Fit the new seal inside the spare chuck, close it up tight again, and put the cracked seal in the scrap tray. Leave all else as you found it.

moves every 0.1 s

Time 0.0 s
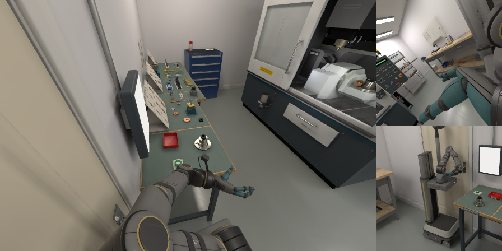C537 R550619327585517550550508414081t513490603i518589604m503590605e482568264

R501500501
B503497498
B510488491
B519475483
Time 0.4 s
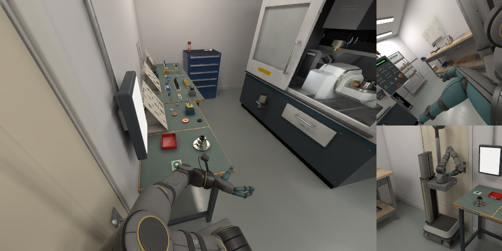C537 R551619328585516551550508414081t513490603i518589604m503590605e481568264

B527463476
B533456471
B536453468
B535453468
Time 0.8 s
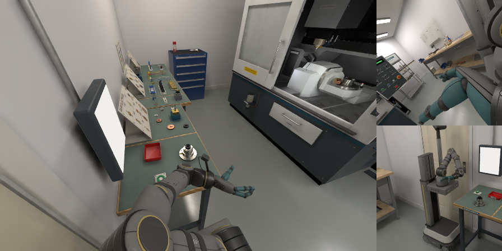C538 R550619327585517551550508414081t513490603i518589604m503590605e480568261

B532458472
B526466478
B517478485
hold
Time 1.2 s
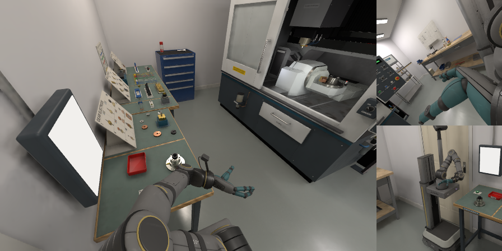C538 R550619327585517550550508414081t513490603i518589604m503590605e481568262

hold
hold
hold
hold
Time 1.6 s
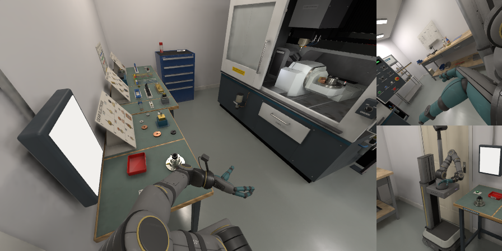C538 R550619327585517551550508414081t513490603i518589604m503590605e481568264

hold
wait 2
R501499501e502503497
Re504506494
Re507510491
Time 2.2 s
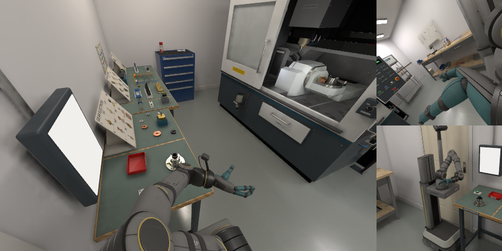C537 R550617327585517551550508414081t513490603i518589604m503590605e482567264

Re508514488
Re508518487
Re508522486
Re507524486
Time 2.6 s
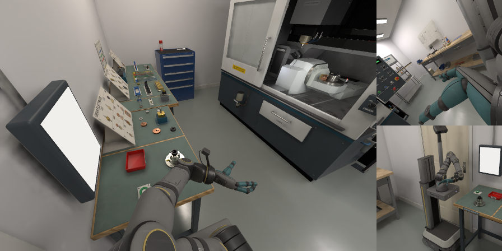C537 R550610327585517551550508414081t513490603i518589604m503590605e485565260

Re506525486
Re505524488
R500500501e504522490
Re503518492
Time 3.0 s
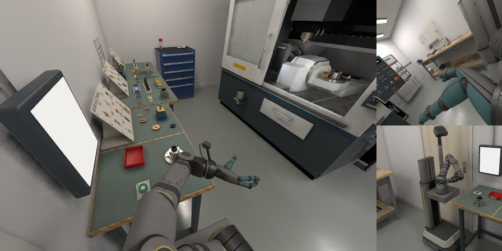C537 R550603327585517551550508414081t513490603i518589604m503590605e487565256

R500501501
hold
hold
hold
hold
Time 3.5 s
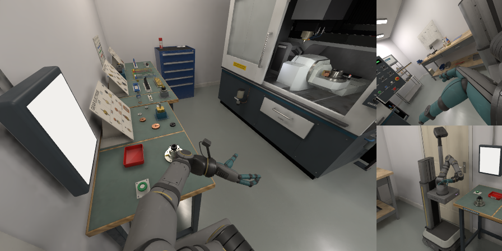C537 R550601327585517551550508414081t513490603i518589604m503590605e487565255

R501500503501499500500
R500499508502496501500
R498498517505492503500
R495497528508487505500e511494498
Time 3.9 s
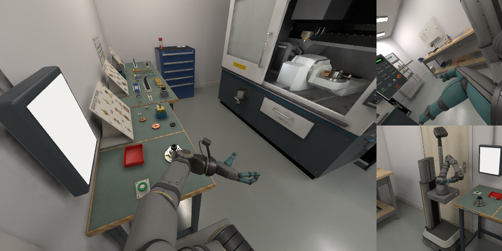C537 R550601329583516554553510416081t513490603i518589604m503590605e487565254

R491495540511481508500e517491498
R486494551515475510500e522487499
R479491561518470513500e525484499
R471488569521466517500e529482502
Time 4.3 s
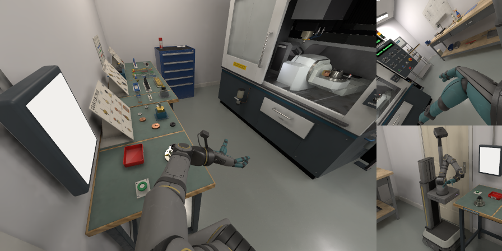C537 R546598344566514573569527433081t513490603i518589604m503590605e493561254

R461485576523462521500e533481504
R451481580524459525500e537481508
R440478581524456528500e539481513
R431476578522454532500e541482518
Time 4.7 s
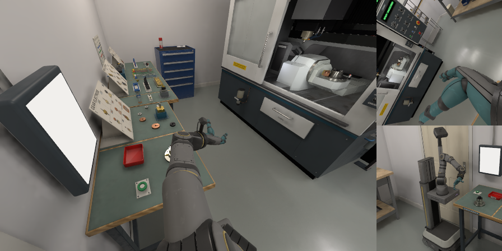C537 R528591372522502598576562482081t513490603i518589604m503590605e504555257

R422476573520452535500e541484524
R415478565516450538500e539487530
R410482555511449539500e536490536
R407489542504448539500e532493542
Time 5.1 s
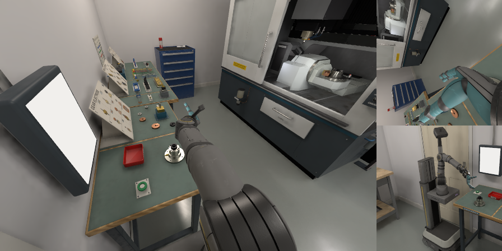C537 R499584392473484595542586527081t513490603i518589604m503590605e517550266

R406499528497447538500e527497548
R407511513489446535500e521502553
R410523497483444527500e514507556
R416531481481443512500e505510554
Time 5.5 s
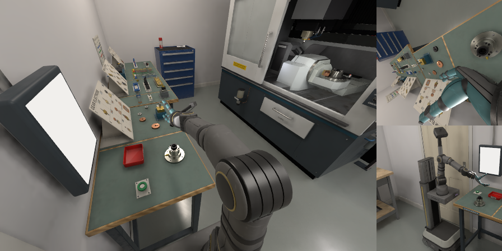C538 R472585396437474573496595530081t513490603i518589604m503590605e524550282

R428536470484446494500e496512547
R445540465489450478500e490512539
R464547465492455467500e485513532
R483553468493460460500e481513529
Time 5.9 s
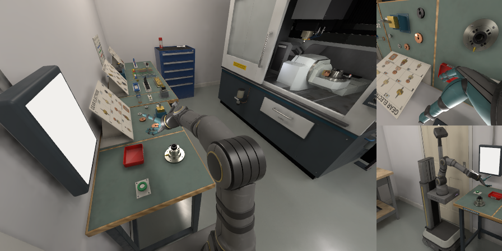C538 R451597385405494530497599512081t513490603i518589604m503590605e523553295

R500556473493466456500e478514525
R515554480493472452500e475514522
R528548488495478450500
R537539496497484448500
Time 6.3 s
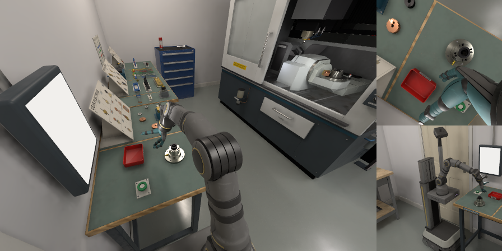C538 R455618376413548493547587512081t513490603i518589604m503590605e516557302

R542528502500489449500
R543517508503493450500
R542505511505497453500
R538495513508499457500
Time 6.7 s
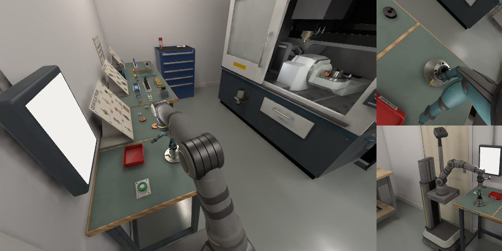C538 R469625378450586489584551519081t513490603i517582606m503588606e508562306

R535487514509501461500
R532482515510502465500i500510497
R522481512510503471500i500502499
R515481509510503476500
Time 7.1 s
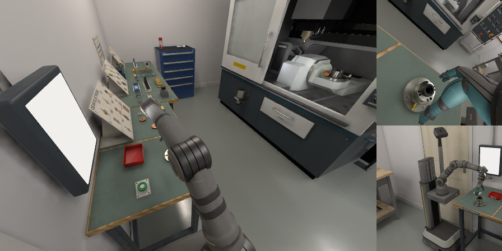C538 R479620382485599500597515520081t513489603i518589604m503589605e501565306

R511484506508502482500
R507487504506501488500
R505493502503501493500
hold
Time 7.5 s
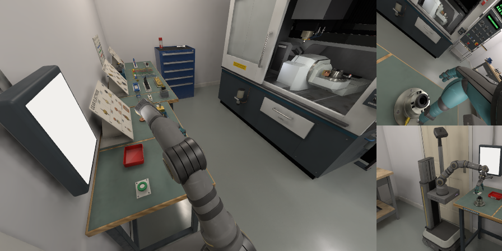C538 R482617384498600506598501519081t513489603i518589604m503589605e498566306

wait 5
R501499501
hold
hold
hold
R500506500499504500500t500503501i500492501m500497500
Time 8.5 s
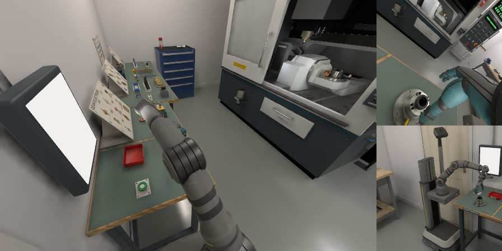C538 R482616384499600507598500519081t513490603i518589604m503589605e498567306

R499512499498509500500t500508501i500487501m500491500
R499518499497513500500t500511501i500485501m500488500
R499520499497515500500t500512500i500487500m500488500
R499521499496515500500t500511500i500494500m500488500
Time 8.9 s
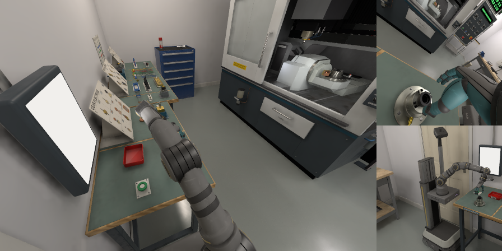C538 R482622383500600504600500505059t513502605i518571605m503576605e496571309

R498521499496515500500t500504500i500499500m500499500
R499520499497513500500t500508500i500494500m500497500
R499519500498510500500t500502500i500497500m500498500
R500517500498506500500t500504500i500497500m500495500
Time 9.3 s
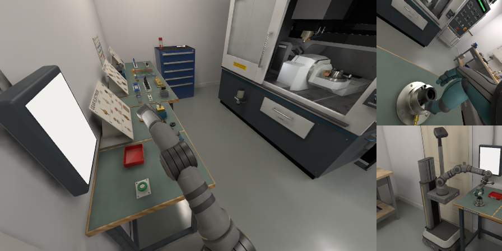C538 R481628383500600501600500492048t513508605i518567605m503572605e494577314

R500515500t500506500i500497500m500493500
R501511500t500511500i500491500m500489500
R501507500t500511500i500493500m500488500
Rt500506500i500495500m500495500
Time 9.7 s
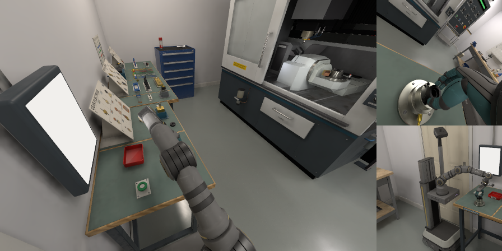C538 R481632383500600500600500490031t513517605i518561605m503561606e493578315

Rt500499500i500499500m500498500
Rt500509498i500493499m500498499
Rt501519495i500487497m500494498
R500500500t502526492i499483495m500492497
Rt502524492i499484495
R500500500500497500500t503525492i499482495m500490497
R500500500500490500500
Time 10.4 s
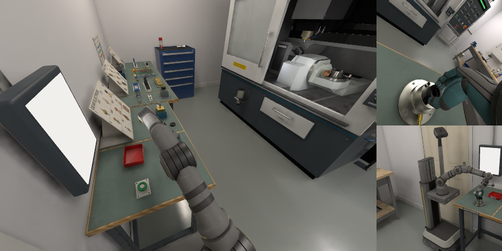C538 R481632383500600500600500491028t513519604i518559605m503560605e493578315

R500500500500482500500
R500500500500474501500
R500500500500466501500
R500500500500457501500
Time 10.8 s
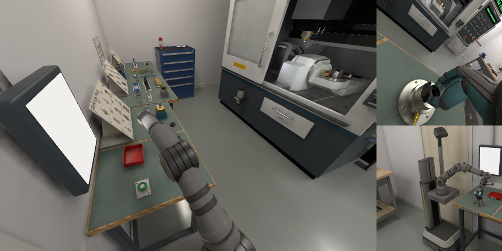C538 R481632383500600500599500515027t514519604i517559605m502559605e495572310

R500500500500448500500
R500500500500440500500
R500500500500435500500t500525492m501492498
R500500500500432500500
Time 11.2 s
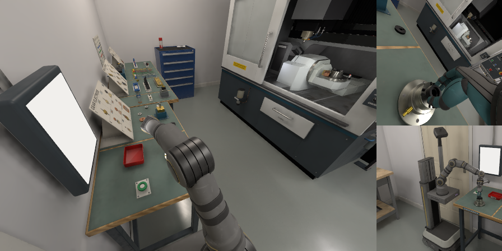C537 R481632383500600499573500569027t514519604i517559605m503558605e503560300

R500500499500431501500
R500500499500431501500t500524493i500484495m501493498
R500500499500434501500t500522493i500485495
R500500499500440501500t499520494i499486496m501493498
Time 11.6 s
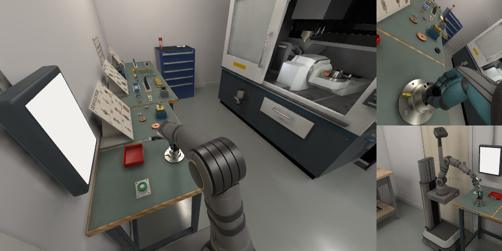C538 R481632383500600499506501600028t513519604i518559605m503559605e515554293

R501500500501445501500m501493498
R501500500501448501500t501522493i499483495m501491497
R501500500500447501500t502524493i499482495
R501500501500445501500t502524492
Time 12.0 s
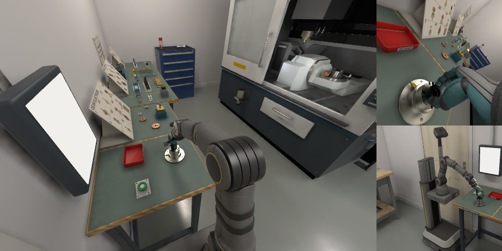C538 R481632382502600500449501586028t512520604i518560605m504560605e523553295

R501500501499439502500i499482494m500490497
R501499501499434502500
R501499501499431502500
R501499501499430502500
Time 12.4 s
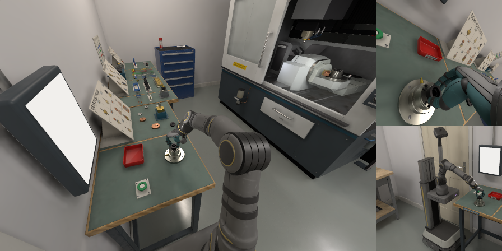C538 R481632382502600501406502534027t513519604i517559605m503559605e532559307

R501499501499429502500
R501499501498431502500
R501500501498438501500
R502500501498448501500m501493498
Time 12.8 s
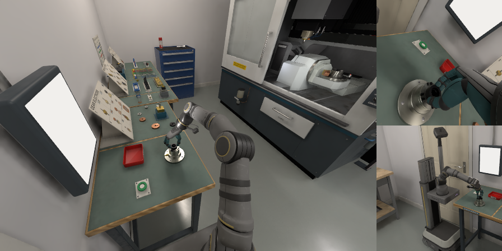C538 R481632382500600501408501461027t514518604i517558605m503558605e532574323

R502500501499463500500
R501500501499476500500t499526491i500483495
R501500500499487500500
hold
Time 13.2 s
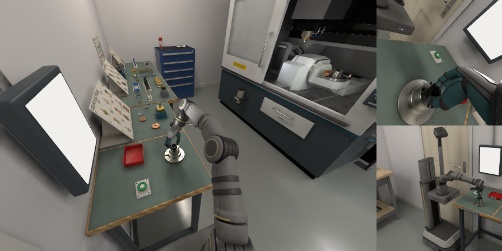C538 R481632382500600501426500432027t515519604i518559605m503558605e526583329

hold
Rt498525492
hold
Rt499524492i499484495
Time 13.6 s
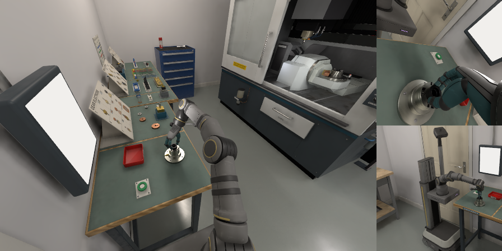C538 R481632382500600500428500431027t513519604i518559605m503559605e526584330

R500500501500499500500t500512498i500492499m500496499
R500500501500498500500t501500500i500501500m500499500
R500499501500503500500t501499500m500501500
R500497500500512500500t500499500i500501500m500502500
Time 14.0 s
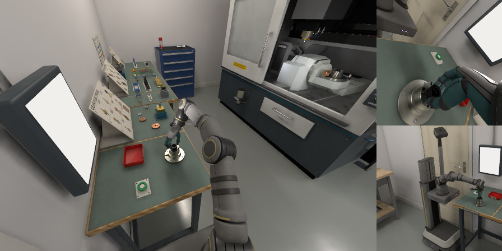C538 R481632382500600500428500430031t514517605i518560605m503560606e525584330

R500495500500529500500t500498500i500502500m500502500
R500494499500548500500t500497500i500503500m500503500
R500495499500563500500t500495500i500506500m500505500
R501496499500572500500t499497500i500503500
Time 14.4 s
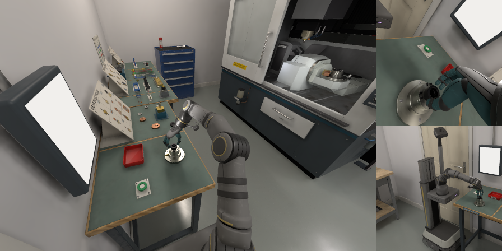C538 R481630382500600500406500465037t514514605i518564605m503563606e532573322

R501498500500576500500t499499500
R501499500500577500500
R502500500500574500500
R502499500501569500500
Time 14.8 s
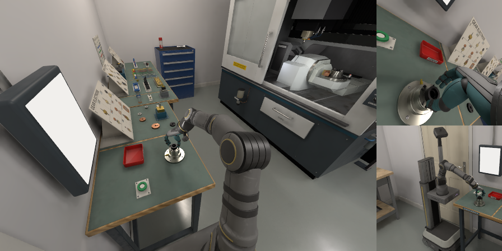C538 R481630382501600499411502545041t513513605i518565605m503566606e531558304

R501499500501564500500
R500498501502559500500
R499498501502556501500
R498497502502555501500
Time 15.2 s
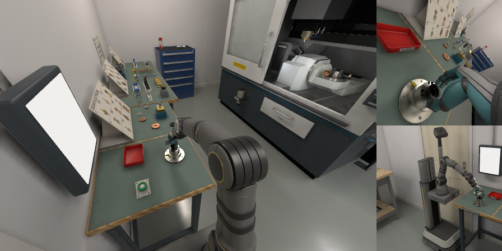C538 R481630382501600498458502591041t513513605i518565605m503566606e522553294

R499498502502557500500e469501491
R499497503502562499500
R500498503502567499500
R501498503502572498500
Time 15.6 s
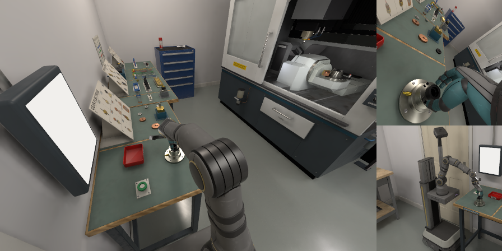C538 R481630382499600498521503598041t513513605i518565605m503566606e512554293

R501500503502575498500
R501501502502576498500
R500502501501576498500
R500502500500575498500t500503500i500497500m500497500
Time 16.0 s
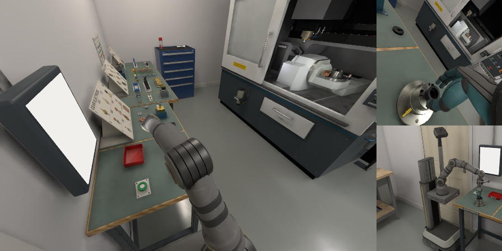C538 R482631383499600500586501551041t513513605i518565605m503566606e499563302

R499503499500563498500t500506500i500495500m500494500
R500504498499547499500i500495500
R500504498499528499500t500505500i500495500m500494500
Rt500503499i499498499m500498499
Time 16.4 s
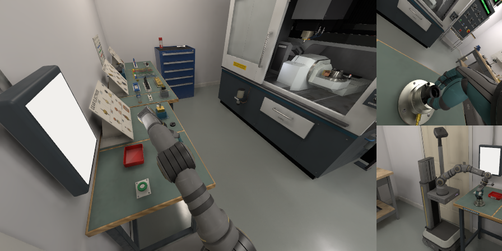C538 R481632383500600500600500494031t513517605i518561606m503560606e492577313

Rt501513497i499492498m500496498
Rt502523493i499486496m500494497
R500500500t503525492i499484495m501493497
Rt503525492m501492497
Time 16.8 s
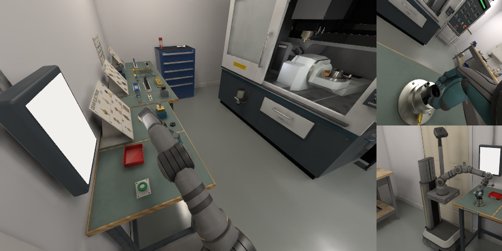C538 R481632383500600500600500490028t513519604i518559605m504559605e492579314

Ri499484496m501492498
R501500500500490500500t502522493i500485496m500493498
R501499500500469500500t502521494i500486496
R501499500500447500500t502520495i499487497
R500499500500433500500t502519495m500494499
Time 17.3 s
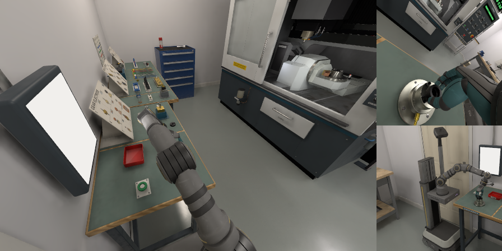C538 R481632383500600500599500515028t513519604i518559605m503559605e493572309

R500500500500427500500t502519495i499488497
R500500499500425500500t501519495m501495499
R500500499500425501500i500489497
R500500499500425501500
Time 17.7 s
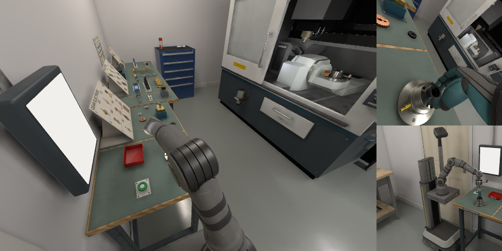C537 R481632383500600499566500575028t513518604i517559605m503559605e505558296

R500500498500428501500t500518495
R500500499500435501500
R500500499501443501500t500517496
R501500500501448500500
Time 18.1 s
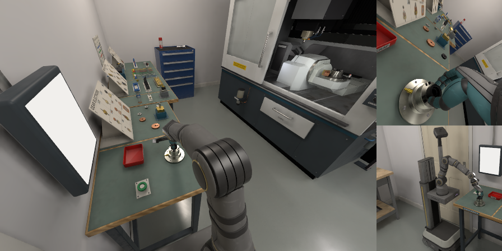C538 R481632382500600499487501599028t513520604i518560605m503560605e516553292

R501500500501450500500
R501500500500450501500
R501500500499447501500e530510527
R500500500499439502500
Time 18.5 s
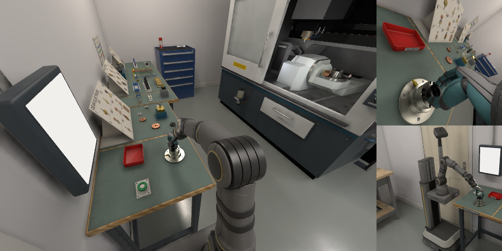C538 R481632382502600500437501578028t512520604i518561605m503560605e524554296

R500500500499432502500
R500499500499427503500
R501499501498425503500
R501499501498425502500
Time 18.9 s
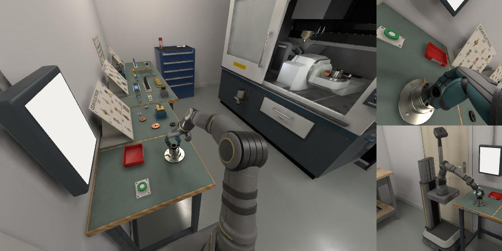C538 R481632382502600501401501514028t512519604i518559605m503559605e532562311

R501500501498429501500
R501500500499438501500
R502500500498451501500
R502500500498466500500
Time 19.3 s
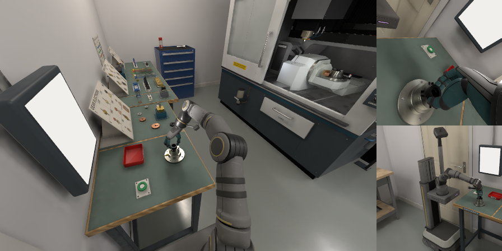C538 R481631382500600501416501445028t513518605i518559605m504559605e529578326

R501500500498478500500t500510498i500494499m500497499
R501500500499488500500t500501500i500499500m500499500
R501499500499497500500t500499500i500501500m500501500
R501497500500509500500t500498500i500501500m500502500
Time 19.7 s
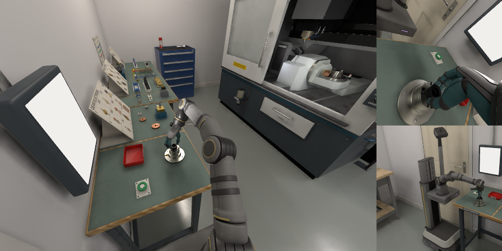C538 R481631382500600500428500431030t513517605i518560605m503559606e525584330

R501496500500525500500t500498500i500502500m500502500
R500494499500545500500t500498500i500502500m500503500
R500495499500561500500t500496500i500505500m500505500
R500496499500570500500t500497500i500503500
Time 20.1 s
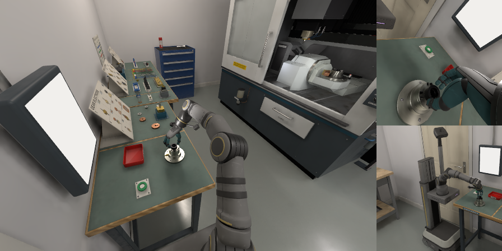C538 R481630382501600500407501462036t513514605i518563605m503563606e531573322

R501498499500575500500
R501499500500576501500
R501499500500575501500
R502500501501570500500
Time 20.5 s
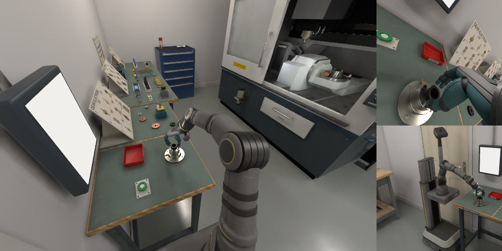C538 R481630382501600499409501541040t513513605i518565605m503566606e531558305

R501499501501565500500
R500499501501560500500
R499498501502556501500
R498497501502554501500e469496482
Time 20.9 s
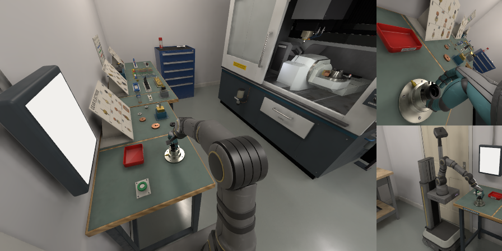C538 R481630382501600498455502590041t513513605i518565605m503566606e522553294

R498497502502557500500
R499497502502561500500
R500497503502567499500e459512505
R501498504502571498500
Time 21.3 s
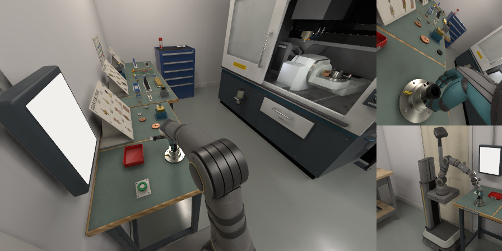C538 R481630382499600498518502598041t513513605i518565605m503566606e512554292

R500499503502574498500
R500500502502576498500
R500501501501577498500
R500502500500576498500t500503500i500499500m500498500
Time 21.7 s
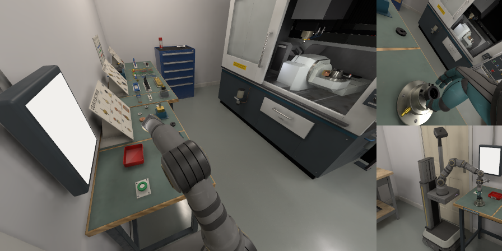C538 R482630383499600500584501555041t513513605i518565605m503566606e498563300

R499504499500565498500t500506500i500495500m500494500
R499505499499550499500
R499504498499532499500t499506500i500495500m500494500
Rt500499500i500495500m500495500
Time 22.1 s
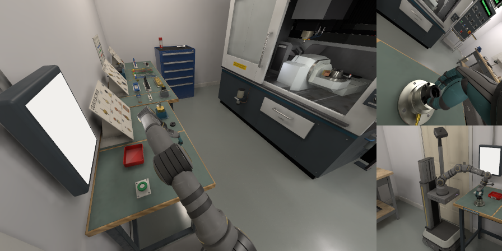C538 R481631383500600500600500496031t513517605i518561605m503561606e490577311

Rt501506499i499497499m500498499
Rt502513497i499493498m500496498
Rt502520495i499490498m500495498
Rt502518495
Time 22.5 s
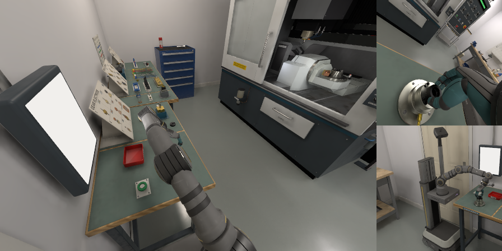C538 R481632383500600500600500490029t513519604i518560605m503560605e490579313

R501500500500493500500t501518495i499488497m500493498
R501500500500473500500
R501500500500451500500
R500499500500435500500
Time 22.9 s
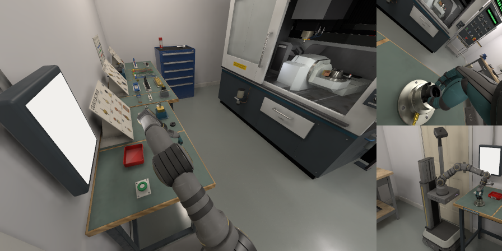C538 R481632383500600500598500521028t513518604i517559605m503559605e491573308

R500500500500428500500
R500500499500426500500
R500500499500425500500
R500500498500425501500
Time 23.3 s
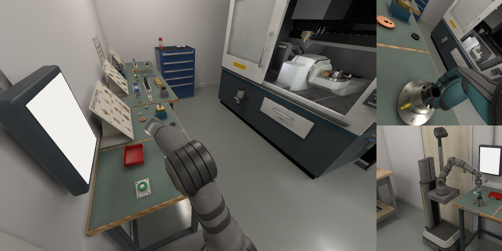C537 R481632383500600500553500585028t514518604i517559605m503558605e502559296

R500500498500427501500
R500500498500434501500
R500500499501441500500
R501500500501447500500t499517496
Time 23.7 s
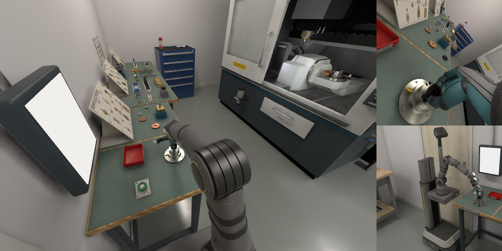C538 R481632382501600499483501599028t514520604i517560605m502560605e515553291

R501500500500450500500e529500513
R501500500500450501500
R501500500499448501500
R501500500499441502500
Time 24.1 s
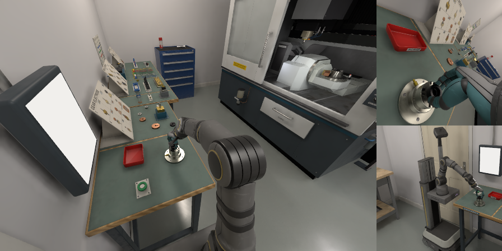C538 R481632382502600500434501575028t513520604i517561605m502560605e523554295

R500500500499433502500
R500499501499427503500
R501499501499425503500
R501499501498425502500
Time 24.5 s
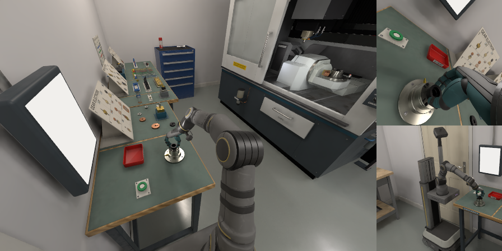C538 R481632382502600501402501518028t513519605i517559605m503559605e530561309

R501500501498428502500
R502500500498436501500
R502500500499448501500t498518495m501495498
R502500500499463500500
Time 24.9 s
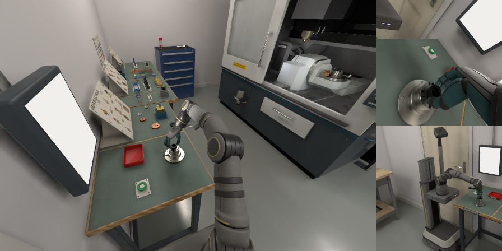C538 R481631382500600501418501443028t513518605i517559605m503559605e528576325

R501500500499476500500t498512497i500493498m501497499
R501500500499486500500t500503500i500498500m500499500
R501499500499495500500t501499500i500501500m499500500
R501497500499506500500t501499500i500501500m499501500
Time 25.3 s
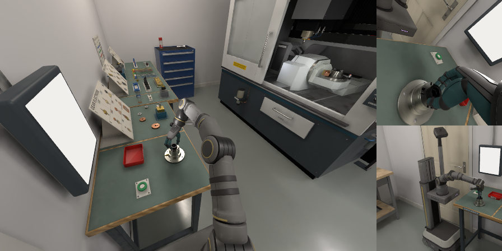C538 R481631382500600500428500431031t513517605i518560605m503560605e524583329

R500496500499521500500t500498500i500502500m500502500
R500495500500541500500t500498500i500502500m500503500
R500495500500558500500t500496500i500505500m500505500
R500496499500569500500i500503500m501504500
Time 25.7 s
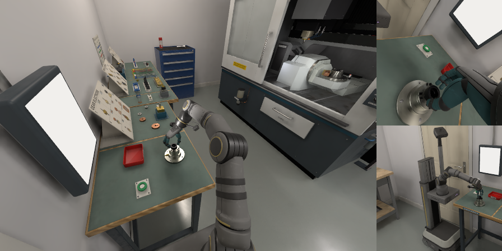C538 R481630382501600500405501467038t513513605i518564605m502564605e529574323

R501497500500574500500t500498500i500502500
R501499500500576501500
R502499500501575501500
R502500500501571500500t499501500
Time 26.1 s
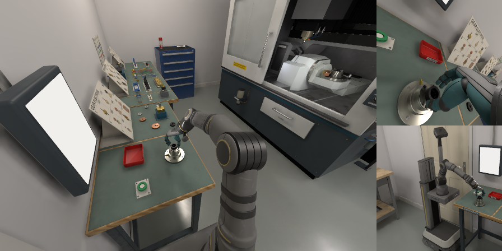C538 R481630382501600499411501546040t513512605i518565605m503565605e529558305

R502500500501567500500
R500499501501562500500
R499498501501558501500e471492474
R498497501501555501500
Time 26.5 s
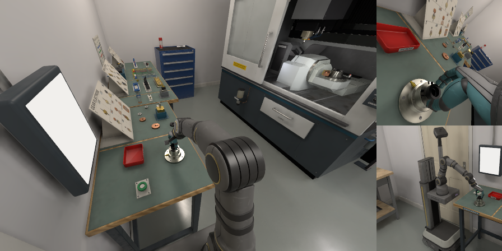C538 R481631382501600498460502592040t512513605i518565605m503565605e521553294

R498497502502556500500
R499497503502558500500e467505494
R500497504502562499500
R501498504502568498500
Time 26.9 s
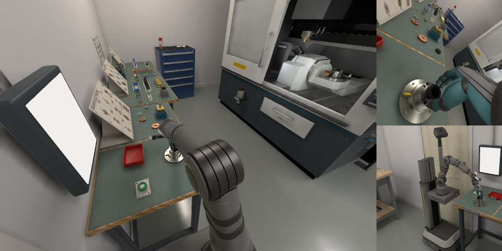C538 R481630382498600498522503598040t512513605i518565605m503565605e512554291

R501498503502573498500
R501500502502575497500
R500501501501576498500
R500502500501576498500
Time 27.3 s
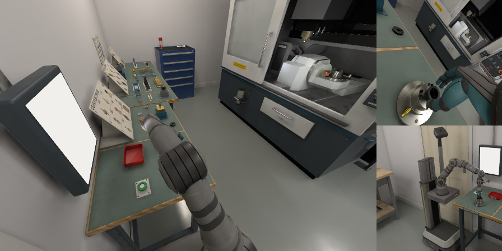C538 R481630383499600500586501551040t512513605i518565605m503565605e498562298

R500503499500570499500t500506500i500495500m500495500
R500504499500555499500
R500504499499538499500i500495500m500495500
R500503499t501500500i500495500m500495500
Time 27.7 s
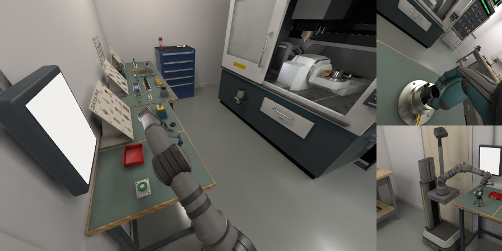C538 R481631383500600501600500495031t512517605i518561605m503561605e490577310

Rt501505499i500498500m500499500
Rt502512498i500495499m500498499
Rt502519495i499491497m500496498
Rt502519495i499490497m500495498
R501500500500498500500i499488497m500494498
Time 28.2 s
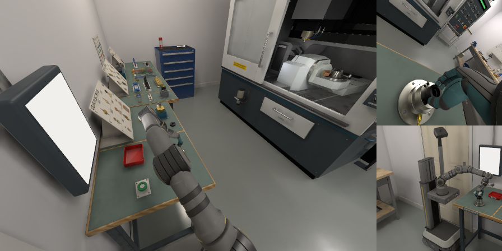C538 R481631383500600500600500490028t513519604i518560605m503560605e490579312

R501500500500480500500t501518495
R501500500500458500500
R501499500500439500500
R500499500500429500500
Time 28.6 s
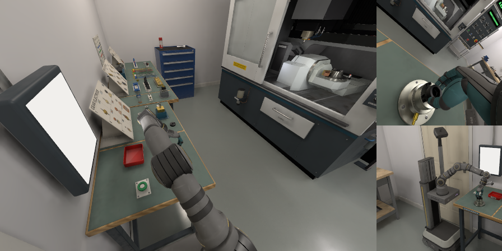C538 R481631383500600500597500524028t513519604i517559605m503559605e491571305

R500500499500426500500
R500500499500424500500
R500500499500424500500
R500500498500425500500
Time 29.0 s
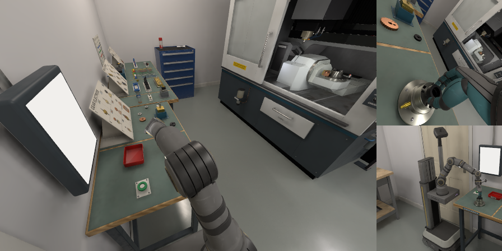C537 R481631383500600499549501587028t513519604i517559605m503559605e504557294

R500500498500432501500
R501500499500439501500
R501500500501446501500t499517496
R501500500501449500500
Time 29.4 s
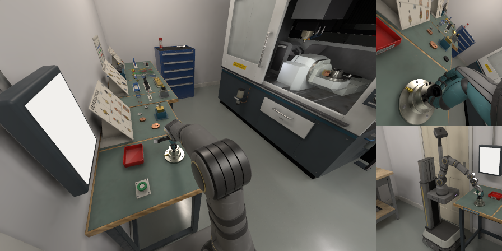C538 R481631382500600499481501598028t512520604i517561605m503560605e516553291

R502500500501450500500
R501500501500449501500
R501500501500443501500
R501500501499435502500
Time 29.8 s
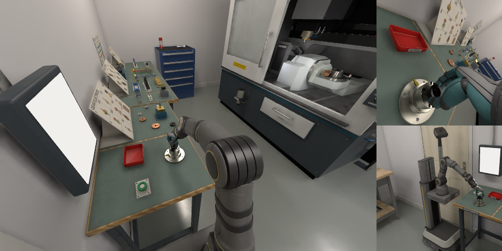C538 R481631382502600500432502573028t512520604i517560605m503561605e523554297

R501500501499429502500
R501499501499426503500
R501499501499425503500
R501500501499425502500
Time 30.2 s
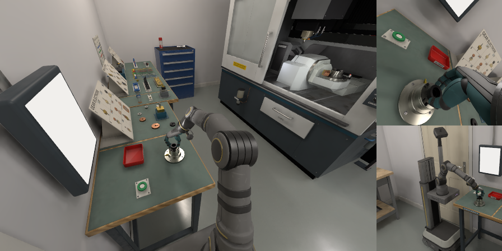C538 R481631382501600501400501504028t511519605i517559605m503560605e527563312

R501500501499433501500
R501500501499443501500
R501500501499459500500
R501500500499472500500t500515496i500491498m501496499
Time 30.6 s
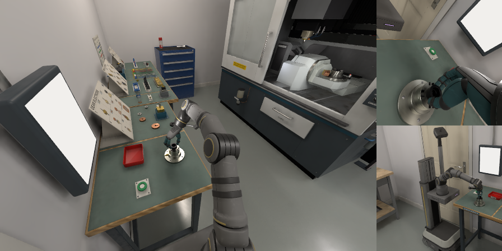C538 R481631382500600501419501441028t512518605i518559605m503559605e524578326

R501500500499484500500t500506499i500497500m500498500
Rt500499500i500501500m500501500
R501498500499503500500t500499500
R501496500500515500500t500498500i500502500m500502500
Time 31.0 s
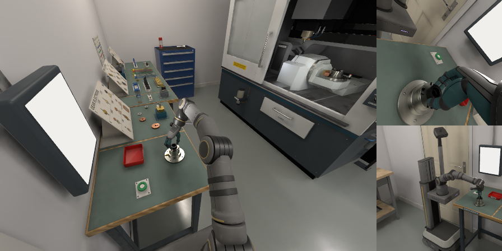C538 R481631382500600500428500431031t512517605i518560605m503560605e522582328

R500495500500534500500t500498500i500502500m500503500
R500495500500553500500t500495500i500505500m500505500
R500496500500567500500t500497500i500504500
R501497500500573500500
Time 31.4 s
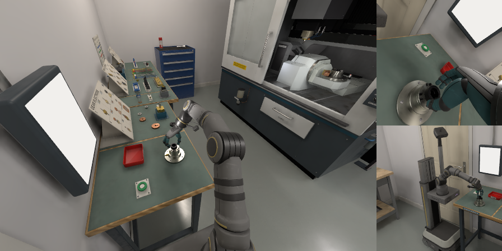C538 R481630382501600500404501471039t512513605i518565605m503565605e527569319

R501498500500576501500
R501499500500576501500
R501500500501572501500
R501500500501568500500
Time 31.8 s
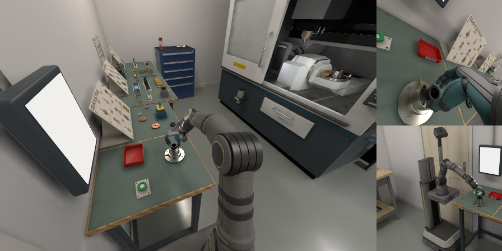C538 R481630382501600499413501550040t512513605i518565605m503566605e526556302

R501499501501563500500
R499498501501558500500e474491472
R498497501502554501500
R498497501502554500500
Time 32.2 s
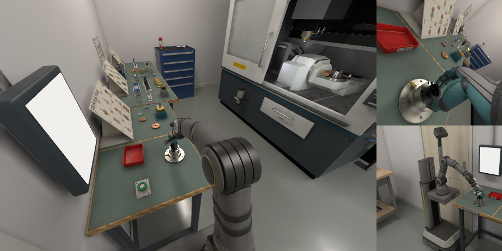C538 R481630382501600498462502593040t512513605i518565605m503566605e519553292

R499497502502556500500
R500498503502560499500
R500498504502565499500
R501499504502571498500e450523514
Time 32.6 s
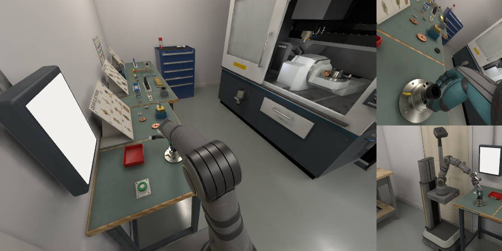C538 R481630382499600498515502599040t512513605i518566605m503566605e509554291

R501499503502574498500
R500500502501576498500
R499501501501576498500
R499503500500574498500t501505500i500497500m500497500
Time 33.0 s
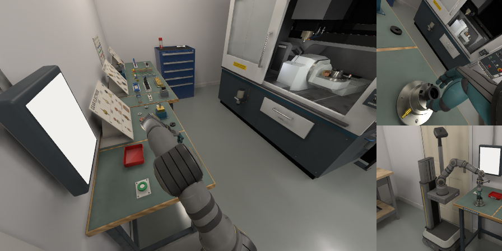C538 R482630383499600500587501549040t512513605i518566605m503566605e494565299

R499504499500561498500t500507500i500495500m500495500
R500505498499545499500i500495500
R500504498499527500500t500501500i500495500m500495500
Ri500495500m500495500
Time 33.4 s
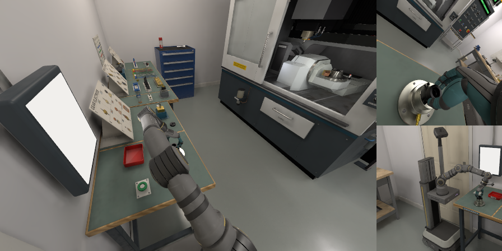C538 R481631383500600500600500494031t512517605i518561605m503561605e488579311

Rt501508499i500497500m500499500
Rt502516496i499494498m500498499
Rt502521494i499490497m501497498
Rt502519495m501496498
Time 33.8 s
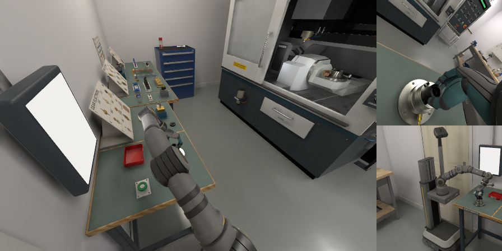C538 R481632383500600500599500490029t512519604i518560605m503560605e488580312

R501499500500490500500i499488497m500494498
R501499501500471500500
R501499500500452500500
R501499500500437500500
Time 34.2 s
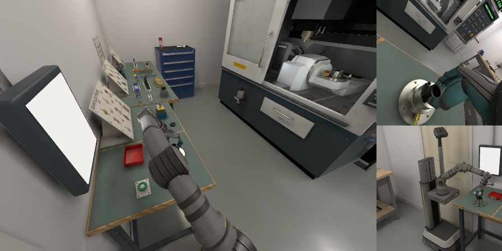C538 R481632383500600500599500513028t513519604i517560605m503559605e489574307

R501499500500429500500
R500499500500426500500
R500500500500425500500
R500500499500424500500
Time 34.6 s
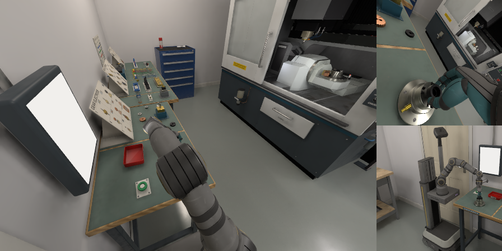C537 R481632383500600499569501572028t513518604i517560605m503559604e499559294

R500500499500428501500
R500500499501436501500t499519495m501496499
R500500499501443501500
R500500500501448501500
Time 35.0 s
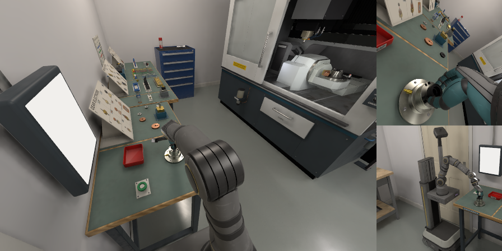C538 R481632382500600499492501600028t512520604i517561605m503560605e513553291

R501500500501450500500
R501500501500450501500
R501500501500446501500
R501499501499438502500
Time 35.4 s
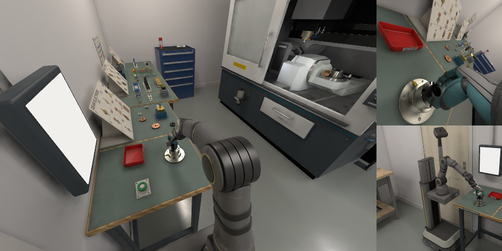C538 R481632382502600500441501581028t512520604i517561605m503561605e521553295

R500499501499431502500
R500499501499426503500
R500499501499424503500
R500499501499424502500
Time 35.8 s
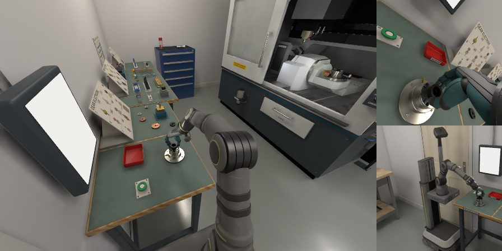C538 R481631382502600501401502517028t512519604i517560605m503560605e526560309

R501499501499424502500
R501499501499425501500
R501500500498431501500
R501500500498442500500
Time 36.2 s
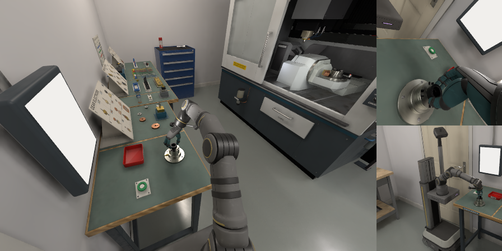C538 R481631382500600501420501439028t512519604i518560605m503560605e522578326

R501500500498459500500
R501498499499476500500
R501496499
hold
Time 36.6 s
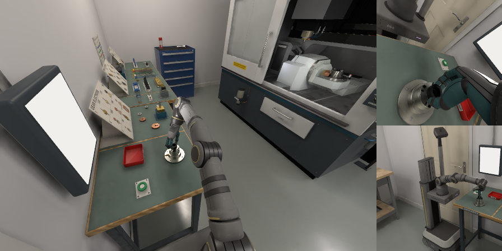C538 R481631382500600501446501416028t511519604i518560605m503560605e515591332

hold
hold
hold
Rt503518495m501494498
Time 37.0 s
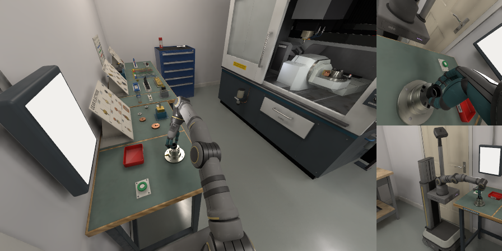C538 R481630382500600500448500415028t511519604i518560605m503560605e515592332

hold
hold
R500494500500507500500
R500489500500514500500
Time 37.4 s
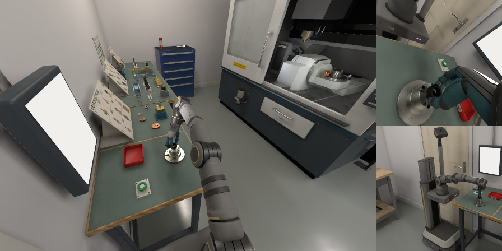C538 R481630382500600500445500416028t512519604i518560605m503560605e515591332

R499484499500521500500
R498482497500524500500
R494485494500525500500
R491489491500525500500
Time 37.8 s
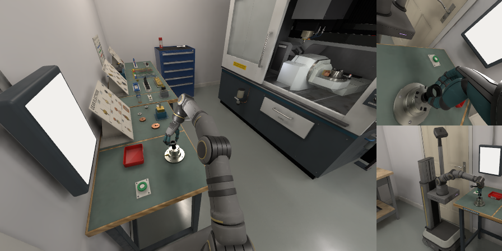C538 R481625382500600500428500430028t512519604i518560605m503560605e520581328

R488495489500526500500
R487499488500526500500
R487502487500526501500
R487503487500526501500
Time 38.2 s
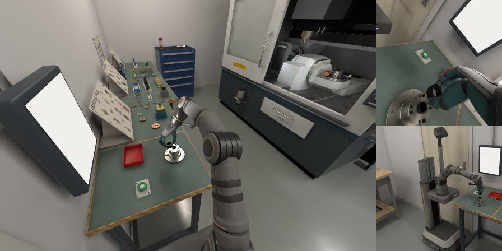C538 R476625378500600500410500456028t512519604i518560605m503560605e524570320

R487503487500526501500
R486504487500526500500
R486504488500526500500
R486504487500525500500
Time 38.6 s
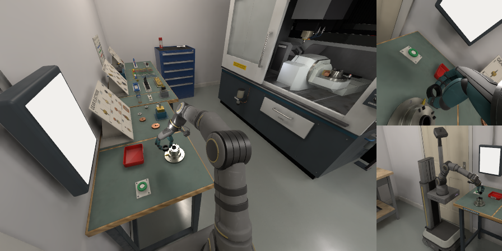C538 R471626374500600500401500484028t512519604i518560605m503560605e524562311

R486504488500525500500
R487504487500525500500
R487505488500526500500
R487505488500526500500
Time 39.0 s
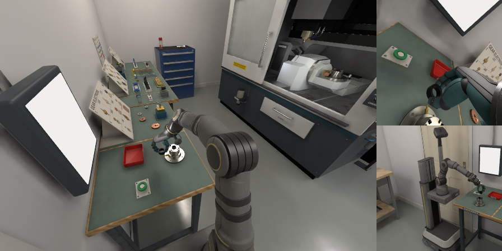C538 R467628370500600500401500512028t512519604i518560605m503560605e523557303

R487507488500526500500
R487508489500526500500
R488510489500526500500
R489511491501525500500
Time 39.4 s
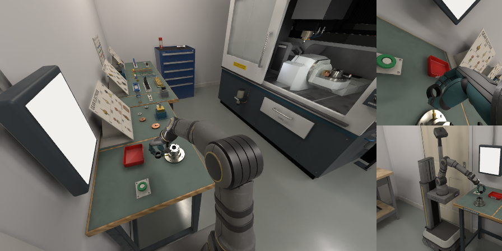C538 R463631366501600500408501539028t512519604i518560605m503560605e522554296

R492514492501525500500
R494516494500525501500
R496517496500526501500
R498518498500526500500
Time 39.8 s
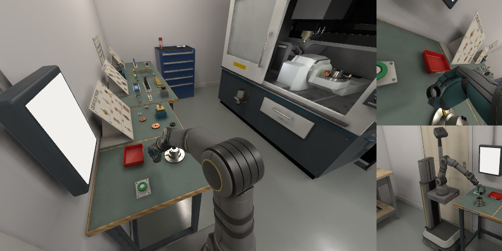C538 R461636364500600500423500563028t512519604i518560605m503560605e520552291

R499519499500526500500
R500519500500525500500
R500519500500522500500
R500519501501519500500
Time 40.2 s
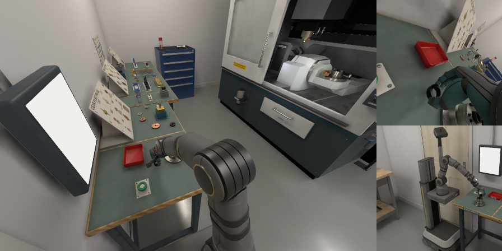C538 R461641364500600499440501580028t512519604i518560605m503560605e516553290

R500519500
R500518500t501514497i500491498m500496499
R500513500500503500500t500505500i500497500m500499500
R501509501t500499500i500501500m500501500
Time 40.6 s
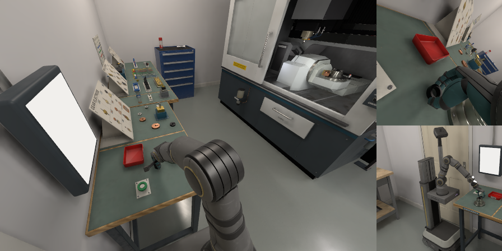C538 R461647364500600500448500586029t512518605i518561605m503560605e512554291

Rt500499500m500501500
Rt500499500i500502500m500502500
Rt500498500i500502500m500503500
Rt500494500i500506500m500506500
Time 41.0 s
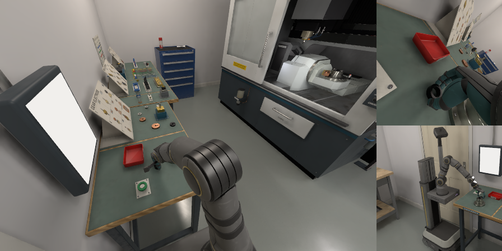C538 R461648364500600500449500586035t512516605i518563605m503563605e511554291

Rm500504500
Rt501496500i500503500m500503500
R500499500
R500492500500505502500
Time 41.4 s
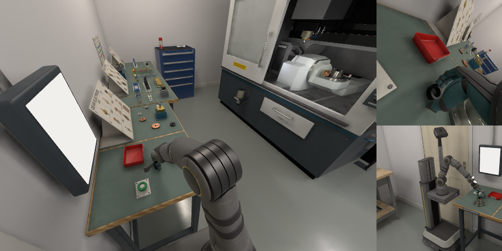C538 R461648364500600500449500586043t513511605i518567605m503567605e511554291

R501484500500511505500
R501475500501517507500
R502470500501521508500
R502467501501524508500
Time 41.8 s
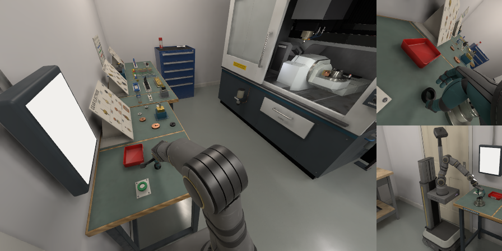C538 R461641364493600501465497594043t513511605i518567605m503567605e511552286

R503466502500525509500
R506468505500525509500
R511470509500525509500t500499500i500501500m500501500
R516477514501525509500t500493500i500507500m500507500
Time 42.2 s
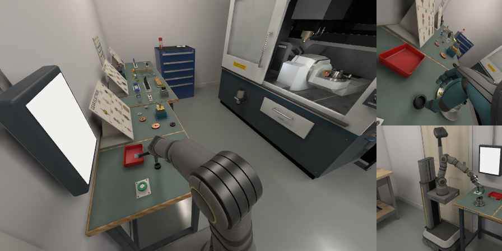C538 R463631365484599504492495600044t513511605i518568605m503568605e514551281

R521483518501525509500t500488500i500512500m500512500
R524490520501525509500t500489500i500511500m500511500
R526494522500525509500
R526496522500525509500
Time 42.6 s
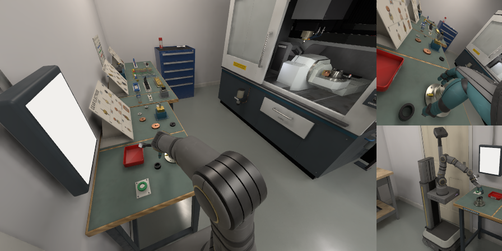C538 R469628371477597509517494598067t513500605i518579605m503579605e516550280

R526498523500525508500
R526498523500525508500
R526498523501525508500
R523498520501522508500
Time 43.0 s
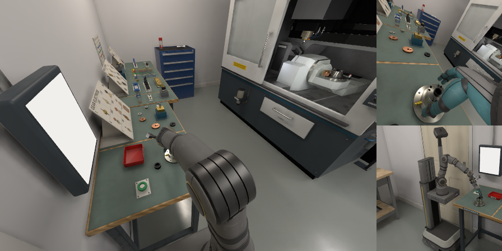C538 R477627379471594517546498589069t513499605i518580605m503580605e513551282

R519499516501518507500
R513499511500512504500
R508500506500507502500
hold
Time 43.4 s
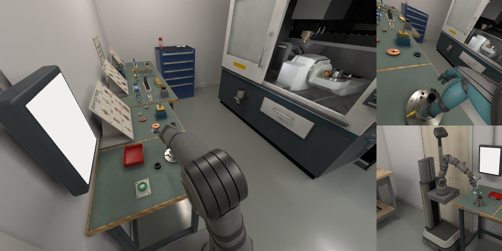C538 R481626382469593522558500582069t513499605i518580605m503580605e510552283

R501500501
hold
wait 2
Rt500498500i498502500m500492499
Rt500495500i497505500m501473490
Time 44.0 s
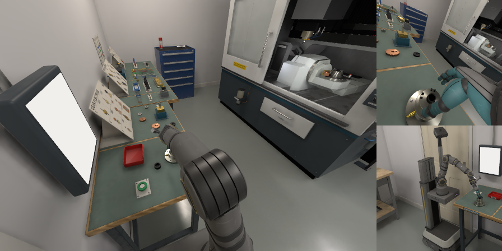C538 R481626382469593522558500581068t512497605i517582605m503575605e510552283

Rt500493499i496507499m502460470
Rt500493498i496506498m502468464
Rm501484472
hold
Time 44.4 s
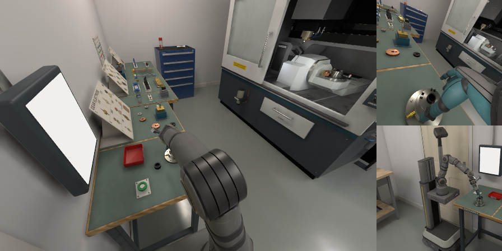C538 R481626382469593522558500581060t512491603i513588604m505538570e510552283

Ri500501500m500498494
Rm500500495
hold
Rt500502501
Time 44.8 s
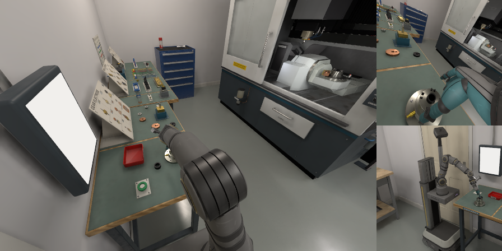C538 R481626382469593522558500581061t512489603i513589604m505537563e510552283

R501503500t500509502i500495502
R501508500
R501513500
R501516500i500495500
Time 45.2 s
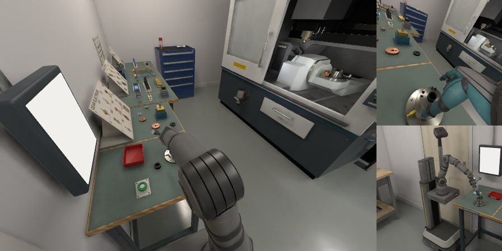C538 R482629382469593522558500581050t512498605i513584605m505537562e509552284

R501517500t500503500i500495501
R501518500t500500499i500499500
R501518500t500502500i500498500
R501517500t500509501i500489501m500500498
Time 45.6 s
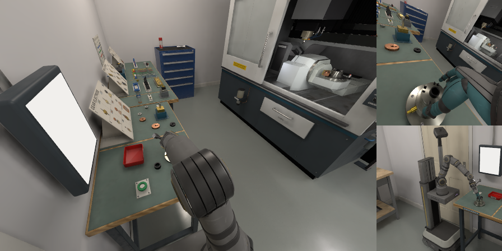C538 R482634382469593522558500581047t513499605i513581606m505537562e506554285

R501514500t500504500i500497500m501500500
R500509501t500508499i500494499m500500501
R500505501t500506499i500494499
Rt500499499i500493499
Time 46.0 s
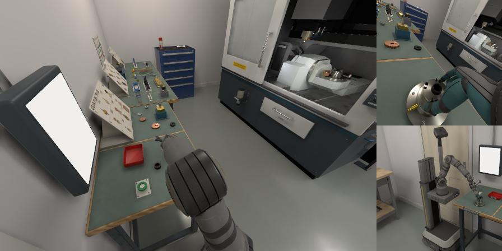C538 R482638382469593522558500581036t513506604i513573605m505537563e504555285

Rt500504500i500497500m500500499
Rt501513500i501490501m500500497
Rt501520499i501485500
Rt501518499m500500497
R501498501t501520498i501481498m500500497
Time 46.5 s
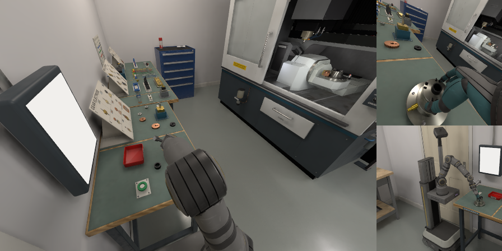C537 R482638382469593522558500581034t513508605i513572606m505537559e504555286

R501490501
R501480501t501520497m500500497
R500469500
R500465497
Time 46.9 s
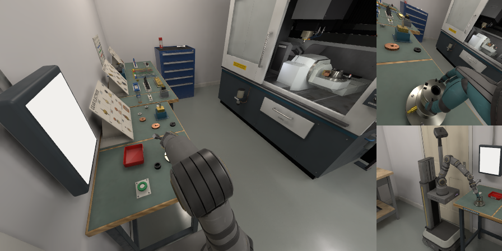C538 R482633382469593522558500581034t512508605i513572606m505537556e507553284

R499467487500499500500m500500498
R497474474500497500500
R495486456500496500500
R493497444500494500500m500501498
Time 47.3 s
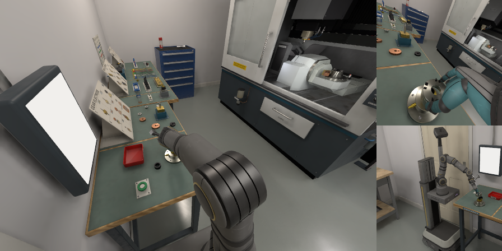C538 R481625377469593522557500582034t512508605i513572606m505537554e518550280

R492510438500493500500
R492520441500492500500e546501495
R495534456500493500500e519501498
R497544473500493500500e493500501
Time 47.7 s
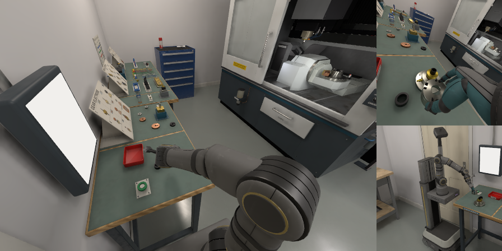C537 R478629357467592520550499587034t512508604i513572606m505538553e533550277

R499545487499495500500
R500539495499496500500
R501529498
R501522499t501514499i501486499
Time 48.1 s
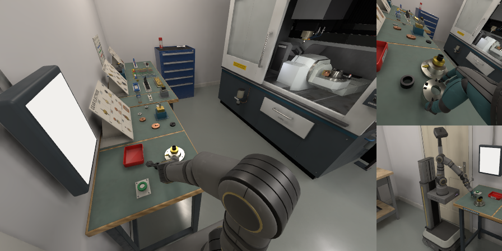C538 R478641354467593518546499589034t512508604i513572606m505538553e525549278

R501514500t500504500i500496500
Rt500499500i500501500
Rt500499500i500501500
Rt500498500i500502500
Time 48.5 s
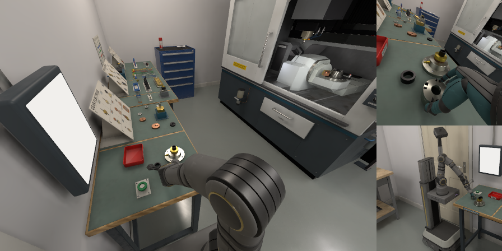C538 R478646354466593517545500589039t512505605i513575606m505538553e521550278

Rt500498500i500502500
Rt500493500i500505500m500499502
Rm500499505
Ri500502500m500498506
R500493501t501499500m500499506
R500481501500502500500t501500500m500500505
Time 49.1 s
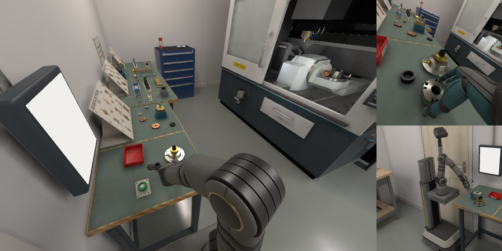C538 R478646354467593517545500589046t512499605i513579606m505536559e521550278

R500464504500504500500
R501450509500505500500i500501500m500501502
R504449523499506500500t500504500i500497500
R506460541499507500500
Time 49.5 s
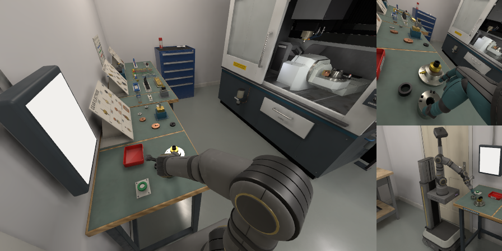C537 R478633357467592519549500587045t513500605i513579606m505537562e531549277

R508474556499507500500t500504500
R509485564500507500500t500503500i500497500
R508496559501506500500
R507508548t500501500i501500500
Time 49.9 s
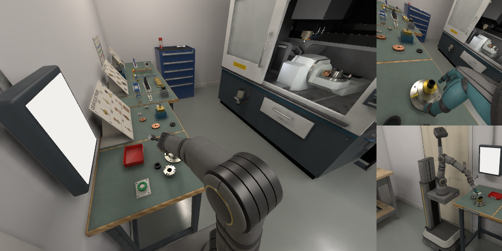C538 R481626374469593520556501583039t513504605i513575606m505537562e518550280

R505520532501503500500t500506500i500495500m500500499e456512514
R503528518t500499500i500501500m500499500
R502529508t500505500i500495500m500500499
R501526503t500499500i500502500m500500501
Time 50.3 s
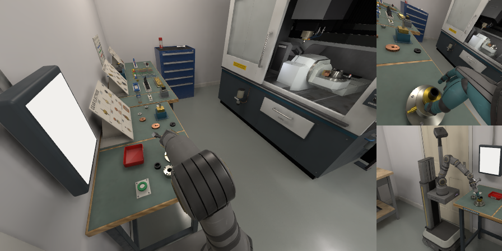C538 R482632382469593521558500582036t513507605i513573606m505536562e505554284

R501519501t500505500i500496500
Rt500509500i500491500
R501505500
Rt500503500i500497500
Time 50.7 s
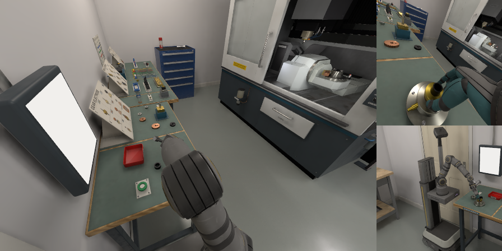C538 R482638382469593522558500581027t513513605i513567606m505537563e502555285

Ri500497499
Rt500507499i501491499m500500498
Rt500512498i501486498m500500497
Rt500513498i501486498
R500498500t500514497i501484497m500500497
R500490500
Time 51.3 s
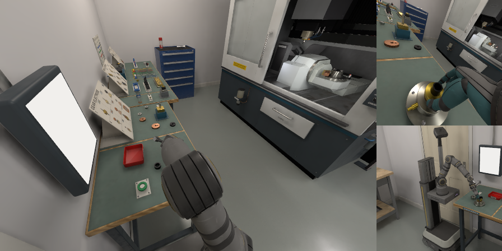C538 R482638382469593522558500581025t513514605i513566606m505537559e502555285

R500480500m500500497
R501470500
R504467498
R512471490500501500500t501514498m500500498
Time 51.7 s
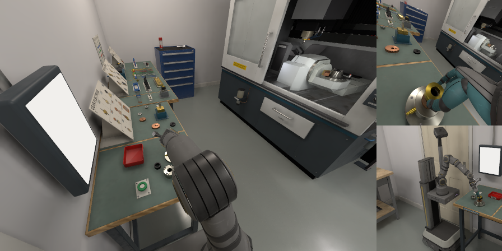C538 R482631382469593522558500581025t512513604i512565605m505537557e507553283

R522479481500502500500
R534491469500504500500
R542503462500505500500m500500498
R545516459500506500500
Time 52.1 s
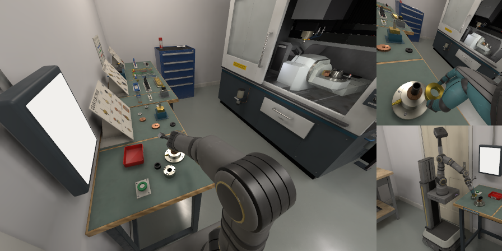C538 R492627372470593523561500579025t512513604i512565605m505537554e524549279

R541527463500506500500
R529538473500505500500m500501499
R516545484500505500500
R507544492499504500500
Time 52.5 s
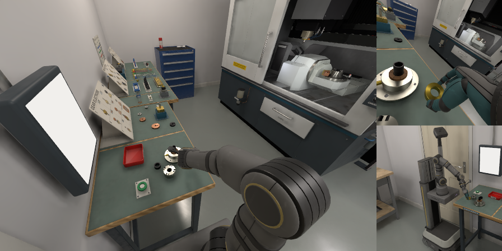C537 R501639364471592526566500575026t512513604i512565605m505538553e534550278

R503537497499503500500
R502528499
R501521500500501500500t501510499i502490499
R501514500t500503500i500497500
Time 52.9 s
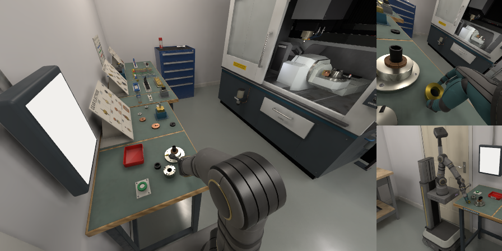C538 R502648364472593526567500574026t512513604i513565605m505538553e521550280

Rt500499500i500501500
Rt500499500i499501500
Rt500498500i500502500
Rt500498500i500502500
Rt500495500i500505500m500499502
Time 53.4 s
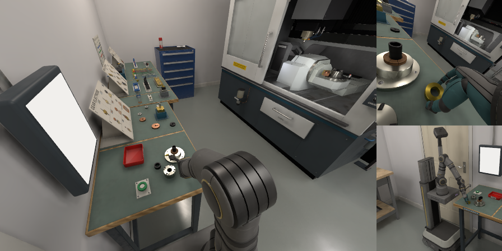C538 R502649364472593526568500574030t512510604i512568606m505538553e519550280

Rm500499505
hold
R500493501m500500505
R500483501499499499500m500500505
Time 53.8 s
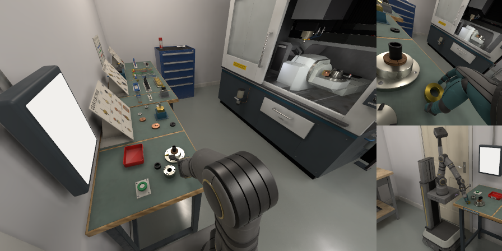C538 R502648364472593526568500574036t512506604i512572606m505537559e519550280

R499467502499497499500t501500500
R499452502498496498500m500500503
R492446509498495498500t501502500i501499500m500500501e549503493
R481450519498495498500t500506500i501495500m500500499
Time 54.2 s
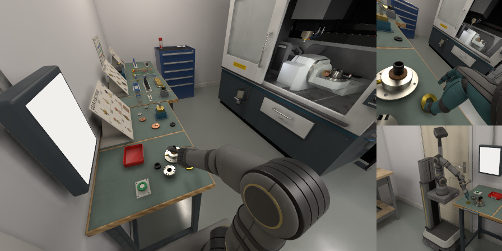C537 R501636365473593524565499576035t513506604i512572606m505537562e534550277

R468463530497495498500t500502500i501498500m501500500
R458476539497495497500t500503500i500497500m501500500
R455487541498495498500t500499500i500501500m500500501
R458497539500495498500
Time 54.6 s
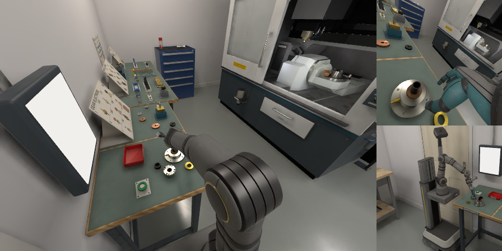C538 R490627374475595519561501579030t513510604i513569606m506537562e520550280

R469510530500496499500
R481522519
R491531510
R497533504
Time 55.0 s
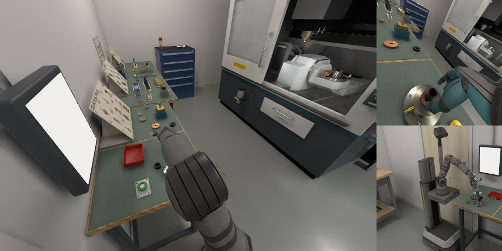C538 R482633382475595518558500581032t513509605i513570606m505537562e504554284

R499530502
R500525501t500501500
R501517501t500506500i500494500
R501510500t500507500i500492500
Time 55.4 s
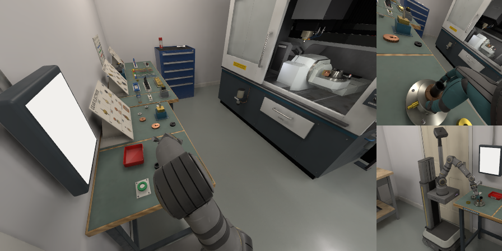C538 R482640382475595518558500581028t513512605i513567606m505537562e499557286

R501505500t500505500i500496500m500500499
Rt500509499i500492499m500500497
Rt500511498i501490498
Rm500500497
Rt500511498i501488498m500500497
hold
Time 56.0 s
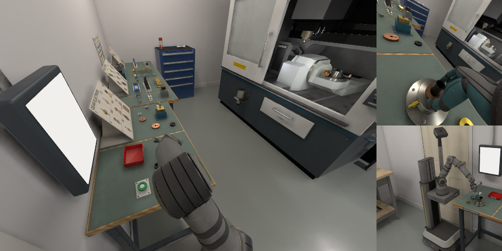C538 R482641382475595518558500581023t513515604i513564605m505537558e498557286

R501499501m500500497
R501490501i501489498
R501480500
R501470500m500500498
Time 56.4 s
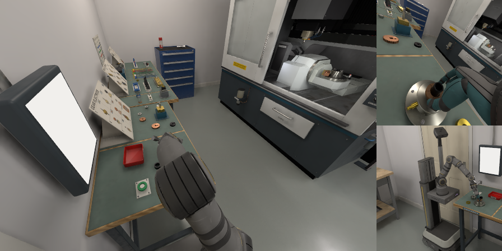C538 R482637382475595518558500581023t513515604i513564605m505537556e499556285

R499465500
R493465500500499500500
R483469500500496500500m500501498
R466479500500492501500
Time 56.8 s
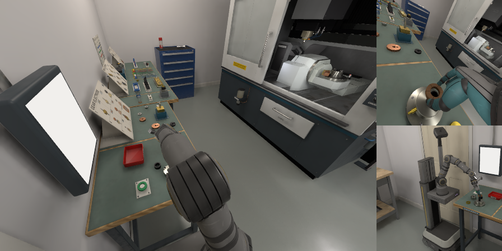C538 R479627382474595518556500583023t513515604i513564605m505537553e504554283

R450489499500488501500
R438497499500485501500
R433500499501483501500
R431502499501482502500
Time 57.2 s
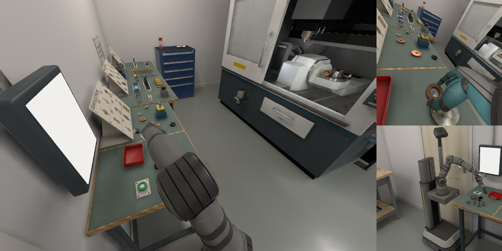C538 R460625382471595514543500590023t513515604i513564605m505538553e500556285

R431505499501482502500
R432510498500482502500
R435516499500482502500
R442521499500484502500
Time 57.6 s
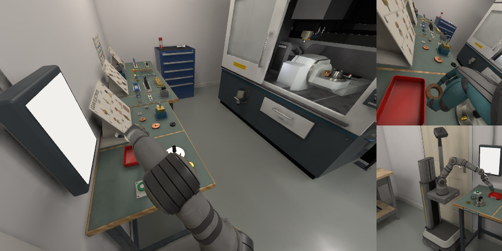C538 R438629381468594508524500597023t513515604i513564605m505538553e493561289

R452523499500486502500
R465521499500489501500
R476516500501492501500
R487510500
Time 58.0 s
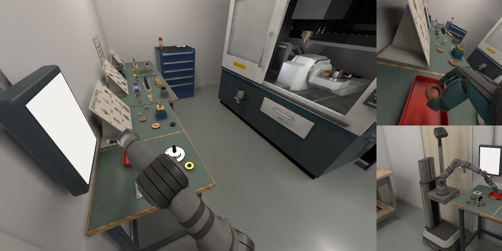C538 R426635380466594504513500599023t513515604i513564605m505538553e488566293

hold
hold
hold
hold
R500508500
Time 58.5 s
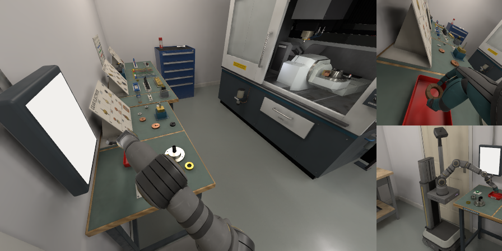C538 R426636380466594504512500599023t513515604i513564605m505538553e487567293

R500516500
R500524500
R501525501
R501524501
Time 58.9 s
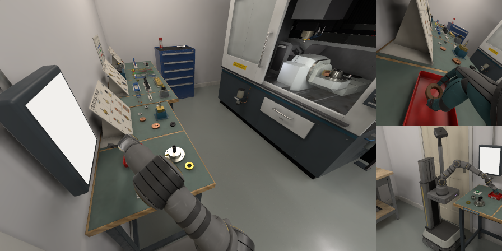C538 R425642380466594504512500599023t513515604i513564605m505538553e485569294

R501520501t501508499i501492499
R501515500t500503500i500497500
Rt500499500i500501500
Rt500499500i500501500
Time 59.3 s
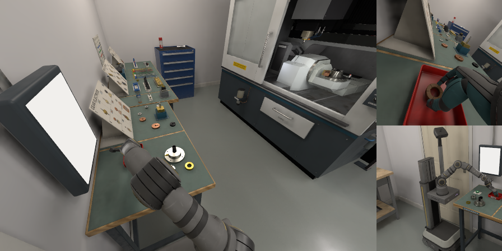C538 R425648380466594504512500599025t513514604i513565605m505538553e483571294

Rt500498500i500502500
Rt500498500i500502500
Rt500496500i500504500
Ri500503500m500499502
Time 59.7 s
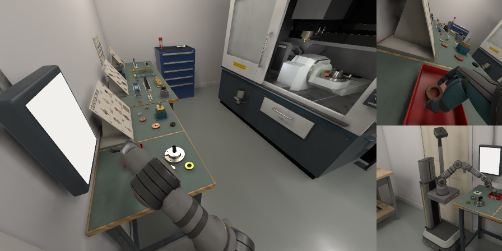C538 R425648380466594504512500599030t513511604i513569605m505538553e483571294

Rm500499506
R501493501m500498506
R501481501t500499500m500499506
R503465496m500500504
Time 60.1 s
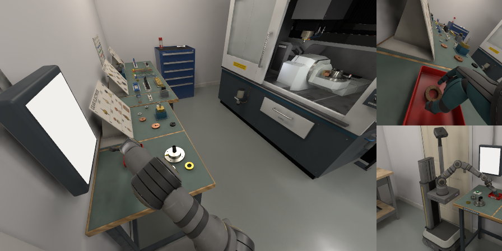C538 R425645380466594504512500599031t513509604i513570605m505536560e484571294

R507451488m500501503
R514452474t500498500i500502500
R523466457
R530483444t500498500i500502500m500500501
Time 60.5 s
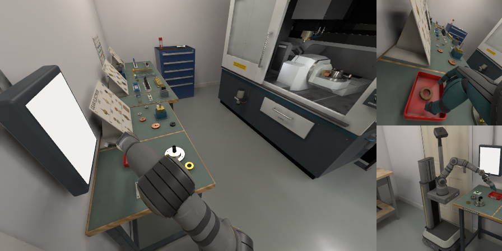C538 R430632372466594505512499599034t513507604i513571605m505537562e491562288

R534496436499500501500
R536503433
R536508432
R534513435499499500500
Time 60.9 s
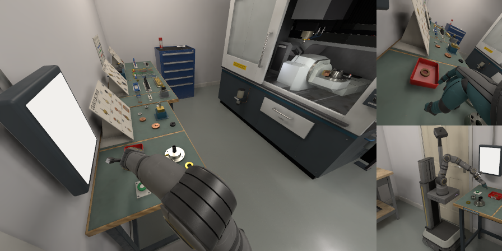C537 R441632351464593505512499599035t512507604i513572605m505536562e504553275

R531519441
R526520452
R519518464
R512513476
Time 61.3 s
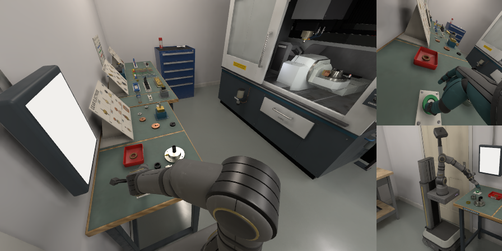C538 R448637336464593504511500599035t512507604i513572605m505536562e520549277

hold
hold
R501501499
R501500500
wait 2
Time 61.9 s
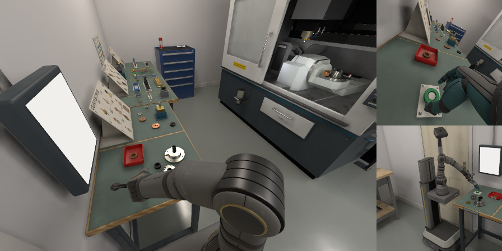C537 R449639334465593504511500599035t512507604i513572605m505536562e523549278

hold
R501506503t500501500i500499500
R502511504
R502516505
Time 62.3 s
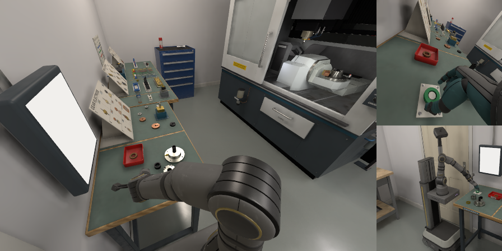C538 R450640334465594504511500599034t513507604i513571605m505536562e521549277

R501517504
R501516503
R501514501t500503500i500497500
R501510501t500508500i500492500
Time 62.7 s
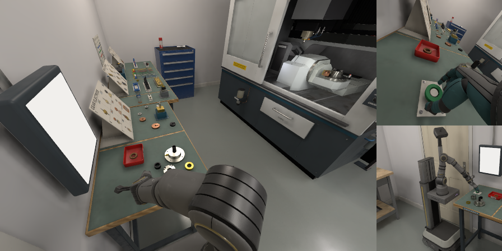C537 R450646335465594504511500599032t513509604i513569605m505536562e514550273

Rt500501500i500497500
Rt500505500i500495500m500500499
Rt500501500i500498500m500501500
Rt500504500i500495500m500501500
Rt500501500i500498500
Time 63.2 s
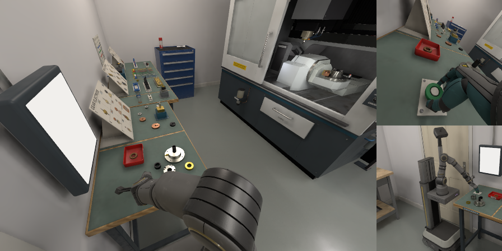C537 R450647335465594504511500599025t513513605i513564605m505537562e512551273

Rt501506499i501493499m500499499
R500500500t501511498i501489498m500500497
R500493500500501501500t501512498i501488498
R500482500500504501500t500513498i501487498m500500497
R501465502500507501500m500500497
R504449506500510500500
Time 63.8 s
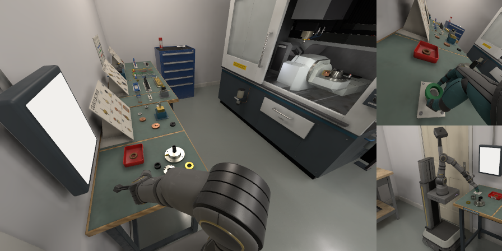C537 R450642335464593505514500599023t513514604i513563605m505537558e517550275

R512448517500512499500m500500497
R524458533499514499500
R534474548499515500500e518501511
R539487557500515500500t501513498m500500498e504500504
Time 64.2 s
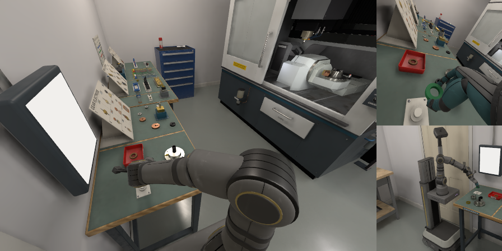C537 R455628343466593510528500596023t512514604i513563605m505537555e529550281

R542494561500515500500
R542498561500514499500
R542497561500514500500m500501498
R542495562501514500500
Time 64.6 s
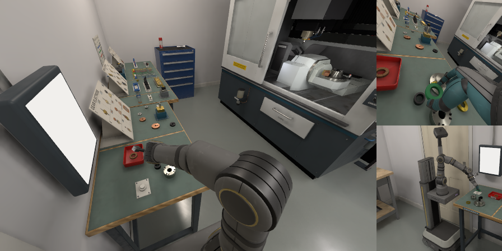C538 R468627362468594514542501591023t512514604i513563605m505537554e522549279

R539496559502514500500
R534500552502512500500
R526507540501510500500
R517513525500507500500
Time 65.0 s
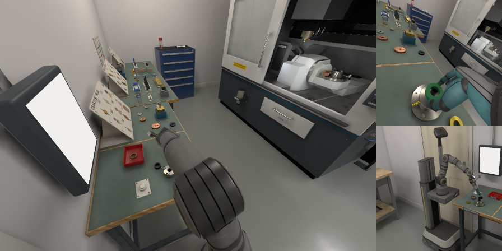C538 R479627379470593519554500584024t512514604i513563605m505538552e507553279

R509513514500505500500
R504510506
hold
hold
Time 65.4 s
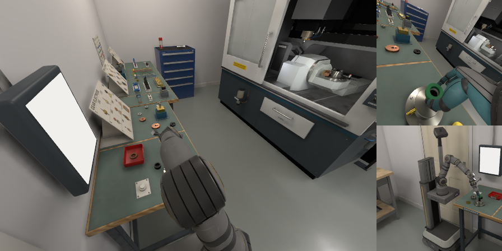C538 R482630382471593520558500582024t512514604i513563605m505538552e502554281

hold
R501500500
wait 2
R501501500
R501503501
R502505501
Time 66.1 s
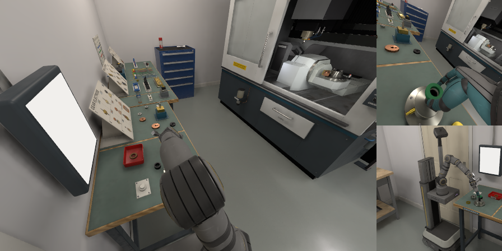C538 R482630382471593521558500582024t512514604i513563605m505538552e502555281

R502507501
R501508500
R501508500
R500508500
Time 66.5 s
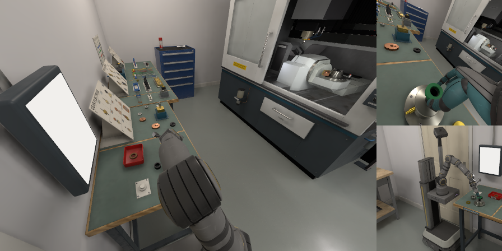C538 R482633382471593521558500582024t512514604i513563605m505538552e501555282

R501507501
R501507501
R501507501
R501508500
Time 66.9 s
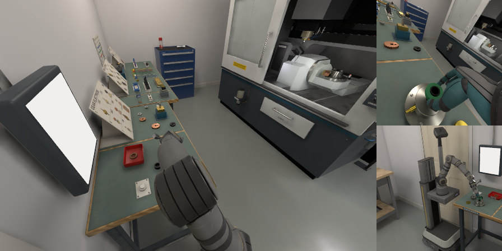C538 R482635382471593521558500582024t513514604i513563605m505538552e500556283

R500508500
R500508500
R501508500
R501508501
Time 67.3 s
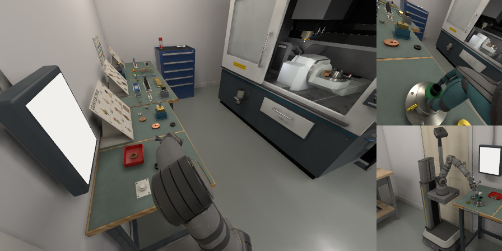C538 R482638382471593521558500582024t513514604i513563605m505538552e498557283

R501508501
R501508501
R501506500t501507499i501493499
R500504500t500501500i500499500
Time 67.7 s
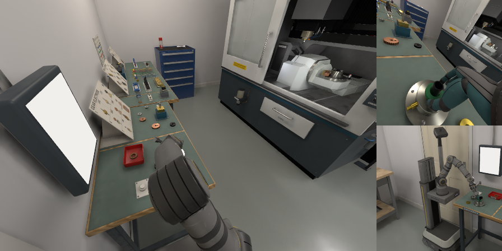C538 R482640382471593521558500582024t513514604i513563605m505538552e497558284

Rt500499500i500501500
Rt500499500i500502500
Rt500498500i500502500
Rt500497500i500503500
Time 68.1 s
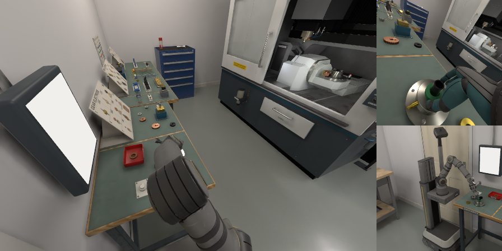C538 R482641382471593521558500582027t513512604i513565606m505538552e496558284

Rt500495500i500506500m500499503
Ri500506500m500500505
Rt500498500m500500505
Ri500501500m500500505
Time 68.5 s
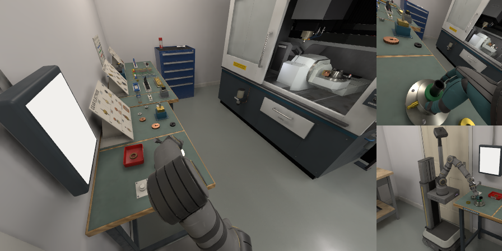C538 R482641382471593521558500582034t513508604i513571606m505538556e496558284

Ri500499500m500500504
Rm500499504
hold
hold
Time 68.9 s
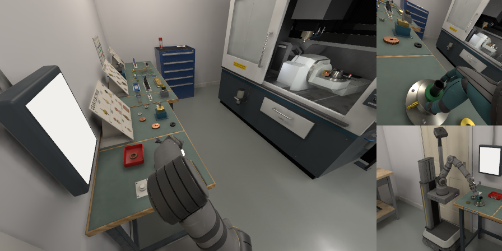C538 R482641382471593521558500582033t513508604i513571606m505537562e496558284

R501488500500501500500m500500501
R501476500500502500500
R502462499500503500500t500501500
R505457496500503500500t500497500i500503500
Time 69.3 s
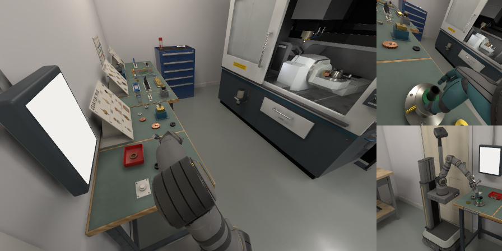C538 R482633382471593521560500580033t513508604i513571606m505537562e499556282

R513465488500504500500
R523478479500504500500i500503500e544484484
R531496472499504500500e569484496
R532508470499504500500e589489510
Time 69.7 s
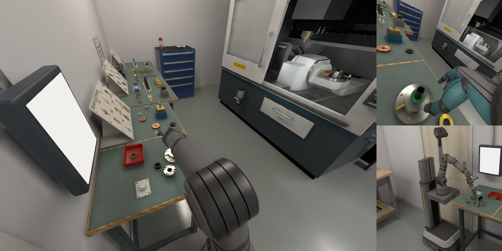C537 R489626376472593522563500578037t513505604i513574606m505537562e512551278

R531516472
R529518474501503500500
R526522477501503500500
R522529479501503500500
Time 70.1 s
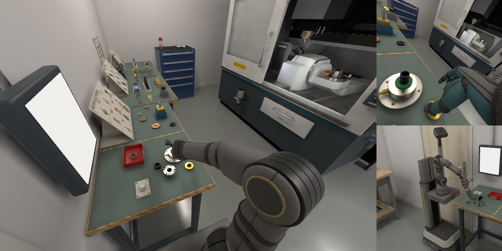C538 R498633367473593524566500575037t513505604i513574606m505537562e536550281

R516531484500503500500
R511527489
R506518494
hold
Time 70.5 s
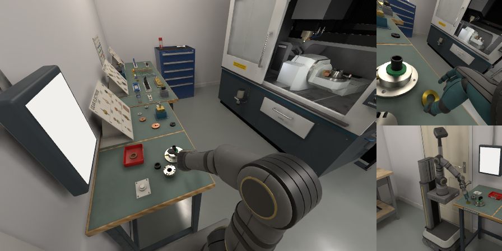C538 R502641364473593524567500574037t513505604i513574606m505537562e534550280

hold
hold
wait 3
R500506501i500499500
R500512501
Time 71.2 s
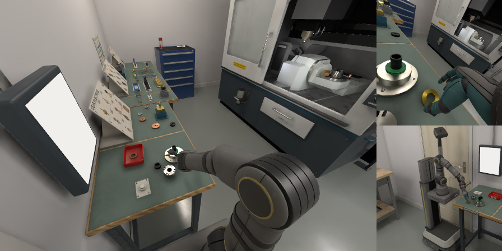C538 R502641364473593524567500574037t513505604i513574606m505537562e532550280

R499516500
R500516500t500501500
R500515500e462502497
R501513501t500503500i500498500
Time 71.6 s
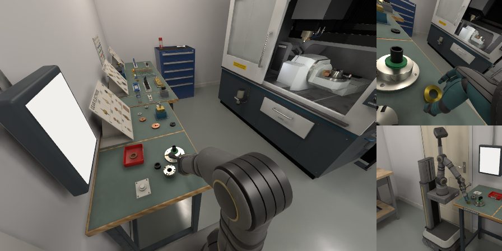C538 R502647364473593524567500574037t513505604i513573606m505537562e522550279

R500510501t500508500i500493500
Rt500512500i500489500
Rt500502500i500498500
R500501500t500505499i501495499m500500499
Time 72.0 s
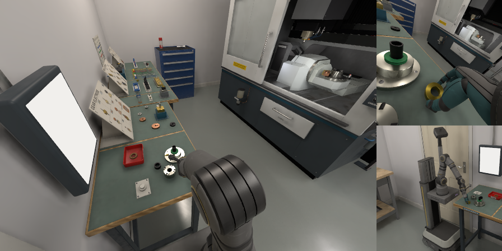C538 R502649364473593524567500574027t513512605i512567606m505537562e514550279

Rt500510499i501490499m500500497
Rt500513498i501487498
Rt500514498i501486498m500500497
Ri501485498m500500497
R500494501
R500483501500499500500m500500497
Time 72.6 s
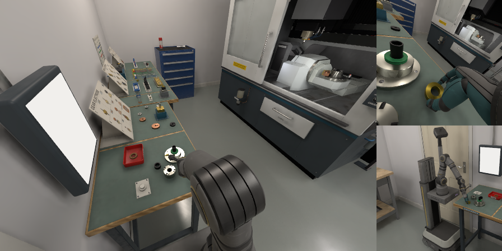C538 R502649363473593524567500574025t513514604i512566605m505537558e515550279

R500467501500498500500t501514498
R500451501500497500500
R494444508500496500500m500500498
R483447519500495500500
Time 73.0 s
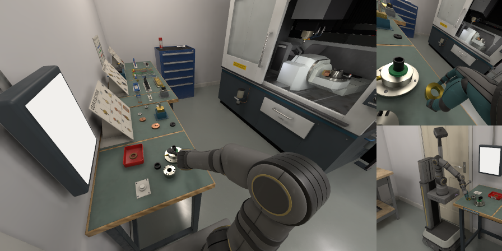C538 R501637364473593523565500576025t513514604i512566605m505537555e541551281

R474460526500495500500e492500508
R470477528499496500500m500501498e466495508
R472488526500497500500e459495508
R475492525501497500500e467498512
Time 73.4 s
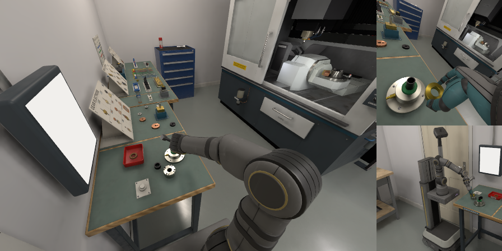C538 R493627372472594521562501579025t513514604i512566605m505538553e536551284

R475494525e487504524
R474497526501497501500
R475504525
R481511519500497500500
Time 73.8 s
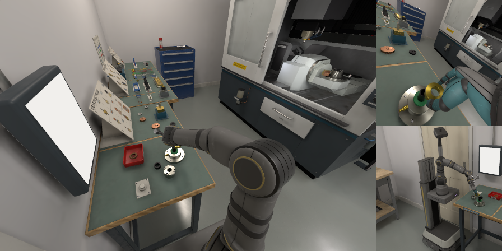C538 R486625379471593521560500580025t513514604i512566605m505538553e534553293

R488514511
hold
R498505501
hold
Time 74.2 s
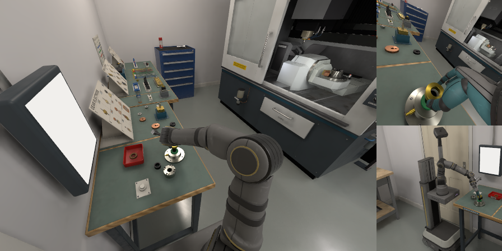C538 R482629382471593521558500581025t513514604i512566605m505538553e534556300

hold
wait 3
R500500501
R500503501
R500505501
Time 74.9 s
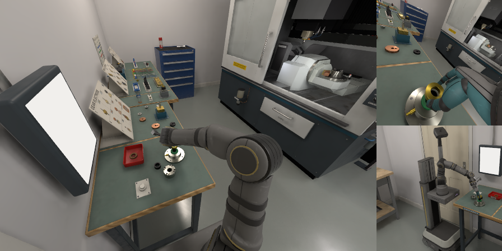C538 R482630382471593521558500581025t513514604i512566605m505538553e534556300

R501507501
R500507501
R501507500
R500507500
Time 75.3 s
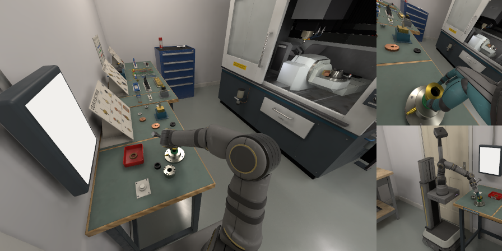C538 R482632382471593521558500581025t513514604i512566605m505538553e534557301

R501507500
R500508500
R500508500
R500507500
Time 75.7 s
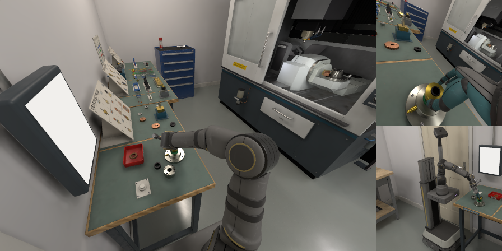C538 R481635382471593521558500582026t513514604i512566605m505538553e534557303

R501507501
R501507501
R501507501
R500507500t501512498i501489498
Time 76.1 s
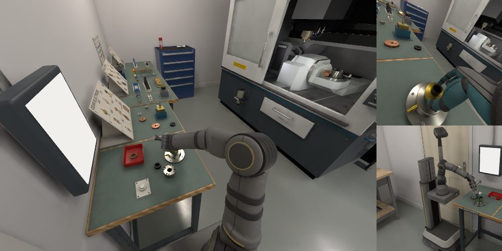C538 R482637382471593521558500581026t513513604i512565605m505538553e535558304

R500506500t500505500i500496500
Rt500499500i500501500
Ri500501500
Rt500498500i500502500
Rt500498500i500502500
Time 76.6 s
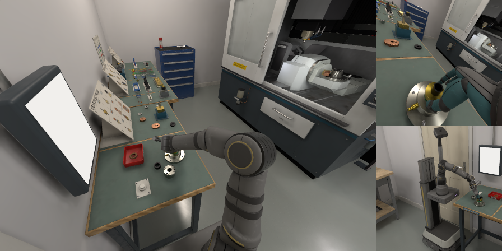C538 R481638382471593521558500581029t513512605i512568606m505538553e534558305

Rt500495500i500505500m500500501
Rt500495500m500499505
Rm500498506
Ri501501500m500499506
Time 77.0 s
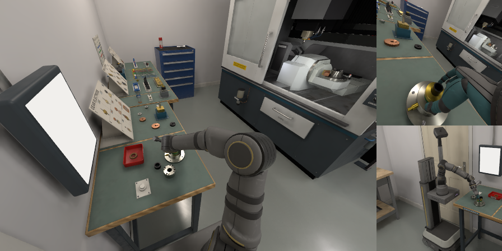C538 R482639382471593521558500581035t513507605i512572606m505536558e535558305

Ri501500500m500500505
hold
Rm500500502
Rm500500501
Rm500500501
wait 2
R501489500500499500500
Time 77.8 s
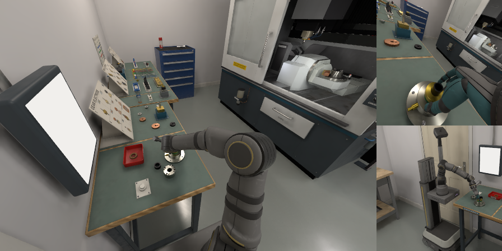C538 R482639382471593521558500581036t513506605i513572606m505536562e534558305

R501478500500498500500
R500466497500497500500
R499461491500496500500t500497500i500504500
R497470480500495500500t500491500i500509500
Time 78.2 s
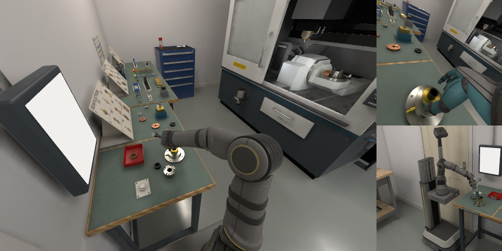C538 R482630381470593520556500583037t512506605i513573606m505536562e535556299

R496483469500495500500t500492500e484482454
R495497461500495500500e484484454
R494509454499495500500e497490465
R494518449499495500500e515497481
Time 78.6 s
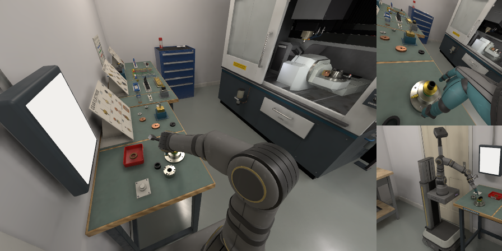C537 R480627371469593519551500586049t513498605i513581606m505536562e531551286

R494524452499495500500e520501492
R495526459500495500500e513501496
R496525471500496500500e502500497
R498522481
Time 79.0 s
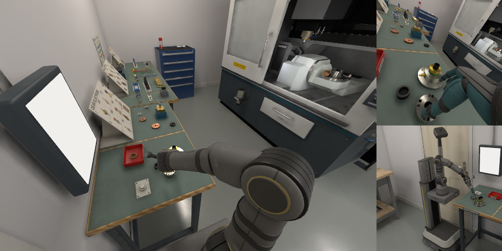C538 R478635357468593517547500588049t513497605i513581606m505536562e536551283

R499515490499498500500
hold
hold
R501501500500500500500
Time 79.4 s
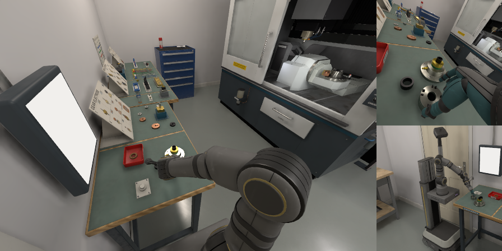C538 R478638354468593516545500589049t513497605i513581606m505536562e534550283

hold
hold
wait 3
R500499501
R499499502
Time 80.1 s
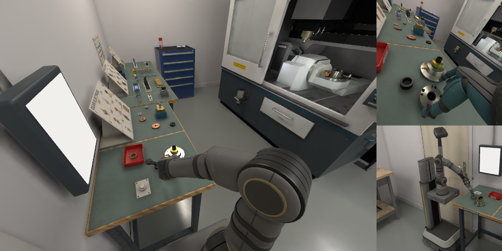C538 R478638354468593516545500589049t513497605i513581606m505536562e534550283

hold
hold
hold
hold
R500506501t500501500i500499500
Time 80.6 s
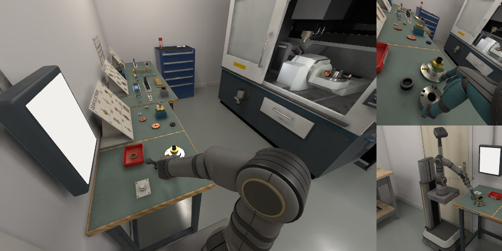C538 R478638354468593516545500589049t513498605i513581606m505536562e534550282

R500512501t500508501i500493501m500500499
R500516501t500502500i500498500m500501500
R500517501t500509501i500491501m500500498
R501515501t500497499i500503499m500500501
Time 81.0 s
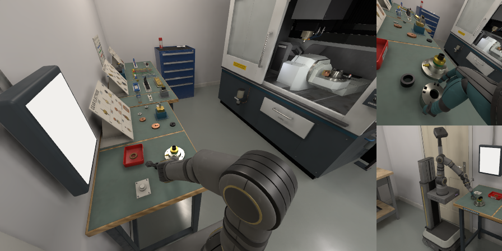C538 R478643354468593516545500589039t513504605i513575606m505537561e526550280

R501513501t500499499i500501499
R501510501t500503499i500497499m500500501
Rt500507500
Ri500495500m500500499
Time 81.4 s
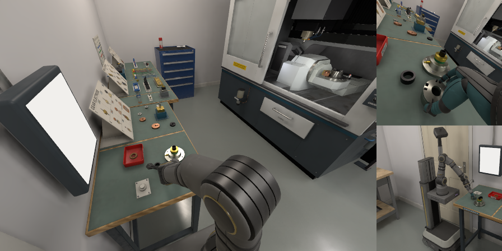C537 R478646354468593516545500589037t513505604i513573605m505537562e519550278

Rt501512500i501488500m500500497
Rt501519498i501481498
Rt501519498i501481498m500500497
Rt501520498i501480498m500500497
hold
R500494501m500500497
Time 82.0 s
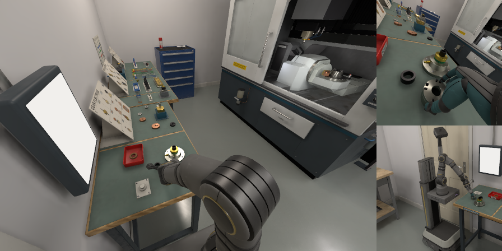C537 R478646354468593516545500589034t513507605i513571605m505537558e519550277

R500483500500502500500
R500467501500503500500e556502521
R501449502500506500500m500500498e569507524
R503442512500507500500e555509519
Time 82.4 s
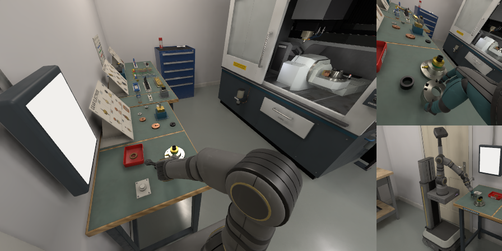C538 R478638355469593517548500588034t512507605i512571606m505537555e532550282

R505446527500508500500e525506511
R507460540499507500500t501521497m500501498e494500503
R506477545499506500500e471496499
R506487544500505500500e467497502
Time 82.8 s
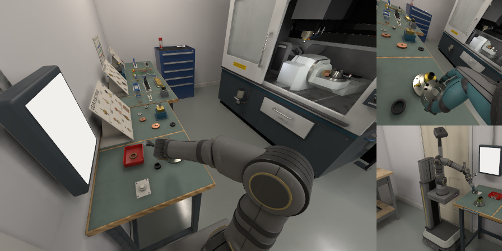C538 R479624364470594519555501584035t512507605i512571606m505538553e536551285

R505491543501505501500e482502517
R506495543502505501500
R506501541501505500500
R505510531
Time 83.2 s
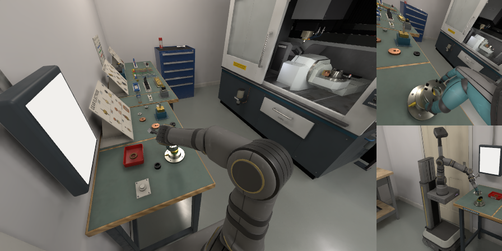C538 R481623378471593521559501581035t512508605i512572606m505538553e533553292

R503514519501503499500
R501511508501502500500
hold
hold
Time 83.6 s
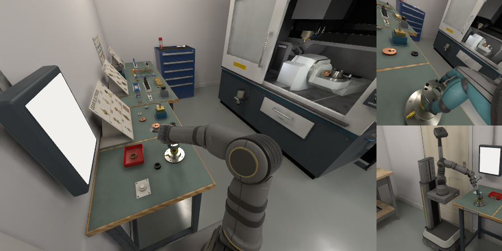C538 R481626382472593522561500579035t512508605i512572606m505538553e533555299

R501500500
hold
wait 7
R500501500
R500504500
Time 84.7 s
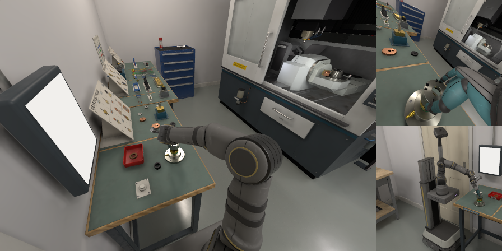C538 R482627382472593522561500579035t512508605i512572606m505538553e533555299

R500506500
R500507501
R500506501
R500506500
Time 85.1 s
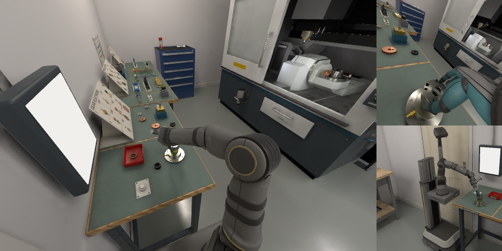C538 R481629382472593522561500579035t512508605i512572606m505538553e534556300

R500507500
R500507500
R501507500
R501507500
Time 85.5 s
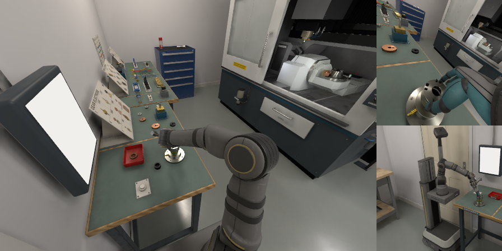C538 R481632382472593522561500579035t512508605i512572606m505538553e534557302

R501506500
R500507500
R500507500
R500507500
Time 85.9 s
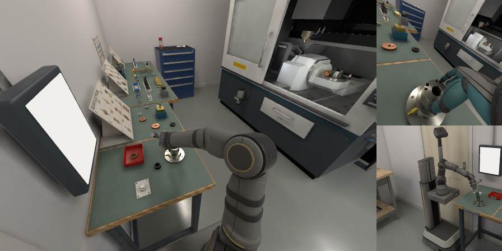C538 R481634382472593522561500579034t512508605i512572606m505538553e534557303

R501507500
R501507500
R501507500t501517498i501482498
R500506500t501508500i501492500
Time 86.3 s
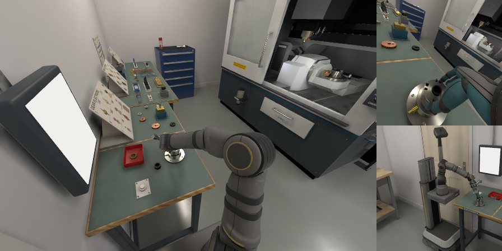C538 R481637382472593522561500579035t512508604i512572606m505538553e534558304

Rt500499500i500501500
Ri500501500
Rt500499500i500501500
Rt500498500i500502500
Rt500496500i500503500
Rt500494500i500506500m500499504
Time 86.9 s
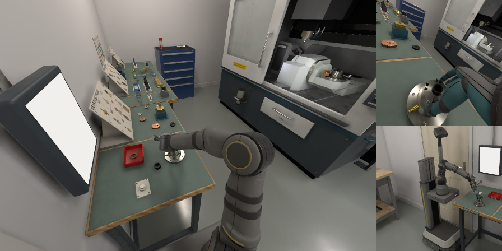C538 R481638382472593522561500579041t512503605i512576606m505538553e534558305

Ri500504500m500500505
Rt501497500m500500505
Rm500500505
Rm500500504
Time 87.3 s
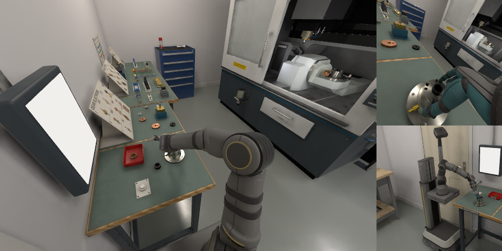C538 R481638382472593522561500579046t513499605i512579606m505537559e534558305

Rm500499504
hold
hold
R501492501500494498500
R501484501500489496500
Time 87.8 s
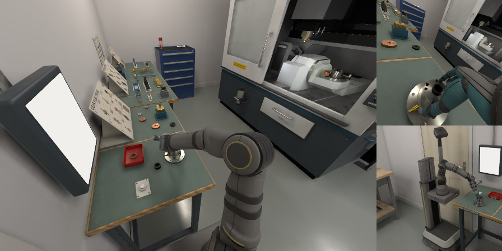C538 R481638382472593522561500579046t513499605i512579606m505536562e534558305

R500476501500483494500
R499473500499480493500
R495474497499478493500
R491477493499477493500t500502500i500499500
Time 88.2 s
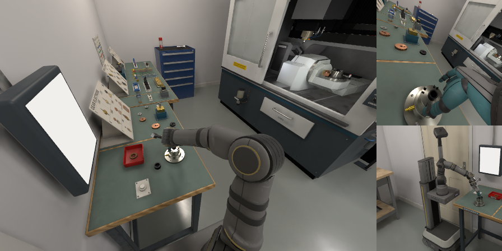C538 R481631382474595517546497589046t513499605i512579606m505536562e536556300

R485484488499476493500t500508500i500493500e503495487
R481492485499476492500t500501500i500499500
R479499482500477492500t500507500i501494500m500500499
R478502481500477493500t500502500i500498500m500501500
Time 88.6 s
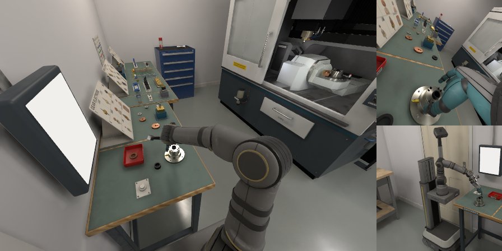C538 R476626378480597509518495598040t513503605i513576606m505536562e537555296

R478505481500477493500t500503500
R478507482499477493500t500503500i500497500m500500501
R478510483499477492500
R479512484499477492500i500497500
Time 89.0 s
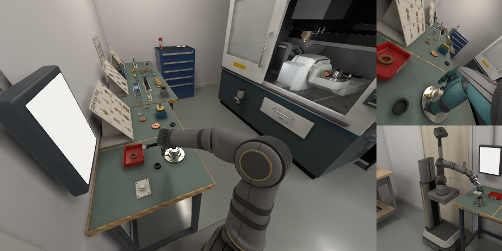C538 R469628371486599505493494600034t513508605i513571606m505537563e538555298

R481516484499477493500t500506500i500494500m500500499
R483519485499477493500t500501500i500499500m500500499
R486522488499477493500t500505500i500495500
R487523490499478493500t500498500i500502500
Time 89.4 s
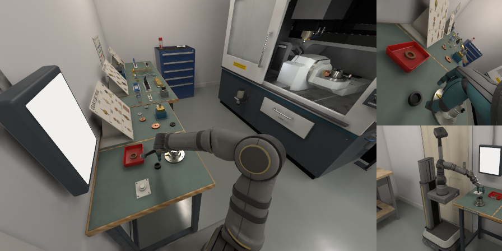C538 R464633366494600501468497595029t513511605i513568606m505537562e539558303

R490522493499480494500
R493518494500484495500m500500501
R496512497500490497500
hold
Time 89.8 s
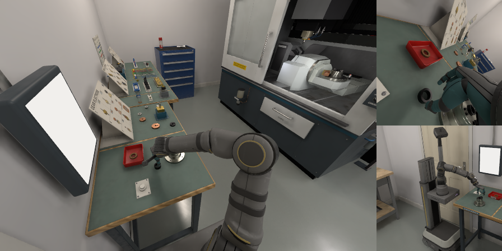C538 R461639364499600500451499587031t513510605i513569606m505537562e540561308

hold
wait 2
Rt500499500i500501500
Rt500495500i501506500m499501509
Rt500488500i503513500m499510527
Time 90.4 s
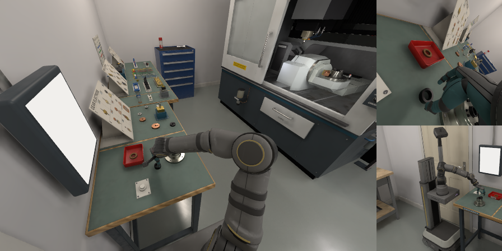C538 R461640364500600500449500586033t513508605i513571606m505536565e540562308

Rt500487500i504514500m498533539
Rt500488499i504513498m499550531
Rt500490498m499543515
Ri501504499m500521503
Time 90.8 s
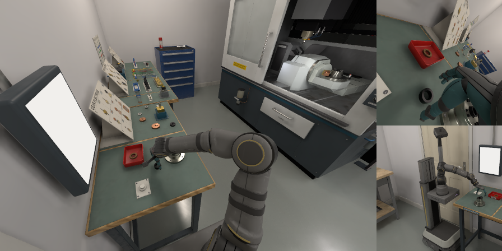C538 R461640364500600500449500586081t512492604i517588604m503584606e540562308

Rm500509500
hold
hold
R500502500t500505501i500498500m500499499
R500504500t500512501i500493501m500493499
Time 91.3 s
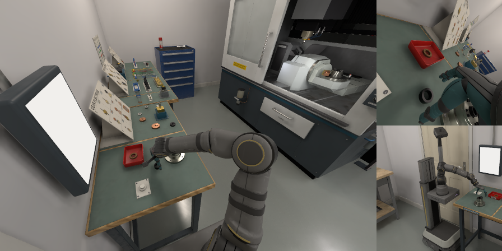C538 R461640364500600500449500586081t513490603i518589604m503589606e540562308

R500506499t500516501i500488501m500489500
R500508499t500514500i500486500m500487500
R500510500t500506500i500488500m500487500
R500512500t500506500i500495500m500493500
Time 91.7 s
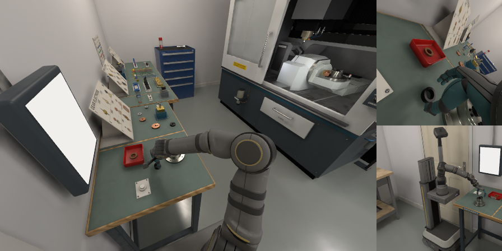C538 R461643364500600500449500586055t513506604i517573605m503574605e539562309

R500514500i500496500m500495500
R500515500t500505500m500500501
R500512500t500509500i500494500m500498500
R500508500t500504500i500496500m500495500
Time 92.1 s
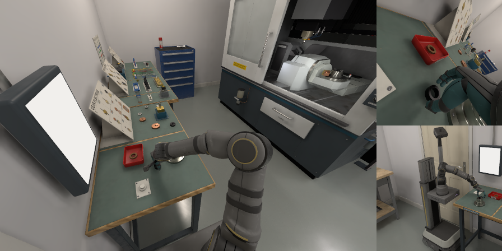C538 R461647364500600500449500586047t513511604i517569605m503571606e538563311

R500504500t500508500i500492500m500490500
Rt500503500i500490500m500488500
Rt500503500i500495500m500495500
Rt500498500i501500500m500494500
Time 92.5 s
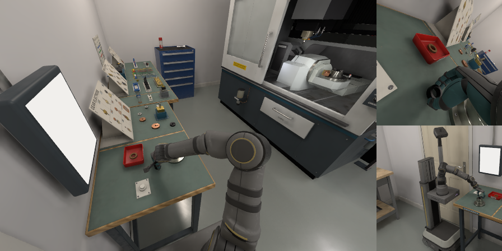C538 R460648364500600500449500586032t513516605i518561605m503560606e537563311

Rt500506499i500497499m500499499
Rt501513497i500492498m500497498
R501496500500496500500t501511498i500494499m500498499
R500490500500490500500t501511498i500494499m500497499
R500484501500483500500i499493499m500496499
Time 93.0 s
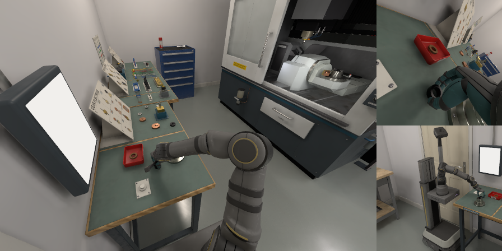C538 R461647364500600500444500583029t513518604i518560605m503561605e538563311

R500480501500478500500t501512498i499491499m500495499
R500477501500475500500i499491498
R501475501500474500500t501514497i500490498m500494499
R501475501500474500500t501517496i500489497
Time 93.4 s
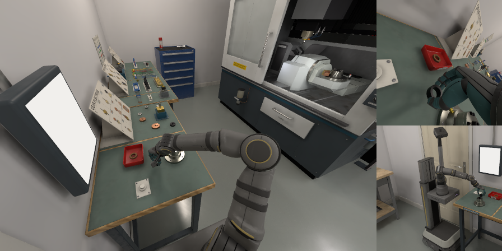C538 R460640364500600500425500566029t513518604i518559605m503560605e547568313

R501476501500474500500m501494498
R501476501499474500500
R502477501499474500500
R504477503500473501500e512534518
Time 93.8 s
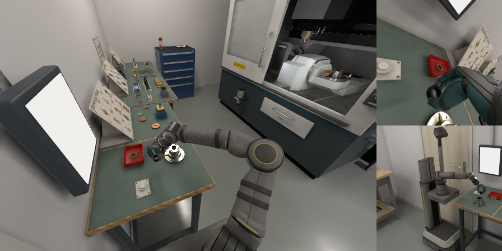C538 R461632364500600500409500542028t513518604i518559605m504560605e554578319

R506479505500473501500e507533518
R509482509500474500500e503531517
R512485511500474500500e498526515
R515489513500474500500e495517511
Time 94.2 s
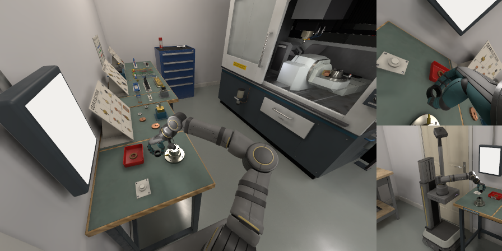C538 R464627366500600500401500514028t513518604i518559605m504560605e556588324

R516492514500474500500e492512510
R517495515500474500500e489505508
R517497515500474500500e486504509
R518498516500474500500e483501509
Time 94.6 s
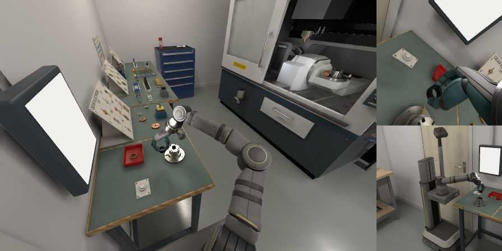C538 R468625370500600500401500489028t513518604i518559605m504560605e553591327

R518498516500474500500e480503510
R518498516500474500500
R517498515500474500500
R517498515500474499500e471504510
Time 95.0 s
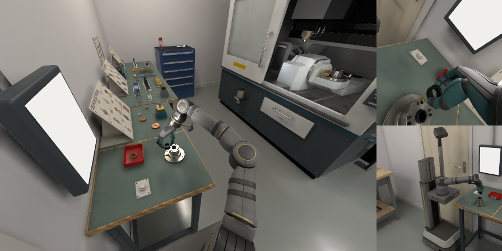C538 R475625376499600500409499458028t513518604i518559605m504560605e547592330

R517499515500474499500e467501509
R517500515500474499500e463499507
R516503514500474500500e461504508
R513507511500476500500
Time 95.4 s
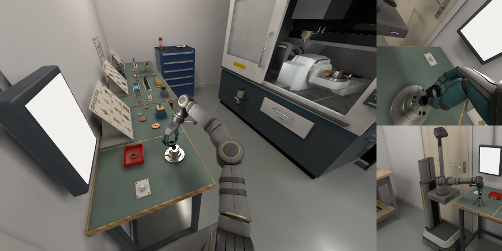C538 R480625381499600500424499434028t513518604i518559605m504560605e536593333

R509511507500478500500
R505511504501484499500
R502507502501490499500
hold
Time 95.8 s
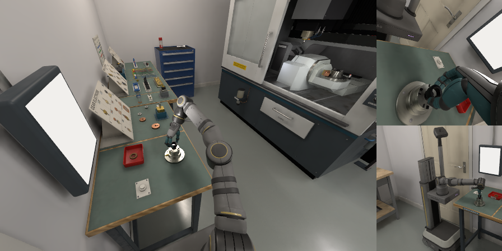C538 R481628382500600500437500422028t513518604i518559605m504560605e528596335

hold
hold
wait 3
R500501500500498500500
R501503500500493500500
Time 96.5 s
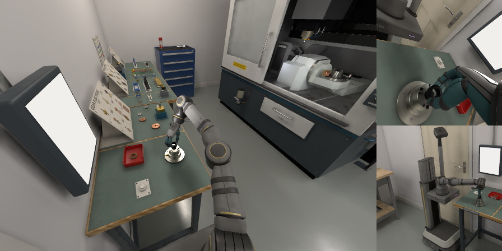C538 R481629382500600500437500422028t513518604i518559605m504560605e527596335

R501505500500491500500
R501506500t502518495
R501506500
R501506500
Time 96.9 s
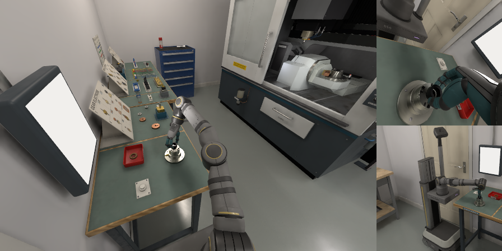C538 R482630382500600500444500417028t513518604i518559605m504560605e524598335

R501505500
hold
hold
R500500500
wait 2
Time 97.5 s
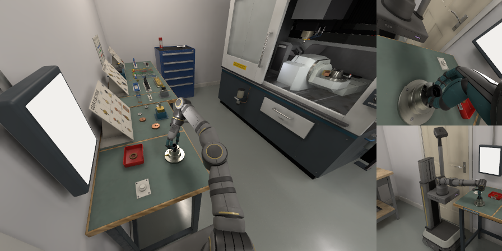C538 R482632382500600500444500417028t513519604i518559605m504560605e524598335

R500500500500520500500e532486495
R499500500500541500500
R500500499500560500500
R500500499500570501500
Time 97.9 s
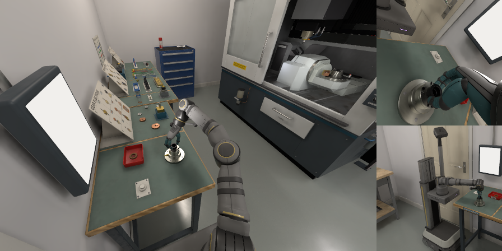C538 R481632383501600501421501439028t514519604i519560605m504560605e537593333

R500500499500574501500
R499500499500576502500
R499500500500576502500
R499501500500576502500
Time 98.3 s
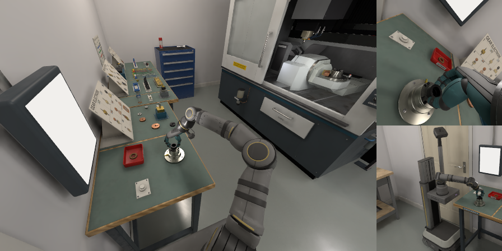C538 R481632382501600500401501516028t513519604i519559605m504560605e554578319

R499502500500575501500
R500503500500574500500
R500502500501572500500
R501500500501568501500
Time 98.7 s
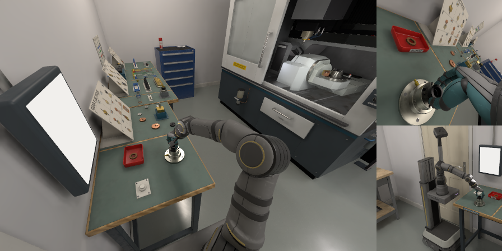C537 R480632383502600498443502582028t511519604i519559605m504560605e538558303

R501499500501567501500e449487479
R501499501501569501500t505516496i498489497e470502503
R501500502502572499500e484514527
R501500502502575498500e489526546
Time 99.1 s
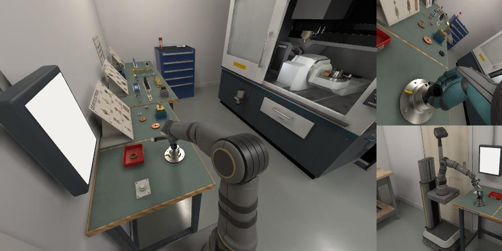C538 R481632382499600498514503599028t513520604i518561605m504561605e525555299

R501499502502576498500e490538559
R501499501502576499500e486550564
R501499501501572499500e482556560
R502500500500563499500
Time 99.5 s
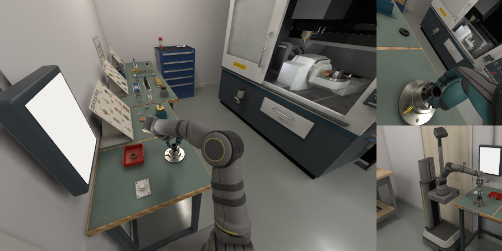C538 R481632383499600500581501558028t514519604i517560605m504561605e522568317

R502500499499550498500
R502500499499535498500
R501500499499523499500t501509498i500493499m500496499
Rt499501500i500499500m500499500e494512507
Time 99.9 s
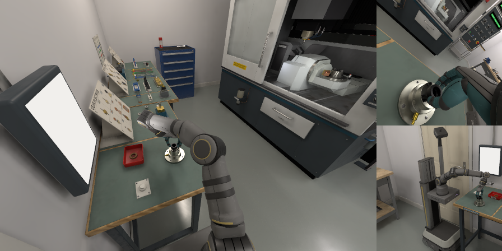C538 R481632383500600500599500516029t514519604i517560605m504560605e515578325

R501499499500503500500t499499500i500501500m500501500
R500497499500492500500t500499500i500502500m500502500
R500495500500476500500t500499500i499502500m500503500
R500495500500456500500t500498500i500503500m500503500
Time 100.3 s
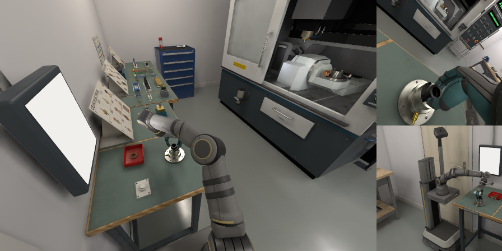C538 R481631383500600500598500520033t514517604i518562605m503562605e517578325

R500496500500439500500t500497500i500503500m500504500
R500496499500429500500i500502500
R500497498500425499500t499498500
R500497498500425499500
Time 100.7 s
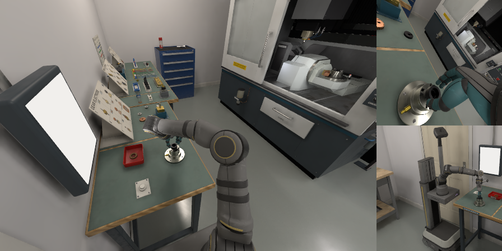C538 R481630383500600500562500578039t513514604i517565605m503566606e531568318

R500498498500424500500
R500499498500424500500
R501498499500424501500e566528497
R501498500500425501500
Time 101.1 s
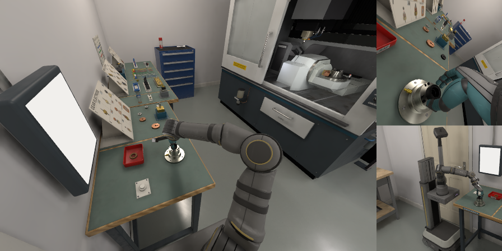C538 R481630382501600499484501599039t513513604i517565605m503566606e549567312

R501497501500425502500
R502497502500425502500
R502499502500424502500i501501500e516562530
R502501502499424502500e492542530
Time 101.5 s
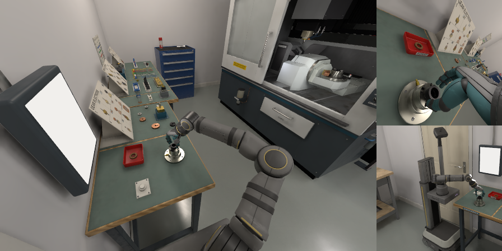C538 R481629382502600500417502556040t513513604i517565605m503566606e563587319

R501502501499424502500e470521530
R500502501499424502500e453514532
R499501501500423502500e437512533
R499501500500423502500e421511532
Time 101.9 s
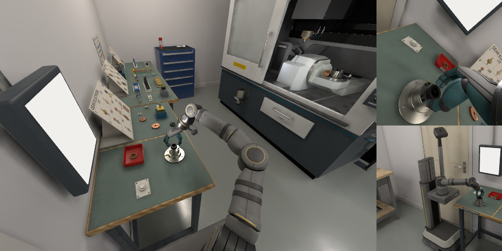C538 R482630382501600500401501487040t513513604i518566605m503566606e551593329

R499502500499430501500t500505500i500495500m500495500
R500502499499444500500e421509514
R500502498499462500500i500495500m500494500
R501501498500479499500t500504500i499500500m500494500
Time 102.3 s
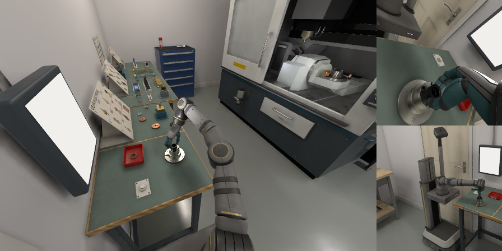C538 R482631382499600500438499422032t513517604i518562605m503561606e528597335

Rt500501500i499499500m500499500
Rt500509498i500495499m500498499
Rt501515496i500490498m500496498
R500500500
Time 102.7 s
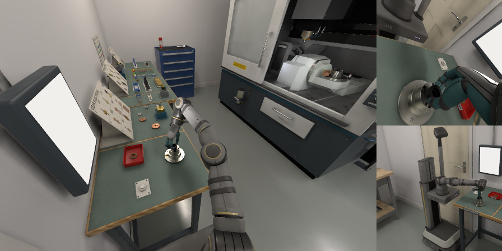C538 R482631382500600500444500417029t513519604i518560605m503560605e523597335

Rt500516496i499490498m500494498
hold
R500500500500502500500
R500500501500519500500t501517496
R500500500500539500500i500490498
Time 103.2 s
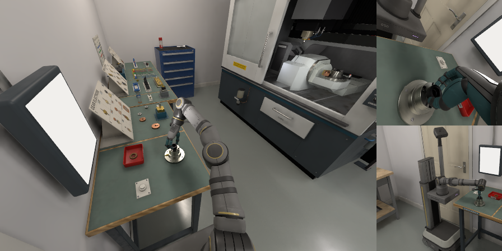C538 R482631382501600500437500422028t513519604i517560605m503559605e525597335

R500500500500558500500t501518496
R499500499500568501500i500489497
R499500499500573501500e565457458
R499500499500575502500
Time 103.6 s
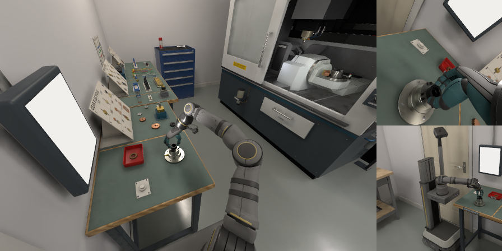C538 R481631382502600500402502482028t513519604i519559605m503559605e548588328

R499500500500576502500
R500501500500576502500
R500502500500575501500
R500503500500575500500
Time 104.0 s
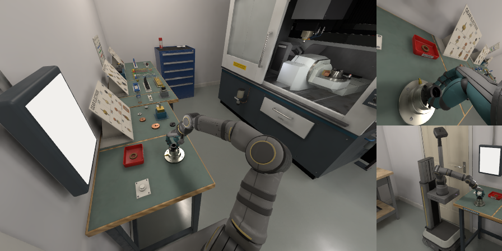C538 R481632382501600499420501561028t511519604i518559605m503560605e550568311

R500502500501572500500
R501500501501569501500
R501499501502566501500e448485478
R502499501502567500500e469500500
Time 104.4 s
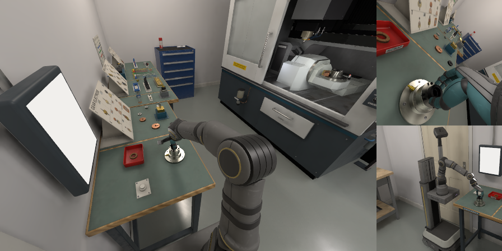C538 R481632382500600498483502598028t511520604i519560605m503561605e529554297

R501500502502570499500t505516496i498489498m501492499e483512523
R501500502502573499500e489524543
R501500502502575499500e490535556
R501500502501576499500e487547563
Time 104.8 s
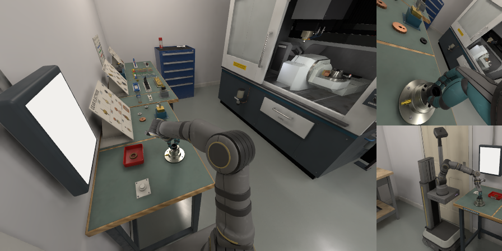C538 R481631383499600499557501582028t513520604i517560605m503560606e524559307

R501500501501573499500e483556562
R502500500500565499500e480556552
R502501499499553498500
R502501499499538499500
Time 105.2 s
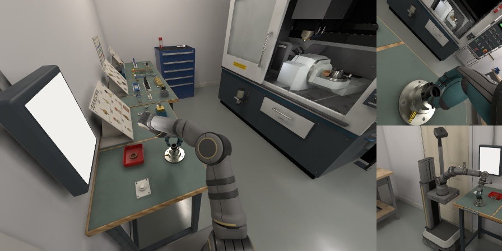C538 R481631383499600501596501527028t513519604i517560605m503560606e519575323

R501501499499525499500t501511497i500492498m500496498
R501500499499514499500t500503500i500498500m500499500
R501500499499505500500t499500500i500501500m500501500
R500497500500494500500t499499500i499502500m500502500
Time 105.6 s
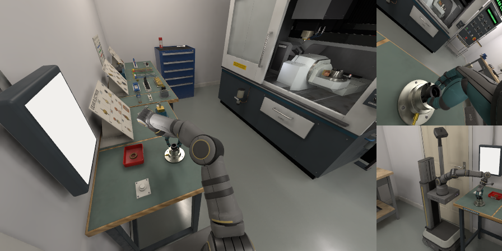C538 R481631383500600500599500511030t513518605i518561606m503560606e515580326

R500496500500479500500t500499500i499502500m500503500
R500495500500459500500t500498500i500503500m500503500
R501495500500442500500t500496500i500505500m500505500
R501496499500431500500i501503500m500503500
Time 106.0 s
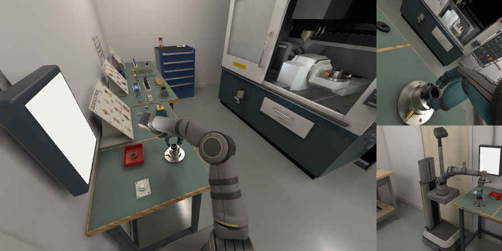C538 R481630383499600500585501553038t513515605i517565606m503565606e522574323

R500497498500427500500
R500498498500425500500
R500499498500424500500
R500499498500424500500
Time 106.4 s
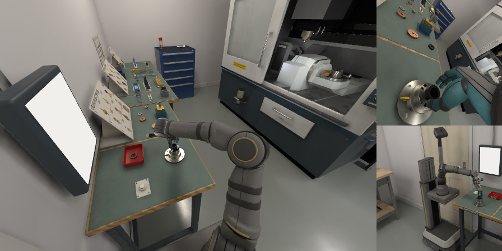C538 R481630383500600499519501598040t513513605i518566606m503566606e539565313

R500499499500424500500e565524495
R500498500501425501500
R501497501501425502500
R502497502501425502500
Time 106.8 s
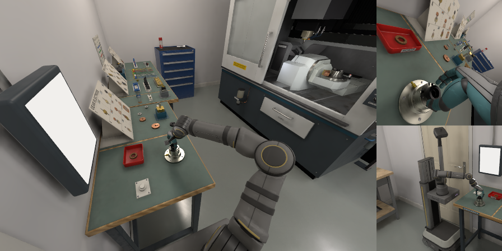C538 R481630382502600499450502586040t513513605i518566606m503566606e558575314

R502499502500425502500e520564530
R502501502499424502500e496547531
R501503501499424501500e474526531
R500502501499423502500e456516532
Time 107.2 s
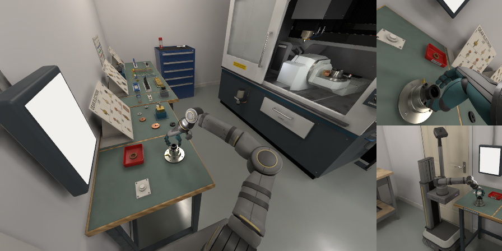C538 R481630382502600500401502512040t513513605i518566606m503566606e560591323

R500502500499423502500e440511533
R500502500499423502500e424511532
R500502500499428501500t500505500i500495500m500495500
R499502499500441501500t500506500i500494500m500494500
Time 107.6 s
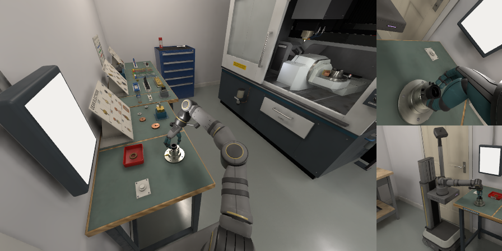C538 R482631383500600500423500436036t513515605i518564606m503564606e540595333

R499502499500458500500t500506500i500494500m500494500
R500502498500476499500t500505500m500494500
Rt500505499i500496499m500498499
Rt500512497i499493498m501497498
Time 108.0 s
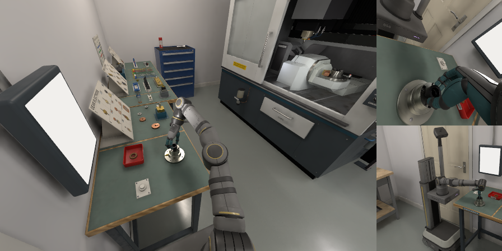C538 R481631382499600500444500417030t513517605i518560605m503559606e524598335

Rt500519495i499489497m501495498
Rm501495498
Rt501519495m500494498
R500500500500515500500e525492498
R500500500500535500500
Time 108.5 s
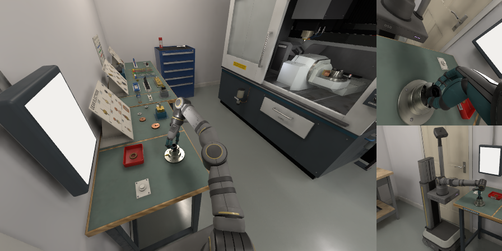C538 R481631382500600500442500418028t513518604i518559605m503559605e525598335

R500500500500555500500
R500500500500567501500
R500500499500573501500
R500500499500575501500e552452454
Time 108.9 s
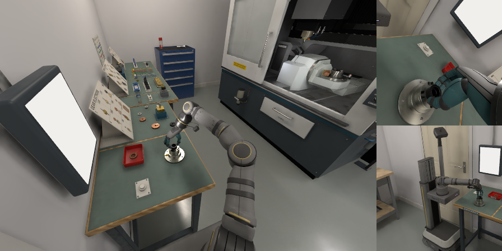C538 R481631382501600501405501469028t513519604i518560605m503559605e548590329

R499500499500575501500
R499500500500575502500
R499501500500576502500
R500502500500576501500
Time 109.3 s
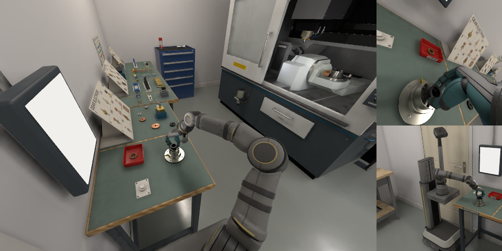C538 R481632382501600499412501548028t512518604i518559605m503559605e552570313

R500502500501573500500
R501501501501569500500
R501499501502567501500e440479473
R502499501502569501500e463496496
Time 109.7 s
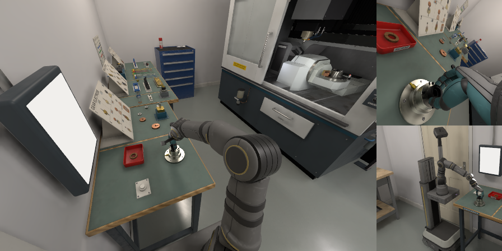C537 R481632382501600498471502596028t511520604i518560605m503561605e530555299

R501499501502572500500e480510520
R501500502502574499500t503516496i499487497m501491498e488523541
R501499502502575498500e489536556
R501499502502576499500e486548563
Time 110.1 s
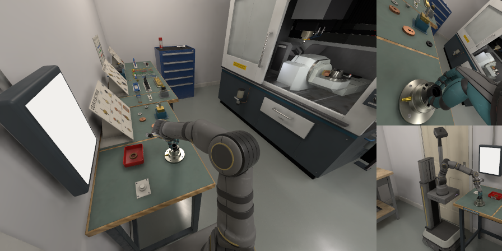C538 R481632383499600499546502589028t512520604i518560605m503561605e525559307

R502499501501574499500e481555561
R502500500500567499500
R502500499500555498500
R501500499500540498500
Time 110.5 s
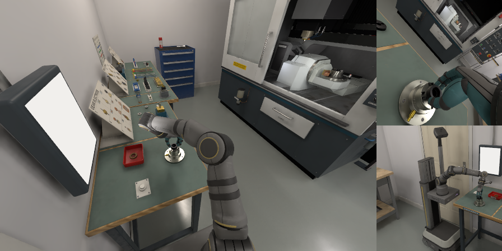C538 R481632383499600500592501540028t512519604i518559605m503560605e519574323

R501500499500526499500t502513497i500493498m500495499
R501500499500514500500t500504500i500498500m500499500
R501499499500506500500t500499500i500501500m500501500e499507505
R501498499500494500500t500499500i499501500m500502500
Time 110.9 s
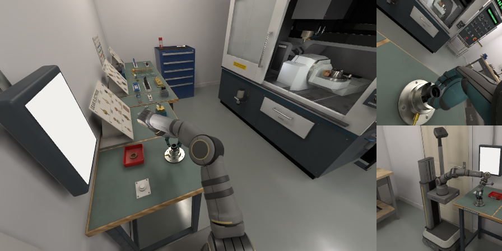C538 R481632383500600500599500512030t512518605i518560605m503560606e515579325

R500496500500481500500t500498500i499502500m500502500
R500495500500461500500t500498500i500502500m500503500
R500495500500444500500t500496500i500504500m500504500
R500495499500432500500
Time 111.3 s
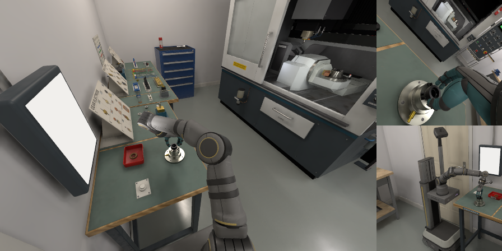C538 R481631383499600500590500543036t512515605i518563605m503564606e522574323

R500496499500427500500t500498500
R500497498500425499500
R500499498500424499500
R500499498500424500500
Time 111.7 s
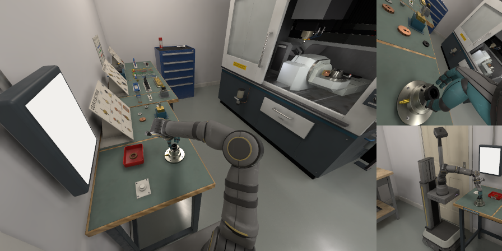C538 R481630383500600499532500595040t512513605i518566605m503566606e538566314

R500499499500424501500
R501498500500424501500e564541506
R501497501501425502500
R502497502501425502500
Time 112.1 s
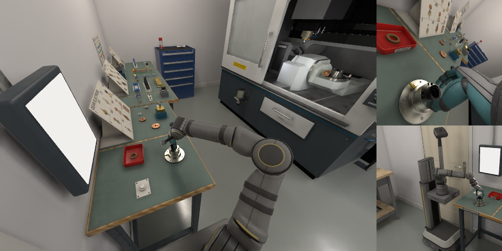C538 R481630382502600499460502592040t512513605i518566605m503566606e557574314

R502499502500425502500e522566530
R502501501499424501500e498549531
R501503501499424501500e476528530
R500503500499423502500e458517532
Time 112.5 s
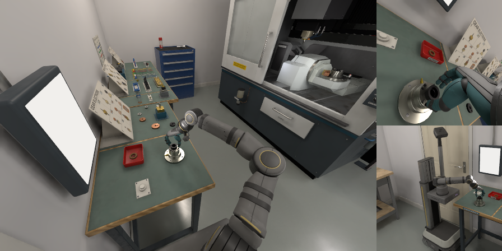C538 R481630382502600500403502524040t512513605i518566605m503566606e560591323

R500502501499423502500e441512533
R500502501499423502500e426511531
R500502500499427501500t501504500i500497500m500496500
R499502499500440501500t501506500i500495500m500494500
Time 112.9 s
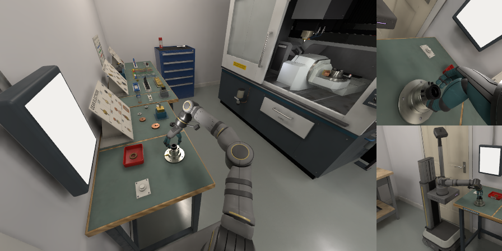C538 R482631383500600500417500445039t512513605i518565605m503565606e540595333

R499503498500456500500i500495500
R500502498500475499500t500505500i500495500m500494500
Rt499500500i500499500m500498500
Rt500507498i500496499m501498499
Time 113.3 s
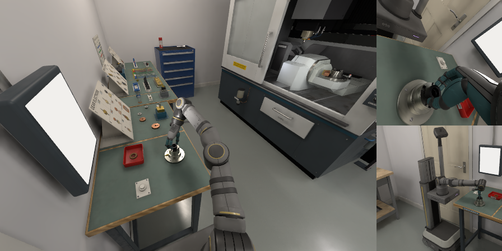C538 R481631382499600500443500418031t513517605i518561606m503559606e525598335

Rt500515496i500493498m501497498
Rt501519495i500490498m501495498
hold
R500500500500513500500t501521494i499488497m500493498e521493498
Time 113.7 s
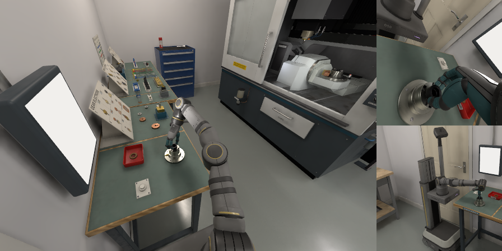C538 R481632382500600500444500417028t513518604i518559605m504559605e524598335

R500500500500534500500t501522494i499487497
R500500500500554500500t501524493i499486496m500492497
R500500500500567501500t501523493
R500500500500573501500e570461461
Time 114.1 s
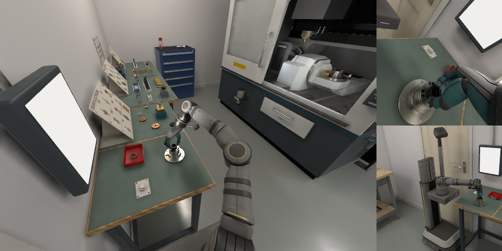C538 R481632382501600501409502459028t513519604i518559605m503559605e542593332

R499500499500575502500
R499500500500576502500
R499500500500576502500
R499501500500575501500
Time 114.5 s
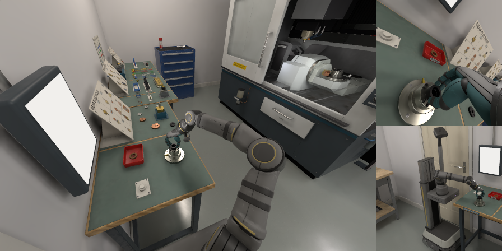C538 R481632382501600500405501530028t513519604i518559605m503559605e554576317

R500503500500575501500
R500503500500573501500
R501501501501570501500t505523493m501492498
R501500501501567500500e440480473
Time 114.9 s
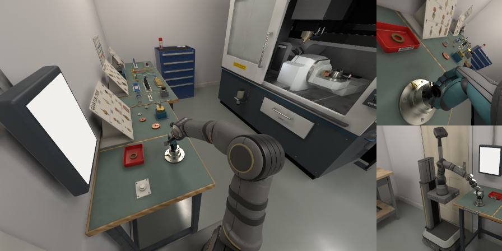C537 R481632383501600498463502593027t511520604i518559605m503560605e535556301

R501499501501568500500e462496496
R501500501502571499500e480510520
R501500502502574499500e488522541
R501500502502576499500e490535556
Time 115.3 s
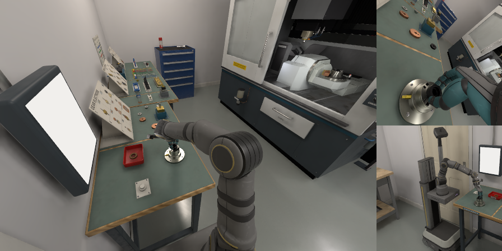C538 R481632383499600498537502593028t513520604i518560605m504560605e526557303

R501500502502576499500e487548563
R501500501501574499500e482556562
R501500500500566498500
R502500500499555498500
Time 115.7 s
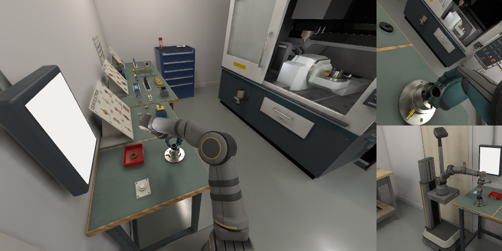C538 R481632383499600501591501540028t512520604i518560605m504560605e521571320

R502500499499539498500
R502501499499526499500t503516496i499490498m500493498
R501500499499515499500t501505499i500497499m500498499
R501500500500507500500t499500500i500501500m500501500e498508505
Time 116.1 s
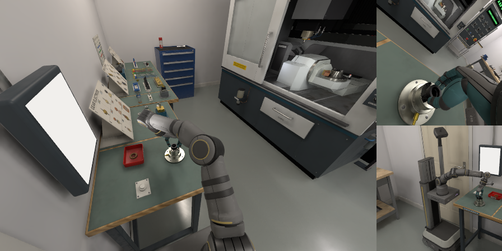C538 R481632383500600500599500512029t513518604i518560605m503560605e515579325

R500498500500495500500t499499500i500502500m500502500
R501496500500481500500t499499500i500502500m500502500
R500495500500461500500t500498500i500502500m500503500
R500495499500444500500t500495500i500505500m500505500
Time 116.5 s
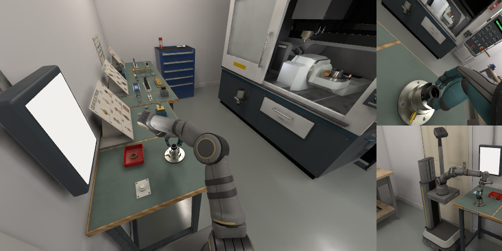C538 R481631383500600500594500535034t512516605i518563605m503563605e518577325

R500496499500432500500t500495500i500503500m500503500
R500496498500426500500t500497500
R500497498500425500500
R500498498500424500500
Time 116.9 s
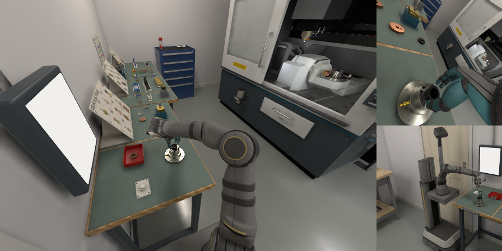C538 R481630383500600500541500591041t512512605i518565605m503566605e534567316

R500498498500424500500t500501500
R500498499500424500500e564522494
R501498500500424501500
R501497501501425502500
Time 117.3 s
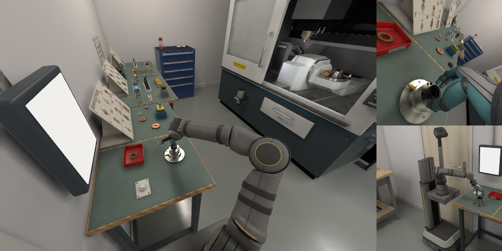C538 R481630382502600498460502592040t512513605i518565605m503566605e553570312

R502497502501425502500
R502499502500425502500e522566530
R502502502499424501500e498549531
R501504501499424501500e476528531
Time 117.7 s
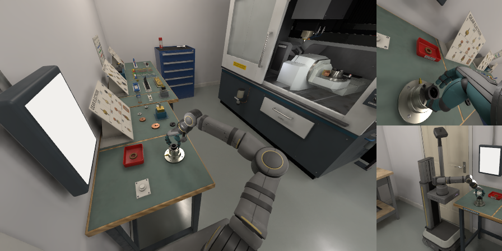C538 R481630382502600500406502534040t512513605i518565605m503566605e562589320

R500503501499423502500e458517532
R500502500499423502500e442512533
R500502500499423502500e426511532
R499502500499427501500t500504500i500497500m500496500
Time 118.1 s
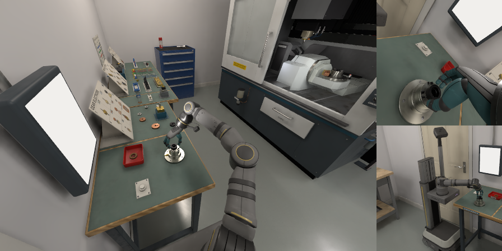C538 R482631382501600500407501463040t512513605i518565605m503566605e547594330

R499502500500440501500t500505500i500495500m500495500
R499502499500456500500t500505500m500495500
R500502498500475500500t500505500i500495500m500495500
R501501498499488499500t500501500i499500500m500499500
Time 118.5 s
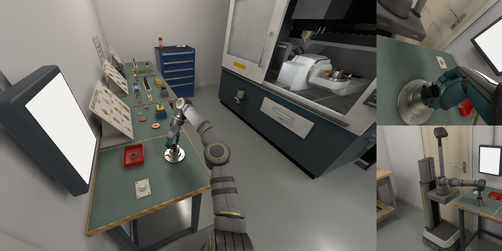C538 R481632382499600500442500418031t513517605i518561605m503560606e526598335

R501501499t501510498i499495499m500498499
Rt501519495i499490498m500495498
Rt502524493i500486497m500493498
Rt502522493
Rt502523493i500486496m501492498
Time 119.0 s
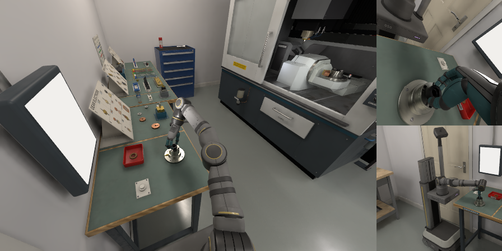C538 R481632382500600500444499417028t513519604i518559605m503559605e523599335

R500500500501510500500t502524493i499486496e519492499
R500500500501526500500
R500500500501544500500t502525492i499486496m500492497
R500500500500558500500
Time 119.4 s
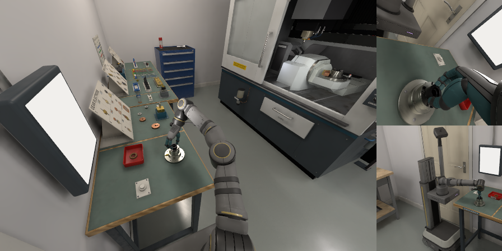C538 R481632382500600501428501430028t513519604i518559605m504559605e533595334

R500500500499566501500
R499500500499570501500
R499500500500571501500
R499500500500572501500
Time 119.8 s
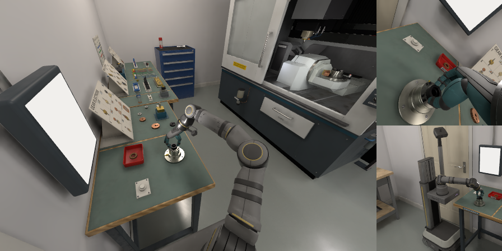C538 R481632382501600500400501495028t513519604i518559605m503559605e553585324

R499500500500571501500e495433446
R499501500500571501500
R500502500500570501500
R500502500501569501500
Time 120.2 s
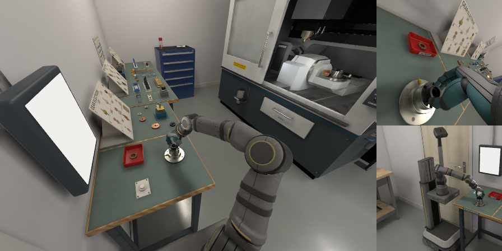C537 R481632382501600499426502567028t511519604i518559605m503560605e547563308

R501501500501568501500
R501500501501566500500e442481475
R501499501501564500500t506524493i499485496e464496495
R501499502502559500500e482505512
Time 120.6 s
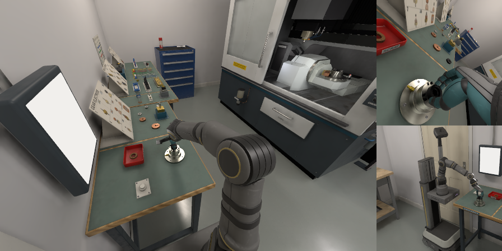C538 R481632382500600498488502599028t511520604i518560605m503561605e528554298

R501499501502553499500e491511524
R501500501502545499500e495515529
R500500501501540499500e497518532
R500500501501537499500t502522493i499485496m501491498e496521532
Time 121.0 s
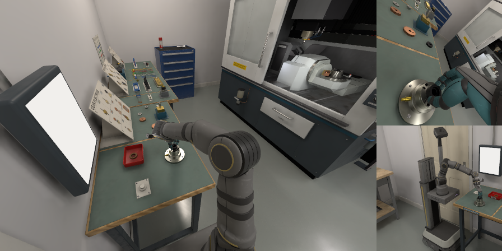C538 R481632382499600500536501593028t514520605i518560605m503560605e525558305

R500500501500536499500e495523533
R501500501500535499500t502523492i499484495e494526533
R501500501500535500500e493528532
R501500500500535500500e492530531
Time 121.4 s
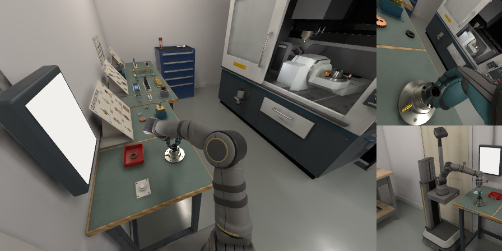C538 R481632383500600500572500569028t513519604i518560605m504560605e524565315

R501500500500535500500t503522493i499486496
R501500500500535500500t504524492i499485496
R501500500500535500500
R501500500500535500500
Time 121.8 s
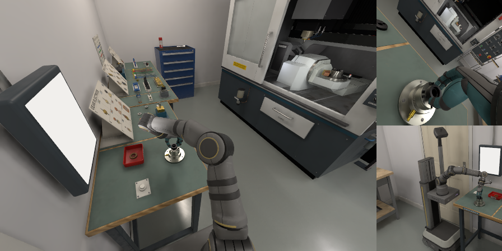C538 R481632383500600500593500537028t511519604i518559605m504560605e519574322

R501500499500531500500e483524515
R501500499500522500500
Rt508524492m500490497
hold
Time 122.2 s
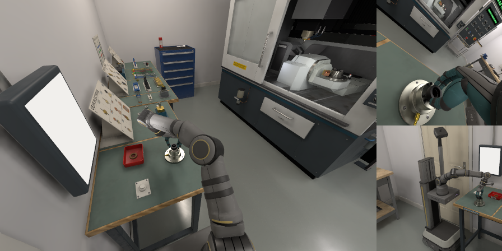C538 R481632383500600501599500511027t509519604i519558605m504560606e515580326

hold
R501500498499500500500t510525492
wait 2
R501499499t509521494i498488497m500492497
R501498499t504509498i499495499m500497499
Rt499500500i500500499m500501500
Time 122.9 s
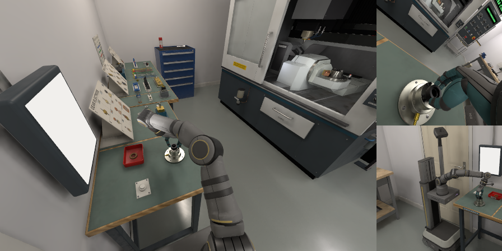C538 R481632383500600500600500510028t510519604i519559605m504560605e514580326

R501497499t499499500i500501500m500501500
Rt500499500i500501500m500502500
R500498500t500499500i500502500m500503500
Rt500496500i500504500m500505500
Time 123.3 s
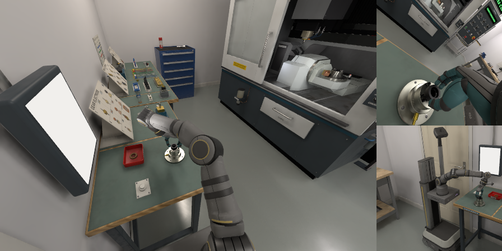C538 R481631383500600500600500510034t509516604i519562605m504563606e514580326

Rt502492500i499508500m500507500
Rt503494500i499506500m500504500
Ri499503500
hold
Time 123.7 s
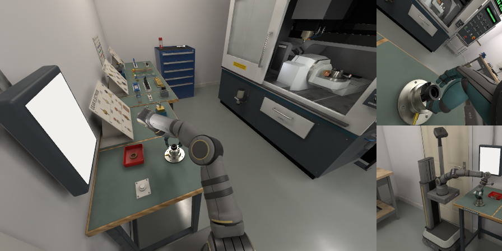C538 R481631383500600500600500510045t512510604i518568605m504568606e514580326

R501493500503497501500t501495500i499506500m499506500
R501485499506492502500t501493500i499508500m499508500
R502475497510487504500
R503469494512483505500t500499500i500501500m500500499
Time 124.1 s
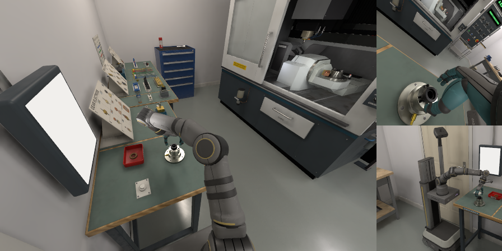C538 R481627383497600506598502518059t513504604i517575605m503575606e517576324

R506469488513482505500t500496500i500503500m500504500
R509471481513481505500t500494500i500505500m500506500
R511476475514481505500
R513479471514481506500
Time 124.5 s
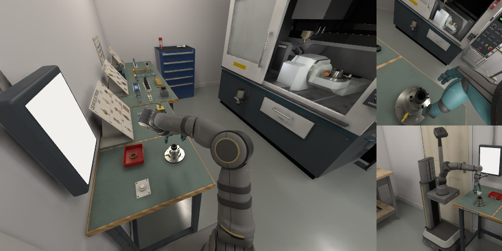C538 R483618378490598518593503536068t513499604i518579605m503580605e528563312

R513482471513482505500
R512485472511483504500e519471436
R511490476509485503500e520483449
R510493480507488502500e525493467
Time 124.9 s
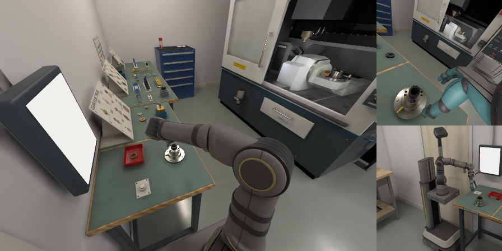C537 R487613369479593529583502556070t513498604i518580605m503581605e535553292

R508493485506491502500e526499480
R505494491e519501490
hold
R501498499501499500500
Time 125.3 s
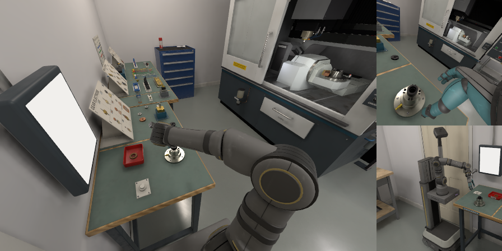C538 R488611366475591532579500561070t513498604i518580605m503581605e542553287

hold
hold
hold
hold
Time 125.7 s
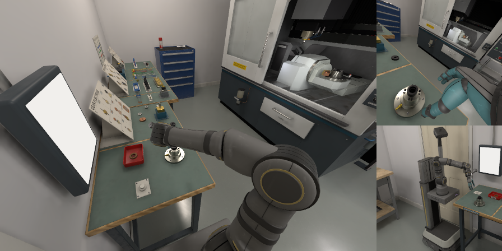C538 R488611366475591532579500561070t513498604i518580605m503581605e542553287

hold
hold
hold
hold
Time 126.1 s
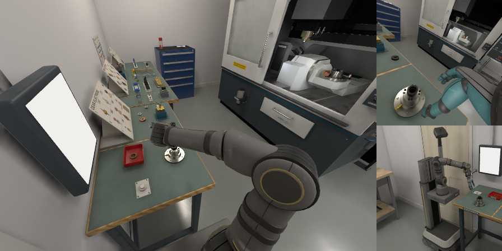C538 R488611366475591532579500561070t513498604i518580605m503581605e542553287

done
